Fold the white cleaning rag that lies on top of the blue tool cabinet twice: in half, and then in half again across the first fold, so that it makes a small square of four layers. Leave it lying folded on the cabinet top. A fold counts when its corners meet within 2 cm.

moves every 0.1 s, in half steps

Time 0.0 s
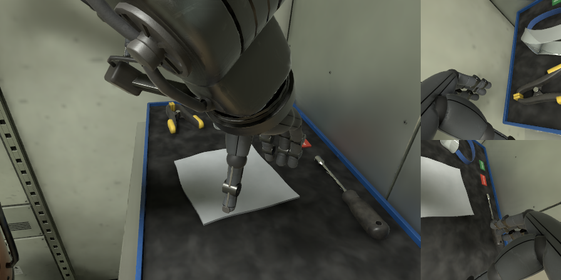C532 R512550309500600500559500581081t513490603i518589604m503589605r489590602e447452273 L458553424500600500441500419081t513510603i518411604m503411605r489410602e377470388

R500502500t500501500i500499500m500499500r500499500 L500502500t500499500i500501500m500501500r500501500
R497508507500502500500t500503501i500498501r500498500 L505510492500504500500t500497501i500502501r500502500
R494512516500504500500t500510503i500495502m500497501r500496500 L513512480500510500500t500490503i500505502m500504501r500504500
R490516525500506500500t500503501i500497501m500496500 L520514468500516500500t500497501i500503501m500504500
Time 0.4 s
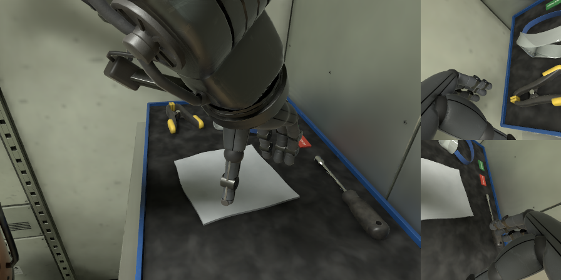C532 R511551311500600500560500580079t513495605i518586605m503588606r490587602e447452274 L460554421500600500437500422079t513505605i518414605m503413606r490413602e378470388

R488518529500508500500t500501500i500499500m500499500r500499500 L526514462500520500500t500499500i500501500m500501500r500501500
R487520532500510500500t500501499i500498499m500496499r500496500 L528514458500522500500t500499499i500502499m500504499r500504500
R488520536500510500500t500503500m500496500r500495500 L529516456500524500500t500497500m500504500r500505500
R487522539500512500500t500504500i500501499m500495500 L530518450500526500500t500496500i500499499m500505500r500505500
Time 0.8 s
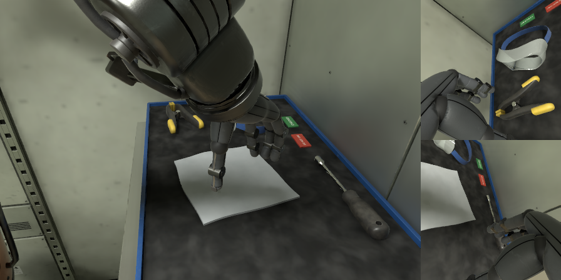C532 R509553319500600500566500575071t513497605i517580607m503583605r490582602e448452275 L466555412500600500425500434071t513503605i517420607m503417605r490418602e380471387

R486522542500512500500t500504500i500501498m500495500r500495500 L533520448500528500500t500496500i500499498m500505500r500505500
R485524540500512500500t500504500i500496498m500495500r500495500 L535520447500528500500t500496500i500504498m500505500r500505500
R485522536500510500500t500504500i500502499m500495500r500495500 L532518453500524500500t500496500i500498499m500505500r500505500
R487520532500510500500t500504500i500509499m500495500r500495500e525532458 L533516455499524498500t500496500i500491499m500505500r500505500
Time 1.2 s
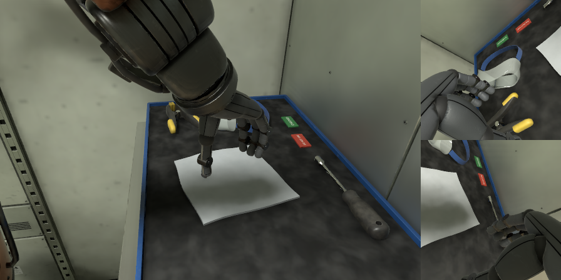C532 R506557327500600500572500569064t513502605i517580606m503577605r490576602e451455272 L474558401500600500414500450064t513498605i517420606m504423605r490424602e383474387

R488520536502512499500t500504500m500495500r500495500 L533518451499526498500t500496500m500505500r500505500
R488522541502512499500t500504500m500495500r500495500 L533518451500526500500t500496500m500505500r500505500
R489520545502512499500t500504500m500495500r500495500 L534518450500526500500t500496500m500505500r500505500
R487520544500510500500m500495500r500495500 L534520452500526500500t500496500m500505500r500505500
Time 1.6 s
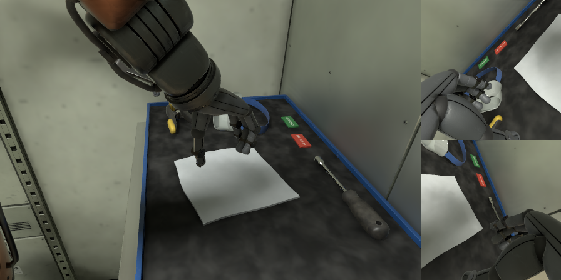C532 R503560336500600501578500562060t513507605i517587605m503571605r490570602e458463268 L481560390500600500405500468060t513493605i517413605m504430605r490430602e387479387

R487520539500510500500t500503500m500495500r500495500 L530518457500524500500m500505500r500505500
R488520534500508500500t500503500m500495500r500495500 L526516462500522500500t500497500m500505500r500505500
R489518528500508500500t500503500m500495500r500496500 L522514464499518498500t500497500m500505500r500504500
R491514523500506500500t500503500 L518514472499514498500t500497500
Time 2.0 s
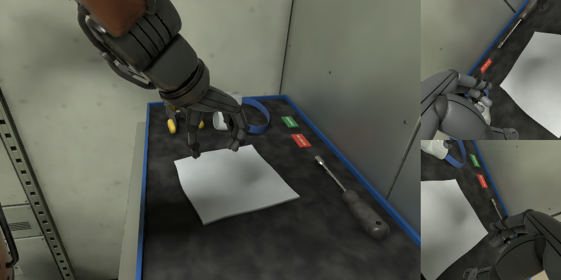C532 R501563343500600500582500557054t513510605i517587605m504565605r490565602e463468270 L487562382500600500402500483053t513490605i517413605m504436605r490435602e391485387

R494510513t500503500 L509510485500508500500t500497500
Rt500503500 Lt500497500
Rt500503500 Lt500497500
Rt500499500r500503500 Lt500500499i500501501r500494500
Rt501510498i500493502m500496499r500505500 Lt501489498i500508502m500504499r500495500
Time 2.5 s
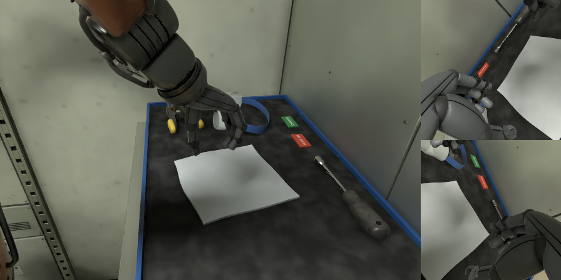C532 R500563344500600500582500557050t513513605i517587605m504563605r490564602e464468271 L487562381500600500401500485049t513486605i517413605m504437605r490435602e392487387

Rt500502500i500495501m499500500r500499500 Lt500498500i500505500m499500500r500501500
R500510500i500490500m500501500 L500510500i500511499m500499500
R499514498i500492499e506512494 L500514500i500509499r500504500
Ri500492499 Li500510499
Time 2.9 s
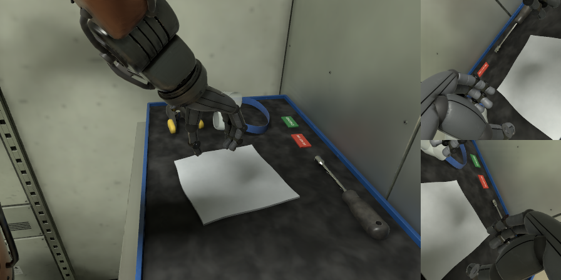C532 R500563344500600500582500557042t513516605i517576606m503563605r490564602e465470271 L487563381500600500401500485040t513484604i517425605m503437605r490435602e392487387

R500510500i500490500 Lt500498500i500506501m500501500
Rt500501500 Lt501483496i500509500m500505499
Rt501517496i500493500m500495499 L497508499t500501500i500505500m500499500
Rt500500499i500495500m500499500 Li500505500
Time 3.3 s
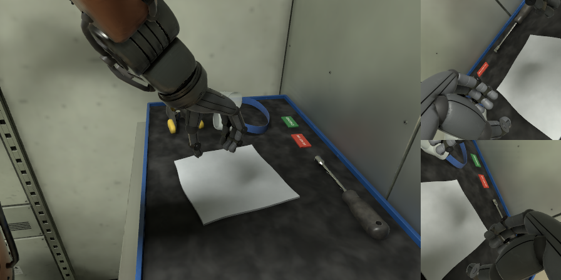C532 R501564344500600500582500557033t513519604i517566606m503563605r490564602e465470270 L487563381500600500401500485026t513475603i517435605m504439605r490436602e392487387

R499512498t500496500m500501500 L500514500
R499526498e500518500 L500526500m500499500e501514497
R500542500500502500500e501536502 L500542500e501530497
R498556501e504548500 L500556500e502542499
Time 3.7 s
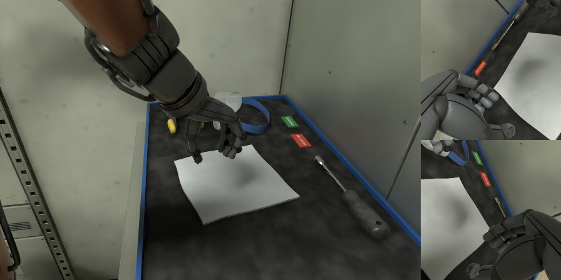C532 R500568344500600500583500556035t513516604i517563606m503563605r490564602e465474270 L487568381500600500401500485035t513484604i517437606m504436605r490436602e392491386

R498556501e507548500 L500556500e502542499
R500550500e503542501 L499550498e500540500
R500544500e498538501 L499544498e498538501
R500546500e500540500 L498546501e498540501
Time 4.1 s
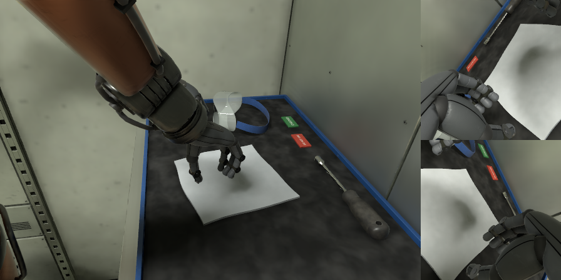C532 R501578344500600500583500556035t513515604i517563606m503563605r490564602e466484270 L487577381500600500401500485035t513484604i517437606m504436605r490436602e393500386

R500544500e497538499 L498546501e500538500
R500544500e497538499 L500546500e500538500
R499538498e494532502 L500538500e497536499
R497524499e491518501 L500522500e496524500
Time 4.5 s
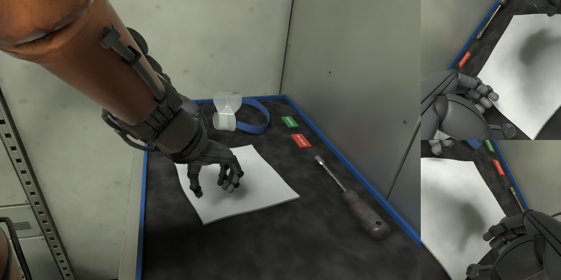C532 R501586344500600500583500556035t513515604i517563606m503563605r490564602e466492270 L487586381500600500401500485035t513484604i517437606m504436605r490436602e393508386

Le498508501
hold
hold
R502510499
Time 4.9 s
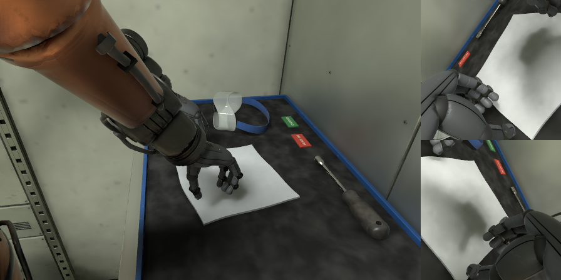C532 R500586344500600500583500556035t513515604i517563606m503563605r490564602e465492270 L487586381500600500401500485035t513484604i517437606m504436605r490436602e392509386

hold
R500516500 L499518498
R499526498 L499528498
R501534497 L501538497
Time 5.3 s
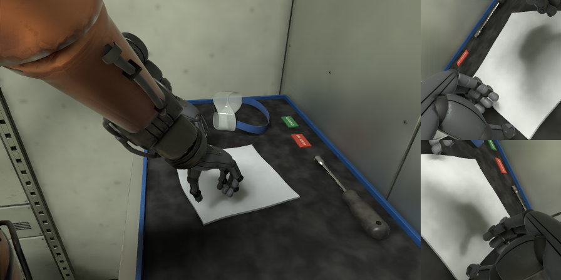C532 R501588344500600500583500556035t513515604i517563606m503563605r490564602e466494270 L487588381500600500401500485035t513484604i517437606m504436605r490436602e393510386

R503538498 L501540494
R503538498 L500538493
R501534497 L500536496
R501526497 L499526498
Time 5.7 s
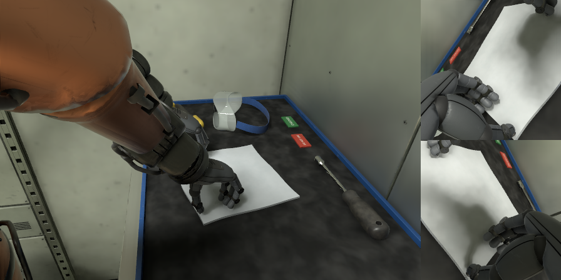C532 R501594343500600500583500556035t513515604i517563606m503563605r490564602e470500270 L487595380500600500401500485035t513484604i517437606m504436605r490436602e395513385

L500514500
hold
hold
hold
R500508500 L498510501
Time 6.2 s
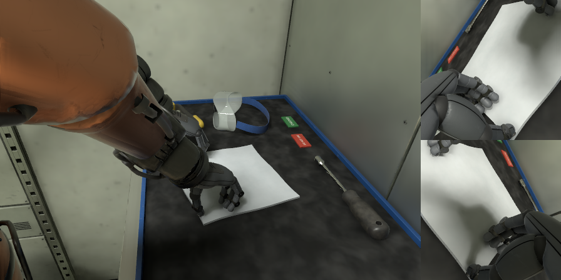C532 R501595343500600500583500556035t513515604i517563606m503563605r490564602e470501269 L488596380500600500401500485035t513484604i517437606m504436605r490436602e395514385

R500512500 L498512501
R498514501 L500514500
R498514501 L500514500
R499514498 L499514498
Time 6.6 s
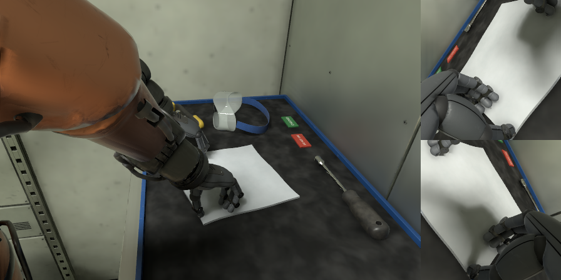C532 R501596343500600500583499556035t513515604i517563606m503563605r490564602e471502269 L488597380500600500401500485035t513485605i517437606m504437605r490436602e395514385

R499514498 L499516498
hold
Rm500500501
L500516500i501499500m500500501
Ri501500500
Ri501500499
Rt499500501
hold
Lt499499500
Rt500501500i500499500m500499500r500499500 Lt499498500i501500500m499501500r500502500
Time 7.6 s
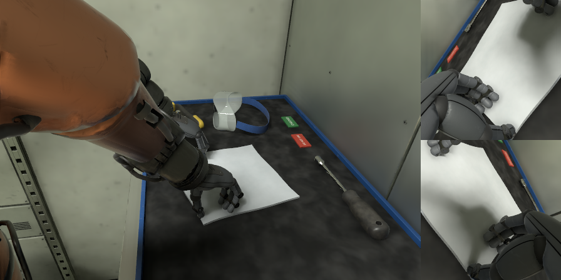C532 R501596343501600501583499556035t513516605i518563605m504563605r490564602e471502269 L488597380500600500401500485035t513485605i518437605m504437605r490436602e396514385

R499514498t500505499r500494500 L497516499t500495500i500502500r500507500
Rt501509498i500497500m500497499 L496516498t501490498i500505499m500503499
R496514498t501515496i499493499m500495499 L496516498t502482496i499510498m500506499r500505500
Rt502520494i499489498m500493498 L496516498t502478493i500513497m500508498r500503500
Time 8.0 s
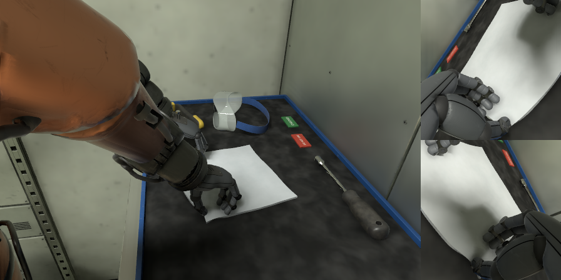C532 R501597343501600501583499556020t513527602i518559604m503560604r490558602e471502269 L487597380500600500401500485017t514472602i517443604m503442604r490443602e396514385

R496514498t502522492i499487497m500492498r500498500 Lt502482494i500512497m500507499r500503500
Rt501515495i500489498m500494499r500497500 L496514500t500491497i500509498r500504500
R496512498t500508498i500493499m500496500r500497500 L494514502t500498500i500505499r500504500
R495514496t500503500i500495500r500496500 L493514500t499502502i500503501r500504500
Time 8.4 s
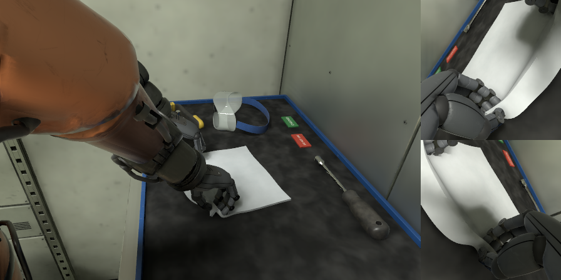C532 R500596343501600501583499556004t515538600i517554604m503554604r490555602e471502269 L487597379501600500401500485005t515464600i518448603m503446603r490447602e395513385

Rt500502500m500497500r500496500 Lt499502502m500501501
R495514496498500501500t499499501i500496500 L496516500t499502501m500502501r500502500
Rt499499501m500498500r500498500 L496518500t499501501r500502500
R495514496i500497500r500498500 L493516500t499501501r500502500
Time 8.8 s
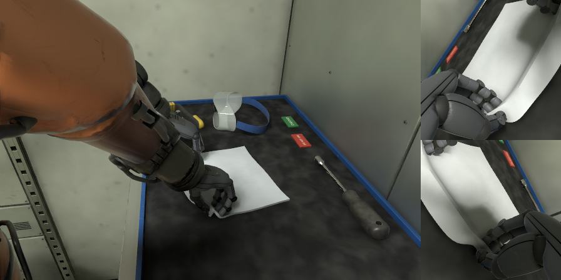C532 R500596343501600500583499556006t514535602i517553604m503553604r490551602e471502269 L486597379501600500401501485006t514468602i518449604m503448604r490450602e395513385

Rt500504499i500495499m500497500 L493516500t500499500m500501500r500502500
R497514495t500506498i500495499r500498500 L493516500i500503500m500502500r500502500
R497516495t501512495i500491497m500495499 Lt500493497i499506498m500503499
R495514496t501513494i499490497r500498500 Lt501490497i499507498m500504499
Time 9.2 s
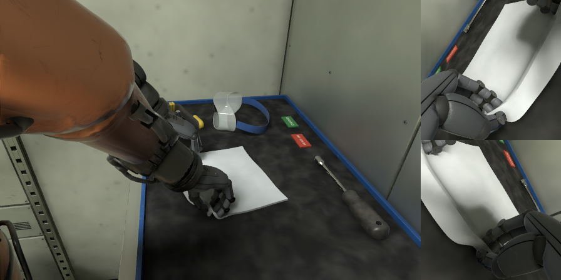C532 R499597343501600500583499556003t514536602i518552604m503551604r490550603e471502269 L486597379501600500401501485004t513467602i517451604m503449604r490452602e395512384

R495514496t502519490i499486495m500493497 L494516499t502483492i499511496m500506498r500501500
Rt502521489i499485495m500493497 L493516500t502481491i500513495m500507498
R497516495t504527483i499481492m501490496 Lt503475487i500517493m501509497r500501500
R496514493t504528482i499480491m501489496 L494516502t504475485i499517492r500501500
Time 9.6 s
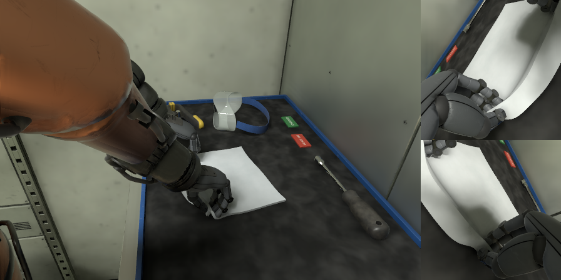C532 R498596343501600500582499557001t513537601i514551604m503551604r490549603e471502269 L485597379501600500401501485000t516464602i523453604m504451604r490453602e395512384

R496514493t505528482i501479491r500498499 Lt503471482i496519491m501510495r500502500
R497516495t505528481 L494518499i492517492m500511495r500502500
R496516498t503529481m500488495r500497500 L494516499t502470480i493519491
R496514498i496479491 L494516502t503470480i496522490m500511496r500502500
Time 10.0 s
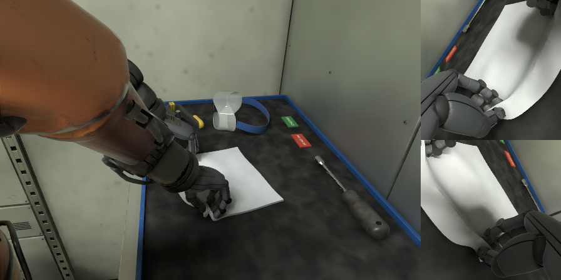C532 R498596342501600500583499556000t515538601i520551604m503550604r489548603e470501268 L484597378501600500401501485000t515463602i519451605m503453604r490455602e395511384

Ri497478490 Li496523489
Rt504530480i497478490m501488495r500497499 Lt504469480
R500516496t504530480 Lt504469479i498523488m501511495r500501500
Rm502488495 Lt504468479r500501500
Ri499477490 L497516502
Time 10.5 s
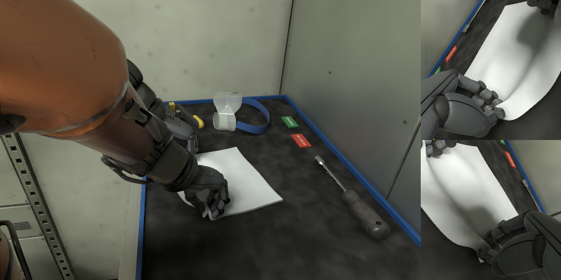C532 R497596342501600501582499557000t514538601i517551605m503550605r489547603e470501269 L484597378501600500401501485000t515463602i519452605m504453604r490457602e394511384

Lr500501500
Ri499477489 Li497524488
Rm500487494
Ri498477489
R502512496 L497514502t504468478m500512494
R504508495 L495508503r500501500
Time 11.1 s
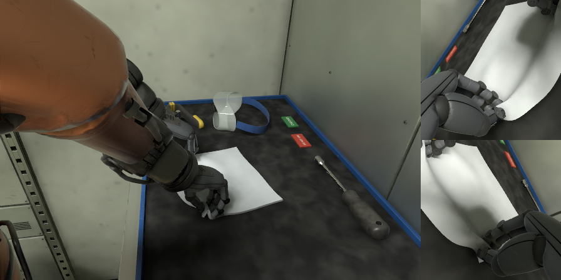C532 R497596342501600500582499557000t515538602i518551605m505549605r489545602e470501269 L484597378501600500401501485000t515463602i519452605m503453604r490458602e394510384

R503502498 L496502505
R502496496 L499496506500498500500t504467478i497524487
R503492498t504531479r500499500 L500492504500496500500m503511495
R503490498 L501488502i497525487
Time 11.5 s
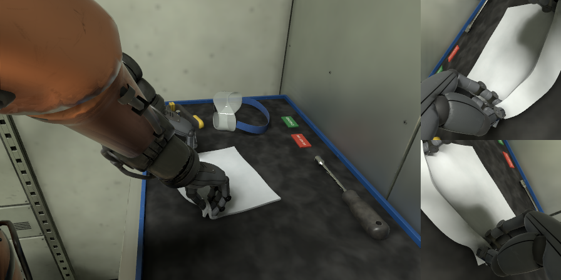C532 R498594342500600500583500556000t515538602i518551605m505549605r489545602e469498269 L484595379500600500401500484000t515462602i519452605m502454604r490459602e394509385

R503488498 L501486502
R504488500 L502486503500498500500m500512494
R504486500 L502484503
R504484500 L505484504500498500500r500501500
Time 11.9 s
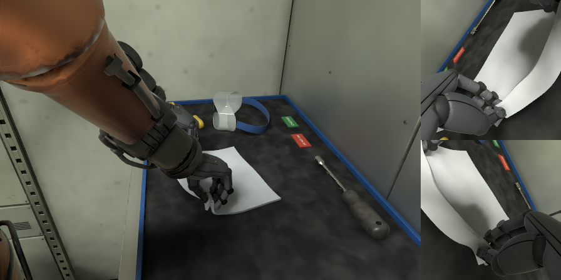C532 R499590342500600500583500556000t515538602i518551605m505549605r489545602e466494270 L485590379500600499401500483000t515463602i519452606m503454605r490459602e392508385

R503482501i498476489 L503486505m501512494
R504482500 L505486504500498500500t504467477
R506482501e484482501 L506484506
R508480502r500499500 L508482505500498500500i497526486
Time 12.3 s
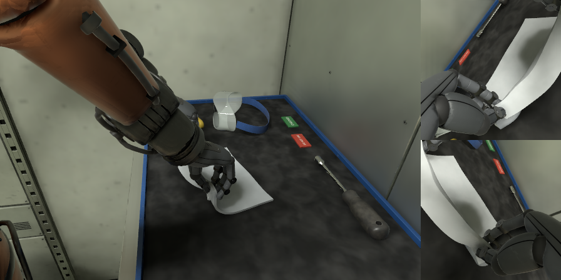C532 R500584343500600500583500556000t516538602i519551605m505549605r489545602e462489271 L486585380500600499402500482000t515463602i518452606m501456604r490460602e392507385

R511482502i497476488 L509482504
R512482504 L512482504502496499500
R513488506 L513488506
R516490506 L517490508500498500500
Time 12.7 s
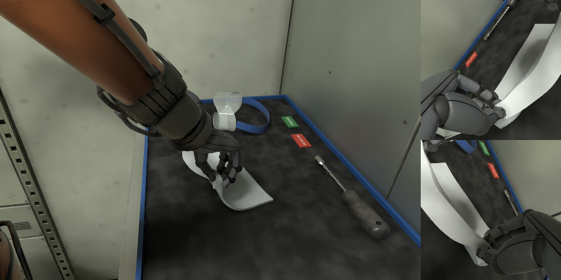C532 R503579344500600500583500556000t515538602i519551605m505549605r489544602e460485273 L488580381501600500402501480000t515463602i518452606m501456604r490460602e392507385

R519492507 L518494510
R523496509 L521498510500498500500
R521502508 L523502509
R520508506 L521506508502498499500
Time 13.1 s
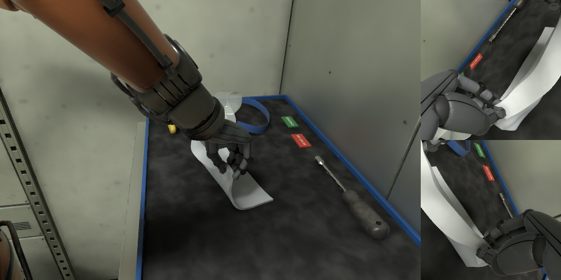C532 R507577346500600500583500556000t515538602i519551605m505549605r489544602e460485274 L493578383500600499402500479000t515463602i518452606m501456604r490460602e394511384

R519512507 L519508507
R517516508 L519512507500498500500
R518518505 L517516508
R518518503 L514520507501498502500
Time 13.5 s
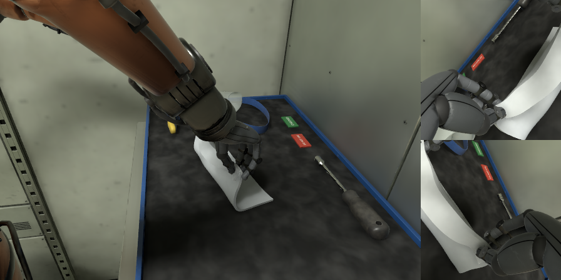C532 R511578347500600500583500556000t515538602i519551605m505549605r489544602e463489275 L497579384500600499403500478000t515463602i518452606m501456604r490460602e397515383

R515516502 L513518506500496500500
R512516504 L513516506
R512516504 L512516507502498499500
R511516502 L509516506
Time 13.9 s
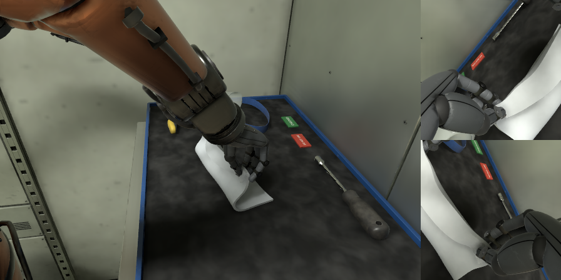C532 R514580348500600500583500556000t515538602i519551605m505549605r489544602e466491276 L500581385500600500403500476000t515463602i519452606m501456604r490460602e400520381

R507514500 L505514504
L501510502500498500500
hold
L498506501
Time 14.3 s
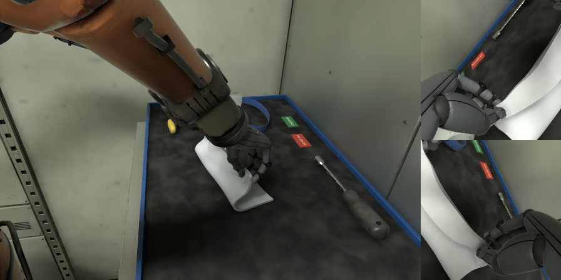C532 R515581349500600500583500556000t515538602i519551605m505549605r489544602e466492276 L501582386500600500403500475000t515463602i519452606m501456604r490460602e401521380

hold
R499510498 L498508501
R496512498 L496512500
R494516499 L494516502
R496520500 L493518500
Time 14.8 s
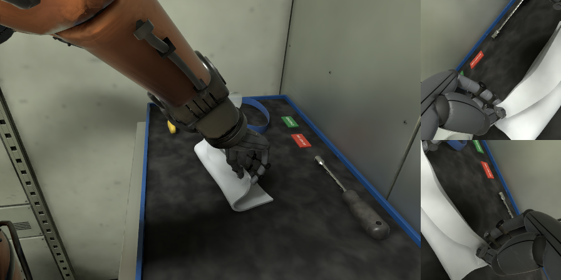C532 R514582349500600500583500556000t515538602i519551605m505549605r489544602e467493276 L500583385500600500403500475000t515463602i519452606m501456604r490460602e401521381

R497522499 L493520500
R498520497e507514493 L494522502
R497522499 L494524502
R497524499 L496526500
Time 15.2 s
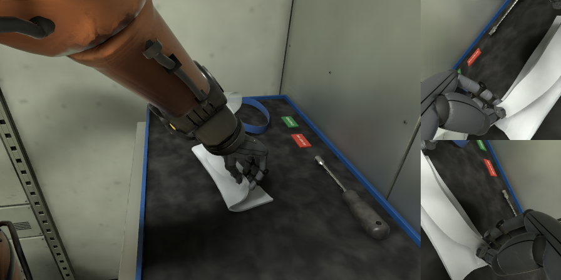C532 R514585349500600500583500556000t515538602i519551605m505549605r489544602e469496276 L499586385500600500403500475000t515463602i519452606m501456604r490460602e400521381

R498524501 L497524502
R501524502 L498524501
R504524502 L498524501
R506524501 L501522502
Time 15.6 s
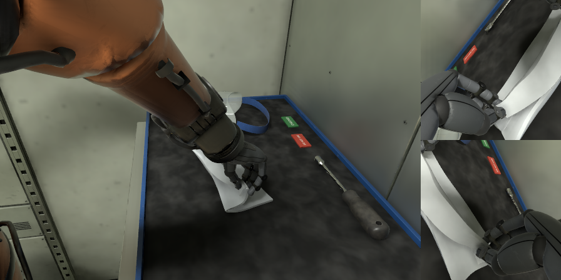C532 R514589349500600500583500556000t515538602i519551605m505549605r489544602e470499276 L499590386500600500403500475000t515463602i519452606m501456604r490460602e400522382

R506522501 L502522503
R506520501 L505522504
R504518502 L504520502
R504516502 L504516502t504467477
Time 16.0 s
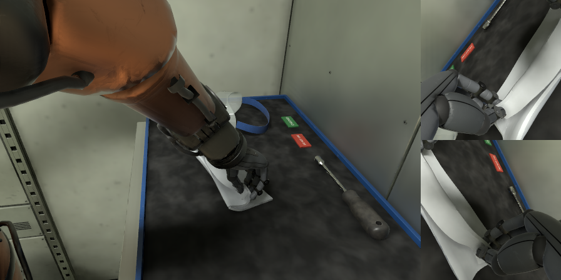C532 R515592350500600500583500556000t515538602i519551605m505549605r489544602e472501276 L500592386500600500403500475000t515462602i519452606m501456604r490460602e401525381

R501514502 L501512502
hold
hold
R506506501m499487494 L504508502t504467478
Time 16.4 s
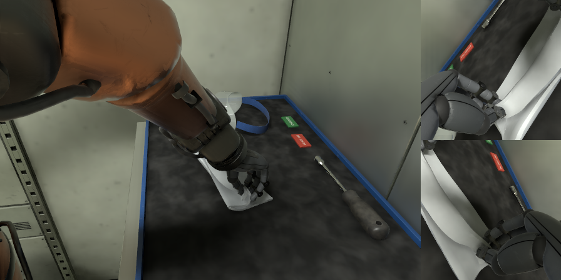C532 R515593350500600500583500556000t515538602i519551605m505549605r489544602e473502277 L500593386500600500403500475000t515462602i519452606m501456604r490460602e401526381

R510508505t502526484i498480491m499489495r500501500 L508510505t502472483i498523489m503508496r500499500
R513508506t500509495i499491496m499497498r500506500 L510510505t499490495i498509496m502500499r499492500
R512508504t498492502i499500500m499503500r500508500 L510510505t498506501i499501499m501495500r500494499
R514510503t498481503i500509500m499511500r501511500 L509508504t498520502i500490499m501486500r500482500
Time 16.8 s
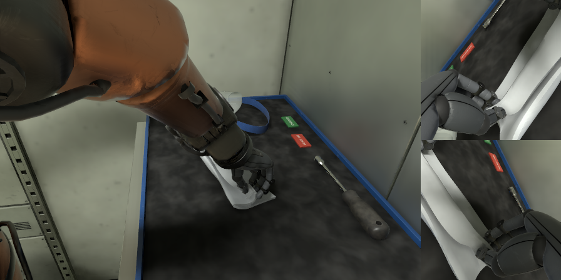C532 R518593351500600500583500556003t515536602i518551605m504551606r489549602e473503278 L502594388500600500403500475000t515463603i517449606m502453605r489455602e403529380

R512510504t498484502i499505500m499506499r500507500 L509508504t497514502i501498499m501493500r500492500
R510510505t499480501i500513500m500512500r500510500 L511510502t498522500i500486499m501484500r500489500
R510510505t499495500i500503500m500503500r500505500 L511510502t499506500i500496500m500495500r500495500
R510510505t500490500i500511500m500511500r500511500 L511510502t500512500i500487500m500487500r500486500
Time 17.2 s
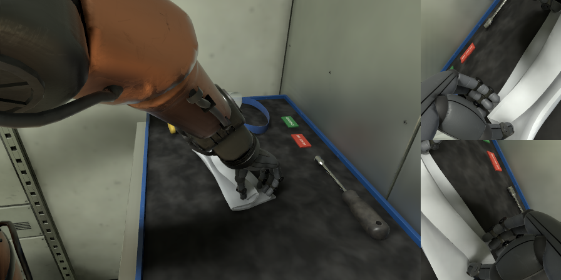C532 R521594352500600500583500556034t513516605i518562605m503562605r489560602e474504279 L504594388500600500403500475033t512484604i518439605m503438605r489442602e405533377

R512508504t500497500i500504500m500504500r500506500 L509508504t500504500i500495500m500496500r500492500
R512508504t500489500i500512500m500511500r500513500 L509508504t500511500i500488500m500489500r500487500
R512510504i500508500 L509508504m500492500r500491500
hold
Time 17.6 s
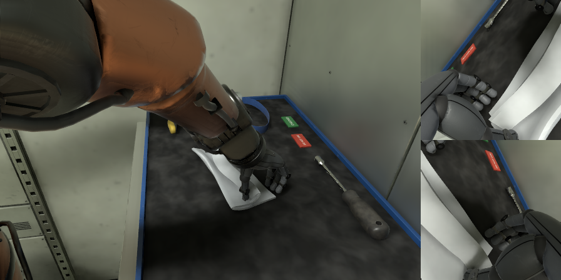C532 R524594353500600500583500556052t512507605i518572606m503572605r489572603e475506281 L507594389500600500403500475052t512493604i518428606m503428605r489428602e407538373

L501508502
hold
hold
R500506500
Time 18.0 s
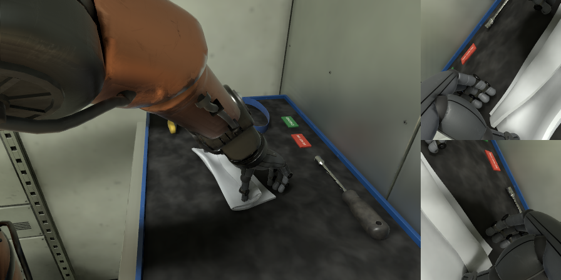C532 R524594353500600500583500556057t512505605i518574605m503574605r489575602e475506281 L507594389500600500403500475057t512495604i518426605m503426605r489426602e407538373

hold
hold
hold
hold
R500506500t500494500i500506500m500506500r500506500 L501506502t501506500i500494500m500495500r500494500
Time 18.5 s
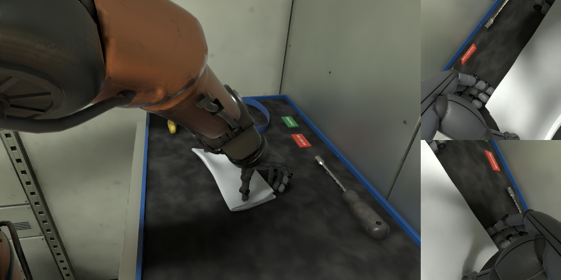C532 R524594353500600500583500556057t512504605i518574605m503574605r489575602e475506281 L507594389500600500403500475057t512495604i518426605m503426605r489426602e407538373

R500504500m500507500 L501504502
R500502500t500490500i500510500m500510500r500510500 L502502499t500510500i500491500m500490500r500490500
R500498500 L502498499t500507500i500493500
R501486502e497492495 L502488499
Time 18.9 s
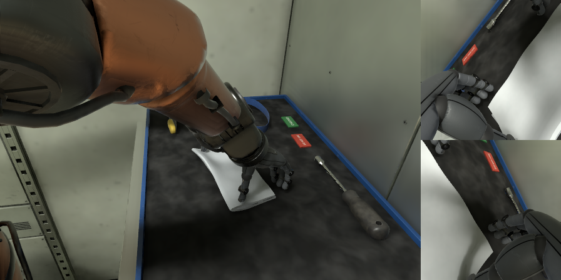C532 R524593353500600500583500556078t512494605i518585606m503584605r489585603e475505281 L507593389500600500403500475077t512505605i518416606m503416605r489416602e408539371

R501474502 L500472500
R502466499 L487450501
R502462499 L469438503
R500460500 L456442505500502500500
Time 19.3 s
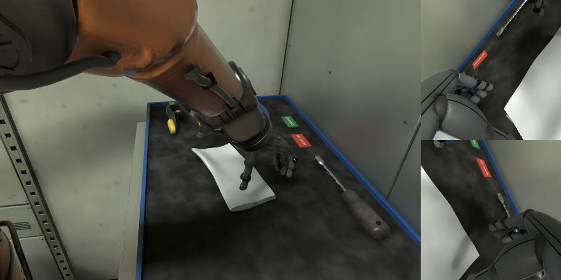C532 R525585353500600500583500556079t512494604i518585605m503585605r489586603e472500280 L505582390500600500403500475079t513506604i518414605m503415605r489414602e404528377

R497464499 L451456501500506500500e453418545
R499472498 L446464501500506500500
R500480500 L440470503498506501500
R498490501 L433474507498506501500
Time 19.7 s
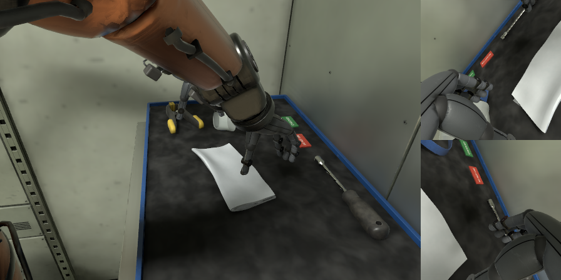C532 R525577353500600500583500556079t512494604i518585605m503585605r489586603e469496279 L493572390500600500402500479079t513506604i518414605m503415605r489414602e393511387

L434478511500506500500
L436478515500506500500
L436480515
L436482515498506501500
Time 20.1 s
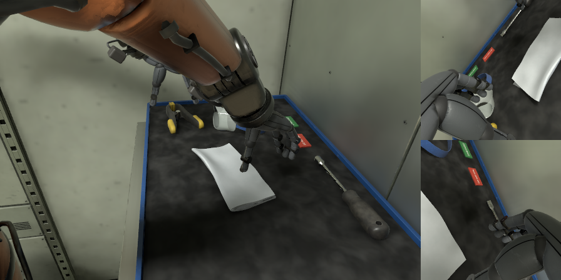C532 R524576353500600500583500556079t512494604i518585606m503585605r489586603e469495279 L479566393501600500402501482079t513506604i518414605m503415605r489414602e380500393

L435484513498506501500
L438488514501506502500
L439488513501506502500
L441492512498506501500
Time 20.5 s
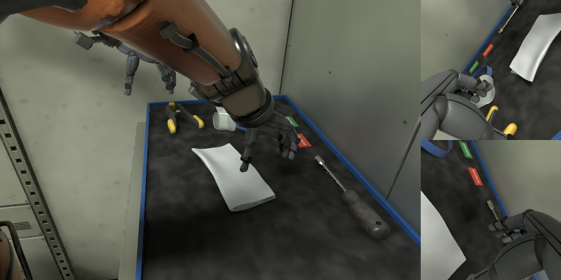C532 R524576353500600500583500556079t512494604i518585606m503585605r489586603e469495279 L465561396500600501401500487079t513506604i518414605m503415605r489414602e367494398

L442496509498506501500
L444498509500506500500e451478505
L450500508500506500500
L457502506498506501500
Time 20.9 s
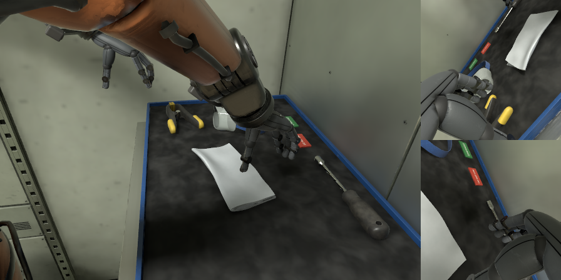C532 R524576353500600500583500556079t512494604i518585606m503585605r489586603e469495279 L454559398500600500400500491079t513506604i518414605m503415605r489414602e356489400

L464506504
L478506502500502500500
hold
hold
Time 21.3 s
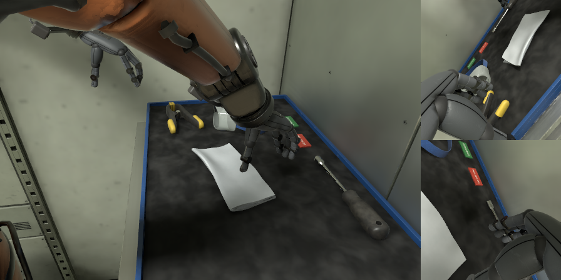C532 R524576353500600500583500556079t512494604i518585606m503585605r489586603e469495279 L449559399500600500400500494079t513506604i518414605m503415605r489414602e351488400

hold
hold
R502506503502498499500
R507506515507496496500
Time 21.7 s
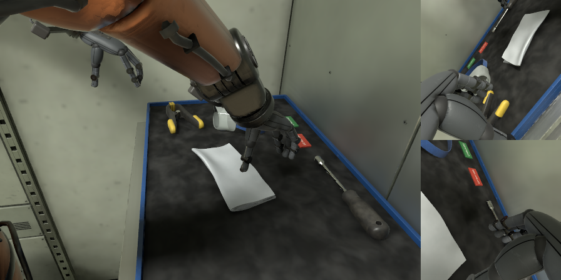C532 R524576354501600500582499557079t512494604i518585606m503585605r489586603e469495279 L449559399500600500400500494079t513506604i518414605m503415605r489414602e351488400

R515504531512492492500e507506515
R521502548516488488500e509506525
R523498566521482484500e512510533
R516498577524474485500e511512540
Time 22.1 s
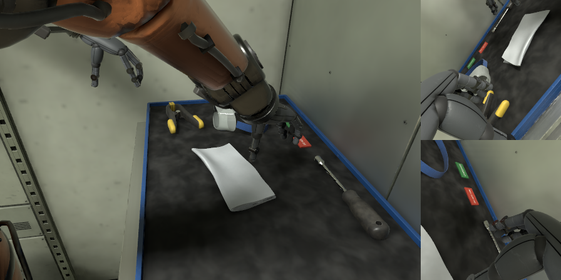C532 R529575364508599512576486563079t512494604i518585606m503585605r489586603e471497284 L449559399500600500400500493079t513506604i518414605m503415605r489414602e351488400

R507496586525466487500e509512547
R492496591524458489500e507512552
R474500593517448489500e504512559
R458510584506438487500
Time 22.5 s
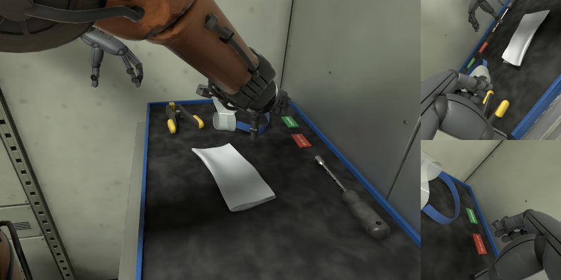C532 R527573384510595531552469580079t512494604i518585606m503585605r489586603e472499296 L449559399500600500400500494079t513506604i518414605m503415605r489414602e351488400

R444520569493430485500
R436526548484428486500
R432530527475430490500
R437532505468436494500
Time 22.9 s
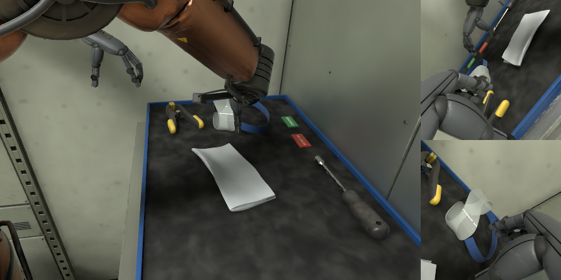C532 R514577394504597524501476597079t512494604i518585606m503585605r489586603e470501311 L449559399500600500400500493079t513506604i518414605m503415605r489414602e351488400

R448530488463444495500
R460524478463454495500e477498553
R471516476466464495500e475496547
R482510479472474497500
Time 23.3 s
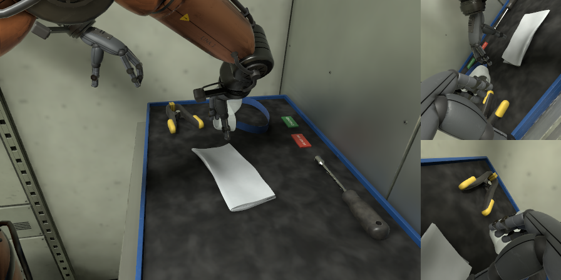C532 R505581390503600499466502594079t512494604i518585606m503585605r489586603e466501322 L449559399500600500400500494079t513506604i518414605m503415605r489414602e351488400

R491506482479484497500
R496506490489492498500
R498508497
hold
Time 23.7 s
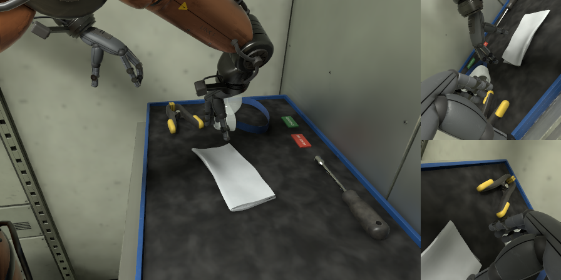C532 R504581387505599489459512590079t512494604i518585606m503585605r489586603e464501324 L449559399500600500400500494079t513506604i518414605m503415605r489414602e351488400

hold
hold
R497514499t500505500i500497500m500495500r500496500
R497524499t500511500i500491500m500489500r500490500
R497530499i500490500r500489500
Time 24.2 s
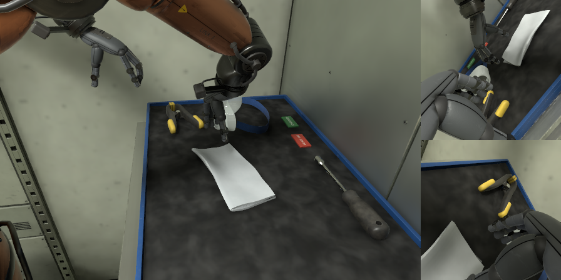C532 R503582387505599489459512590069t512499605i518581606m503580605r489581603e464501325 L449559399500600500400500494079t513506604i518414605m503415605r489414602e351488400

R498532501t500507500i500491500m500492500r500489500
R498536501t500504500i500497500m500495500r500496500
R497540499t500505500i500497500m500495500r500496500
R497540499
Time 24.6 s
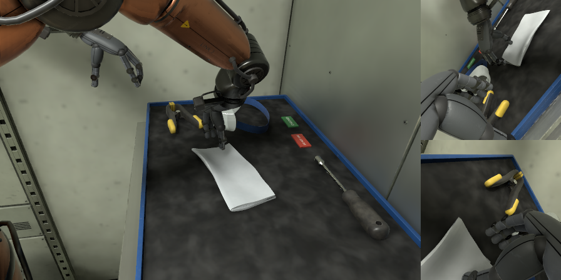C532 R503589387505599489459512590053t512507605i518573606m503571605r489572603e466504325 L449559399500600500400500494079t513506604i518414605m503415605r489414602e351488400

R497534502i500497500
R497530502i500497500r500499500
R496526500t500503500i500500499m500499500
R497518499t501510499i500497499m500497499
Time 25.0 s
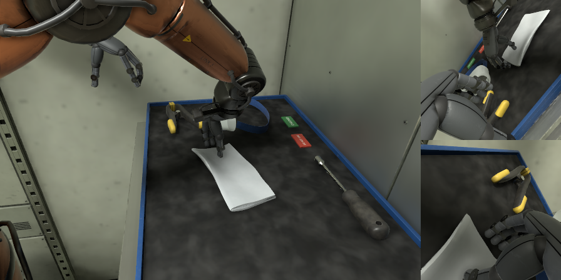C532 R502594388505599489459512590048t512509605i518570606m503569605r490570603e467507326 L449559399500600500400500494079t513506604i518414605m503415605r489414602e351488400

Rt500500499i500499500m500500499
Rt500497500m500501500
hold
hold
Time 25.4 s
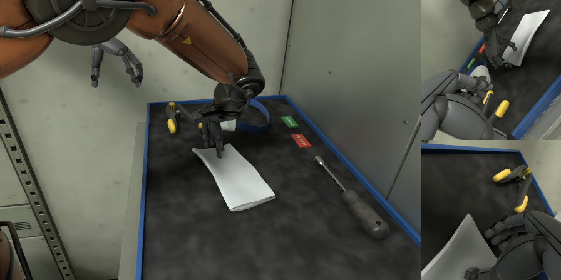C532 R502594388505599489459512590047t512509604i518569606m503569605r490570603e467507326 L449559399500600500400500494079t513506604i518414605m503415605r489414602e351488400

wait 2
R499510498
R499514498
R500514500
R500514500
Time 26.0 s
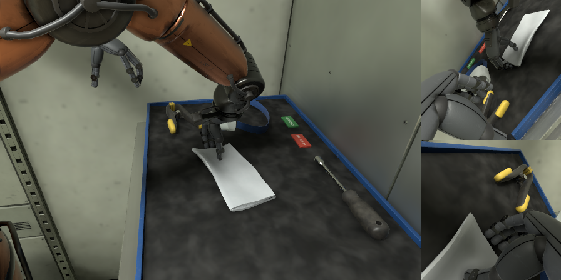C532 R502595388505599489459512590048t512509604i518569606m503569605r490570603e467507326 L449559399500600500400500494079t513506604i518414605m503415605r489414602e351488400

R499514498
R499514498
R501514497
R501516497
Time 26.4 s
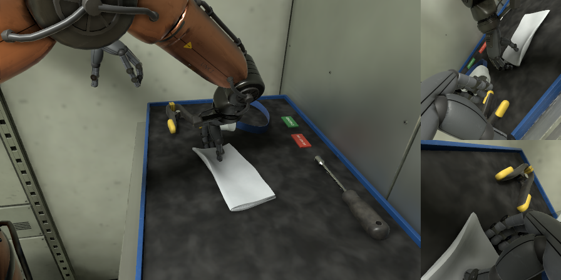C532 R502596388505599489459512590047t512509604i518569606m503569605r490570603e467508326 L449559399500600500400500494079t513506604i518414605m503415605r489414602e351488400

hold
Rt500501500 L500508500
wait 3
R499514498500500500500
R501516497501500502500
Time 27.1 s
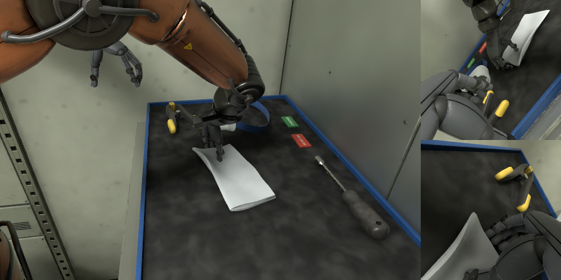C532 R502596388505599490459511591047t512509604i518569605m503569605r490570603e468508326 L448559399500600500400500494079t513506604i518414605m503415605r489414602e351488400

R501516497504500502500i500501500
R501516497504500502500
hold
R499514498
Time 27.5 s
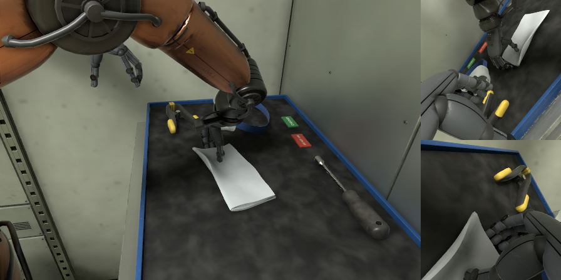C532 R502596387503600493459508591047t512510604i518569605m503569605r490570603e469509325 L449559399500600500400500494079t513506604i518414605m503415605r489414602e351488400

R499514498500500500500t500503500i500498500m500499500r500494500
R501514497t501509500i500495500m500498500
R502514496t501515498i500492499m500496499
R501514494t502522496i500488498m500494499r500497500
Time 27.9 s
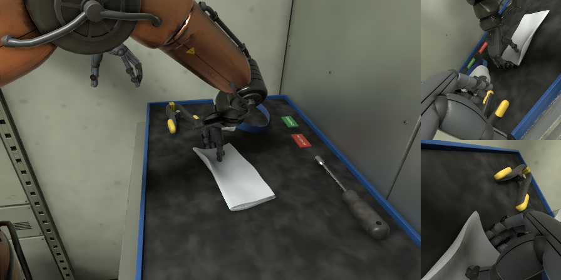C532 R503596387504600493459508591036t513516604i518564605m503566605r490565603e469508324 L449559399500600500400500494079t513506604i518414605m503415605r489414602e351488400

R500514496498500501500t502522495i500488498m500493499r500496500
R499514498497500499500t501516497m500494500r500495500
R501514497m500494500r500495500
Rt500505499r500495499
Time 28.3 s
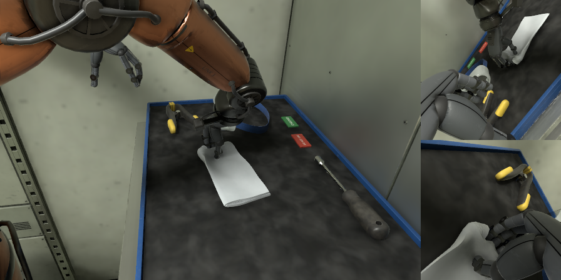C532 R502596387504600491459510591023t513526603i518560605m503562605r490560603e468508325 L448559399500600500400500493079t513506604i518414605m503415605r489414602e351488400

R503514493498500501500t500504499i499494499r500496499
R503514493497500499500t500502500i499496500r500496500
R501514494t501504499i500495499m500496499r500497500
R501514494497500499500
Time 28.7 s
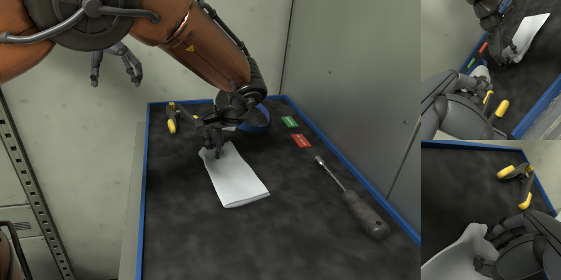C532 R503597386505599490459511591019t513527602i518558605m503560605r490556602e468508325 L448559399500600500400500494079t513506604i518414605m503415605r489414602e351488400

R501514494497500499500t502510498i500491499m500495499
R501514494497500499500t502512497i499490498m500494499
R501512494497500499500t502513497i499490498r500498500
R501514497497500499500t501511497i499491498m501495499r500497500
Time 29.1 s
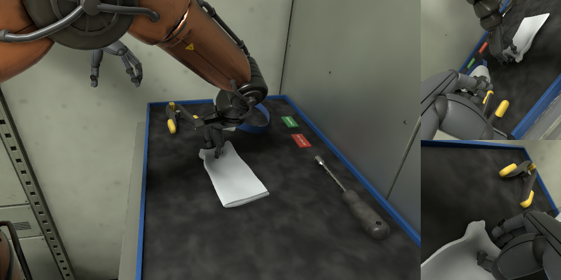C532 R503597384506599488459513590006t513534601i517552604m503554604r490554602e468508325 L449559399500600500400500494079t513506604i518414605m503415605r489414602e351488400

R501514497496500498500t501509497i500492498m501496499r500496500
R501514497494500499500m500496499r500496500
R502514496494500499500t501510496i500491497m500496499
R502514496494500499500
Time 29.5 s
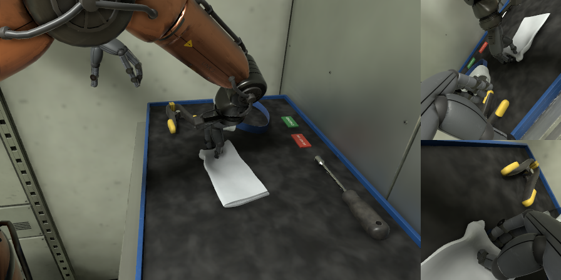C532 R503597384507599485460517590004t513535601i518552604m503552604r490550602e467507326 L448559399500600500400500493079t513506604i518414605m503415605r489414602e351488400

R501512494496500498500i499490497m500496499r500499500
R503514493496500498500r500499500
Rt502510496
Rt502511496i500490497m500496499r500498500
R502514496
Rm500495499
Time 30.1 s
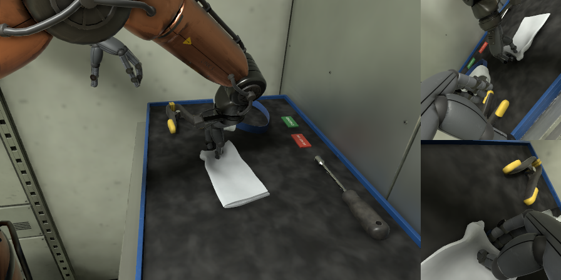C532 R504597384508598483460519590004t513535601i518551605m503552604r489549603e467507327 L448559399500600500400500494079t513506604i518414605m503415605r489414602e351488400

Rt502512496
Ri499489496
Rt502512495r500499500
R501514497t502512495m501494498r500498500
hold
R501514497
hold
Rm500495498
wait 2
R501502497501500502500i500488496
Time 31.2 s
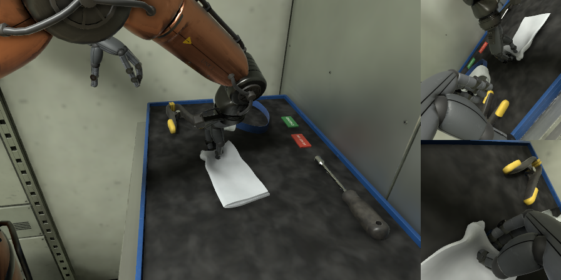C532 R504596384508598483460519590004t513535602i517552605m503551605r489548603e467507327 L448559399500600500400500494079t513506604i518414605m503415605r489414602e351488400

R500500496504500502500
R501500497507500503500
R502496496507500503500t502513494m500494498
R502492496507500503500
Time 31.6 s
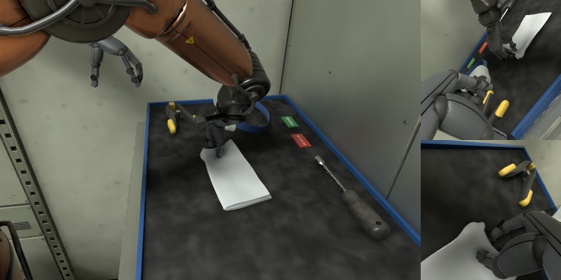C532 R504594383506599487460514590003t513535602i518551605m503551605r489548603e467506324 L449559399500600500400500494079t513506604i518414605m503415605r489414602e351488400

R501488497r500498499
R501486494504500502500
R502484492507500503500
R504486491507500503500
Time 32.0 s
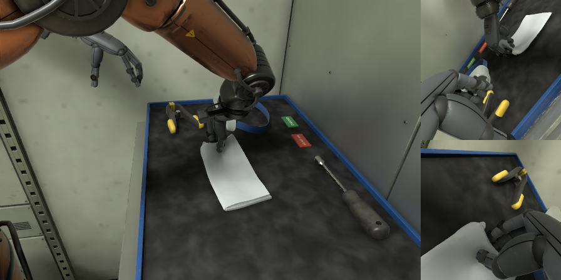C532 R505590382504600491459510591003t513535602i518551605m503551605r489547602e468504321 L449559399500600500400500494079t513506604i518414605m503415605r489414602e351488400

R504486491507500503500
R504484488505500504500
R505484485505500504500
R506484484506500501500
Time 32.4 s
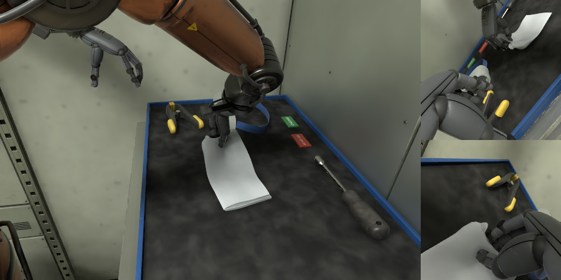C532 R506585379502600495459505591003t513535602i518551605m503551605r489547602e468501317 L449559399500600500400500494079t513506604i518414605m503415605r489414602e351488400

R505488482506500501500
R506492480507500503500
R506492480505500504500
R509494480505500504500
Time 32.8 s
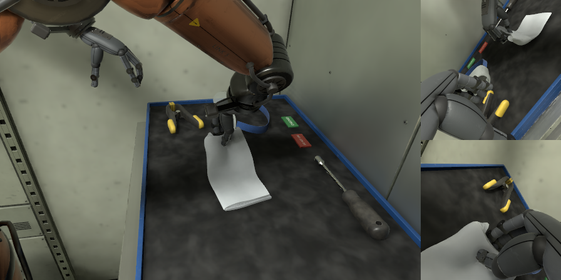C532 R507581375500600499459501591003t513535602i518551605m503551605r489547602e469499313 L449559399500600500400500494079t513506604i518414605m503415605r489414602e351488400

R510494479507500503500
R510498479506500501500
R509502480506500501500
R507506481507500503500
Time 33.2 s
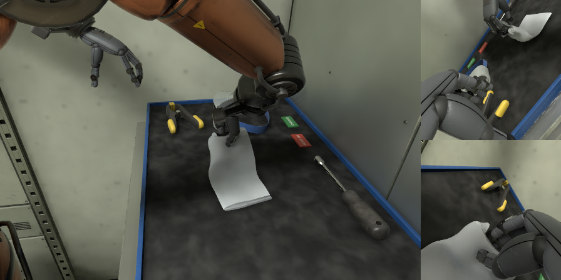C532 R509579371499600504459496591003t513535602i518551605m503551605r489547602e470499309 L449559399500600500400500494079t513506604i518414605m503415605r489414602e351488400

R504508481
R504510481504500502500
R506508484507500503500
R506510484507500503500
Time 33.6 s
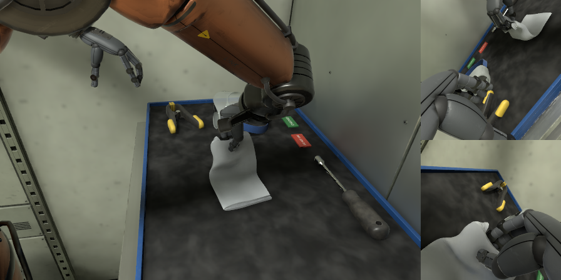C532 R510580367497600508459491591003t513536602i518551605m503551605r489547602e471500305 L449559399500600500400500494079t513506604i518414605m503415605r489414602e351488400

R504510488506500501500
R500508493504500502500
R499506498501500502500
R500508500
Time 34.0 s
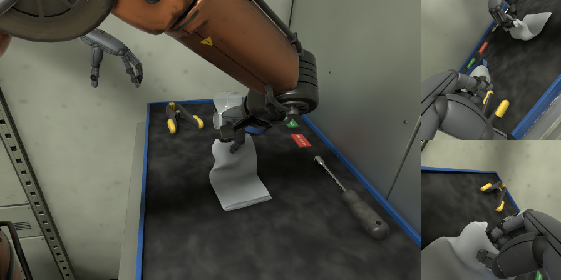C532 R511580366495599510459489591003t513536602i518551605m503551605r489547602e472500304 L449559399500600500400500494079t513506604i518414605m503415605r489414602e351488400

hold
hold
hold
R501510497503500501500
R502514492504502502500
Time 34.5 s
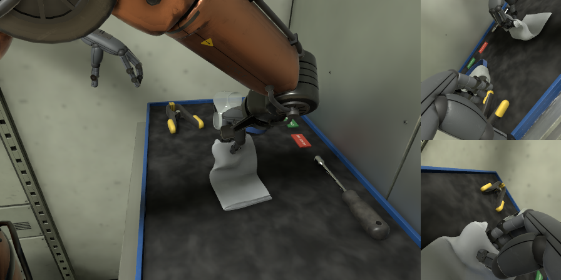C532 R511580366495599511459488590003t513536602i518551605m503551605r489547602e472501304 L449559399500600500400500494079t513506604i518414605m503415605r489414602e351488400

R504516488504504502500
R506518487506502501500
R506518487506502501500
R506520487504502502500
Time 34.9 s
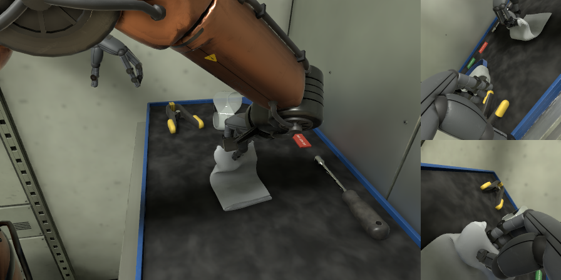C532 R512582363494599514461485591003t513536602i518551605m503551605r489547602e473502301 L449559399500600500400500494079t513506604i518414605m503415605r489414602e351488400

R506522487504502502500
R505522485506502501500
R506524487506502501500
R505526490506504501500
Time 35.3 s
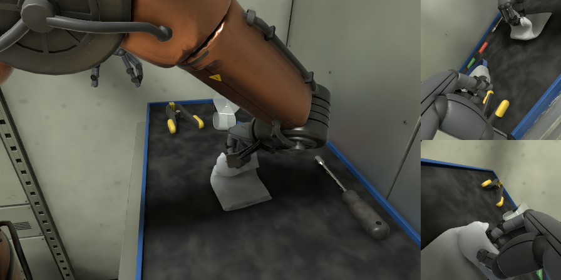C532 R513586361493598518463481591003t513536602i518551605m503551605r489547602e475505299 L449559399500600500400500494079t513506604i518414605m503415605r489414602e351488400

R505528490504504502500
R502528492504502502500t502513495
R503526493506502501500
R503526493506502501500
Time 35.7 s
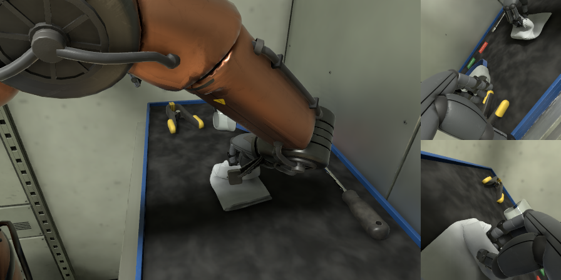C532 R514590359492597521465477591003t513536602i518551605m503552606r489547602e476508297 L449559399500600500400500494079t513506604i518414605m503415605r489414602e351488400

R501524494504502502500i499487496
R501520497504502502500
Rm501492497
Rt502514494r500498500
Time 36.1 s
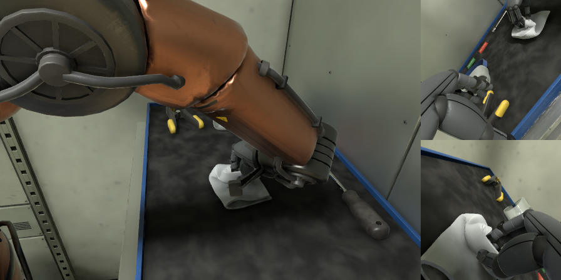C532 R514592359491597524466474591003t513536602i517551605m503552606r489547602e477510296 L449559399500600500400500494079t513506604i518414605m503415605r489414602e351488400

hold
R498510501500500500500
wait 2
R499506498500500500500
R498504497
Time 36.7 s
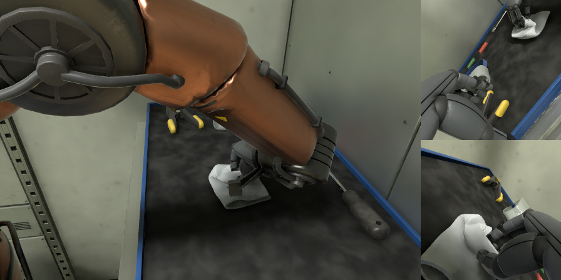C532 R514592359491596525466474590003t513536602i517551605m504552606r489546603e477510296 L449559399500600500400500494079t513506604i518414605m503415605r489414602e351488400

R498504494
R500506493
R501506494t501509497i500490497m500494498r500500499
Rt500496501i501499499m500500499r500506500
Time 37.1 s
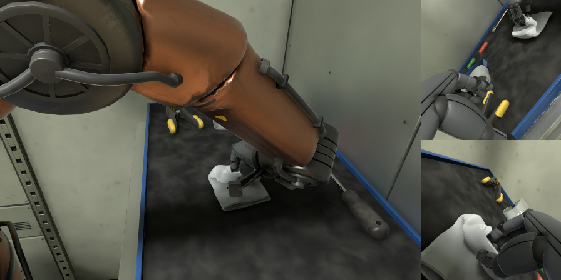C532 R514591357491597525466474590004t513535602i517551606m503552606r489546602e477509295 L449559399500600500400500494079t513506604i518414605m503415605r489414602e351488400

R502508496493500497500t500489502i501504500m500503499r501508499
R503508493488500496500t500488502i500505500m500504499r501509500
R502506492487500494500t500483501i500511500m500509499r500510500
R502506492487500494500t500491501i500508500m500506500r500506500
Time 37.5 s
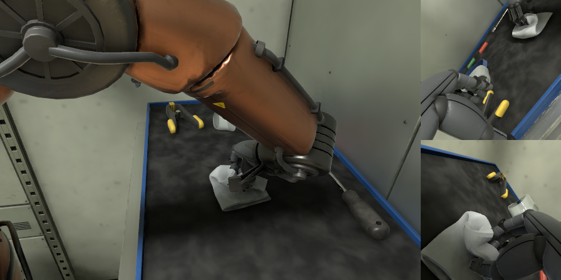C532 R515591356494598517466482592026t513520604i518558605m503559605r490558602e476507296 L449559399500600500400500494079t513506604i518414605m503415605r489414602e351488400

R504506491488500496500t500490500i500514499m500512500r500509500
R504506491488500496500t500496500i500510499m500505500r500505500
R504506491490500495500t500492500i500513499m500509500r500510500
R501506490491500496500t500495500i500504500m500505500r500506500
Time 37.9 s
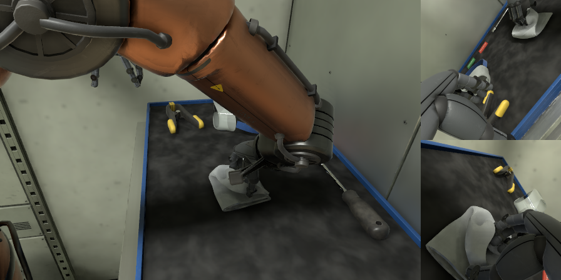C532 R516591353497600509465491593045t513512605i518572604m503568605r490567602e475505298 L449559399500600500400500494079t513506604i518414605m503415605r489414602e351488400

R502504492491500496500t500490500i500505501m500510500r500510500
R504504491491500496500t500495500i500501501m500505500r500505500
R504506491492500498500t500490500i500506500m500508500r500509500
R504506491494500499500t500494500i500504500m500504500r500506500
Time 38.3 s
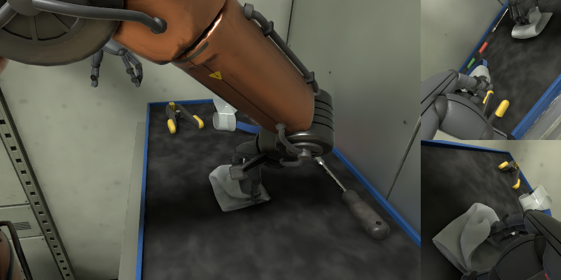C532 R517591351499600502465498594061t513503605i518576605m503577605r489576602e474503299 L449559399500600500400500494079t513506604i518414605m503415605r489414602e351488400

R504506491496500498500t500490500i500509500m500509500r500510500
R504506491m500506500
R501506494497500499500
hold
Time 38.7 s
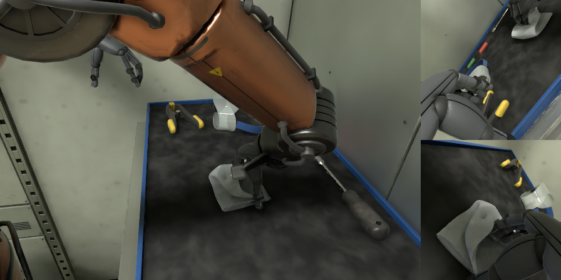C532 R517590350500600500465500594076t512495605i518584605m503583605r489584602e473502299 L449559399500600500400500494079t513506604i518414605m503415605r489414602e351488400

R499508498
hold
hold
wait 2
R502508496
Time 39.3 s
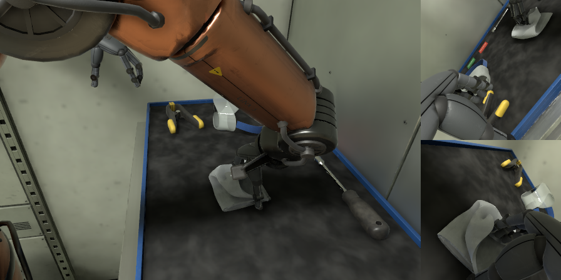C532 R517590350500600500465500594076t512495605i518584605m503584605r489584602e473502299 L449559399500600500400500494079t513506604i518414605m503415605r489414602e351488400

R504506491
R505506485
R505506482
R505506482
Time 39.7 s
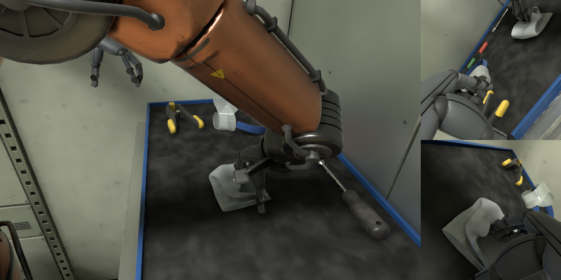C532 R518590347500600500465500594077t512495605i518584605m503584605r489584602e474502298 L449559399500600500400500494079t513506604i518414605m503415605r489414602e351488400

R507504481
R509502480
R508500479
R508496479
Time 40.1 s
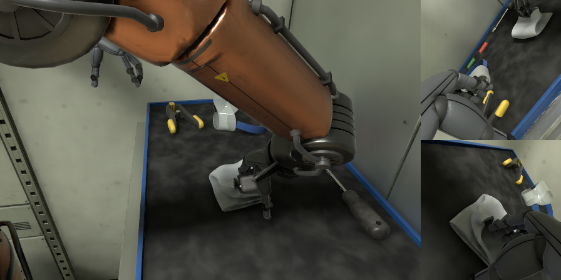C532 R520589343500600500465500594077t512495605i518584605m503584605r489584602e474502296 L449559399500600500400500494079t513506604i518414605m503415605r489414602e351488400

R508492479
R507490481
R505490485
R504488491
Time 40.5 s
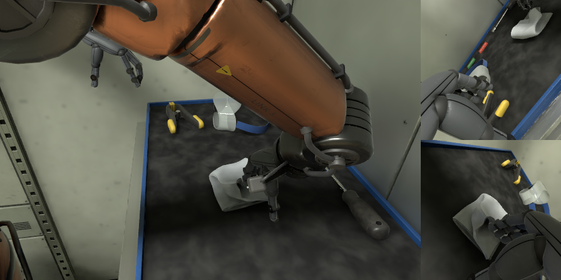C532 R521586339500600500465500594077t512495605i518584605m503584605r489584602e473501294 L449559399500600500400500494079t513506604i518414605m503415605r489414602e351488400

R505486492
R503484493
R503484493
R504484495
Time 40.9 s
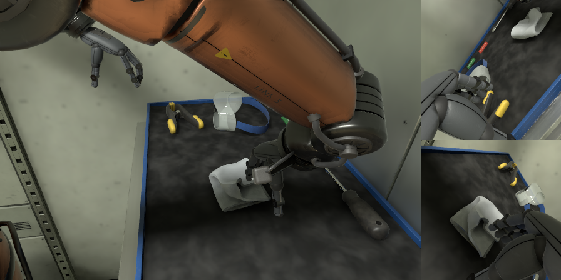C532 R522581337500600500465500594077t512495605i518584605m503584605r489584602e472499293 L449559399500600500400500494079t513506604i518414605m503415605r489414602e351488400

R505484497e494492506
R501486497
R498490497
R497492495
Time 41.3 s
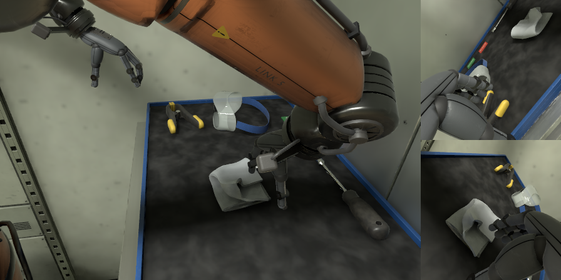C532 R523576336500600500465500594077t512495605i518584605m503584605r489584602e471497294 L449559399500600500400500494079t513506604i518414605m503415605r489414602e351488400

R500496496
R501500497
hold
hold
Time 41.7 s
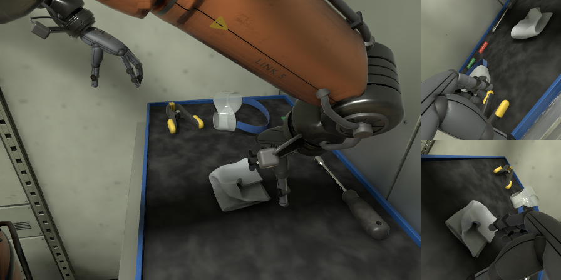C532 R523575336500600500465500594077t512495605i518584605m503584605r489584602e470496293 L449559399500600500400500494079t513506604i518414605m503415605r489414602e351488400

hold
hold
R499512506506500501500t500499500m500501500
R498518511509500504500i500501500r500501500
R499522513512500504500m500501500
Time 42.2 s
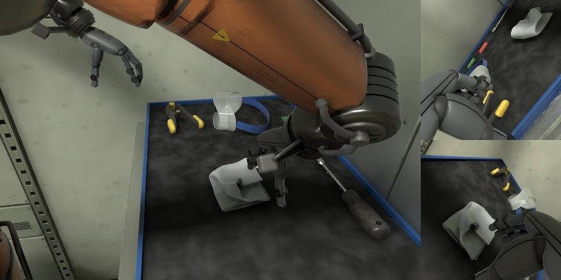C532 R522576338498600505465495594078t512494605i518585605m503584605r489585602e471497293 L449559399500600500400500494079t513506604i518414605m503415605r489414602e351488400

R498524515513500506500t500499500i500502500m500502500r500502500
R499526517515500505500i500501500
R499526517516500506500t500498500i500501500m500502500r500502500
R497526518516500506500
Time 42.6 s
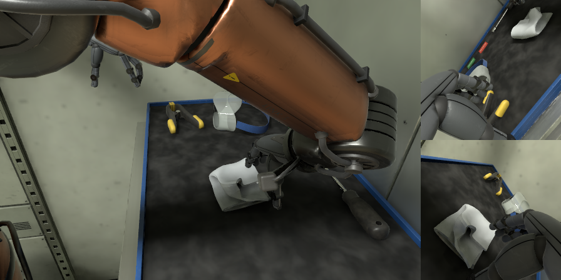C532 R522580342494599516466483592081t512492604i518586605m503586605r489587603e474502292 L449559399500600500400500494079t513506604i518414605m503415605r489414602e351488400

R498526523519500507500t500498499i500501499m500502500r500502500
R498526523519500507500t500499500
R497528521519500507500t500499500i500502499
R497526518518500505500m500501500
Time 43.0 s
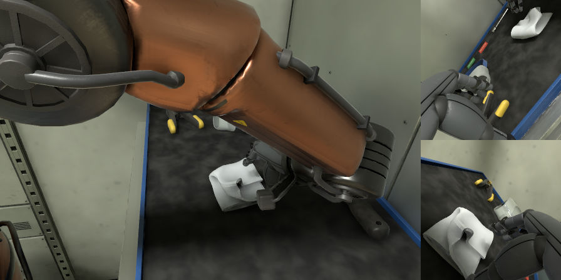C532 R521584347489595529467469589081t512491604i518584606m503588605r489589602e477509291 L449559399500600500400500494079t513506604i518414605m503415605r489414602e351488400

R499526517518500505500t500499500m500501500r500501500
R501526516516500506500m500501500
R500526514515500505500t500499500i500505499m500501500r500501500
R499522513512500504500m500501500
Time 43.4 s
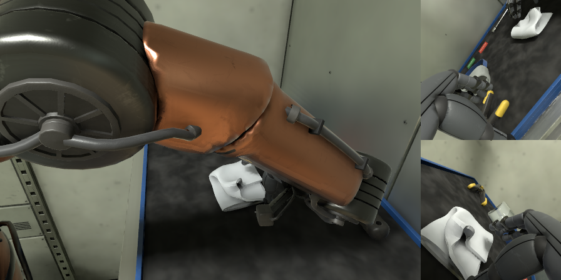C532 R521588350485591540468458585081t512490603i518587605m503589605r489590602e480516290 L449559399500600500400500494079t513506604i518414605m503415605r489414602e351488400

R499516513509500504500
R497514514506500501500
R496512512
R495510510
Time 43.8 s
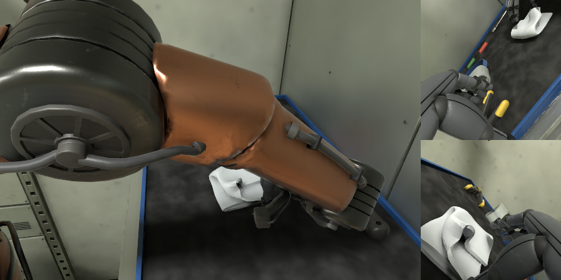C532 R521589353484589543469454583081t512490603i518589604m503589605r489590602e481519291 L449559399500600500400500494079t513506604i518414605m503415605r489414602e351488400

R495508510
R499508513
R501506513
R500506512
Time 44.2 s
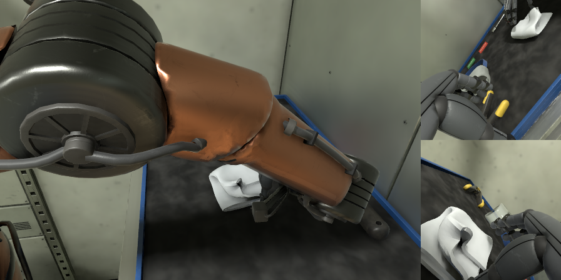C532 R521589356484589543469454583081t512490603i518589604m503589605r489590602e481520292 L449559399500600500400500494079t513506604i518414605m503415605r489414602e351488400

R498508508
R498508508
R501508509
R503508508
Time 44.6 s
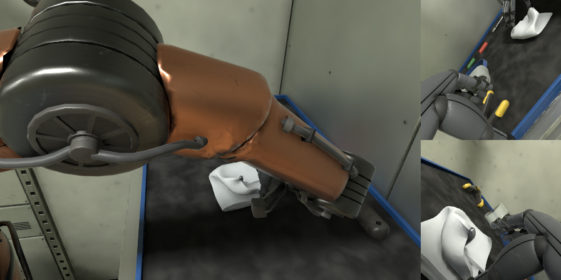C532 R521589358484589543469454583081t512490603i518589604m503589605r489590602e481520293 L449559399500600500400500494079t513506604i518414605m503415605r489414602e351488400

R503506508
R500506507
R499508506
R499508503
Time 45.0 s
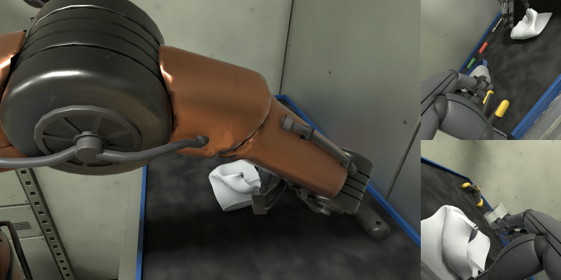C532 R521589359484589543469455583081t512490603i518589604m503589605r489590602e481521294 L449559399500600500400500494079t513506604i518414605m503415605r489414602e351488400

hold
hold
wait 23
R499510503491500496500
R497514507481500493500
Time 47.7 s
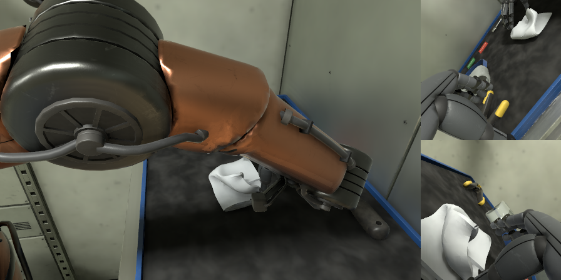C532 R521590360486591539468459585081t512490603i518589604m503589605r489590602e481520295 L449559399500600500400500494079t513506604i518414605m503415605r489414602e351488400

R495516508477500491500
R497516507477500491500
R498516504480500494500
R498514501482500495500t500501501i500498501m500498500r500498500
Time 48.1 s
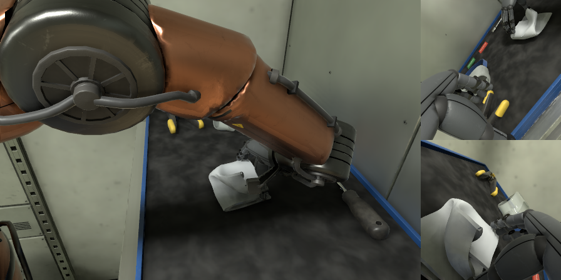C532 R521592360491597524466475591081t512490603i518589604m503589605r489590602e479516299 L449559399500600500400500494079t513506604i518414605m503415605r489414602e351488400

R499512498488500496500
R501510497t500503501i500496501m500496500r500497500
R502510496497500499500t500509503i500493502m500498501r500493500
R501508494t500517503i500489502m500496500
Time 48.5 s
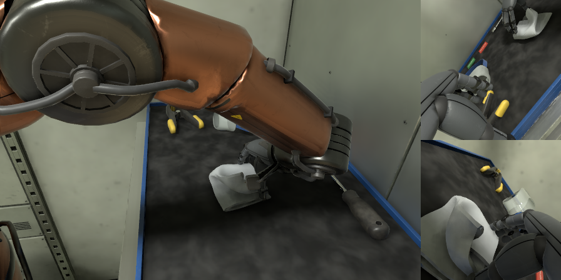C532 R521593360492598519466479592077t512496605i518584606m503586606r489584603e479514301 L449559399500600500400500494079t513506604i518414605m503415605r489414602e351488400

Rt501523503i500485502m500493501r500494500
R501508494502500499500t501519502
R501508494t501513500i500491500m500495500r500497500
R501508494t500508499m500497499
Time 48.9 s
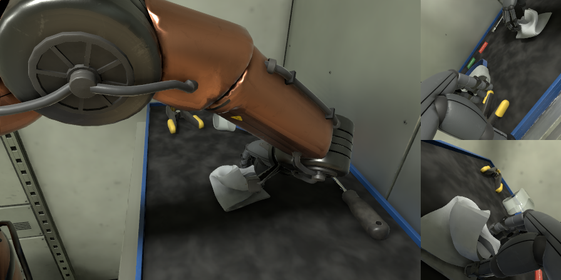C532 R521593359493598520466478591046t513517607i518571607m503579606r489579602e479514300 L449559399500600500400500494079t513506604i518414605m503415605r489414602e351488400

R501508494501500502500i500495499m500497499r500498500
R503508493t500504498i500495499m500497500r500497500
R504508495503500501500t501515493i500481496m500482498r500489500
R502508496t500510496i500484498m500484499r500480500
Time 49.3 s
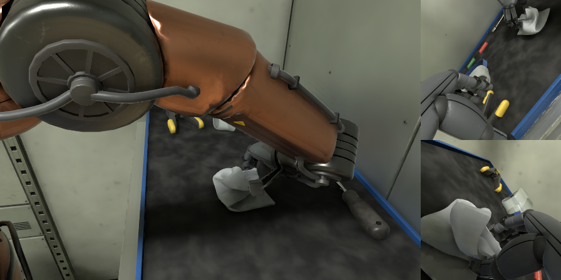C532 R522593358492597522466477591027t514525604i518562605m503567605r489571603e479515299 L449559399500600500400500494079t513506604i518414605m503415605r489414602e351488400

Rt500504498i500490498r500482500
Rt500499500i500495499m500496500r500488499
Rt500499500r500494499
Rt499499500i500497500
Rt499499500
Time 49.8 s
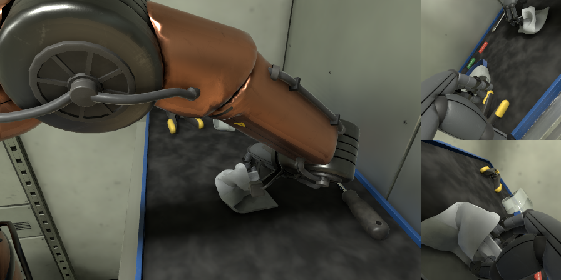C532 R522593358492597522466477591027t513520604i518558605m503560604r489556602e479515299 L449559399500600500400500494079t513506604i518414605m503415605r489414602e351488400

Ri500498500m500500501r500498500
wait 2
Rt500499500i499500500m500501500r500501500
Rt500493501i500507501m500507501r500509501
Rt500486500i500515500m500513500r500515501
Rt500485500i500516500m500514500r500518500
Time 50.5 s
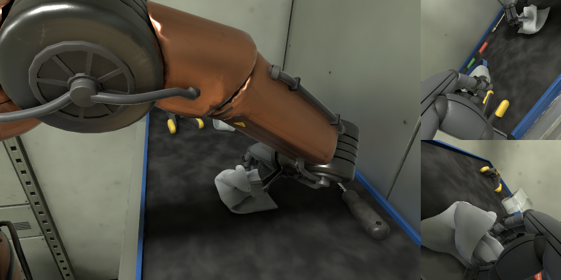C532 R522593358492597522466477591047t513510605i518569606m503570606r489566603e479515299 L449559399500600500400500494079t513506604i518414605m503415605r489414602e351488400

Ri500511499
Rr500508499
hold
hold
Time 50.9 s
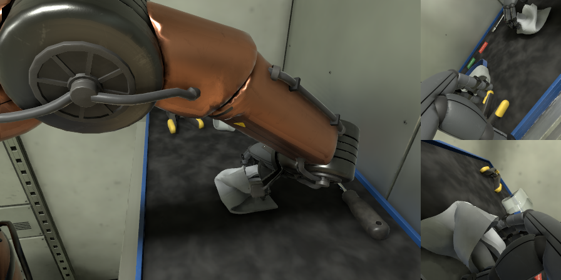C532 R522593358492597522466477591062t513502604i518576605m503576606r489577602e479515299 L449559399500600500400500494079t513506604i518414605m503415605r489414602e351488400

Rt500496500i500504500m500505500r500505500
R499506498
R499502498t500492500i500507500m500508499r500508500
R500498500497500499500i500506500m500505500
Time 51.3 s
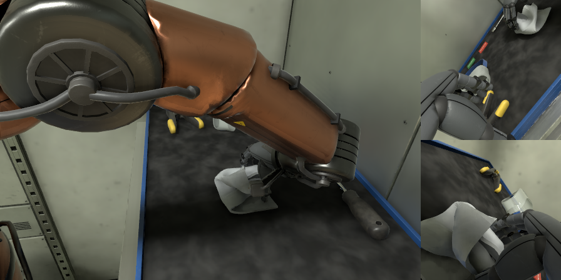C532 R522592357492597521466477591075t513495605i518583605m503583605r489584603e479515299 L449559399500600500400500494079t513506604i518414605m503415605r489414602e351488400

R500492500493500497500
R499488498493500497500
R498484497494500499500
R501484494494500499500
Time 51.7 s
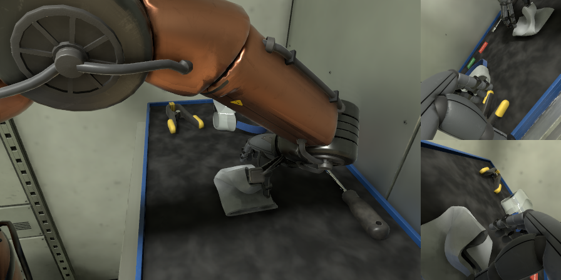C532 R522588357493598517466482592080t513493604i518586605m503585606r489586602e477511300 L449559399500600500400500494079t513506604i518414605m503415605r489414602e351488400

R502482489493500497500
R500480486493500497500
R496480483494500499500
R498482482494500499500
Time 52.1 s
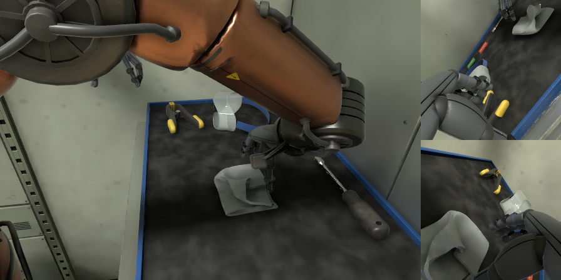C532 R522582354495599512465487593080t513493604i518585605m503585606r489586602e475506299 L449559399500600500400500494079t513506604i518414605m503415605r489414602e351488400

R501486480493500497500
R502488477
R501488476494500499500
R502492473493500497500
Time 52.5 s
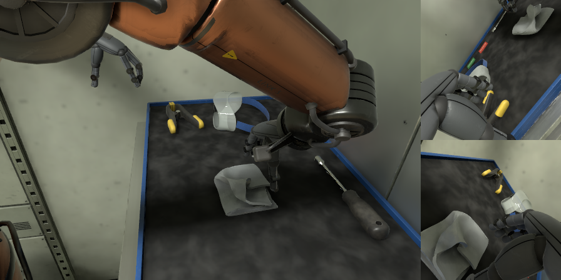C532 R522578349497600508465491593080t513493604i518585605m503585606r489586602e474502297 L449559399500600500400500494079t513506604i518414605m503415605r489414602e351488400

R503496475493500497500
R504498473494500499500
R503500475494500499500
R503500475493500497500
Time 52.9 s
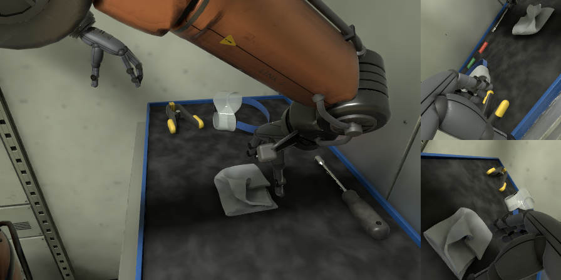C532 R523576343498600504465496594080t513493604i518585605m503585606r489586602e472500296 L449559399500600500400500494079t513506604i518414605m503415605r489414602e351488400

R502500477493500497500
R501500483494500499500
R500504488496500498500
hold
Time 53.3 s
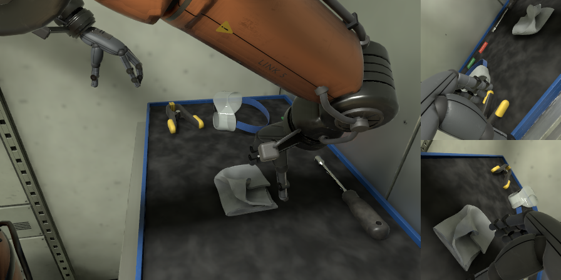C532 R523575339500600500465500594080t513493604i518585605m503585606r489586602e471498295 L449559399500600500400500494079t513506604i518414605m503415605r489414602e351488400

hold
hold
R500510507t500504501i500497501r500497500
R500512514501502502500t500515503i500491502m500497500r500494500
R500514522t500505500i500495500m500496500r500496500
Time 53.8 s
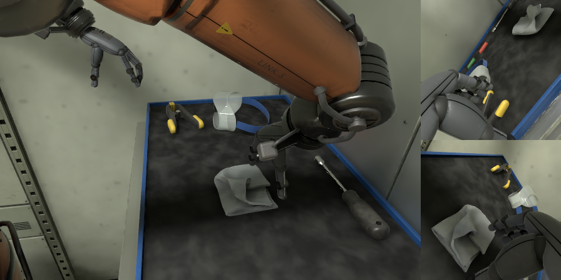C532 R523576341500600501466499594073t513498606i518582606m503584606r489583602e471498296 L449559399500600500400500494079t513506604i518414605m503415605r489414602e351488400

R500518526503502501500t500506499i500493499m500491500r500496500
R498518527503502501500t500503500i499500500m500498500
R498518530503502501500t500498499i500499500m500497500r500496500
R499520532t500500499i500497499m500495499r500496500
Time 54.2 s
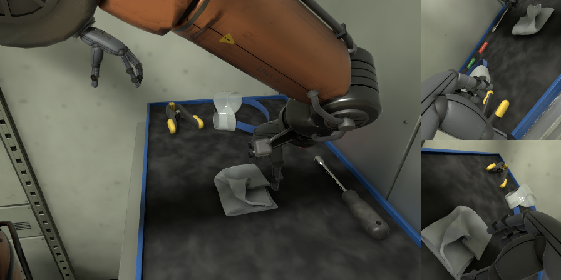C532 R523578347499600502467497594063t513503606i517578606m503579606r489578602e472500298 L449559399500600500400500494079t513506604i518414605m503415605r489414602e351488400

R499524532503502501500t500506499i500492499m500489500r500490500
R499526532t500509500i500492500m500495500r500496500
R502528532503502501500t500503500i500495500m500495500r500496500e505516523
R501532531t500503500i500497500m500497500r500497500
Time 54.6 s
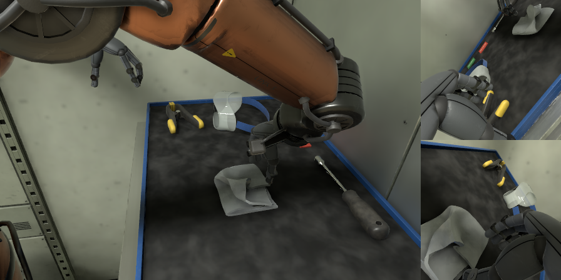C532 R523582354499600504468496595048t513509605i517569606m503571605r489572602e474504302 L449559399500600500400500493079t513506604i518414605m503415605r489414602e351488400

R503534527502502499500t500503500i500498500m500498500
R502536522502504499500t500515498i500492499m500496499
R501536516t500503500i500498500m500498500
R499534510t500498500i500502500m501500500
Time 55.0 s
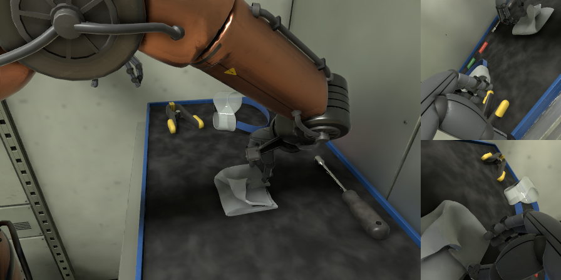C532 R524588359499600505470495595035t513518604i517563605m503566605r489569602e475508305 L449559399500600500400500494079t513506604i518414605m503415605r489414602e351488400

R500534507501500502500m500501500
R501530502m500501500
R500526500
R500518500t500499500
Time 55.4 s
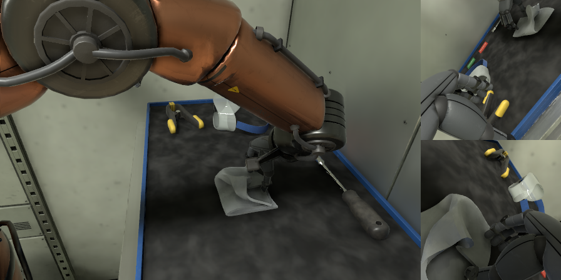C532 R524593360498600505470494595043t513512605i517568605m503567605r489569602e477512306 L449559399500600500400500494079t513506604i518414605m503415605r489414602e351488400

hold
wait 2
Rt499499500
R499510498
R499512498
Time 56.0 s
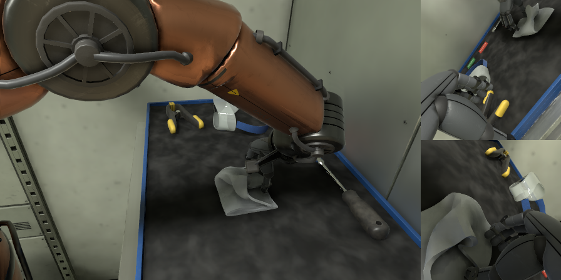C532 R524594360498600505470494595043t513512605i517568605m503567605r489569602e477512306 L449559399500600500400500494079t513506604i518414605m503415605r489414602e351488400

R499512498t500498500
R499512498
R499512498
R499514498
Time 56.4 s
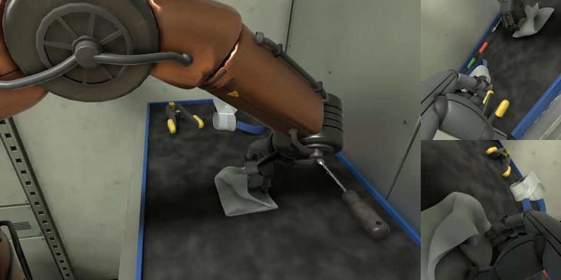C532 R524594360498600505470494595043t512512605i517568605m503567605r489569602e477512306 L449559399500600500400500494079t513506604i518414605m503415605r489414602e351488400

R500502500 L500502500
hold
hold
hold
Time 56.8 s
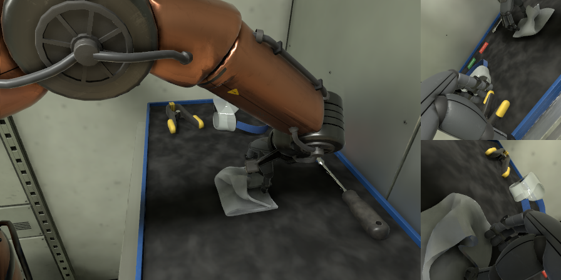C532 R524593360498600505470494595044t512511604i517567605m503567605r489569602e477512306 L449558399500600500400500494079t513506604i518414605m503415605r489414602e351488400

Rt500498499
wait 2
Rt500499500
hold
Rt500502501i500498500m500498500r500497500
Rt500507500i500497500r500493500
R498508501t501515498i500492499m500496499
R499508503t502525495i500486498m500493499
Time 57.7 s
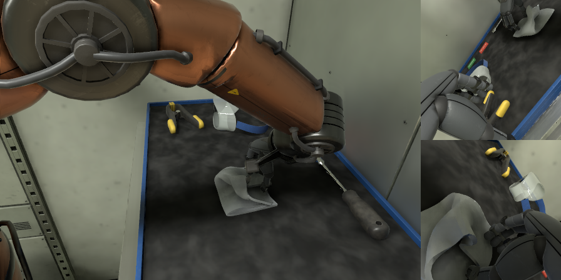C532 R524593360498600505470494595036t513516604i517564605m503565605r489563603e477512306 L449558399500600500400500494079t513506604i518414605m503415605r489414602e351488400

R499506506t503529491i500482496m500490498r500496500
Rm500491499r500495500
R497508502t500508498i500493498m500494499r500493500
R497508502t499500501i500497500m500498500r500496500
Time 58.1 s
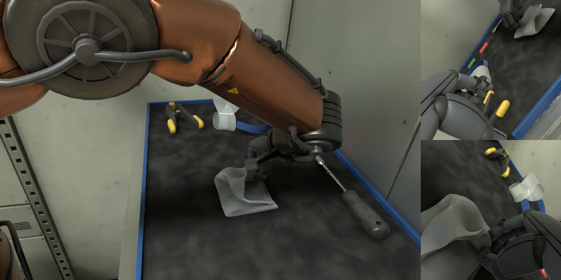C532 R524593361498600505470494595004t515538599i517552603m503556604r489557603e477512306 L449558399500600500400500494079t513506604i518414605m503415605r489414602e351488400

Rt498492504i500501501m500500501r500499500
R498506504t498485505i500505502m500502502r500502500
R498506504i500504501m500501501r500501500
R497506507t499491502i500504501
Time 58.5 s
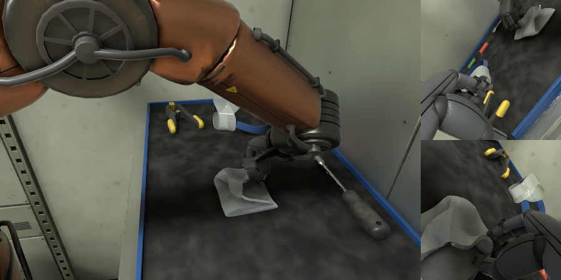C532 R523593361498600505470494595017t513526604i517555605m503557605r489557603e477512306 L449558399500600500400500494079t513506604i518414605m503415605r489414602e351488400

R499506506t500498501i500500501m500498500r500498500
R499506506t500505499i500499500m500499500r500495500
R498506504t501515496i500493498m500497499
R498508504t503526490i500486495m500493497r500496500
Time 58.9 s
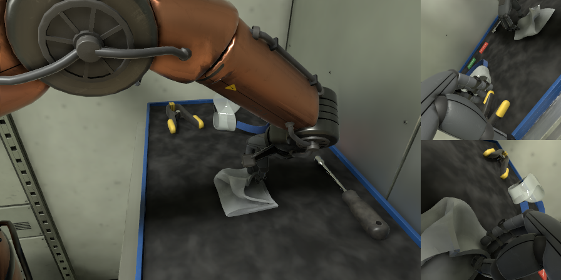C532 R523593363498600505470494595013t513529603i517554605m503555605r489553603e476511307 L449558399500600500400500494079t513506604i518414605m503415605r489414602e351488400

R498508504t504529486i499483494m500491497
R498506504t504527483i499483492m500491496r500498500
R498506504t504527483i499482492m501492497r500498500
Rt505527482i501481492r500497500
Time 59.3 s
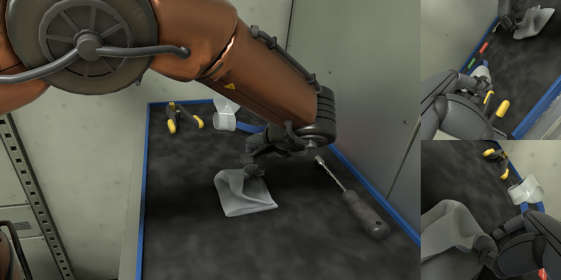C532 R522593364498600505470494595000t512538601i515550603m503548602r489550603e476511308 L449558399500600500400500494079t513506604i518414605m503415605r489414602e351488400

R499508503m501494498
R499508503t506528482i500479491m500493498r500497499
hold
Rt506529481i501478490m500493497r500498500
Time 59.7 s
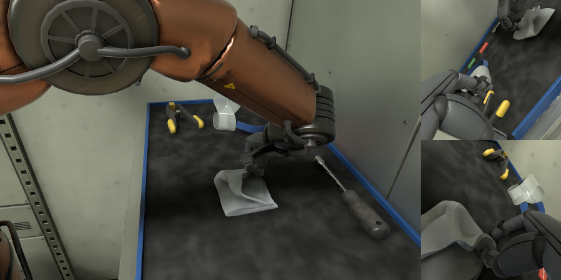C532 R522593364498600505470494595000t513539601i518550604m504547603r489547602e476512308 L449558399500600500400500494079t513506604i518414605m503415605r489414602e351488400

Rt505529480m500492496r500498500
Rt505529480i497477489m500491496
hold
Rr500499500
Rt506530480
Ri498476489
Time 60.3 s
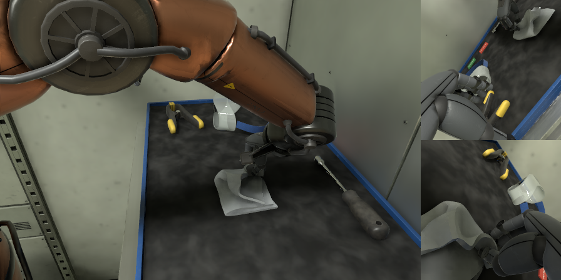C532 R522593364498600505470494595000t513539602i518550605m503546603r489545602e476512308 L449558399500600500400500494079t513506604i518414605m503415605r489414602e351488400

Rr500499500
Rt506530479m501491496
Rt506531479i498476488r500498500
hold
R499504498502500499500i498475488
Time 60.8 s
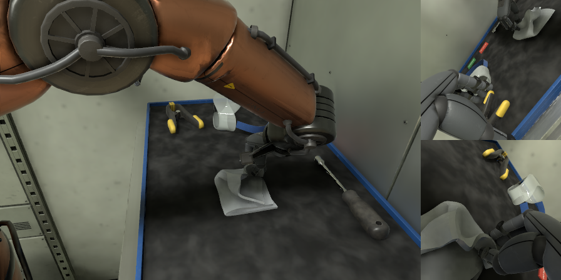C532 R522593364498600505470494595000t512539602i518550605m505545603r489543602e476512308 L449558399500600500400500494079t513506604i518414605m503415605r489414602e351488400

R498502497503502501500t506531478
R498500497504502502500i498475487m499491496
R498498497506500501500
R500498496506500501500t506532478i498475487
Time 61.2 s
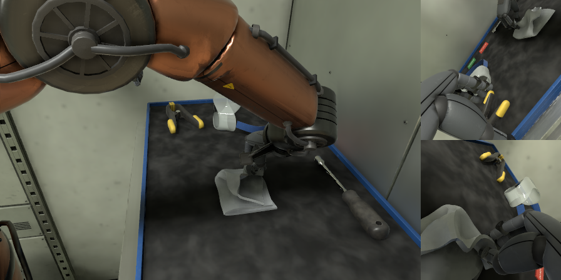C532 R522591364497600509471491595000t512539602i519549606m503545604r489542602e476511306 L449558399500600500400500494079t513506604i518414605m503415605r489414602e351488400

R500498493504502500500
R502496492503502501500r500499500
R502494492504502502500
R501494490506502501500m501490495
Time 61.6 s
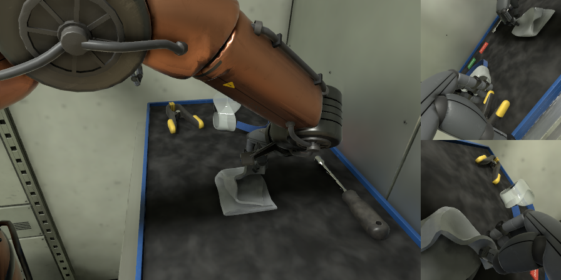C532 R522589362497599512472488595000t512539602i519549606m503545604r489542602e476509304 L449558399500600500400500494079t513506604i518414605m503415605r489414602e351488400

R501496487506500501500
R503498486506500501500
R503500486
R501500487504502502500
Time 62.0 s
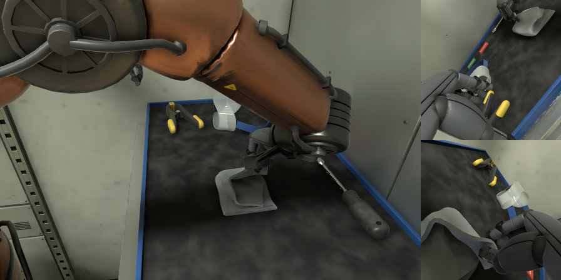C532 R523587359496599515473485595000t512539602i519549606m504544604r489542602e476508301 L449558399500600500400500494079t513506604i518414605m503415605r489414602e351488400

R503502486506502501500
R504506483506502501500
R505508482506500501500
R504510483506500501500
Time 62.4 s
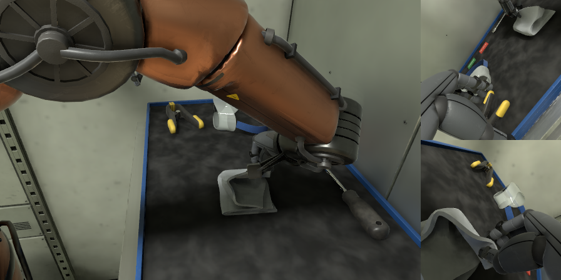C532 R524587356495598519474480595000t512540602i519549606m504544604r489542602e477508298 L449558399500600500400500494079t513506604i518414605m503415605r489414602e351488400

R504512483
R503514486504502502500
R502514489506502501500
R501514490
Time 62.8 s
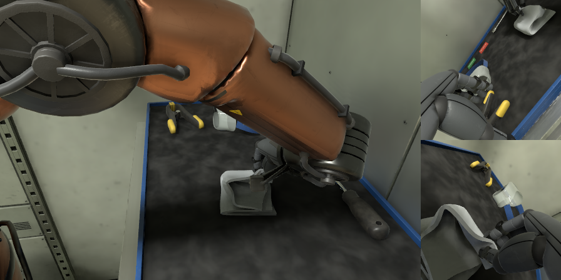C532 R524588353494597522475477594000t512540602i519549606m504544604r489542602e478510296 L449558399500600500400500494079t513506604i518414605m503415605r489414602e351488400

R502514492504500500500
R500514493506502501500
R500514493506502501500
hold
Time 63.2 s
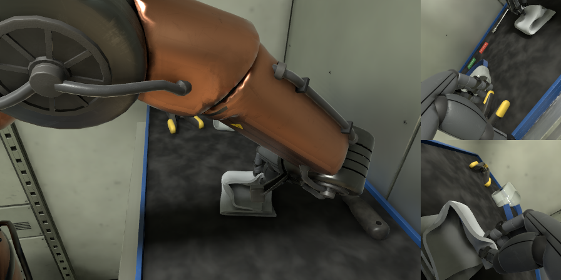C532 R525589352494597525476474594000t512540602i519549606m504544604r489542602e478511294 L449558399500600500400500494079t513506604i518414605m503415605r489414602e351488400

hold
hold
R499508498
R498510497501504502500
R498512497503508501500
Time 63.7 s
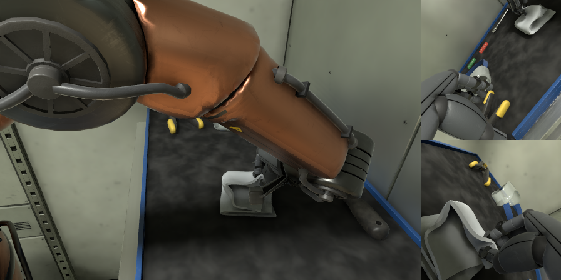C532 R525590352494596526478473594000t512540602i519549606m504544604r489542602e478511293 L449558399500600500400500494079t513506604i518414605m503415605r489414602e351488400

R500514496503510501500
R498514494503510501500
R500514493503508501500
R501514490503508501500
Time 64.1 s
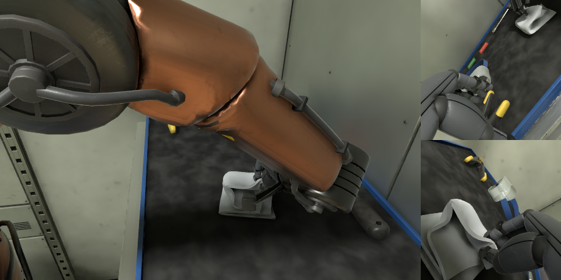C532 R525591350495596528484471595000t512540602i519549606m504544604r489542602e478510291 L449558399500600500400500494079t513506604i518414605m503415605r489414602e351488400

R499516491503510501500
R499514491504510500500
R500512488504510500500
R500510488503510501500
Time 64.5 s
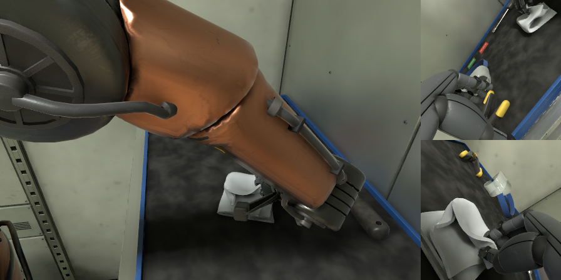C532 R525593348498595531492469595000t512540602i519549606m504544603r489542602e478510288 L449558399500600500400500494079t513506604i518414605m503415605r489414602e351488400

R500510488503508501500
R500508488503508501500
R498508489503510501500
R499506491503510501500
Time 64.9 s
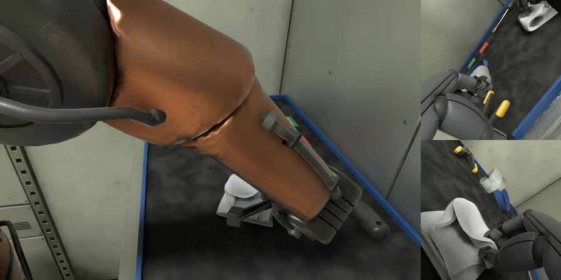C532 R524593346499594533498467594000t512540602i519549606m504544603r489542602e477509285 L449558399500600500400500494079t513506604i518414605m503415605r489414602e351488400

R499508491503510501500
R500508493502508499500
R500506496502504499500
hold
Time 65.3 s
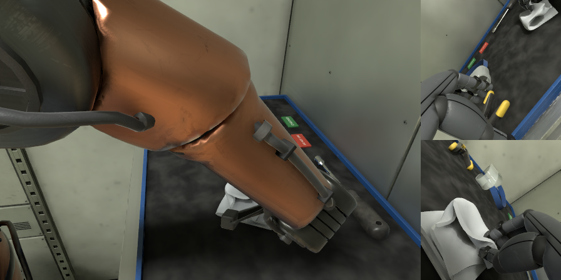C532 R525593345501594534502466594000t513540602i519549606m504544603r489542602e476507283 L449558399500600500400500494079t513506604i518414605m503415605r489414602e351488400

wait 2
Rt505529481i498477489m500492496r500501500
R500508500t503515492i498486494m500498499r500504500
Rt501496501i499497499m500504501r500508500
Rt501489502i500500499m500506501r500508500
Rt501489502i500500499m500505501
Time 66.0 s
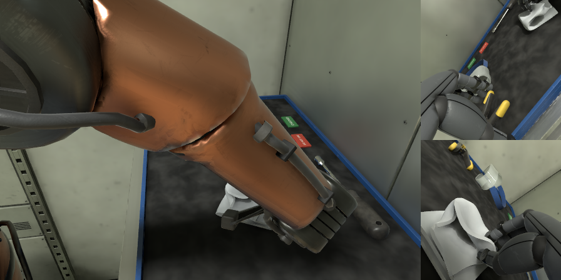C532 R525593345501594534502466594002t512535603i518550606m503549605r489548602e476508283 L449558399500600500400500494079t513506604i518414605m503415605r489414602e351488400

Rt501490502
R498508497494502499500t500490501i500506500m500507500r500506500
R496508490484502501500t500491500m500505500
R498506485477502501500t500486499i500511500m500510500r500510500
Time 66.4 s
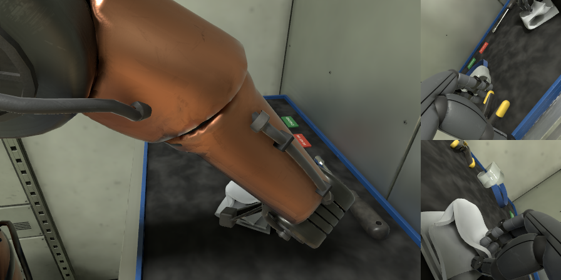C532 R524593344501596529503471596018t513524604i518554605m503555605r489554602e476506284 L449558399500600500400500494079t513506604i518414605m503415605r489414602e351488400

R499506487475504502500t500487499r500508500
R499504487477504501500t500484499i500510500m500510500r500510500
R499504487477504501500t500486499i500508500m500508500r500508500
R500502488479504501500t500484499i500511500m500511500r500511500
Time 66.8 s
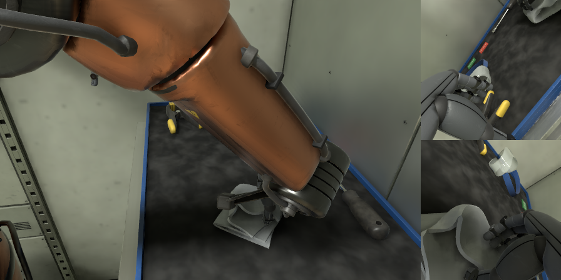C532 R524592340501599512506488599045t513508603i518565605m503565605r489565602e473500289 L449558399500600500400500494079t513506604i518414605m503415605r489414602e351488400

R498500489482502502500t500493500
R497500488484502501500t500495501i500511500m500511500r500512500
R499498487487502501500
R498498489488504500500t500494501i500511500m500511500r500511500
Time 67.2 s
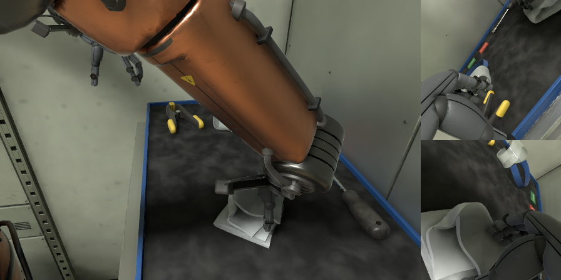C532 R524591338500600500508500600066t513499604i518578605m503577605r489578602e471497292 L449558399500600500400500494079t513506604i518414605m503415605r489414602e351488400

R498498489491504501500
R497496492493504500500t500496500
R497494499494506502500
R496492505494510502500
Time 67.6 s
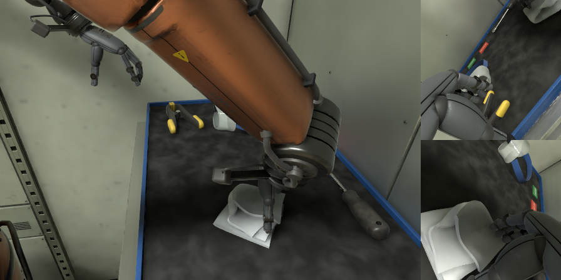C532 R523588336499600494512506599079t513494604i518585605m503585605r489585602e469494294 L449558399500600500400500494079t513506604i518414605m503415605r489414602e351488400

R495490508494510502500
R498488508494510502500
R503488512494510502500
R505488516492508503500
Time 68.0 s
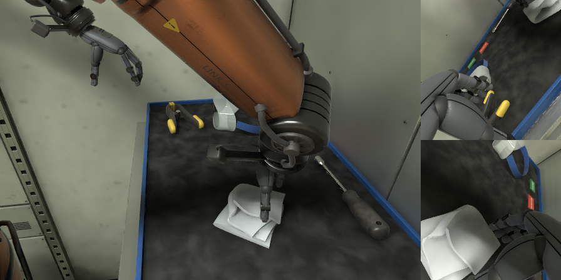C532 R523585338498599490519511598079t513493604i518585605m503585605r489585602e466491297 L449558399500600500400500494079t513506604i518414605m503415605r489414602e351488400

R506492520492508503500
R507498522494510502500
R507500522493510500500
R506504520493510500500
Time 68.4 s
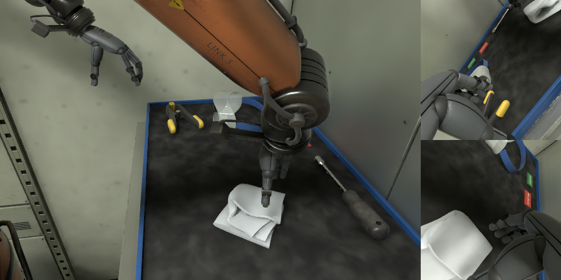C532 R525582342495599484526516595079t513493604i518585605m503585605r489585602e465490302 L449558399500600500400500494079t513506604i518414605m503415605r489414602e351488400

R506506520494510502500
R505508518494510502500
R502510518494508502500
R502508511496506500500
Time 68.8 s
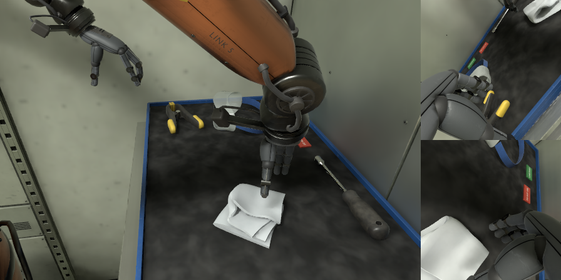C532 R526582346493598480532521592079t513493604i518585605m503585605r489585602e465491308 L449558399500600500400500494079t513506604i518414605m503415605r489414602e351488400

hold
hold
hold
hold
hold
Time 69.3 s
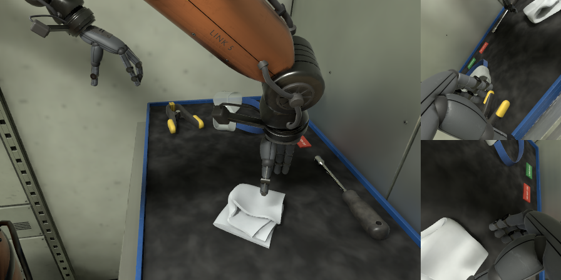C532 R526582347493598479533522592079t513493604i518585605m503585605r489585602e464491308 L449558399500600500400500494079t513506604i518414605m503415605r489414602e351488400

R501510497503502498500t500496499i500504499m500505500r500505500
R503514493508504497500
R504518491514504496500
R504520491516504495500
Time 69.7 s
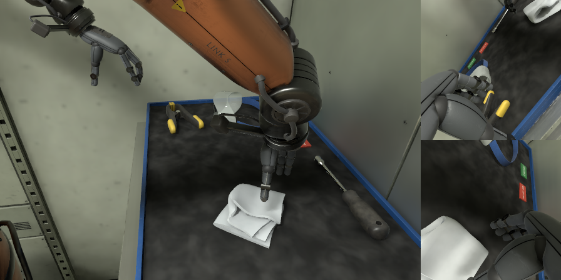C532 R526584346495599487536514592081t513490603i518589604m503589605r489590602e465491305 L449558399500600500400500494079t513506604i518414605m503415605r489414602e351488400

R503522486516504492500
R503522486516504492500
R505520485517504494500
R506518487516504495500
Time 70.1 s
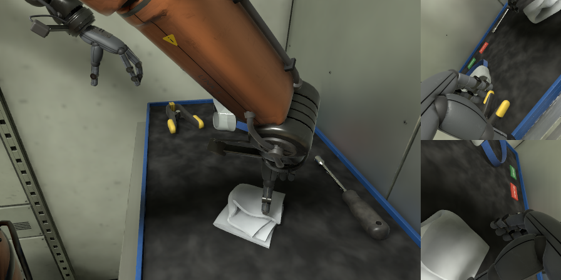C532 R528587343499600499539501592081t513489603i518589604m503590605r489590602e468492296 L449558399500600500400500494079t513506604i518414605m503415605r489414602e351488400

R505518490513504494500
R503518493511504495500
R501522497
R500524500502500499500e508510497
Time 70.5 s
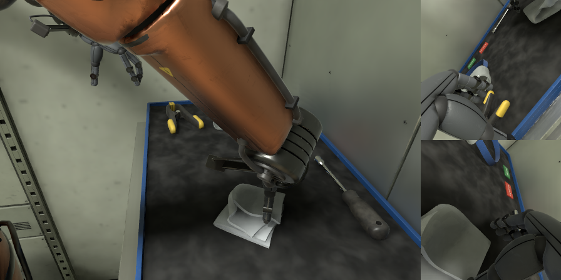C532 R528590342502600505541495591081t513489603i518589604m503590605r489590602e469495290 L449558399500600500400500494079t513506604i518414605m503415605r489414602e351488400

R500526500e507510503
R500526500
R502524499
R500520500
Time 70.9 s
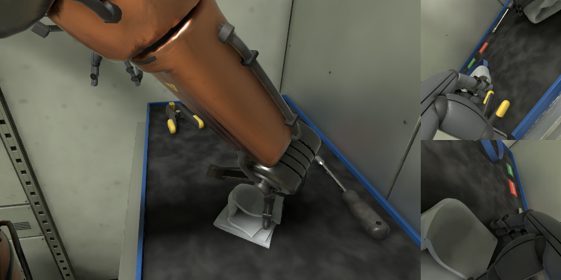C532 R529593342502600505541495591081t513489603i518589604m503590605r489590602e471497290 L449558399500600500400500494079t513506604i518414605m503415605r489414602e351488400

R499518498
R498516497
hold
R499512498
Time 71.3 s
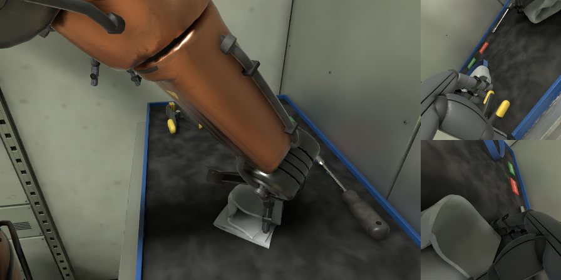C532 R528595342502600505541495591081t512489603i518589604m503590605r489590602e472498290 L449558399500600500400500494079t513506604i518414605m503415605r489414602e351488400

hold
hold
hold
hold
hold
Rt501500500
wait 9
Rt502501500
hold
hold
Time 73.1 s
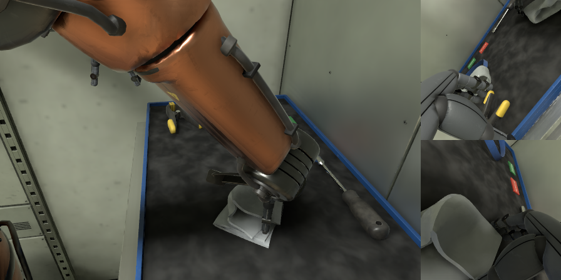C532 R528595342502600505541495591081t513489603i518589604m503590605r489590602e472498290 L449558399500600500400500494079t513506604i518414605m503415605r489414602e351488400

Rt501502500
hold
Rt500502500
Rt500502500
Rt500503501
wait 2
Rt500502500
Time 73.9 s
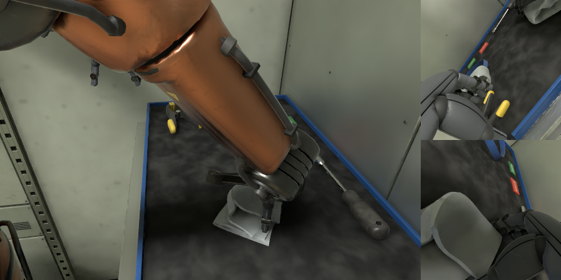C532 R528595342502600505541495591081t514493603i518589604m503590605r489590602e472498290 L449558399500600500400500494079t513506604i518414605m503415605r489414602e351488400

hold
hold
R499508498503500498500t499503501i500498501m500498500r501498500
R498506497508500497500t499505501i500496501m500496500r501496500
R497504492510500496500
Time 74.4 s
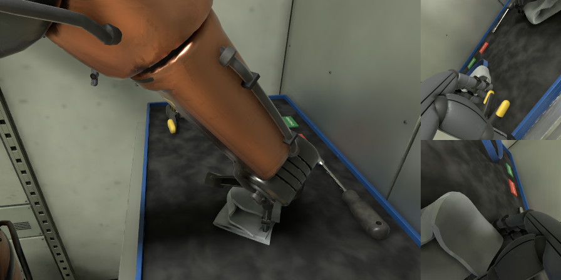C532 R528595341504600508541491591079t513495604i518586605m503587605r490587602e472498288 L449558399500600500400500494079t513506604i518414605m503415605r489414602e351488400

R497504492510498496500t499503502i500496501m500496500r500496500
R498504494510498496500i500498500
R498504494510500496500t499501501i500496500m500496500r500496500
R496506493510500496500t500509501i500496501m500499501r500495500
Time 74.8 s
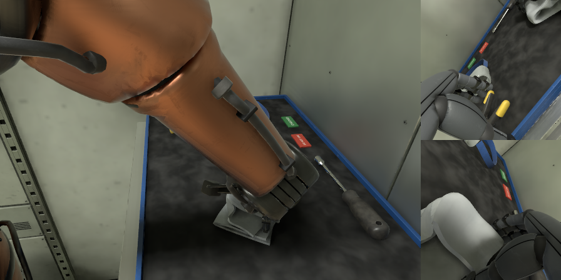C532 R528594340506599515540484590072t513498606i518582605m503583605r490583602e472499282 L449558399500600500400500494079t513506604i518414605m503415605r489414602e351488400

R495504492508498495500t501521500i500490502m500496501
R496506493508498495500t502535496i499482502m500491500
R497506495508500497500t503541490i499477500m500488499
Rt503532488i500477496m500482498r500494500
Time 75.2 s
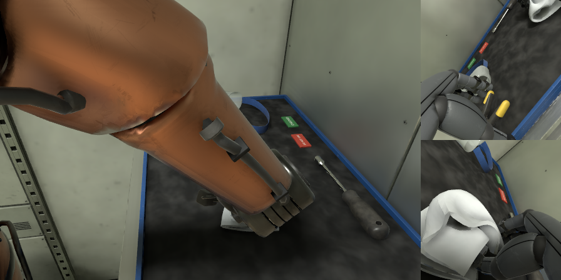C532 R527593339509598520539478589023t514534602i517565607m503573605r490580602e472501276 L449558399500600500400500494079t513506604i518414605m503415605r489414602e351488400

R500508500502500499500t501515493i500483495m500485498r500484500
R500508500t500506497i500484495m500485498r500477500
Rt499497502i500490498m500493500
Rt499494503i500493499r500490500
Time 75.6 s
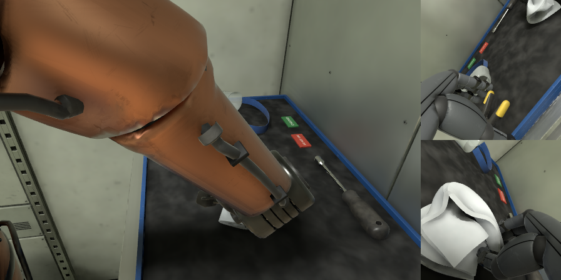C532 R527593339509597520539478589011t515535601i517558605m503558604r490557602e472501275 L449558399500600500400500494079t513506604i518414605m503415605r489414602e351488400

Rt498494503i500495499r500495500
Rt499496502i500497499r500497500
Rt499497501r500497500
Rt500497501m500500501
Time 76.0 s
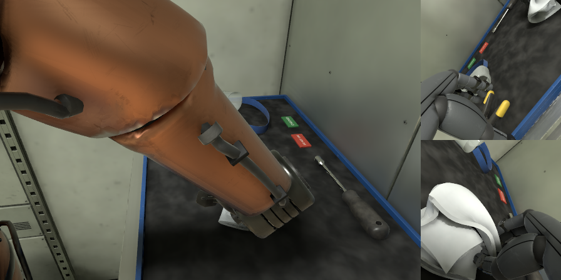C532 R527593339509597520539478589015t513529603i517556605m503557604r490553602e472501275 L449558399500600500400500494079t513506604i518414605m503415605r489414602e351488400

hold
Rt500498501i500500501
hold
Rr500499500
Ri500499500m500499500
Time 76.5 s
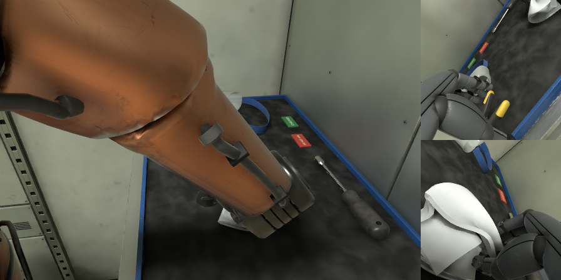C532 R527593339509597520539478589017t513527604i517556606m503557605r490552602e472501275 L449558399500600500400500494079t513506604i518414605m503415605r489414602e351488400

R498508497497500502500t500497500i500501500m500502500r500502500
R494506494492502505500t500485502i500512501m500512501r499514502
R493502493484504508500t500472501i500524501m500520501r500524502
R494500490479504508500t500471500i500526500m500523500r500526500
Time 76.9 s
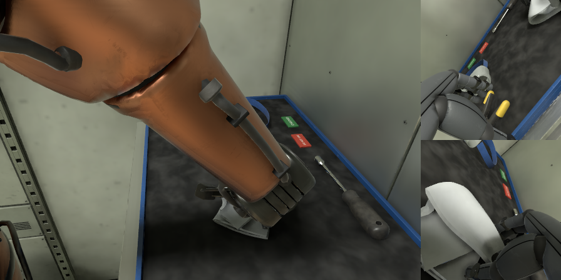C532 R526593338505599512541487590053t513508606i517574607m503572607r489570605e471498279 L449558399500600500400500494079t513506604i518414605m503415605r489414602e351488400

R492498488478504510500i500518498m500517499
R494498487476506511500i500507498r500512498
R494500487478506510500
R495502489482504509500
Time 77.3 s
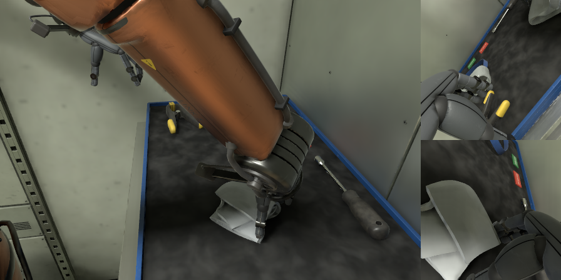C532 R524591334498600496545505589077t513494605i517583606m503585605r489585603e467492290 L449558399500600500400500494079t513506604i518414605m503415605r489414602e351488400

R495504492487502506500r500501499
hold
R499506498498500501500
hold
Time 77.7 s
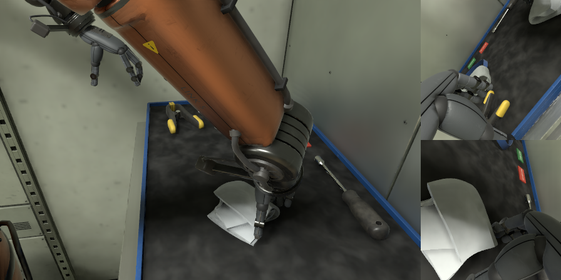C532 R524591333496600492545509589077t513494605i517582606m503585605r489585602e466490293 L449558399500600500400500494079t513506604i518414605m503415605r489414602e351488400

hold
R498510501
R497512499
R496514498
R496514498
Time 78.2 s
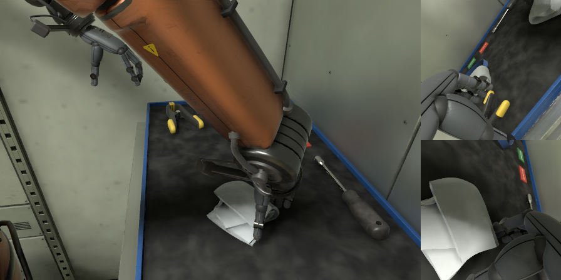C532 R523592333496600492545509589077t513494605i517582606m503585605r489586602e467491293 L449558399500600500400500494079t513506604i518414605m503415605r489414602e351488400

R496514498
R496512498
R496510498i501504498
R497510499i501505498
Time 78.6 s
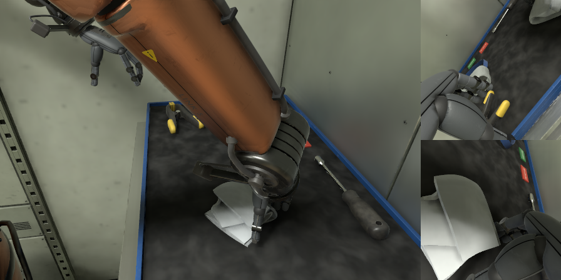C532 R523593333496600492545509589077t513494605i517582606m503585605r489586602e467491293 L449558399500600500400500494079t513506604i518414605m503415605r489414602e351488400

R497510499i501505498
Ri501505497
Ri501505497
Ri500505497
Ri500505497
R500502500i500506496
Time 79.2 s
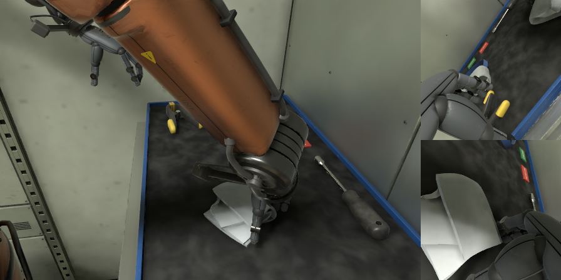C532 R522593333496600492545509589079t513494605i518586605m503585605r489586602e467491293 L449558399500600500400500494079t513506604i518414605m503415605r489414602e351488400

R503490501i501507496
R503478501502500499500i500502498
R499468503507500496500i500497502
R492464503515500493500i499495503
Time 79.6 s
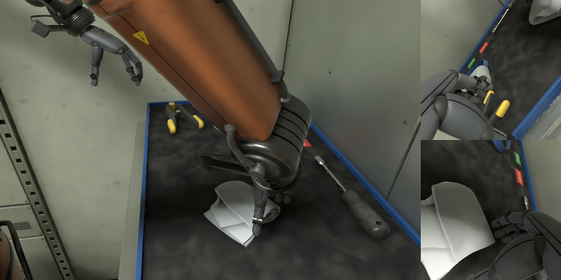C532 R523587333497600494545507589081t513494605i518590603m503585605r489586602e464488292 L449558399500600500400500494079t513506604i518414605m503415605r489414602e351488400

R483464504521500489500i500495502
R469472508526500488500t500505500i500492501m500495500r500494500
R452488514526500488500
R446504516525500487500t500511500i500488500m500488500r500487500e488498444
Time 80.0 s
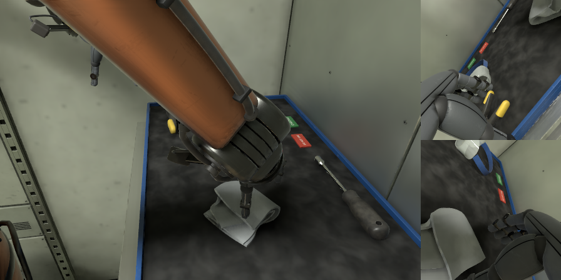C532 R517580336505599511545487588071t513498605i518581605m503581605r489581602e460484279 L449558399500600500400500494079t513506604i518414605m503415605r489414602e351488400

R458514512521498489500t500510500i500488500m500488500r500487500e496508457
R475516509518498491500t500510500i500489500m500490500r500495500e505514471
R488514503t500507500i500497500m500498500r500496500
Rt500499500i500499500m500499500r500499500
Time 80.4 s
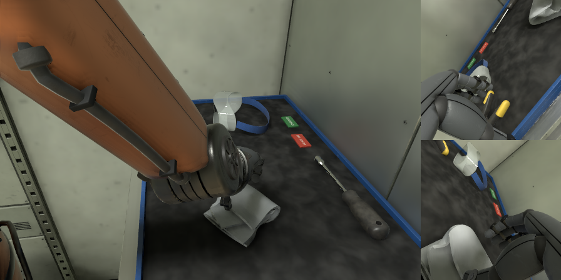C532 R510581338512597523544474586048t513509605i518569605m503570605r489571602e460486272 L449558399500600500400500494079t513506604i518414605m503415605r489414602e351488400

R500508500t500506500i500495500m500497500r500497500
Rt501520497i500487499m500492499
R497510499503500498500t500503500i500496500m500495500r500495500
R490516499513496494500t500499500
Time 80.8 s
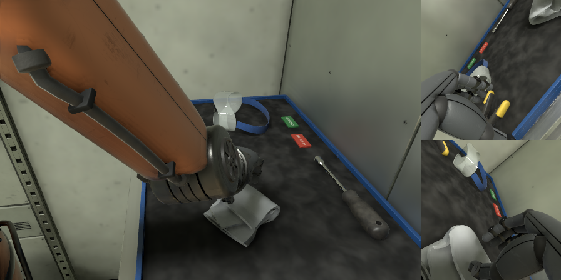C532 R510581338512596524543473586029t513521604i518561605m503564605r489568602e460486272 L449558399500600500400500494079t513506604i518414605m503415605r489414602e351488400

R484522501521492492500
R482530502524492489500
R488534503522494490500e527534497
R492538505519494493500e528526529
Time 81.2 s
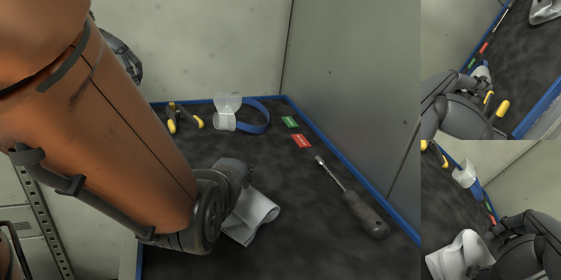C532 R507586339517590540537457582037t513515605i518564605m503564605r490565602e464492270 L449558399500600500400500494079t513506604i518414605m503415605r489414602e351488400

R497534507512496492500e525516550
R500524507e516506544
R503516505502500499500e508504528
R505514511
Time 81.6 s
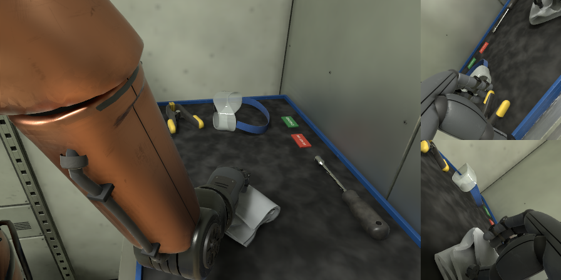C532 R507590341519587545533451580037t513514605i518564605m503564605r490565602e468494279 L449558399500600500400500494079t513506604i518414605m503415605r489414602e351488400

R508510516t500505500i500495500m500495500r500495500
R507506515
R503504508t500512500i500488500m500488500r500488500
R499504503t500507500i500493500m500494500r500494500
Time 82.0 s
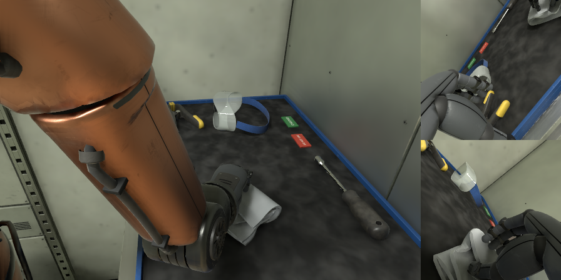C532 R509590343519587545534451580025t513520605i518558606m503558606r489558602e469495280 L449558399500600500400500494079t513506604i518414605m503415605r489414602e351488400

R499504503t500508498i500495499m500497499r500493500
Rt501514495i500492497m500495498r500493500
Rt501516494i499490497m500494498
Rt501512496
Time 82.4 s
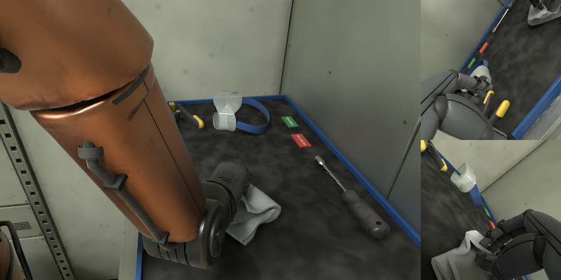C532 R509589344519587545534451580003t513534601i518548604m503551604r489549602e469495280 L449558399500600500400500494079t513506604i518414605m503415605r489414602e351488400

hold
R500506500t501508498r500499500
Ri500494498m500498499r500499500
Rt501509497m500497500r500498500
Ri500493498
Ri500492498r500498500
Rt501509497m501497499r500498500
Rt501510496i500492497m501496498
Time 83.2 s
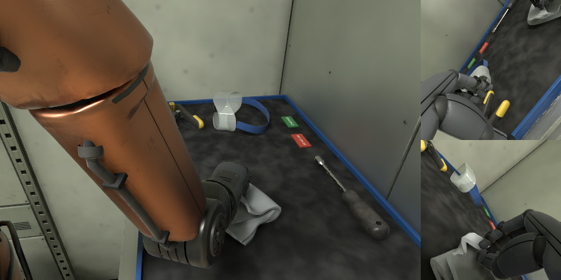C532 R509589344519587545534451580002t514534602i517548605m503548604r489545602e469495280 L449558399500600500400500494079t513506604i518414605m503415605r489414602e351488400

Ri500491497r500498500
R502496503496500500500t501511496m500496499
R506484506490502504500
R510474512485504507500
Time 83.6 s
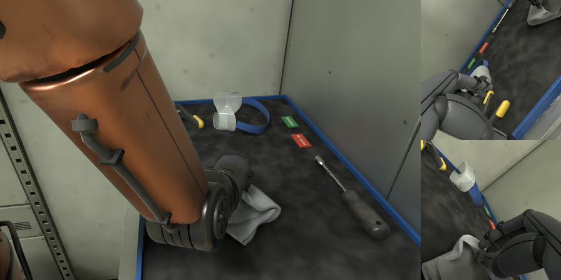C532 R510586345518589541535455582001t514534603i518548605m504548605r489544603e467492281 L449558399500600500400500494079t513506604i518414605m503415605r489414602e351488400

R514470517482504509500r500499500
R522470524482506509500m500496498
R530472528481506507500t500512495
R536478534481506507500
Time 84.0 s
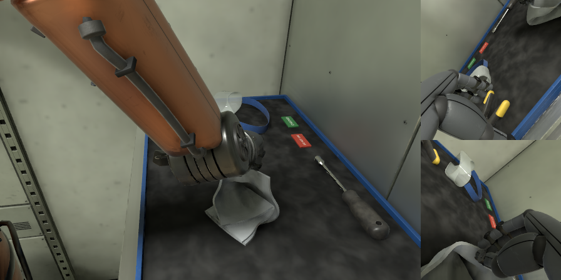C532 R515579350513595528541469586001t514534603i518548605m503547604r489543603e462486284 L449558399500600500400500494079t513506604i518414605m503415605r489414602e351488400

R539486539482506509500
R540498541482508509500
R543508541484508508500
R540518541484508508500
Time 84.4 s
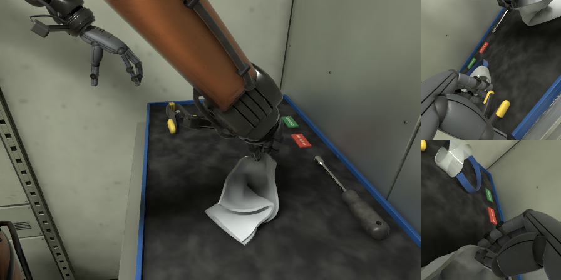C532 R524578358508599515547483587001t514534603i518548605m503547604r489543603e463487293 L449558399500600500400500493079t513506604i518414605m503415605r489414602e351488400

R537528540483508511500
R534534535483508511500
R528538529482506509500
R524536523482506509500i499491497
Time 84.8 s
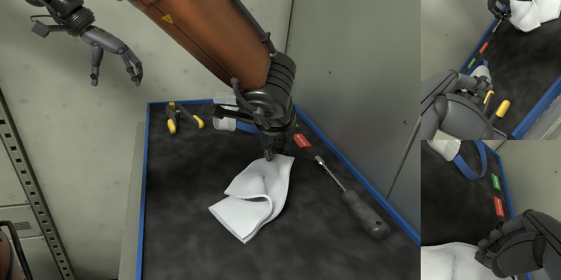C532 R530584365501600501552499586001t514534603i518548605m503547604r489543603e465493312 L449558399500600500400500493079t513506604i518414605m503415605r489414602e351488400

R518532517483508511500
R509522511488506508500
Rr500499500
Ri499490496
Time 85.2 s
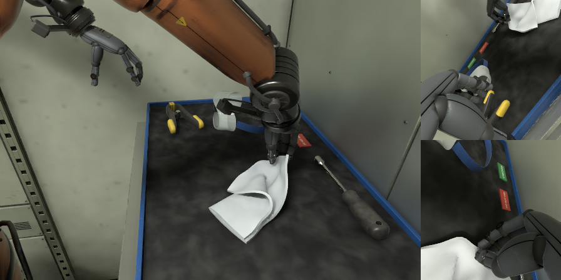C532 R532586367496600494554507584000t514534603i518548605m503547604r489543603e464498321 L449558399500600500400500494079t513506604i518414605m503415605r489414602e351488400

hold
hold
hold
R500508500
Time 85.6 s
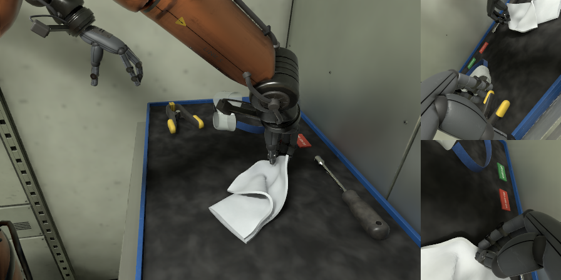C532 R532586367496600494554507584000t514534603i517548605m503547604r489542603e464498321 L449558399500600500400500493079t513506604i518414605m503415605r489414602e351488400

R502508499
R510514501495504503500
R520520501490510506500
R525524503488514508500
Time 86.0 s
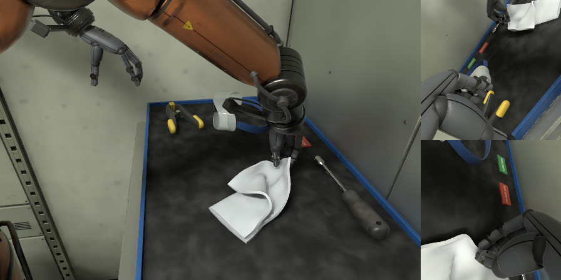C532 R535588367493599490558512581000t514534603i517548605m503547604r489542603e465501325 L449558399500600500400500494079t513506604i518414605m503415605r489414602e351488400

R530526502488516508500
R532528501489518509500
R529530501491518508500
R522528500493516507500
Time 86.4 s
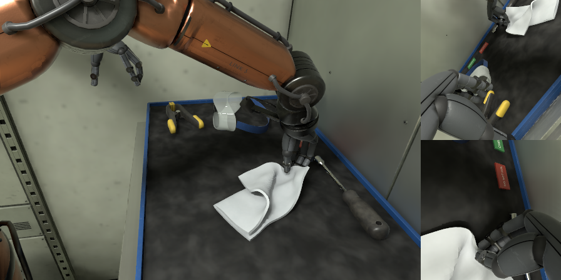C532 R541593367485597484567522571000t513534603i517548605m503547604r489542603e467513331 L449558399500600500400500494079t513506604i518414605m503415605r489414602e351488400

R513524499493514504500
R506516498495508503500
hold
hold
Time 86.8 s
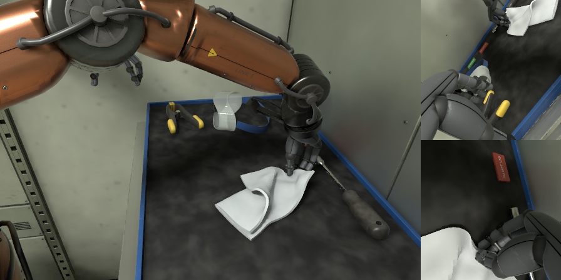C532 R543594367481597482569526567000t513534603i517548605m503547604r489542603e468518333 L449558399500600500400500494079t513506604i518414605m503415605r489414602e351488400

hold
hold
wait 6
Rt501509496i500493497m500499499r500502500
Rt500497500i501503500m500507501r500511501
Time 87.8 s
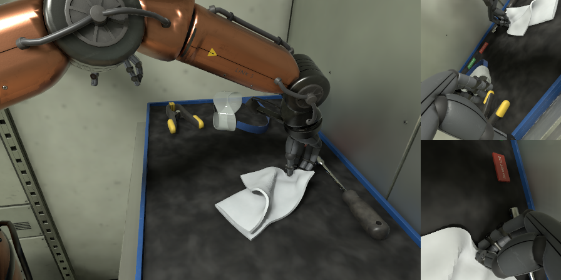C532 R542594367482597482569526567001t513534603i517548605m503547604r489543602e468518333 L449558399500600500400500494079t513506604i518414605m503415605r489414602e351488400

Rt499484501i501514500m500515501r500521501
Rt499479502i500517500m500515501r500516500
Ri500514500m500512500
Rr500507499
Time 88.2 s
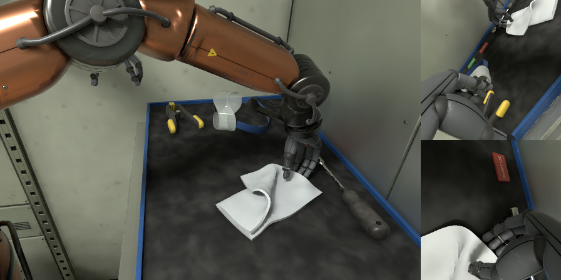C532 R543594367482597482569526567034t512516604i518563605m503563605r489561603e468518333 L449558399500600500400500494079t513506604i518414605m503415605r489414602e351488400

Rr500505499
hold
hold
hold
R501500502
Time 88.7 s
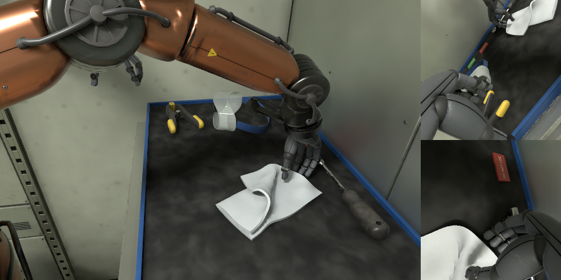C532 R543594367482597482569526567040t512513605i518566605m503565605r489566602e468518333 L449558399500600500400500494079t513506604i518414605m503415605r489414602e351488400

R505486504
R502472503503504498500
R498460501506508494500
R485452502510514489500t500498500i500502500m500502500r500502500
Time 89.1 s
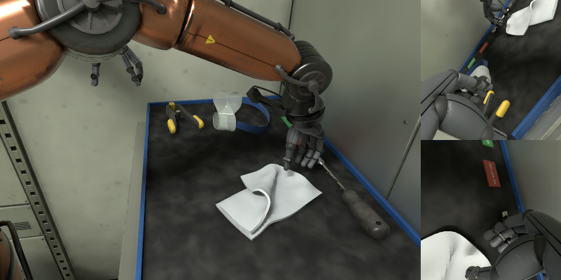C532 R543587368483597485572523566040t512513605i518566605m503565605r489566602e466514332 L449558399500600500400500494079t513506604i518414605m503415605r489414602e351488400

R468452502514520484500
R449462502513524482500t501496500i500504500m500504500r500504500
R435476501511526484500e429416507
R434492504509528485500t500497500i500503500m500504500r500504500
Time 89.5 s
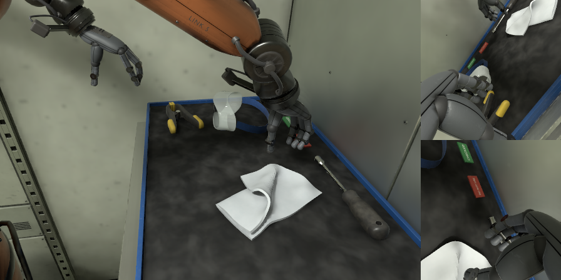C532 R534578369494600496584508554047t513510605i518569605m503569605r489569602e454494333 L449558399500600500400500494079t513506604i518414605m503415605r489414602e351488400

R439508505509528485500t500498500m500502500
R444522502507526486500
R446532497505524485500
R459530495502518489500
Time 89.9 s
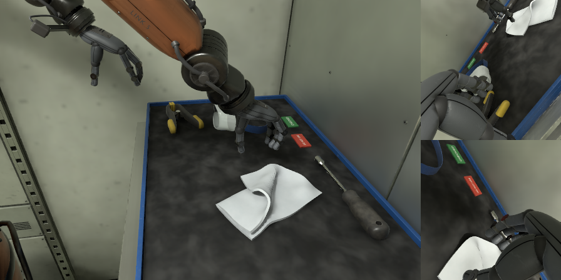C532 R521580369505600502593495536050t513508605i518571605m503571605r489572602e444486334 L449558399500600500400500494079t513506604i518414605m503415605r489414602e351488400

R480520499
R497512499500502500500
hold
hold
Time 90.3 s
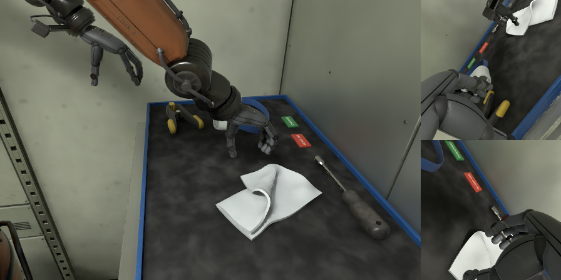C532 R519582369507600502594493533050t513508605i518571605m503571605r489572602e442486335 L449558399500600500400500494079t513506604i518414605m503415605r489414602e351488400

hold
hold
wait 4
R501520497493512497500
R502530492487522494500e448544586
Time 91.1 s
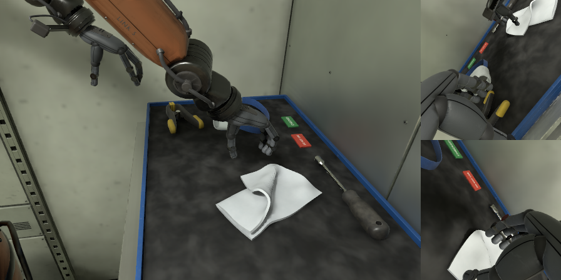C532 R520583368507600500595493529050t513508605i518571605m503571605r489572602e440488339 L449558399500600500400500493079t513506604i518414605m503415605r489414602e351488400

R500534496483526492500e438564596 L498508501
R502538492482530490500e437582595
R505542492484528489500e442594584
R502544496487524491500
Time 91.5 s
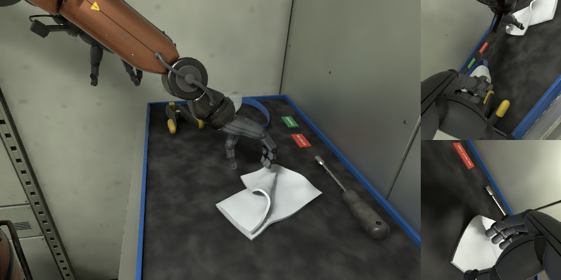C532 R520589366512598486599489511051t513508605i518571605m503571605r489572602e428504358 L449558399500600500400500493079t513506604i518414605m503415605r489414602e351488400

R502540499490516495500
R500532500493510497500
hold
hold
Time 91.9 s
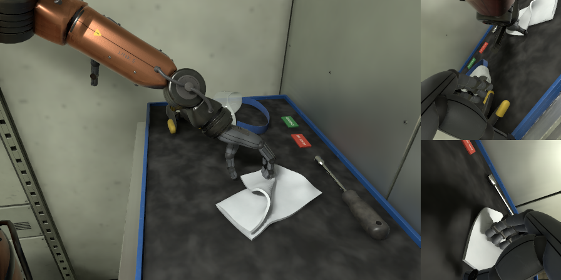C532 R521595366513597480599487503051t513508605i518571605m503571605r489572602e424515364 L449558399500600500400500494079t513506604i518414605m503415605r489414602e351488400

R499508498
hold
hold
R502510499
R502512499
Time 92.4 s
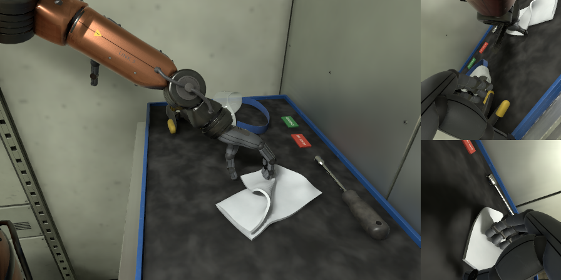C532 R521595366513597480599487503051t513508605i518571605m503571605r489572602e424515364 L449558399500600500400500494079t513506604i518414605m503415605r489414602e351488400

R500514500
R500512500
R499512498e503498498
Re503498498
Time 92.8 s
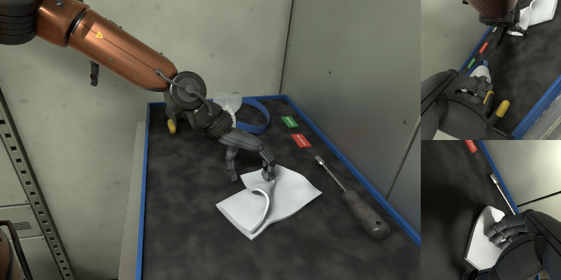C532 R521596366514597480599487503050t513508605i518571605m503571605r489572602e424516364 L449558399500600500400500494079t513506604i518414605m503415605r489414602e351488400

hold
R500502500 L500502500
hold
hold
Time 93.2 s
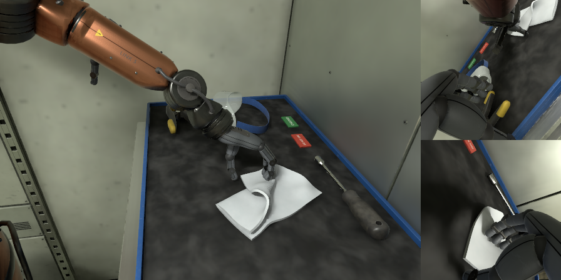C532 R521595366513597480599487503051t513508605i518571605m503571605r489572602e424515364 L449558399500600500400500494079t513506604i518414605m503415605r489414602e350488400

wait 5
R500508500
R500510500
R501512497t500502500i500497500m500498500r500497500
R503510498t500503500i500498500m500499500r500493500
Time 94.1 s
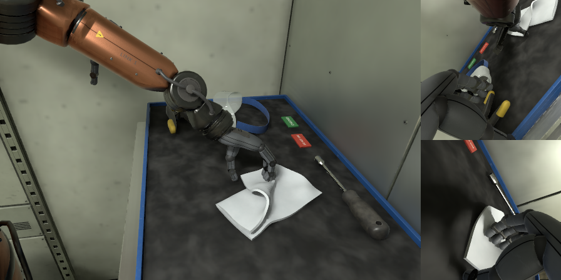C532 R521596366513597480599487503049t513508605i518569605m503570605r489570602e424515364 L449558399500600500400500494079t513506604i518414605m503415605r489414602e350488400

R507508500t500501500r500497500
R510506501t500505500i500495500m500495500r500495500
R509506499t500507500i500493500m500493500r500493500
R509506499t500511500i500489500m500488500r500495500
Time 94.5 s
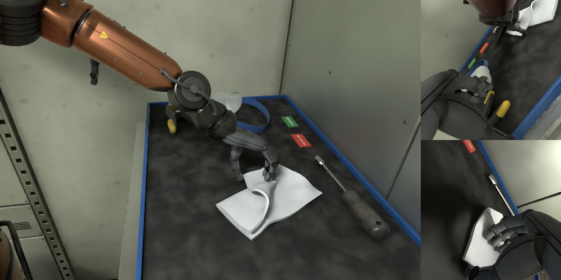C532 R523596366513597480599487503037t513514605i518564605m503565605r489563602e426516364 L449558399500600500400500494079t513506604i518414605m503415605r489414602e350488400

R509508499t500503500i500499500m500499500r500496500
R512508500t500509498i500495499m500498499r500495500
R510508501t501516496i500491498m500496499r500494500
R509510499t501517496i500490498m500494499
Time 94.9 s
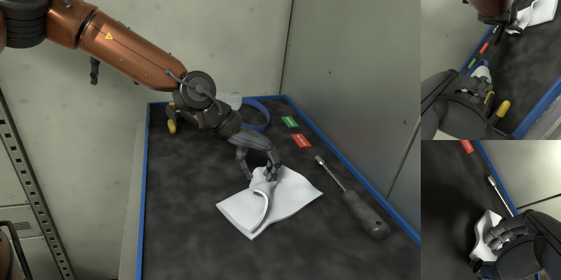C532 R525596366513597480599487503018t513527603i518555604m503559604r489557602e428517363 L449558399500600500400500494079t513506604i518414605m503415605r489414602e350488400

R508510497i500492499r500497500
R506510498t500507498i500494499m500495499r500496500
hold
Rt501506499i499494499m500496500r500497500
R500510500t501506498m500497500r500498500
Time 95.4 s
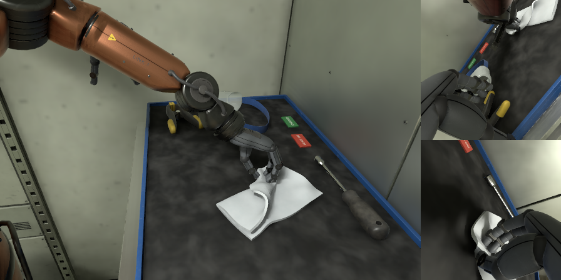C532 R526596366514597480599487503007t513533602i517551604m503554604r489551602e429517363 L449558399500600500400500494079t513506604i518414605m503415605r489414602e350488400

Rt501507498i500494499m500496500r500498500
Ri500493498r500497500
Rt502508498m500497500
Ri500492498m500497499r500498500
Rt502508497
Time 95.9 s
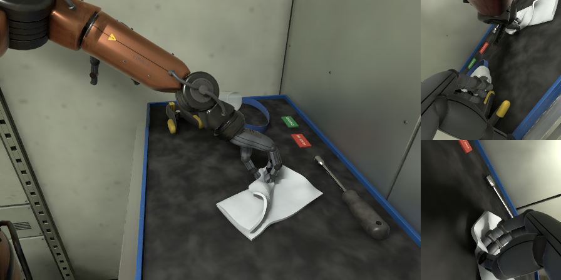C532 R526596366514597480599487503004t512534602i518550604m503551604r489548602e429517363 L449558399500600500400500494079t513506604i518414605m503415605r489414602e351488400

Rt502508497i499491498m501496499r500499500
Rt502509497r500499500
R500502500
Rt503510496i500491497m500496499r500498501
R499500498
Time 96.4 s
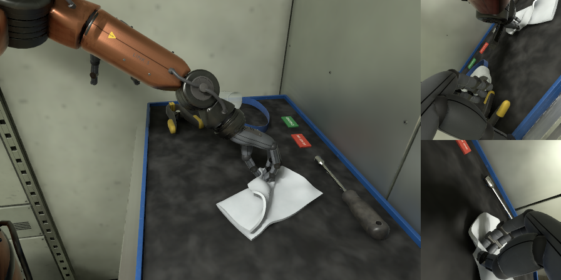C532 R527595366513597480599487503002t511535602i517548605m504550605r489546602e429517363 L449558399500600500400500494079t513506604i518414605m503415605r489414602e350488400

R501490497503502501500r500498500
R505478497507504503500i499492497
R510476494508504505500t502510496m500495498
R515478490506504506500
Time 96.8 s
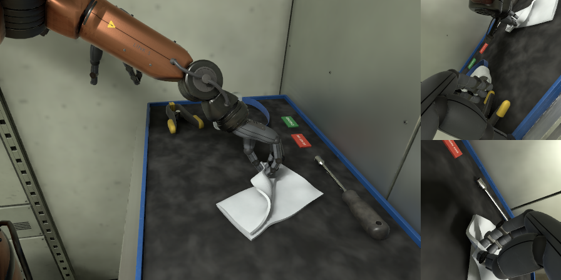C532 R527590365511598483599489501002t512535602i518548605m503550605r489545602e431512361 L449558399500600500400500494079t513506604i518414605m503415605r489414602e350488400

R520482490506504506500
R520486490506504506500
R512494492504502502500
hold
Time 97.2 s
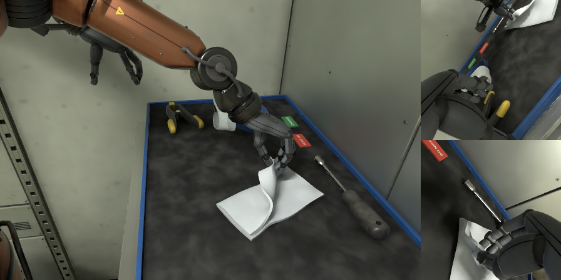C532 R531586364508599486600492498002t512535602i518548605m503550605r489545602e435508357 L449558399500600500400500494079t513506604i518414605m503415605r489414602e350488400

hold
R500508500
hold
hold
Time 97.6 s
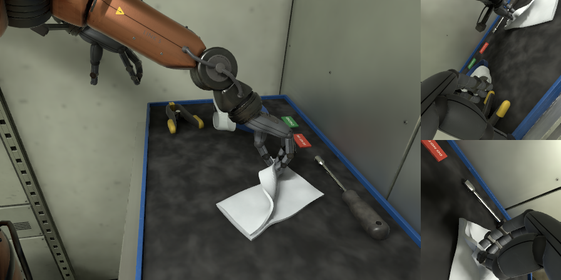C532 R531586363508599486600492498002t512535602i518548605m503550605r489545602e435508357 L449558399500600500400500494079t513506604i518414605m503415605r489414602e350488400

R508504497502502503500
R522502493505506508500
R536502489509510511500
R543506489510510512500t503511496
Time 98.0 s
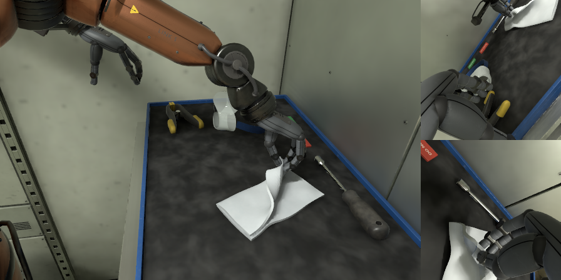C532 R536585362501600491600498493002t511534602i518548605m503550605r489545602e440508354 L449558399500600500400500494079t513506604i518414605m503415605r489414602e350488400

R543514489510508512500
R540522489510508512500
R539528487512510511500
R537534488512510511500i499491497
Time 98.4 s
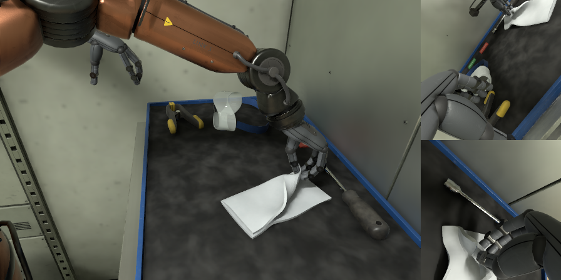C532 R545588360491600499599508486002t512534602i518548605m503550605r489545602e452513348 L449558399500600500400500494079t513506604i518414605m503415605r489414602e350488400

R530536491509508511500
R521534496505506511500r500499500
R512526500503504508500
R504516500
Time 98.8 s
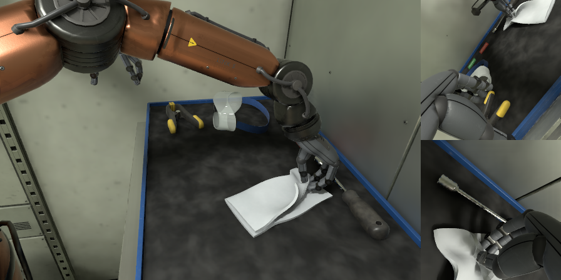C532 R549593359484599503597516483002t511534603i517548605m503549605r489544602e460520343 L449558399500600500400500494079t513506604i518414605m503415605r489414602e350488400

hold
R499506498
hold
R498508504
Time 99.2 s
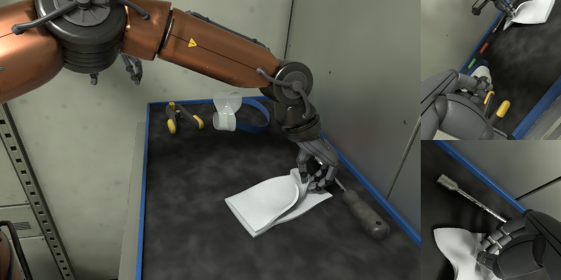C532 R549593359485599503597516483002t511534603i517548605m503549605r489544602e460520343 L449558399500600500400500494079t513506604i518414605m503415605r489414602e350488400

R495508510
R491508515
R488508515
R490508511t503508497i500494498m500497499r500502500
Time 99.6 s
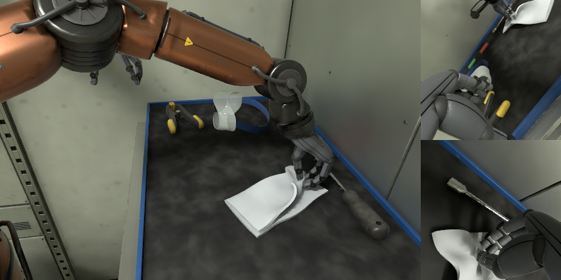C532 R547594362485599503597516483002t511534603i517548605m503549605r489544602e459520345 L449558399500600500400500494079t513506604i518414605m503415605r489414602e350488400

Rt502497500i500503499m500504500r500509501
Rt501486502i500512501m500511501r500515500
Rt501482502i500514501m500512501
Rt500484502i500512501r500509500
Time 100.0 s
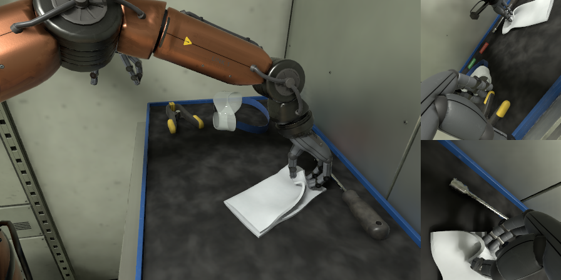C532 R547594363485599503597516483026t512521604i517559606m503560606r489558602e459520345 L449558399500600500400500494079t513506604i518414605m503415605r489414602e350488400

Rt500492501i500505500r500506500
Rr500504500
hold
hold
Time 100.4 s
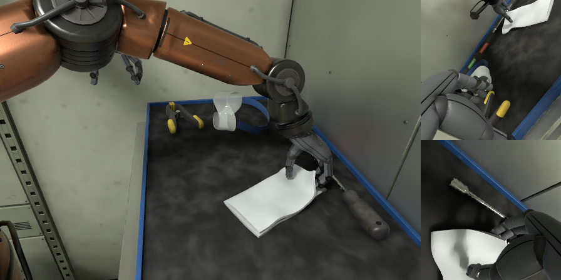C532 R547594363485599503597516483034t512516605i517562606m503562606r489563602e459520345 L449558399500600500400500494079t513506604i518414605m503415605r489414602e350488400

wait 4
R506502498
R514496496
R520488494
R520478494499500498500
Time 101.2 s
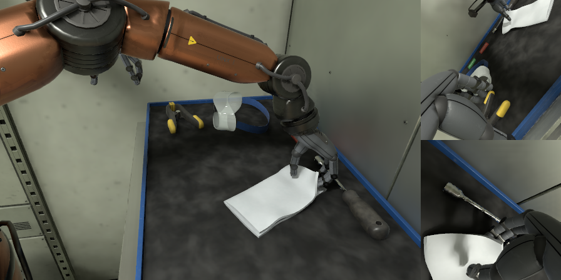C532 R549591362485599503597516483034t512516605i517562606m503562606r489563602e461521343 L449558399500600500400500494079t513506604i518414605m503415605r489414602e350488400

R516464495500494496500
R508452497500488493500t500498500i500503500m500503500r500503500
R489448498498478489500
R471448495499472487500t500497500i500504500m500504500r500504500
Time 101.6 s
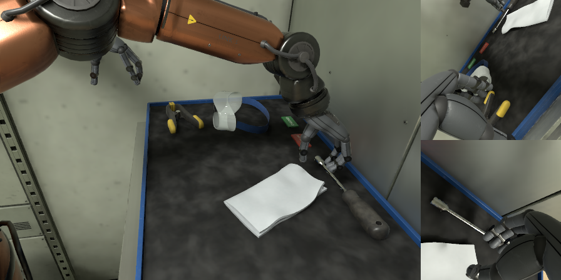C532 R551581361490599501599510491037t512515605i517564606m503564606r489565602e459513342 L449558399500600500400500494079t513506604i518414605m503415605r489414602e350488400

R450456485500466488500t501496500i500503500m500504500r500504500
R438466473501464490500t501496500i500504500m500504500r500504500
R435478465501464490500t500496500m500503500r500504500
R439486463500464493500r500502500
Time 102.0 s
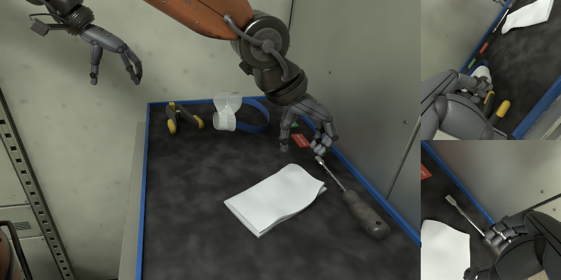C532 R539571356499600500598501517046t513510605i517568606m503569606r489569602e450491334 L449558399500600500400500494079t513506604i518414605m503415605r489414602e351488400

R448496467501466497500i500501500
R462502474500472500500
R479506485500484500500
hold
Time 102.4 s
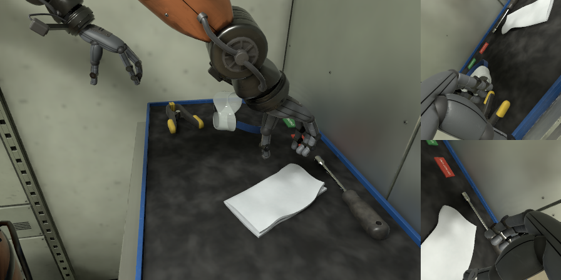C532 R531570351501600500593499537048t512509605i517569606m503569606r489570602e449480319 L449558399500600500400500494079t513506604i518414605m503415605r489414602e350488400

hold
hold
R489516490502496499500
R478526481502490496500
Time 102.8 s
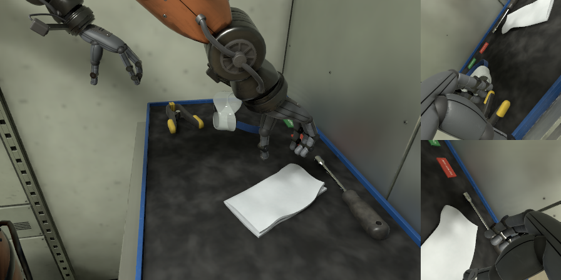C532 R530570351501600500593499538048t512509605i517569606m503569606r489570602e449480317 L449558399500600500400500494079t513506604i518414605m503415605r489414602e350488400

R469538474503486493500
R465550475505484492500
R465562475505484492500
R468566476505484492500
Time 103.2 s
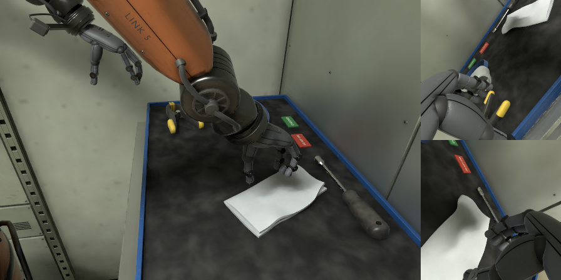C532 R523579345506600503588493548048t512509605i517569606m503569606r489570602e455480302 L449558399500600500400500494079t513506604i518414605m503415605r489414602e350488400

R473566479504486495500
R477562486504490495500
R483554492502492496500
R487546494e524526482
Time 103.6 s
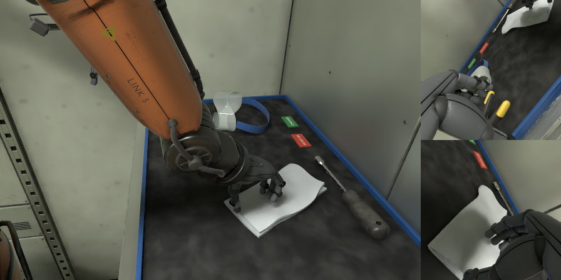C532 R518591342510599506583488555048t512509605i517569606m503569606r489570602e463486294 L449558399500600500400500494079t513506604i518414605m503415605r489414602e350488400

R492534495e519520488
R498526497e511512498
hold
hold
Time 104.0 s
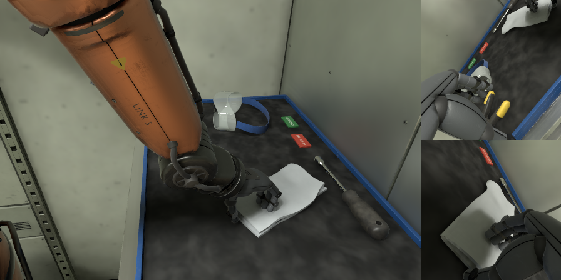C532 R517595341510599506583489555048t512509605i517569606m503569606r489570602e465489293 L449558399500600500400500494079t513506604i518414605m503415605r489414602e351488400

hold
hold
hold
R498510501
hold
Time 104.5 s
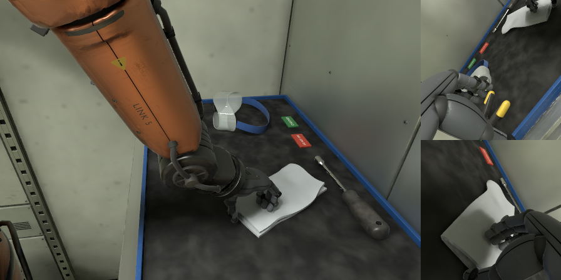C532 R517596341510599506583489555048t512509605i517569606m503569606r489570602e465489293 L449558399500600500400500494079t513506604i518414605m503415605r489414602e350488400

R500512500
Rt500500499
R500510500m501501499
R500510500
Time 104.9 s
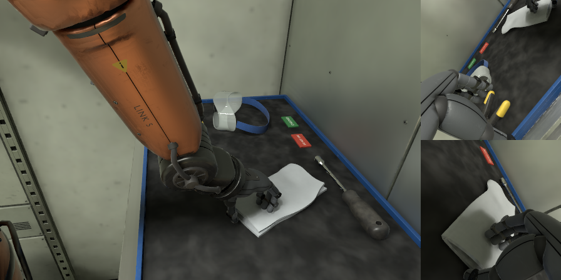C532 R517596341510599506583488555048t512509604i517569606m503569605r489570602e466489293 L449558399500600500400500494079t513506604i518414605m503415605r489414602e350488400

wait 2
Ri500501499
hold
R500510500m500501501
Rt500503500i500497500m500497501r500497500
R503510501502500499500t500506500m500499500r500494500
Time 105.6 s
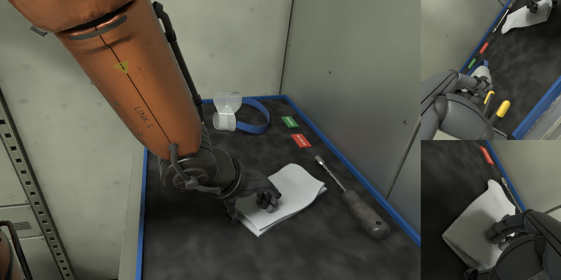C532 R517596341510599506583488555048t512509604i517569605m504569605r489569602e466490293 L449558399500600500400500494079t513506604i518414605m503415605r489414602e350488400

R504510502503500498500t501512499i500493500m500497500
R505510504502500496500t501518497i500490499m500495499r500495500
R505510504502500496500t501519496i500488499m500494499r500496500
R505510504502500496500t501516496i500489498m500493499r500496500
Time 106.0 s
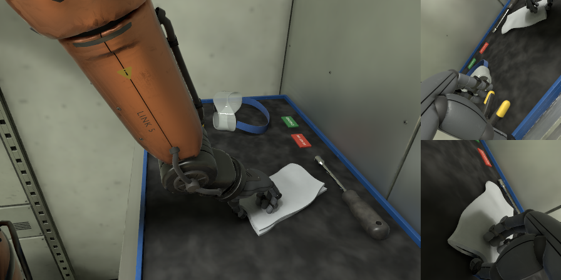C532 R518596342513599508582485555025t513525602i517561604m504564604r489563602e467491292 L449558399500600500400500494079t513506604i518414605m503415605r489414602e350488400

R507510503502500496500t501511498i500491499m500494500r500495500
R507508503504500495500t500507499i500492499m500494500r500494500
R507508503504500495500t500506499i500493499m500494500r500495500
R505510504502500496500t500506498i500493498m500495499r500495500
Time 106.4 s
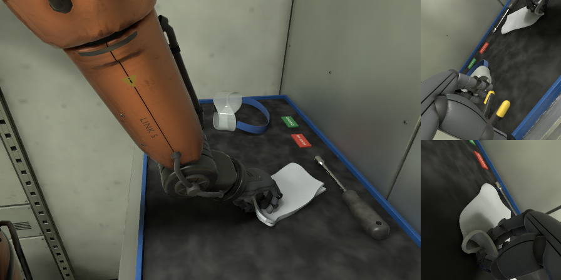C532 R520596343516598511582481554008t514535601i517553604m504557604r489557602e468492292 L449558399500600500400500494079t513506604i518414605m503415605r489414602e350488400

R505510504502500496500t500507498i500493498m500495499r500495500
R504508502502500496500i500493498
R504508502502500496500i500492498m500497500r500497500
Rt500507498m500497500r500497500
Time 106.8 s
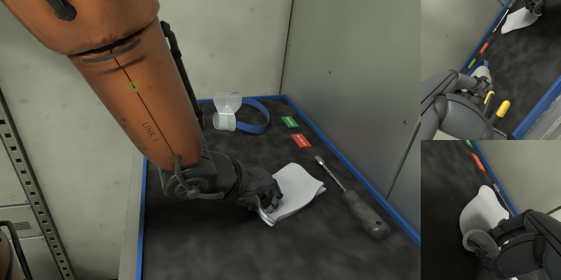C532 R521596344519597512581478554004t515536601i518553604m504553603r489552602e468493292 L449558399500600500400500494079t513506604i518414605m503415605r489414602e350488400

Ri499491498
R500510500t500508497m500497499r500497500
Ri499490497m500497499
Rt500509497i500490497m500497500r500497499
hold
Rt501510496i500489497m500497499
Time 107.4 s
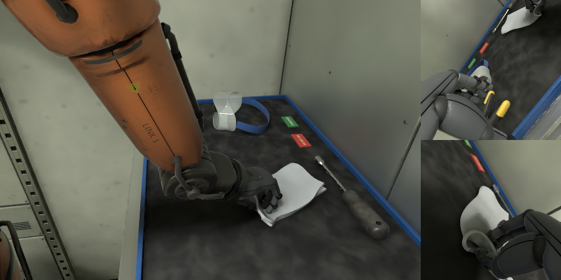C532 R521596344519597512581477554003t514536602i517552605m504551604r489550602e468493292 L448558399500600500400500494079t513506604i518414605m503415605r489414602e350488400

Rm500496499r501497500
R500502500t500511496
R499500498i500489496
R495500496i500488496m500496499r500497499
R487496491502500499500t501512495
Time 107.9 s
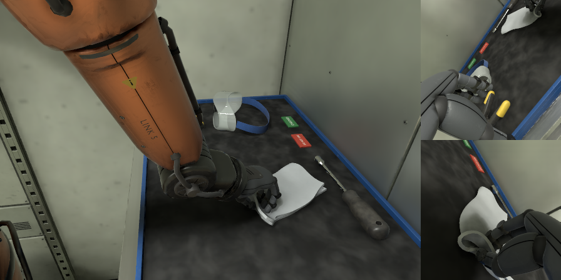C532 R520595344519597512581477554002t514536602i518551605m504550605r490548603e467492291 L449558399500600500400500494079t513506604i518414605m503415605r489414602e350488400

R480492487502500496500
R471490481502500496500m500496498
R464490478502500496500r500498500
R462492477502500499500t500513494
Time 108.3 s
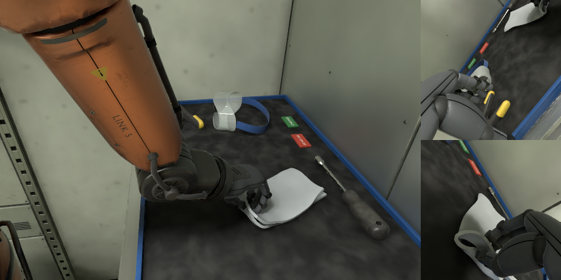C532 R515591340521597514580474554002t515536602i518551605m503549604r489547603e464488288 L449558399500600500400500494079t513506604i518414605m503415605r489414602e350488400

R463490476499498503500i499488496
R470486479495500508500
R476482482493500512500
R486480490490500514500i499488495
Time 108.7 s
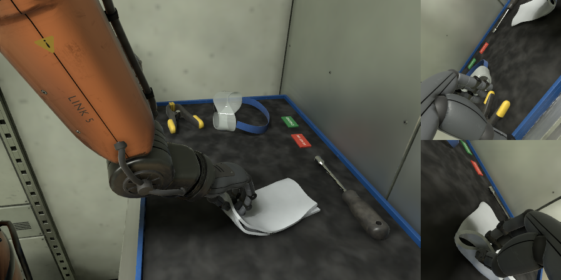C532 R508587335517598512581480554002t514535602i518551606m503549604r489546603e458481285 L449558399500600500400500494079t513506604i518414605m503415605r489414602e350488400

R494480494489500516500
R497488499491500513500
Rm500496499
hold
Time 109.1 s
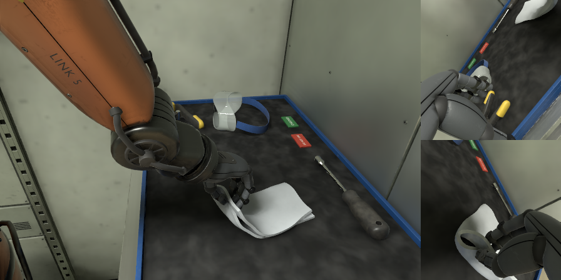C532 R507583335509599506583490555002t514535602i517551605m503549604r489546603e454477286 L449558399500600500400500494079t513506604i518414605m503415605r489414602e350488400

hold
hold
R516500506497504507500
R533494515491508513500r500498499
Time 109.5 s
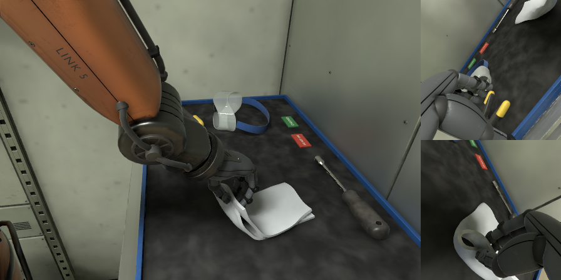C532 R509582335506600504584493554002t514535603i517550605m503549605r489546603e453477287 L449557399500600500400500494079t513506604i518414605m503415605r489414602e350488400

R538490518489508516500 L500508500
R535490521489508516500t501514494
R537490521492508517500
R543494522490510518500i500488496
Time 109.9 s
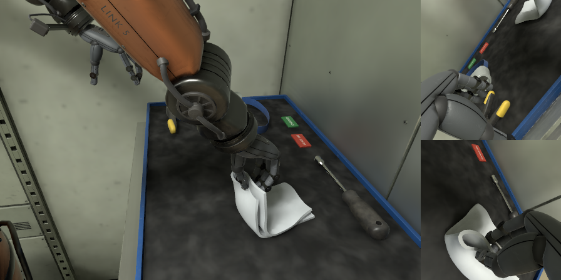C532 R517579340492600497587508548002t514535603i517550605m503548605r489545602e451477303 L449558399500600500400500493079t513506604i518414605m503415605r489414602e351488400

R548500524489510519500e498532605
R551508524489510519500e509546596
R550516523489510519500i500488496m500496498
R545524519489510519500t501515494
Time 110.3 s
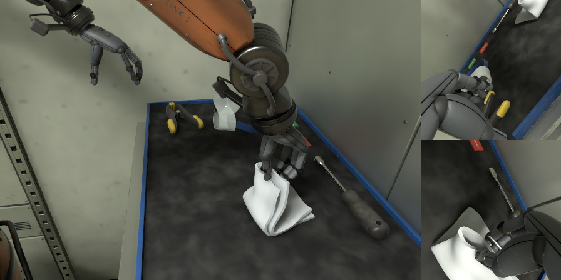C532 R527579345477597489588525541002t514534603i517549605m503548604r489545602e453486323 L449558399500600500400500493079t513506604i518414605m503415605r489414602e351488400

R540530515490510518500
R537536514492510517500
R526532512496508512500t501516493i500488495r500498500
R512520504499504506500m501496498
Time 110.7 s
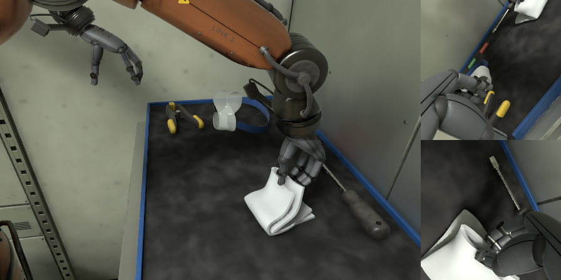C532 R534584348466593486587537533002t514534603i517549605m503548604r489545602e460500330 L449558399500600500400500494079t513506604i518414605m503415605r489414602e351488400

hold
hold
hold
hold
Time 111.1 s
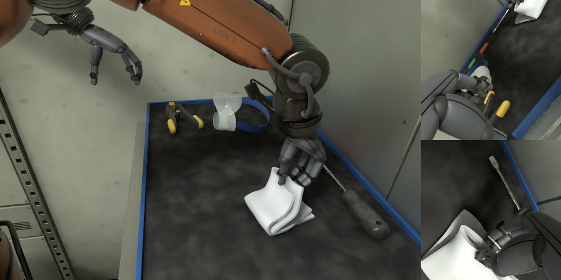C532 R534584347466593487587537533002t514534603i518549605m504548604r489544603e461501330 L449558399500600500400500494079t513506604i518414605m503415605r489414602e351488400

R507514503499500503500
R512518504499500506500
R512522504497500507500
R512522504497500507500
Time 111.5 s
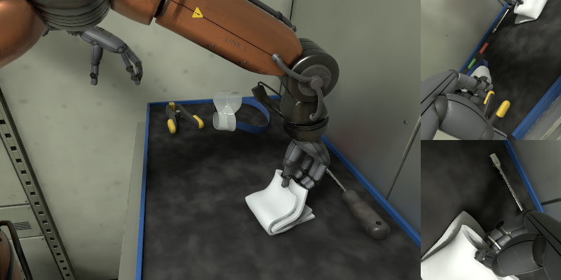C532 R536587348462591485585541533002t514534603i518549605m504548604r489544603e463505331 L449558399500600500400500494079t513506604i518414605m503415605r489414602e351488400

R511520502499500506500
R510520501499500506500
R508522505499500506500
R508522505498500504500
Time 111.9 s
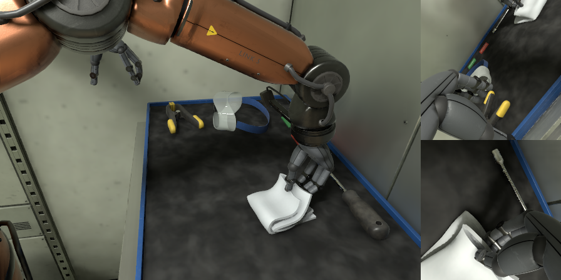C532 R538590349458589484583545532002t514534603i518549605m504548604r489544603e467512330 L449558399500600500400500494079t513506604i518414605m503415605r489414602e351488400

R508520505499500506500
R507520503497500507500
R503518501497500507500
R502516499
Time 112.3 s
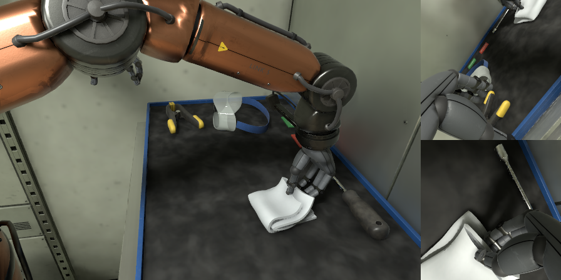C532 R539592349454587482581549531002t514534603i518549605m504548604r489544603e470518330 L449558399500600500400500494079t513506604i518414605m503415605r489414602e351488400

R502510499499500503500
hold
R500508500
hold
hold
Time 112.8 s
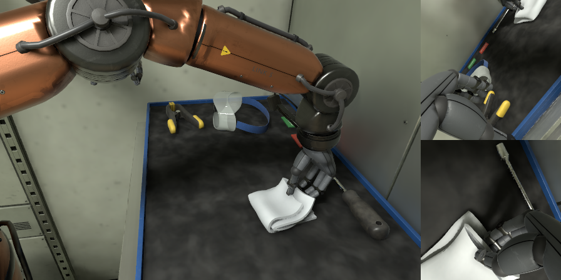C532 R539592349453587482581550531002t514534603i518549605m504548604r489544603e470520329 L449558399500600500400500494079t513506604i518414605m503415605r489414602e351488400

hold
R502504499t501514494i499490496m500497499r500501500
R503502501t500504498i500497498m500502500r500506500
R503504501t499492501i500505500m500507501r500510500
R503504501501500497500t499488501i501507500m500508501r501508499
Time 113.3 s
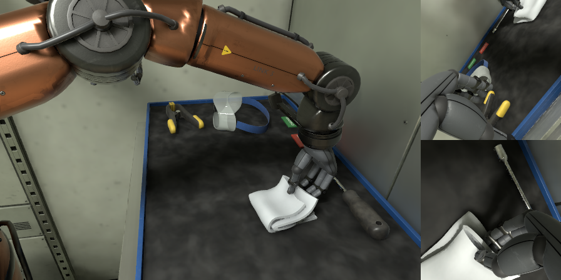C532 R540592350453587482581550531005t514533603i517550605m504551604r489549603e471520329 L449558399500600500400500494079t513506604i518414605m503415605r489414602e351488400

R506502501504500491500t499487501i500507501m500507501r501508500
R508502502506500484500t499492500i500504500m500503500
R508504502508500479500t500498500r500503500
R508506505509500477500
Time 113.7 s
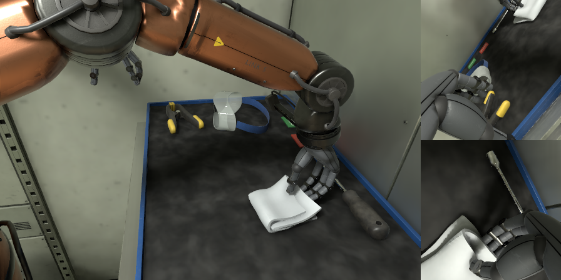C532 R542591350463592486586540533023t513521604i518557605m504557605r490557602e468514330 L449558399500600500400500494079t513506604i518414605m503415605r489414602e351488400

R510508505509500477500
R509510504508500479500
R507510503508500479500
R506508501508500479500
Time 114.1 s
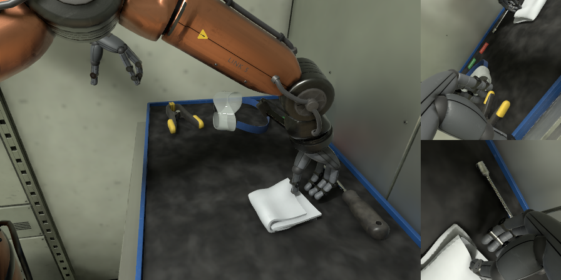C532 R544592351478597492591523535022t513522604i518557605m504557605r490557602e465508330 L449558399500600500400500494079t513506604i518414605m503415605r489414602e351488400

hold
hold
hold
R501496502
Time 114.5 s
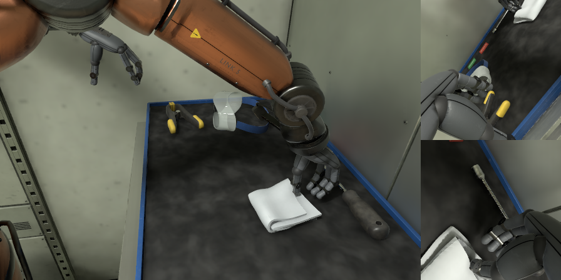C532 R545592351484598494592518535022t513522604i518557605m504557605r490557602e465506329 L449558399500600500400500494079t513506604i518414605m503415605r489414602e351488400

R500484500502500499500
R495478496503502498500
R488480489504504500500
R472482478506506498500
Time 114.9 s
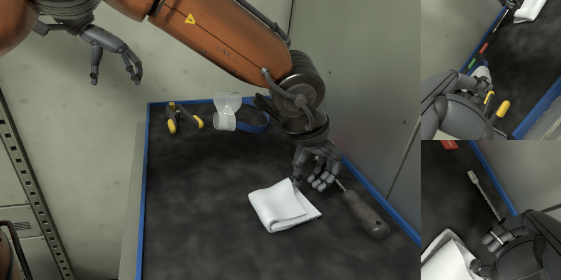C532 R544587351484599496592516534022t513522604i518557605m504557605r490557602e463501328 L449558399500600500400500494079t513506604i518414605m503415605r489414602e351488400

R451486467508508497500
R432498460508508497500
R424508459506508498500
R428516461506508498500
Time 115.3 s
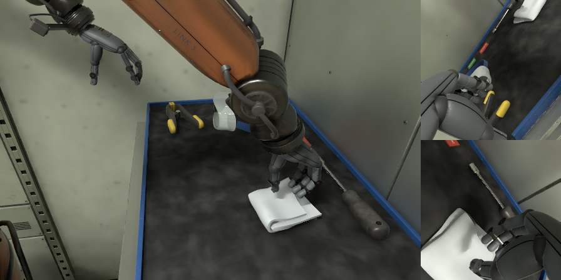C532 R531584343487599502595512530022t513522604i518557605m504557605r490557602e457487319 L449558399500600500400500494079t513506604i518414605m503415605r489414602e351488400

R435520465509506499500
R449520473507506500500
R467518481
R483518492
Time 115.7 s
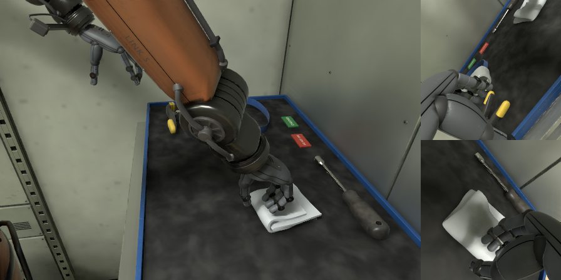C532 R520587337487599507596510526022t513522604i518557605m504557605r490557602e456481307 L449558398500600500400500494079t513506604i518414605m503415605r489414602e351488400

R493514497500500500500
hold
R499508498
hold
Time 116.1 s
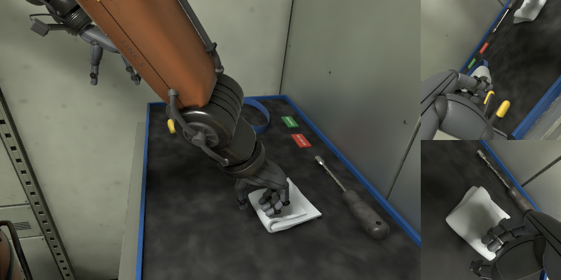C532 R519588337487599507596510526022t513522604i518557605m504557605r490557602e456482306 L449558399500600500400500494079t513506604i518414605m503415605r489414602e351488400

hold
R501508502
R504510502
R507512503
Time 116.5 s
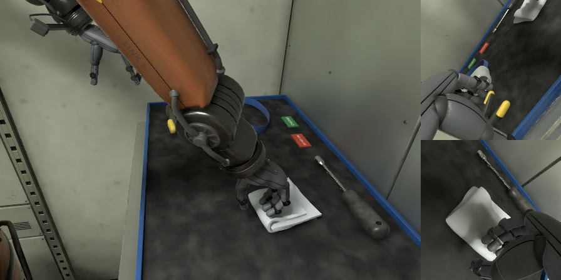C532 R519588337487599507596510526022t513522604i518557605m504557605r490557602e457482306 L449558399500600500400500494079t513506604i518414605m503415605r489414602e351488400

R508514502
R508514502
R508512502
R507512503
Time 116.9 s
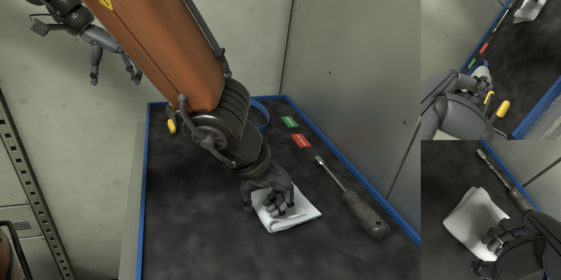C532 R521589338487599507596510526022t513522604i518557605m504557605r490557602e458483307 L449558399500600500400500494079t513506604i518414605m503415605r489414602e351488400

R507512503
R507512503
R508512502
R506512501
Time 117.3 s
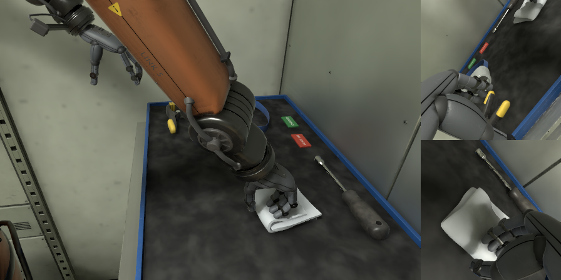C532 R523590338487599507596510526022t513522604i518557605m504557605r490557602e459485308 L449558399500600500400500494079t513506604i518414605m503415605r489414602e351488400

R506514501
R506514501
R504512500
R504512500
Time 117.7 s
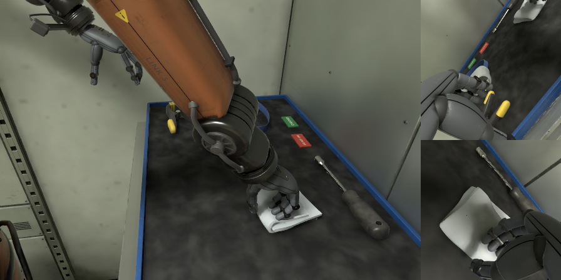C532 R524592338487599507596510526022t513522604i518557605m504556605r490557602e460486308 L449558399500600500400500494079t513506604i518414605m503415605r489414602e351488400

R503512501
R503512501
hold
R500510500m500501501
Ri500500501
hold
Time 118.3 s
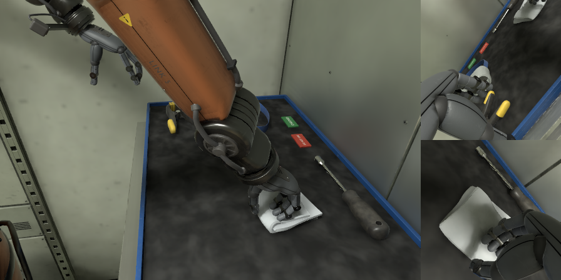C532 R524592339488599507596510526022t513522604i518557605m504556605r490557602e461487308 L449558399500600500400500494079t513506604i518414605m503415605r489414602e351488400

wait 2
R500510500
hold
R500510500
R501510502i500500499m499502500
R503510501
R504510502
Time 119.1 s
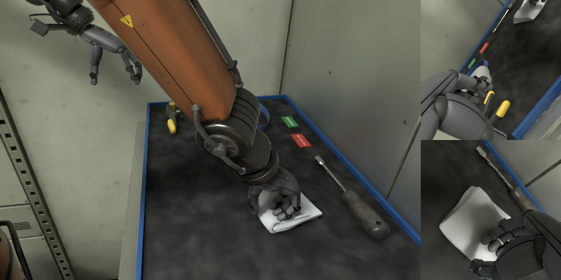C532 R525592339488599507596510526022t513522604i517556605m503556605r490557602e461487308 L449558399500600500400500494079t513506604i518414605m503415605r489414602e351488400

R504510502m500502501
R504510502
R506510501
hold
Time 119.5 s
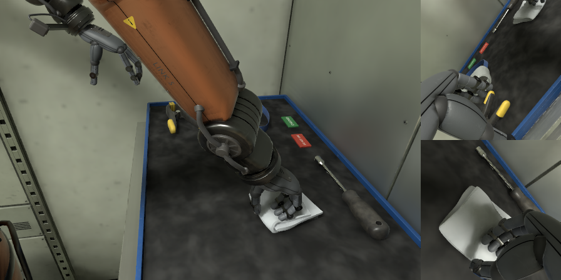C532 R525593339488599507596510526022t513522604i517556605m503556605r490557602e461488309 L448558399500600500400500494079t513506604i518414605m503415605r489414602e351488400

R503510501i501501501
R503510501
hold
Ri500502500m500503501
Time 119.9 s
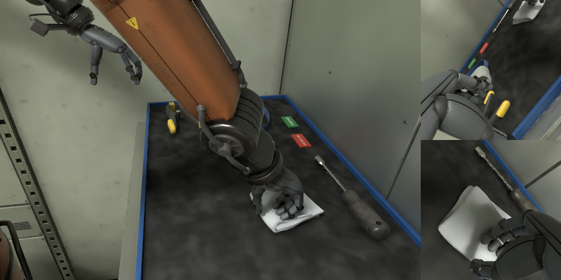C532 R526593339488599507596510526022t513522604i518556605m503556605r490557602e462488309 L449558399500600500400500494079t513506604i518414605m503415605r489414602e351488400

hold
R500502500r499501501
R500500500
R500500500m500502501
R500494500
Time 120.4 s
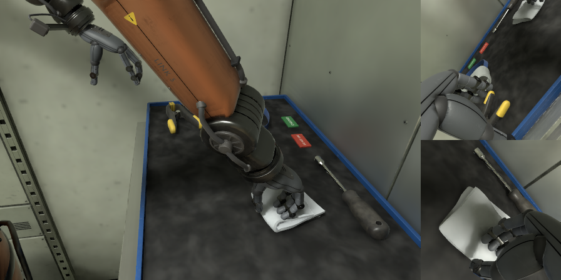C532 R526592339487599507596510526023t513522604i518557605m503558606r489558603e461487310 L449558399500600500400500494079t513506604i518414605m503415605r489414602e351488400

R499488498i500500501
R493490497i500499500m500499500r501499499
R489496490
R485502488m500498499
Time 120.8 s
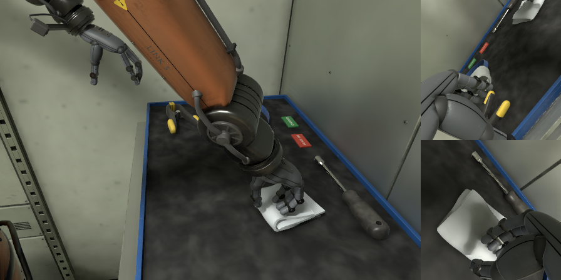C532 R525588338487599507596510526023t513522604i518557605m503558606r489557602e458485309 L449558399500600500400500494079t513506604i518414605m503415605r489414602e351488400

R484504486
R487508487
R489512490
hold
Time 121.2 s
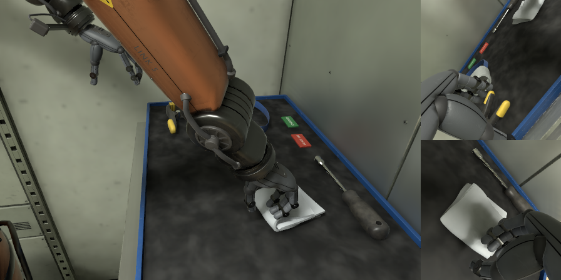C532 R522588336487599507596510526022t513522604i518557605m503557605r490557602e458483306 L449558399500600500400500494079t513506604i518414605m503415605r489414602e351488400

hold
hold
R499510498
R499512498506500501500
R500514500508502502500
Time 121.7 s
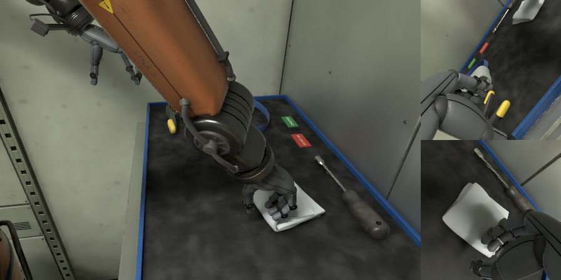C532 R522589336487599510596510526022t513522604i518557605m503557605r490557602e459484304 L449558399500600500400500494079t513506604i518414605m503415605r489414602e351488400

R502512499507502503500
R503512501506500501500
R502512503506500501500
R503510501
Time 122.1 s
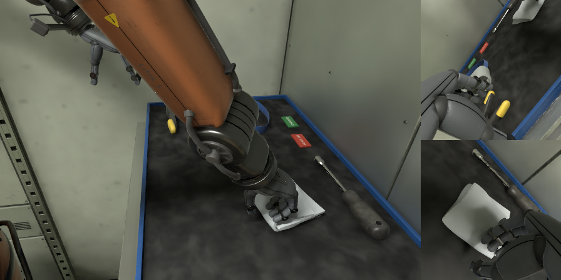C532 R522590336486598514596510526022t513522604i518557605m503557605r490557602e461485300 L449558399500600500400500494079t513506604i518414605m503415605r489414602e351488400

R503512501
R502512503
R504512502
hold
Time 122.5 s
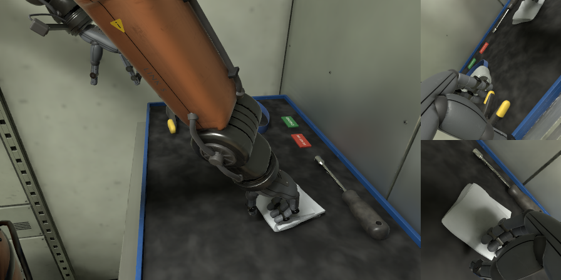C532 R523591337486598514596510526022t513522604i518557605m503556605r490557602e462486300 L449558399500600500400500494079t513506604i518414605m503415605r489414602e351488400

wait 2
R500508500
R501510502
R501512502
R503512501
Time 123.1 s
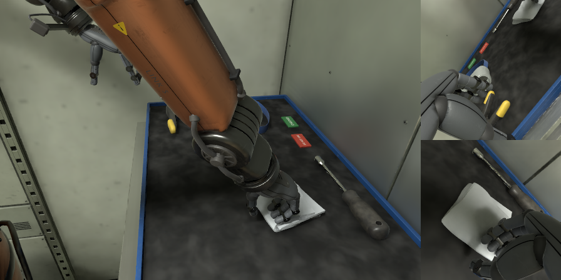C532 R523592337486598514596510526022t513522604i518557605m503556605r490557602e462487300 L449558399500600500400500494079t513506604i518414605m503415605r489414602e351488400

hold
R503510501
R503512501
R503512501
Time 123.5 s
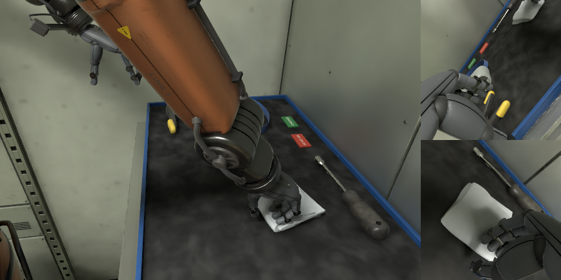C532 R524592337486598514596510526022t513522604i518556605m503556605r490557602e463487300 L449558399500600500400500494079t513506604i518414605m503415605r489414602e351488400

hold
hold
hold
R500510500m500501501
R500512500
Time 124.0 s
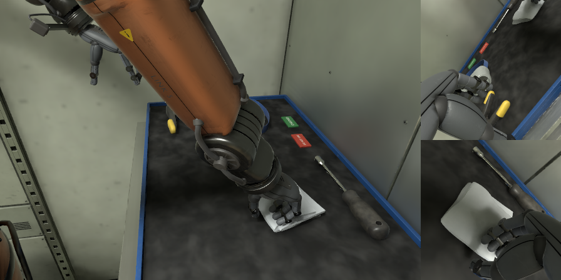C532 R524593337486598514596510526022t513522604i518556605m503557605r490557602e463488300 L449558399500600500400500494079t513506604i518414605m503415605r489414602e351488400

hold
R503510501i499501500
R503512501
hold
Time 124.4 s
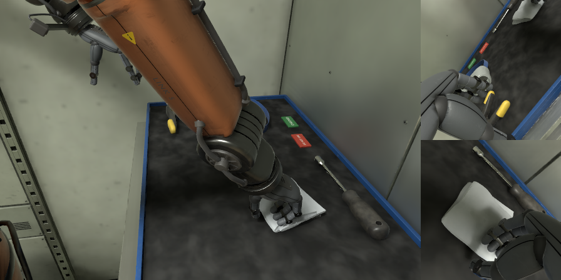C532 R525593337486598514596510526022t513522604i517556605m503556605r490557602e464488300 L449558399500600500400500494079t513506604i518414605m503415605r489414602e351488400

R502512499
R502512499
Ri500501501m501502500
hold
R500512500
Ri501501500
Rm500503501
R500508500m499503501
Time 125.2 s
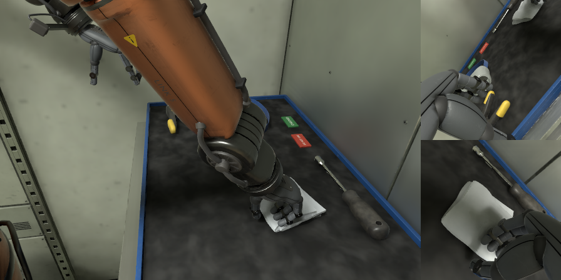C532 R525594337486598514596510526021t513522604i518556605m504556605r490557602e464489300 L448558399500600500400500494079t513506604i518414605m503415605r489414602e351488400

R501506502i500502500
R501506502
R501504502m500503501
R504502502
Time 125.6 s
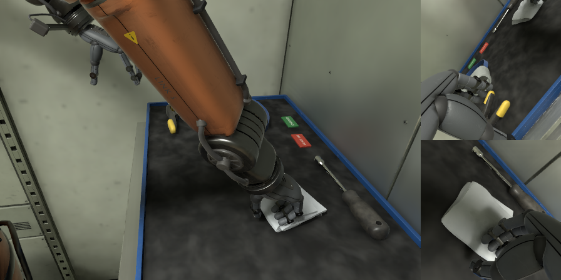C532 R525593337486598514596510526023t513522604i518557605m503557605r490557602e464488301 L449558399500600500400500494079t513506604i518414605m503415605r489414602e351488400

R504500502m500502501
R506498501
R506496501i500499500m500500501
R504494500
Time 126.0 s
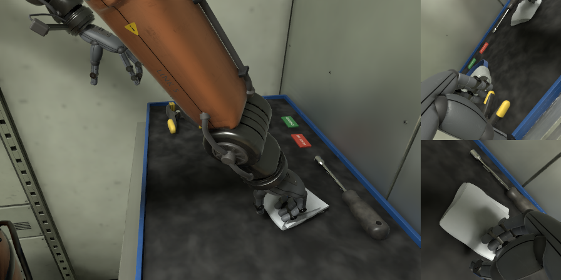C532 R526591338486598514596510526024t513522604i518557605m503559606r490557602e463487302 L449558399500600500400500494079t513506604i518414605m503415605r489414602e351488400

R504492500m500498499
R502488496
R498486497
R497492495
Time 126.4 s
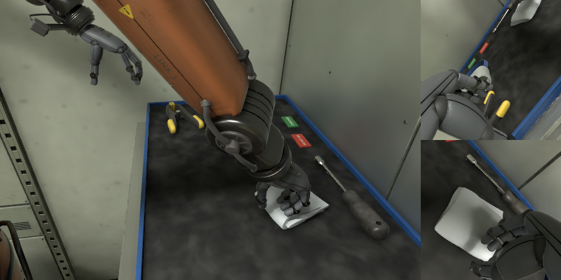C532 R527587337486598514596510526022t513522604i518556605m503557605r490557602e461485303 L449558399500600500400500494079t513506604i518414605m503415605r489414602e351488400

hold
hold
hold
R501494497
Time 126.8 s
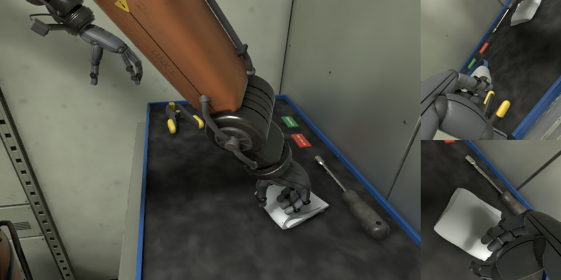C532 R527586337486598514596511526022t513522604i518556605m503557605r490557602e460485303 L449558399500600500400500494079t513506604i518414605m503415605r489414602e351488400

R503480493
R502468492
R501464490
R502464489
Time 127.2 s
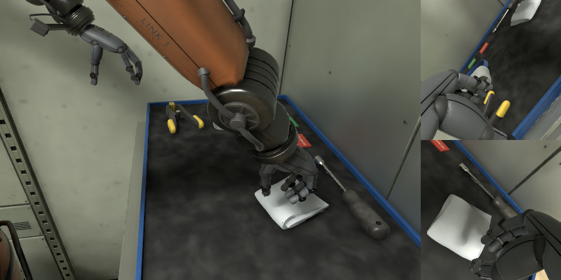C532 R527578335486598514596510526022t513522604i518556605m503557605r490557602e456481303 L449558399500600500400500494079t513506604i518414605m503415605r489414602e351488400

R502470489
R503482493
R501494497
R501502497
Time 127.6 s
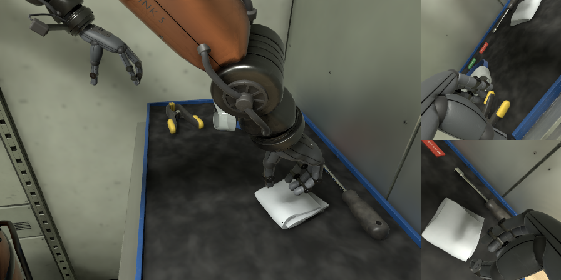C532 R527573334486598514596510526022t513522604i518556605m503557605r490557602e453478303 L449558399500600500400500494079t513506604i518414605m503415605r489414602e351488400

hold
R500506500
hold
R498510501
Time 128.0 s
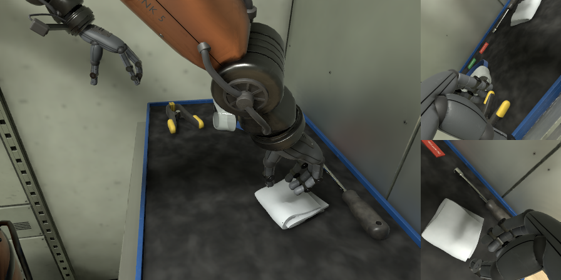C532 R528573334486598514596510526022t513522604i518556605m503557605r490557602e453478303 L449558399500600500400500494079t513506604i518414605m503415605r489414602e351488400

R498522504500496500500
R496534509500492500500
R491548513500490500500
R487556513502490499500
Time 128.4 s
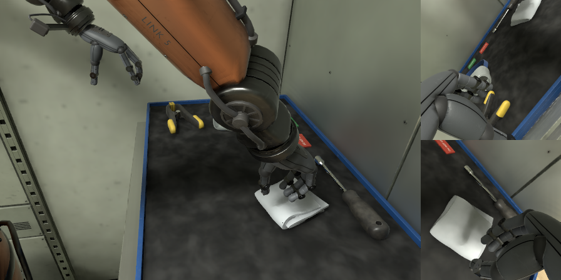C532 R526580336485598513594510531022t513522604i518556605m503557605r490557602e456481302 L449558399500600500400500494079t513506604i518414605m503415605r489414602e351488400

R489554509502490499500
R492544505500490500500
R496534505
R499526503500496500500
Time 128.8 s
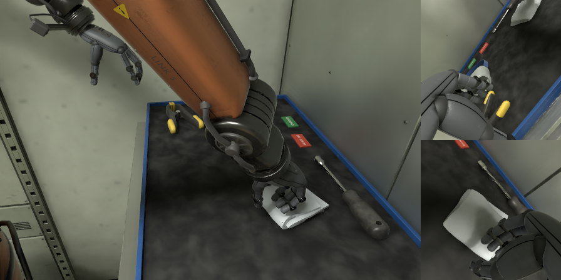C532 R525587337484598512592510537022t513522604i518556605m503557605r490557602e461485299 L449558399500600500400500494079t513506604i518414605m503415605r489414602e351488400

R501516502
hold
hold
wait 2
R499508498
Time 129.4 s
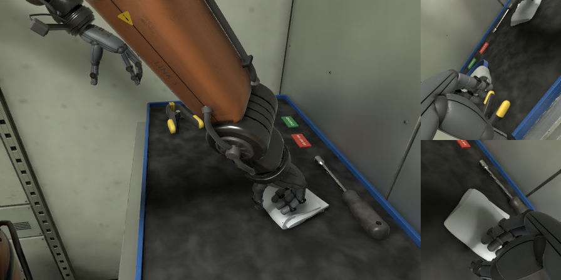C532 R525588338484598512592510537022t513522604i518556605m503557605r490557602e462486298 L449558399500600500400500494079t513506604i518414605m503415605r489414602e351488400

R502512499
R504516500
R504518500
R506516498
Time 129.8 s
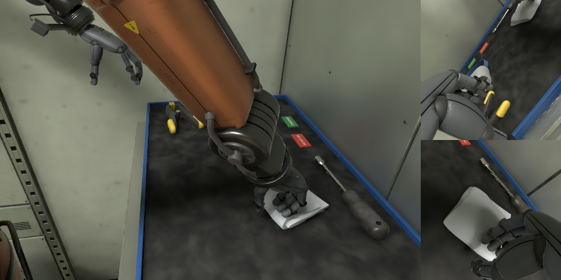C532 R526590337484598512592510537022t513522604i518556605m503557605r490557602e463487298 L449558399500600500400500494079t513506604i518414605m503415605r489414602e351488400

R507514500
R507514503
R507516503
R507514503
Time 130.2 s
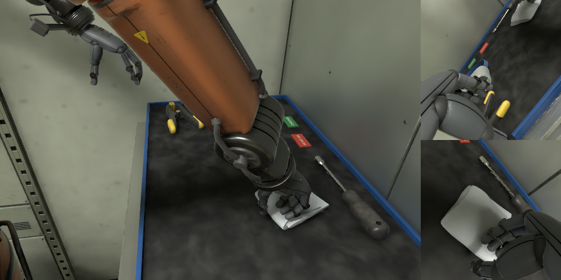C532 R527591338484598512592510537022t513522604i518556605m503557605r490557602e465489298 L449558399500600500400500494079t513506604i518414605m503415605r489414602e351488400

R507512503
R504512502
R501512502
R501512502
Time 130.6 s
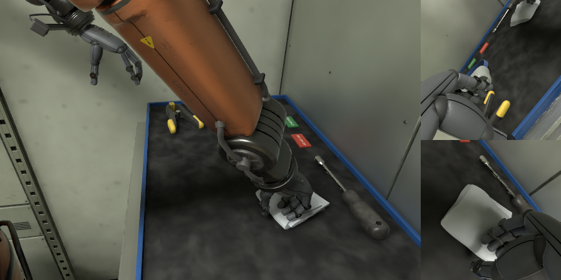C532 R528592338484598512592510537022t513522604i518556605m503557605r490557602e466490299 L449558399500600500400500494079t513506604i518414605m503415605r489414602e351488400

hold
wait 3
R499510498
Rm500500501
R496512498
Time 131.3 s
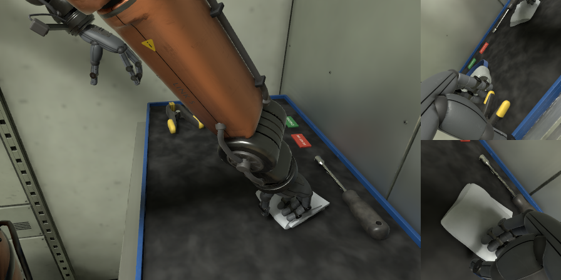C532 R528593338484598512592510537022t513522604i518556605m503557605r490557602e466491299 L449558399500600500400500494079t513506604i518414605m503415605r489414602e351488400

R492512495
R491510494
R488508493
R487508491
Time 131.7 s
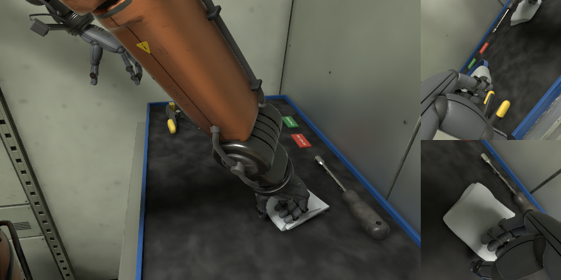C532 R527593337485598512592510537022t513522604i518556605m503557606r490557602e466490297 L449558399500600500400500494079t513506604i518414605m503415605r489414602e351488400

R488508493
R491508496m500500499
R493508497
R495508496
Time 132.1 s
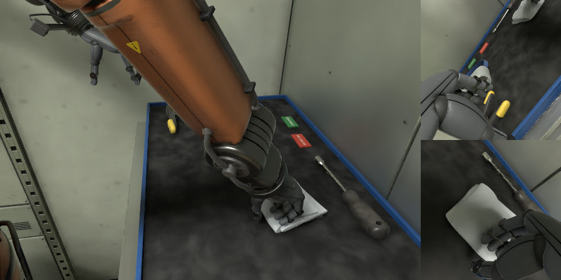C532 R525593336485598512592510537022t513522604i518556605m503557605r490557602e465489295 L449558399500600500400500494079t513506604i518414605m503415605r489414602e351488400

R496506498
R497504499m500499500
R498500501
R500498500
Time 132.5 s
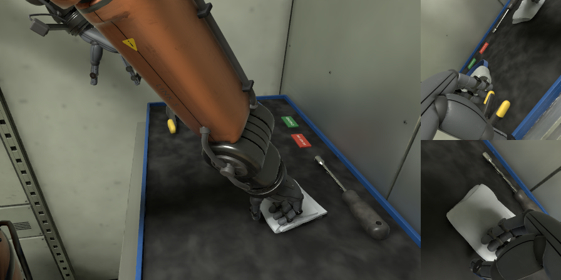C532 R524592336484598512592510537022t513522604i518556605m504556605r490557602e465488295 L449558399500600500400500494079t513506604i518414605m503415605r489414602e351488400

R500496500
R500496500
R498494501
R497494499m500501500
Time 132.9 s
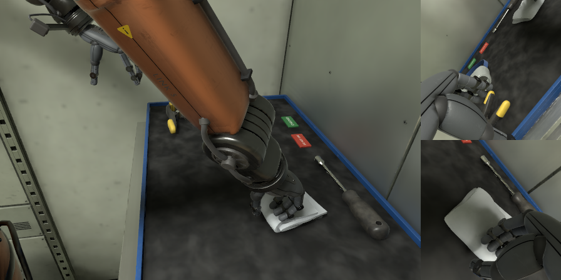C532 R524590336484598512592510537022t513522604i518556605m504556605r490557602e463487296 L449558399500600500400500494079t513506604i518414605m503415605r489414602e351488400

R498498501
hold
hold
hold
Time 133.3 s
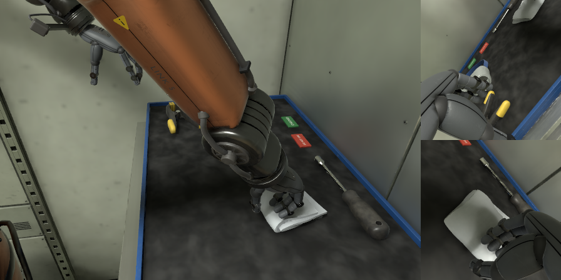C532 R524588336484598512592510537022t513522604i518556605m503557605r490557602e462486296 L449558399500600500400500494079t513506604i518414605m503415605r489414602e351488400

R507498503498500501500t500498500i500502500m500501500r500502500
R514490507498500504500t500494500i500506500m500506500r500506500
R527488516495498508500
R540492522492496510500t500495500i500506500m500505500r500505500e502520570
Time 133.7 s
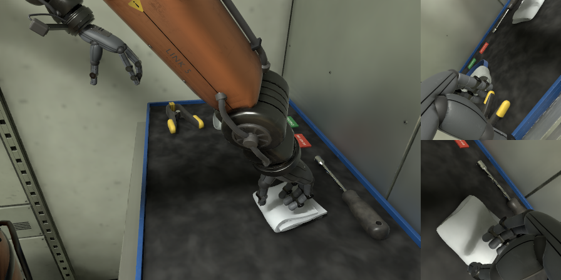C532 R528585339480598509591515538032t513517604i518562605m503562605r490562602e462486303 L448558399500600500400500493079t513506604i518414605m503415605r489414602e351488400

R552496529489496512500t500492500i500508500m500507500r500507500
R559500533489496512500t500494500i500505500m500505500r500505500
R558506532489496512500t500490500i500509500m500510500r500510500
R553510528490496514500t500495500i500504500m500505500r500505500
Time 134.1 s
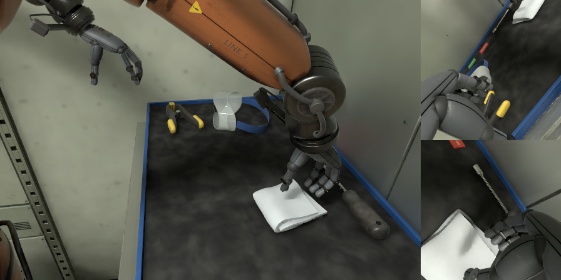C532 R540584345471596500588527539050t513508604i518570605m503571605r490571602e466497317 L449558399500600500400500493079t513506604i518414605m503415605r489414602e351488400

R542510521490498511500t500492500i500508500m500508500r500508500
R527510513494500506500
R513508506
R504506500500500500500
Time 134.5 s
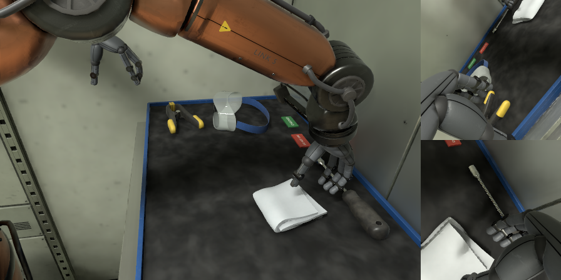C532 R545585347466594497587532538061t513502604i518576605m503576605r490577602e470508321 L449558399500600500400500494079t513506604i518414605m503415605r489414602e351488400

R500506500
hold
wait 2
R501518497500508500500
R500528496500516500500
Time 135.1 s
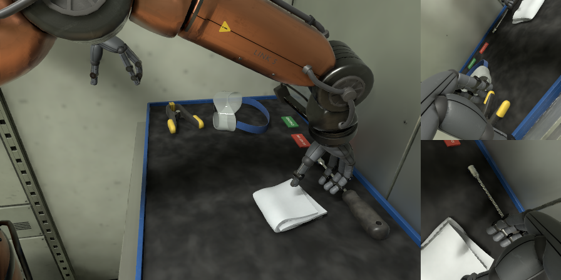C532 R545585347466594497587532536062t513502604i518576605m503577605r490577602e470508321 L449558399500600500400500494079t513506604i518414605m503415605r489414602e351488400

R500534496500522500500
R501534497500524500500
R501530497500522500500
R502526499500518500500
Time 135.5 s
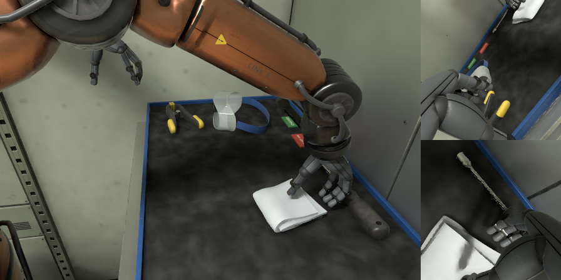C532 R545591347466594503592532522062t513502604i518576605m503577605r490577602e470510324 L449558399500600500400500494079t513506604i518414605m503415605r489414602e351488400

R500520500500510500500
R500516500500504500500
R499512498
hold
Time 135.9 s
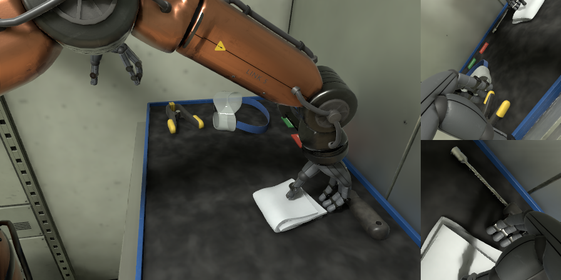C532 R546593347466594505593533517062t513502604i518576605m503577605r490577602e470511324 L449558399500600500400500494079t513506604i518414605m503415605r489414602e351488400

hold
hold
R499506498
R497504495
R491504494
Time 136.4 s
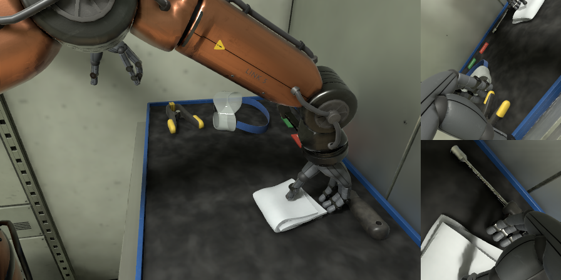C532 R545593346466594505593533517062t513502604i518576605m503577605r490577602e470510324 L449558399500600500400500494079t513506604i518414605m503415605r489414602e351488400

R490506495
R490506495
R490506495
hold
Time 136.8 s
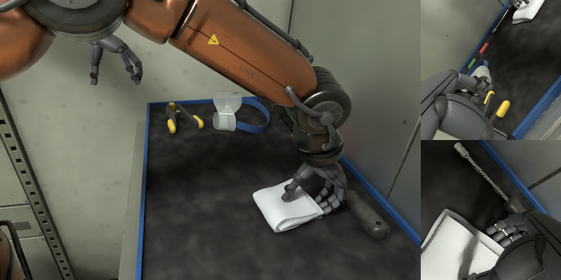C532 R543593345466594505593532517062t513502604i518576605m503577605r490577602e469508324 L449558399500600500400500494079t513506604i518414605m503415605r489414602e351488400

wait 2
R499508498
R496506498
R496506498
hold
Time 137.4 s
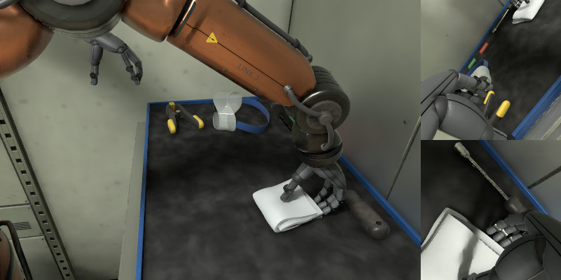C532 R542592345466594505593532517062t513502604i518576605m503577605r490577602e468507324 L449558399500600500400500494079t513506604i518414605m503415605r489414602e351488400

hold
hold
R503508501
R504508502
R506508501
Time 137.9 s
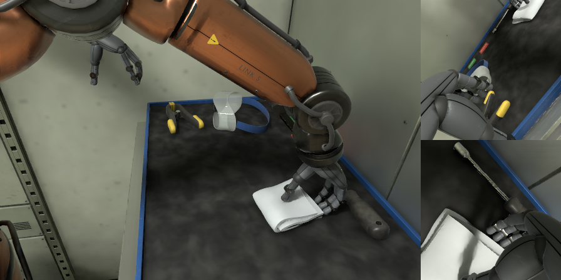C532 R543593345466594505593533517062t513502604i518576605m503577605r490577602e469508324 L449558399500600500400500494079t513506604i518414605m503415605r489414602e351488400

R507506500
R508506502
R507506503
R507504503
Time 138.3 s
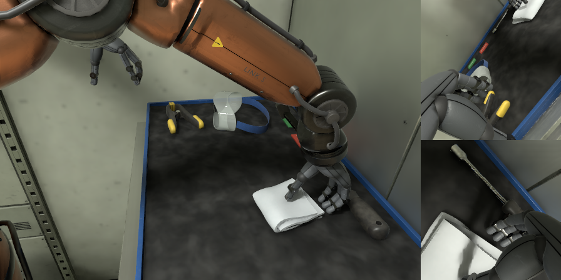C532 R545592346466594505593533517062t513502604i518576605m503577605r490577602e469509324 L449558399500600500400500494079t513506604i518414605m503415605r489414602e351488400

R506504501
hold
hold
R500506500
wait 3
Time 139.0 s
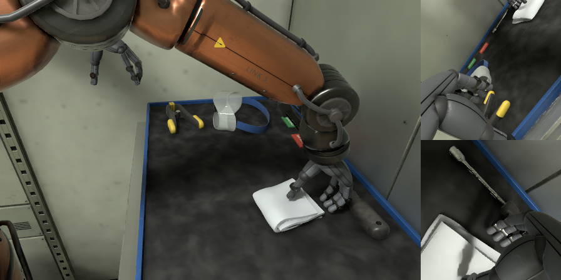C532 R545592346466594505593533517062t513502604i518576605m503577605r490577602e470510324 L449558399500600500400500494079t513506604i518414605m503415605r489414602e351488400

R500508500502506499500
R500510500504514500500
R498512501507518500500
R497512502508518502500
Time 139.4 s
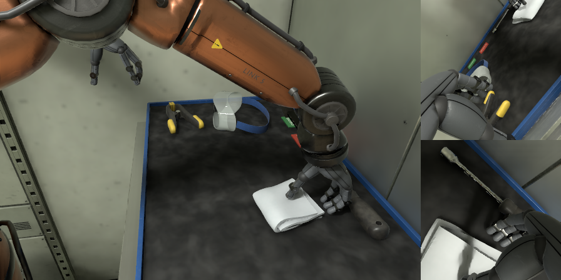C532 R545593346467594512594532509062t513502604i518576605m503577605r490577602e469509324 L449558399500600500400500494079t513506604i518414605m503415605r489414602e351488400

R494510502507514500500
R490508499
R489508498
R491508496
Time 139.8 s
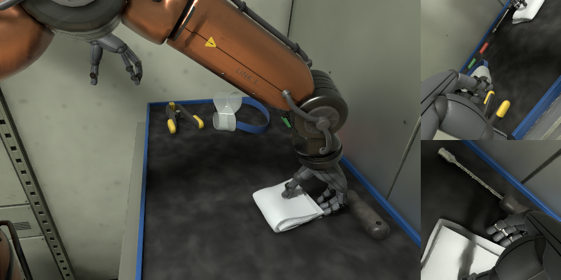C532 R544593346468593515595532505062t513502604i518576605m503577605r490577602e468507324 L449558399500600500400500494079t513506604i518414605m503415605r489414602e351488400

R492508495
R493508497
R494508499
hold
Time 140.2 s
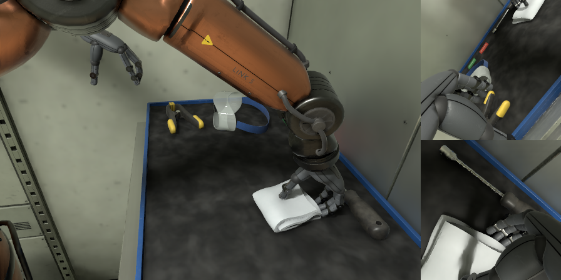C532 R542593346468593515595532505062t513502604i518576605m503577605r490577602e468506324 L449558399500600500400500494079t513506604i518414605m503415605r489414602e351488400

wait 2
R500506500
R503506501
R506506501
R507506500
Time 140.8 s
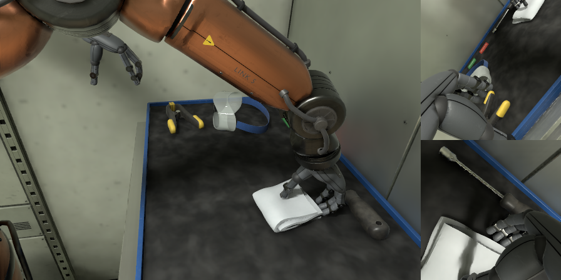C532 R543593346468593515595532505062t513502604i518576605m503577605r490577602e468506324 L449558399500600500400500494079t513506604i518414605m503415605r489414602e351488400

R508506502
R508506502
R510504501
R510500501
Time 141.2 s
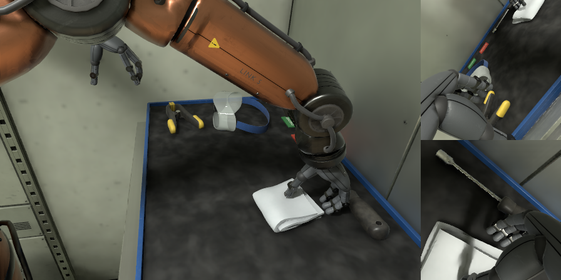C532 R545592346468593515595532505062t513502604i518576605m503577605r490577602e469508324 L449558399500600500400500494079t513506604i518414605m503415605r489414602e351488400

R511492502
R510484501
R510472494
R509462487
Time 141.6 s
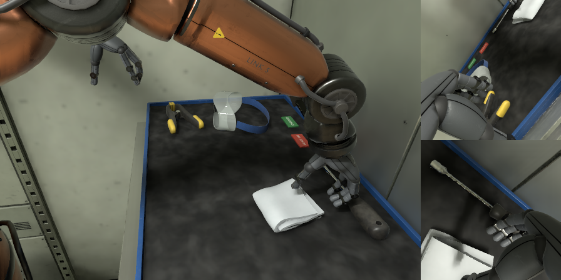C532 R548586346468593515595532505062t513502604i518576605m503577605r490577602e469508323 L449558399500600500400500494079t513506604i518414605m503415605r489414602e351488400

R509452485
R506450484
R503460486501500502500
R501474490
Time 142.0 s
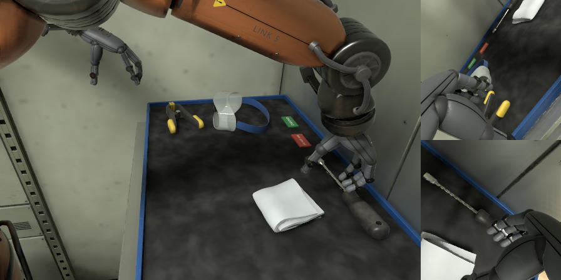C532 R549576343467593516594532505062t513502604i518576605m503577605r490577602e468504320 L449558399500600500400500494079t513506604i518414605m503415605r489414602e351488400

R500490496
hold
hold
R499508498
R499504498t500496500i500504500m500504500r500504500
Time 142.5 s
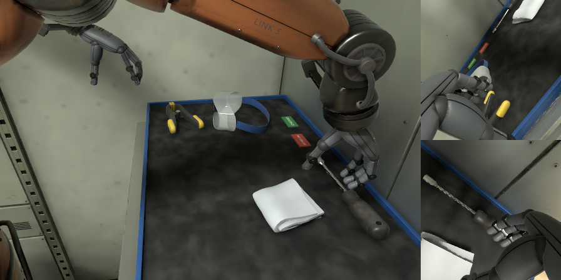C532 R549574342467593516594533505062t513502604i518576605m503577605r490577602e468503320 L449558399500600500400500494079t513506604i518414605m503415605r489414602e351488400

R500486496
R496468490t500495500i500505500m500505500r500505500e488482500
R486456483t500494500i500506500m500506500r500506500
R480452477m500505500r500505500
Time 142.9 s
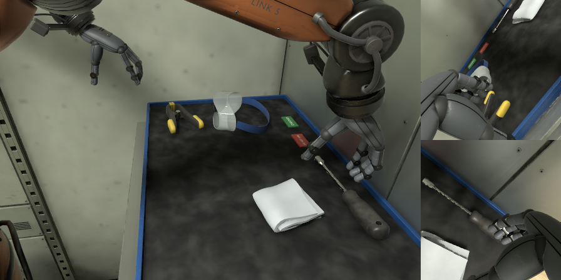C532 R548567340467593516594532505074t512496604i518583605m503582605r490583602e466498319 L449558399500600500400500494079t513506604i518414605m503415605r489414602e351488400

R475450468t500493499i500506499m500507500r500506500
R473450465r500505500
R473456465
R472464468
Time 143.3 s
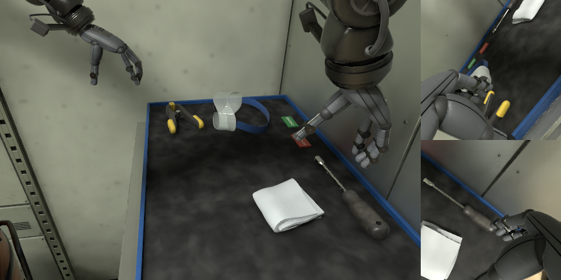C532 R542555333467593516594532505081t512490603i518589604m503589605r489590602e460488314 L449558399500600500400500494079t513506604i518414605m503415605r489414602e351488400

R479476475
R488486484
R496498493
hold
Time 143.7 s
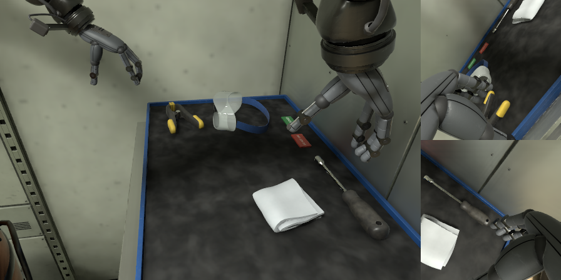C532 R539550330467593516594532505081t512489603i518589604m503589605r489590602e457484312 L449558399500600500400500494079t513506604i518414605m503415605r489414602e351488400

hold
hold
hold
hold
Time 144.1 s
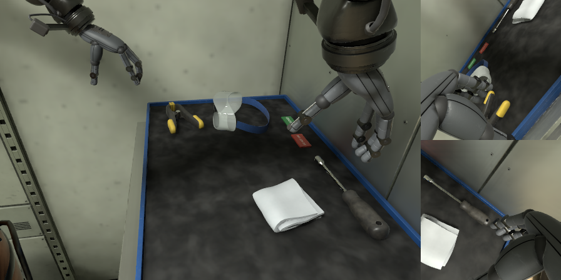C532 R539550330467593516594532505081t512489603i518589604m503589605r489590602e457484312 L449558399500600500400500494079t513506604i518414605m503415605r489414602e351488400

hold
hold
hold
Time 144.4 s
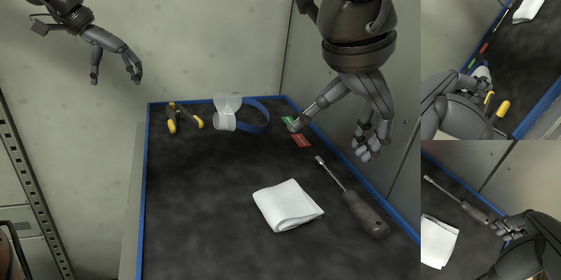C532 R539550330467593516594533505081t512489603i518589604m503589605r489590602e457484312 L449558399500600500400500494079t513506604i518414605m503415605r489414602e351488400

hold
hold
hold
hold
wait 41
done
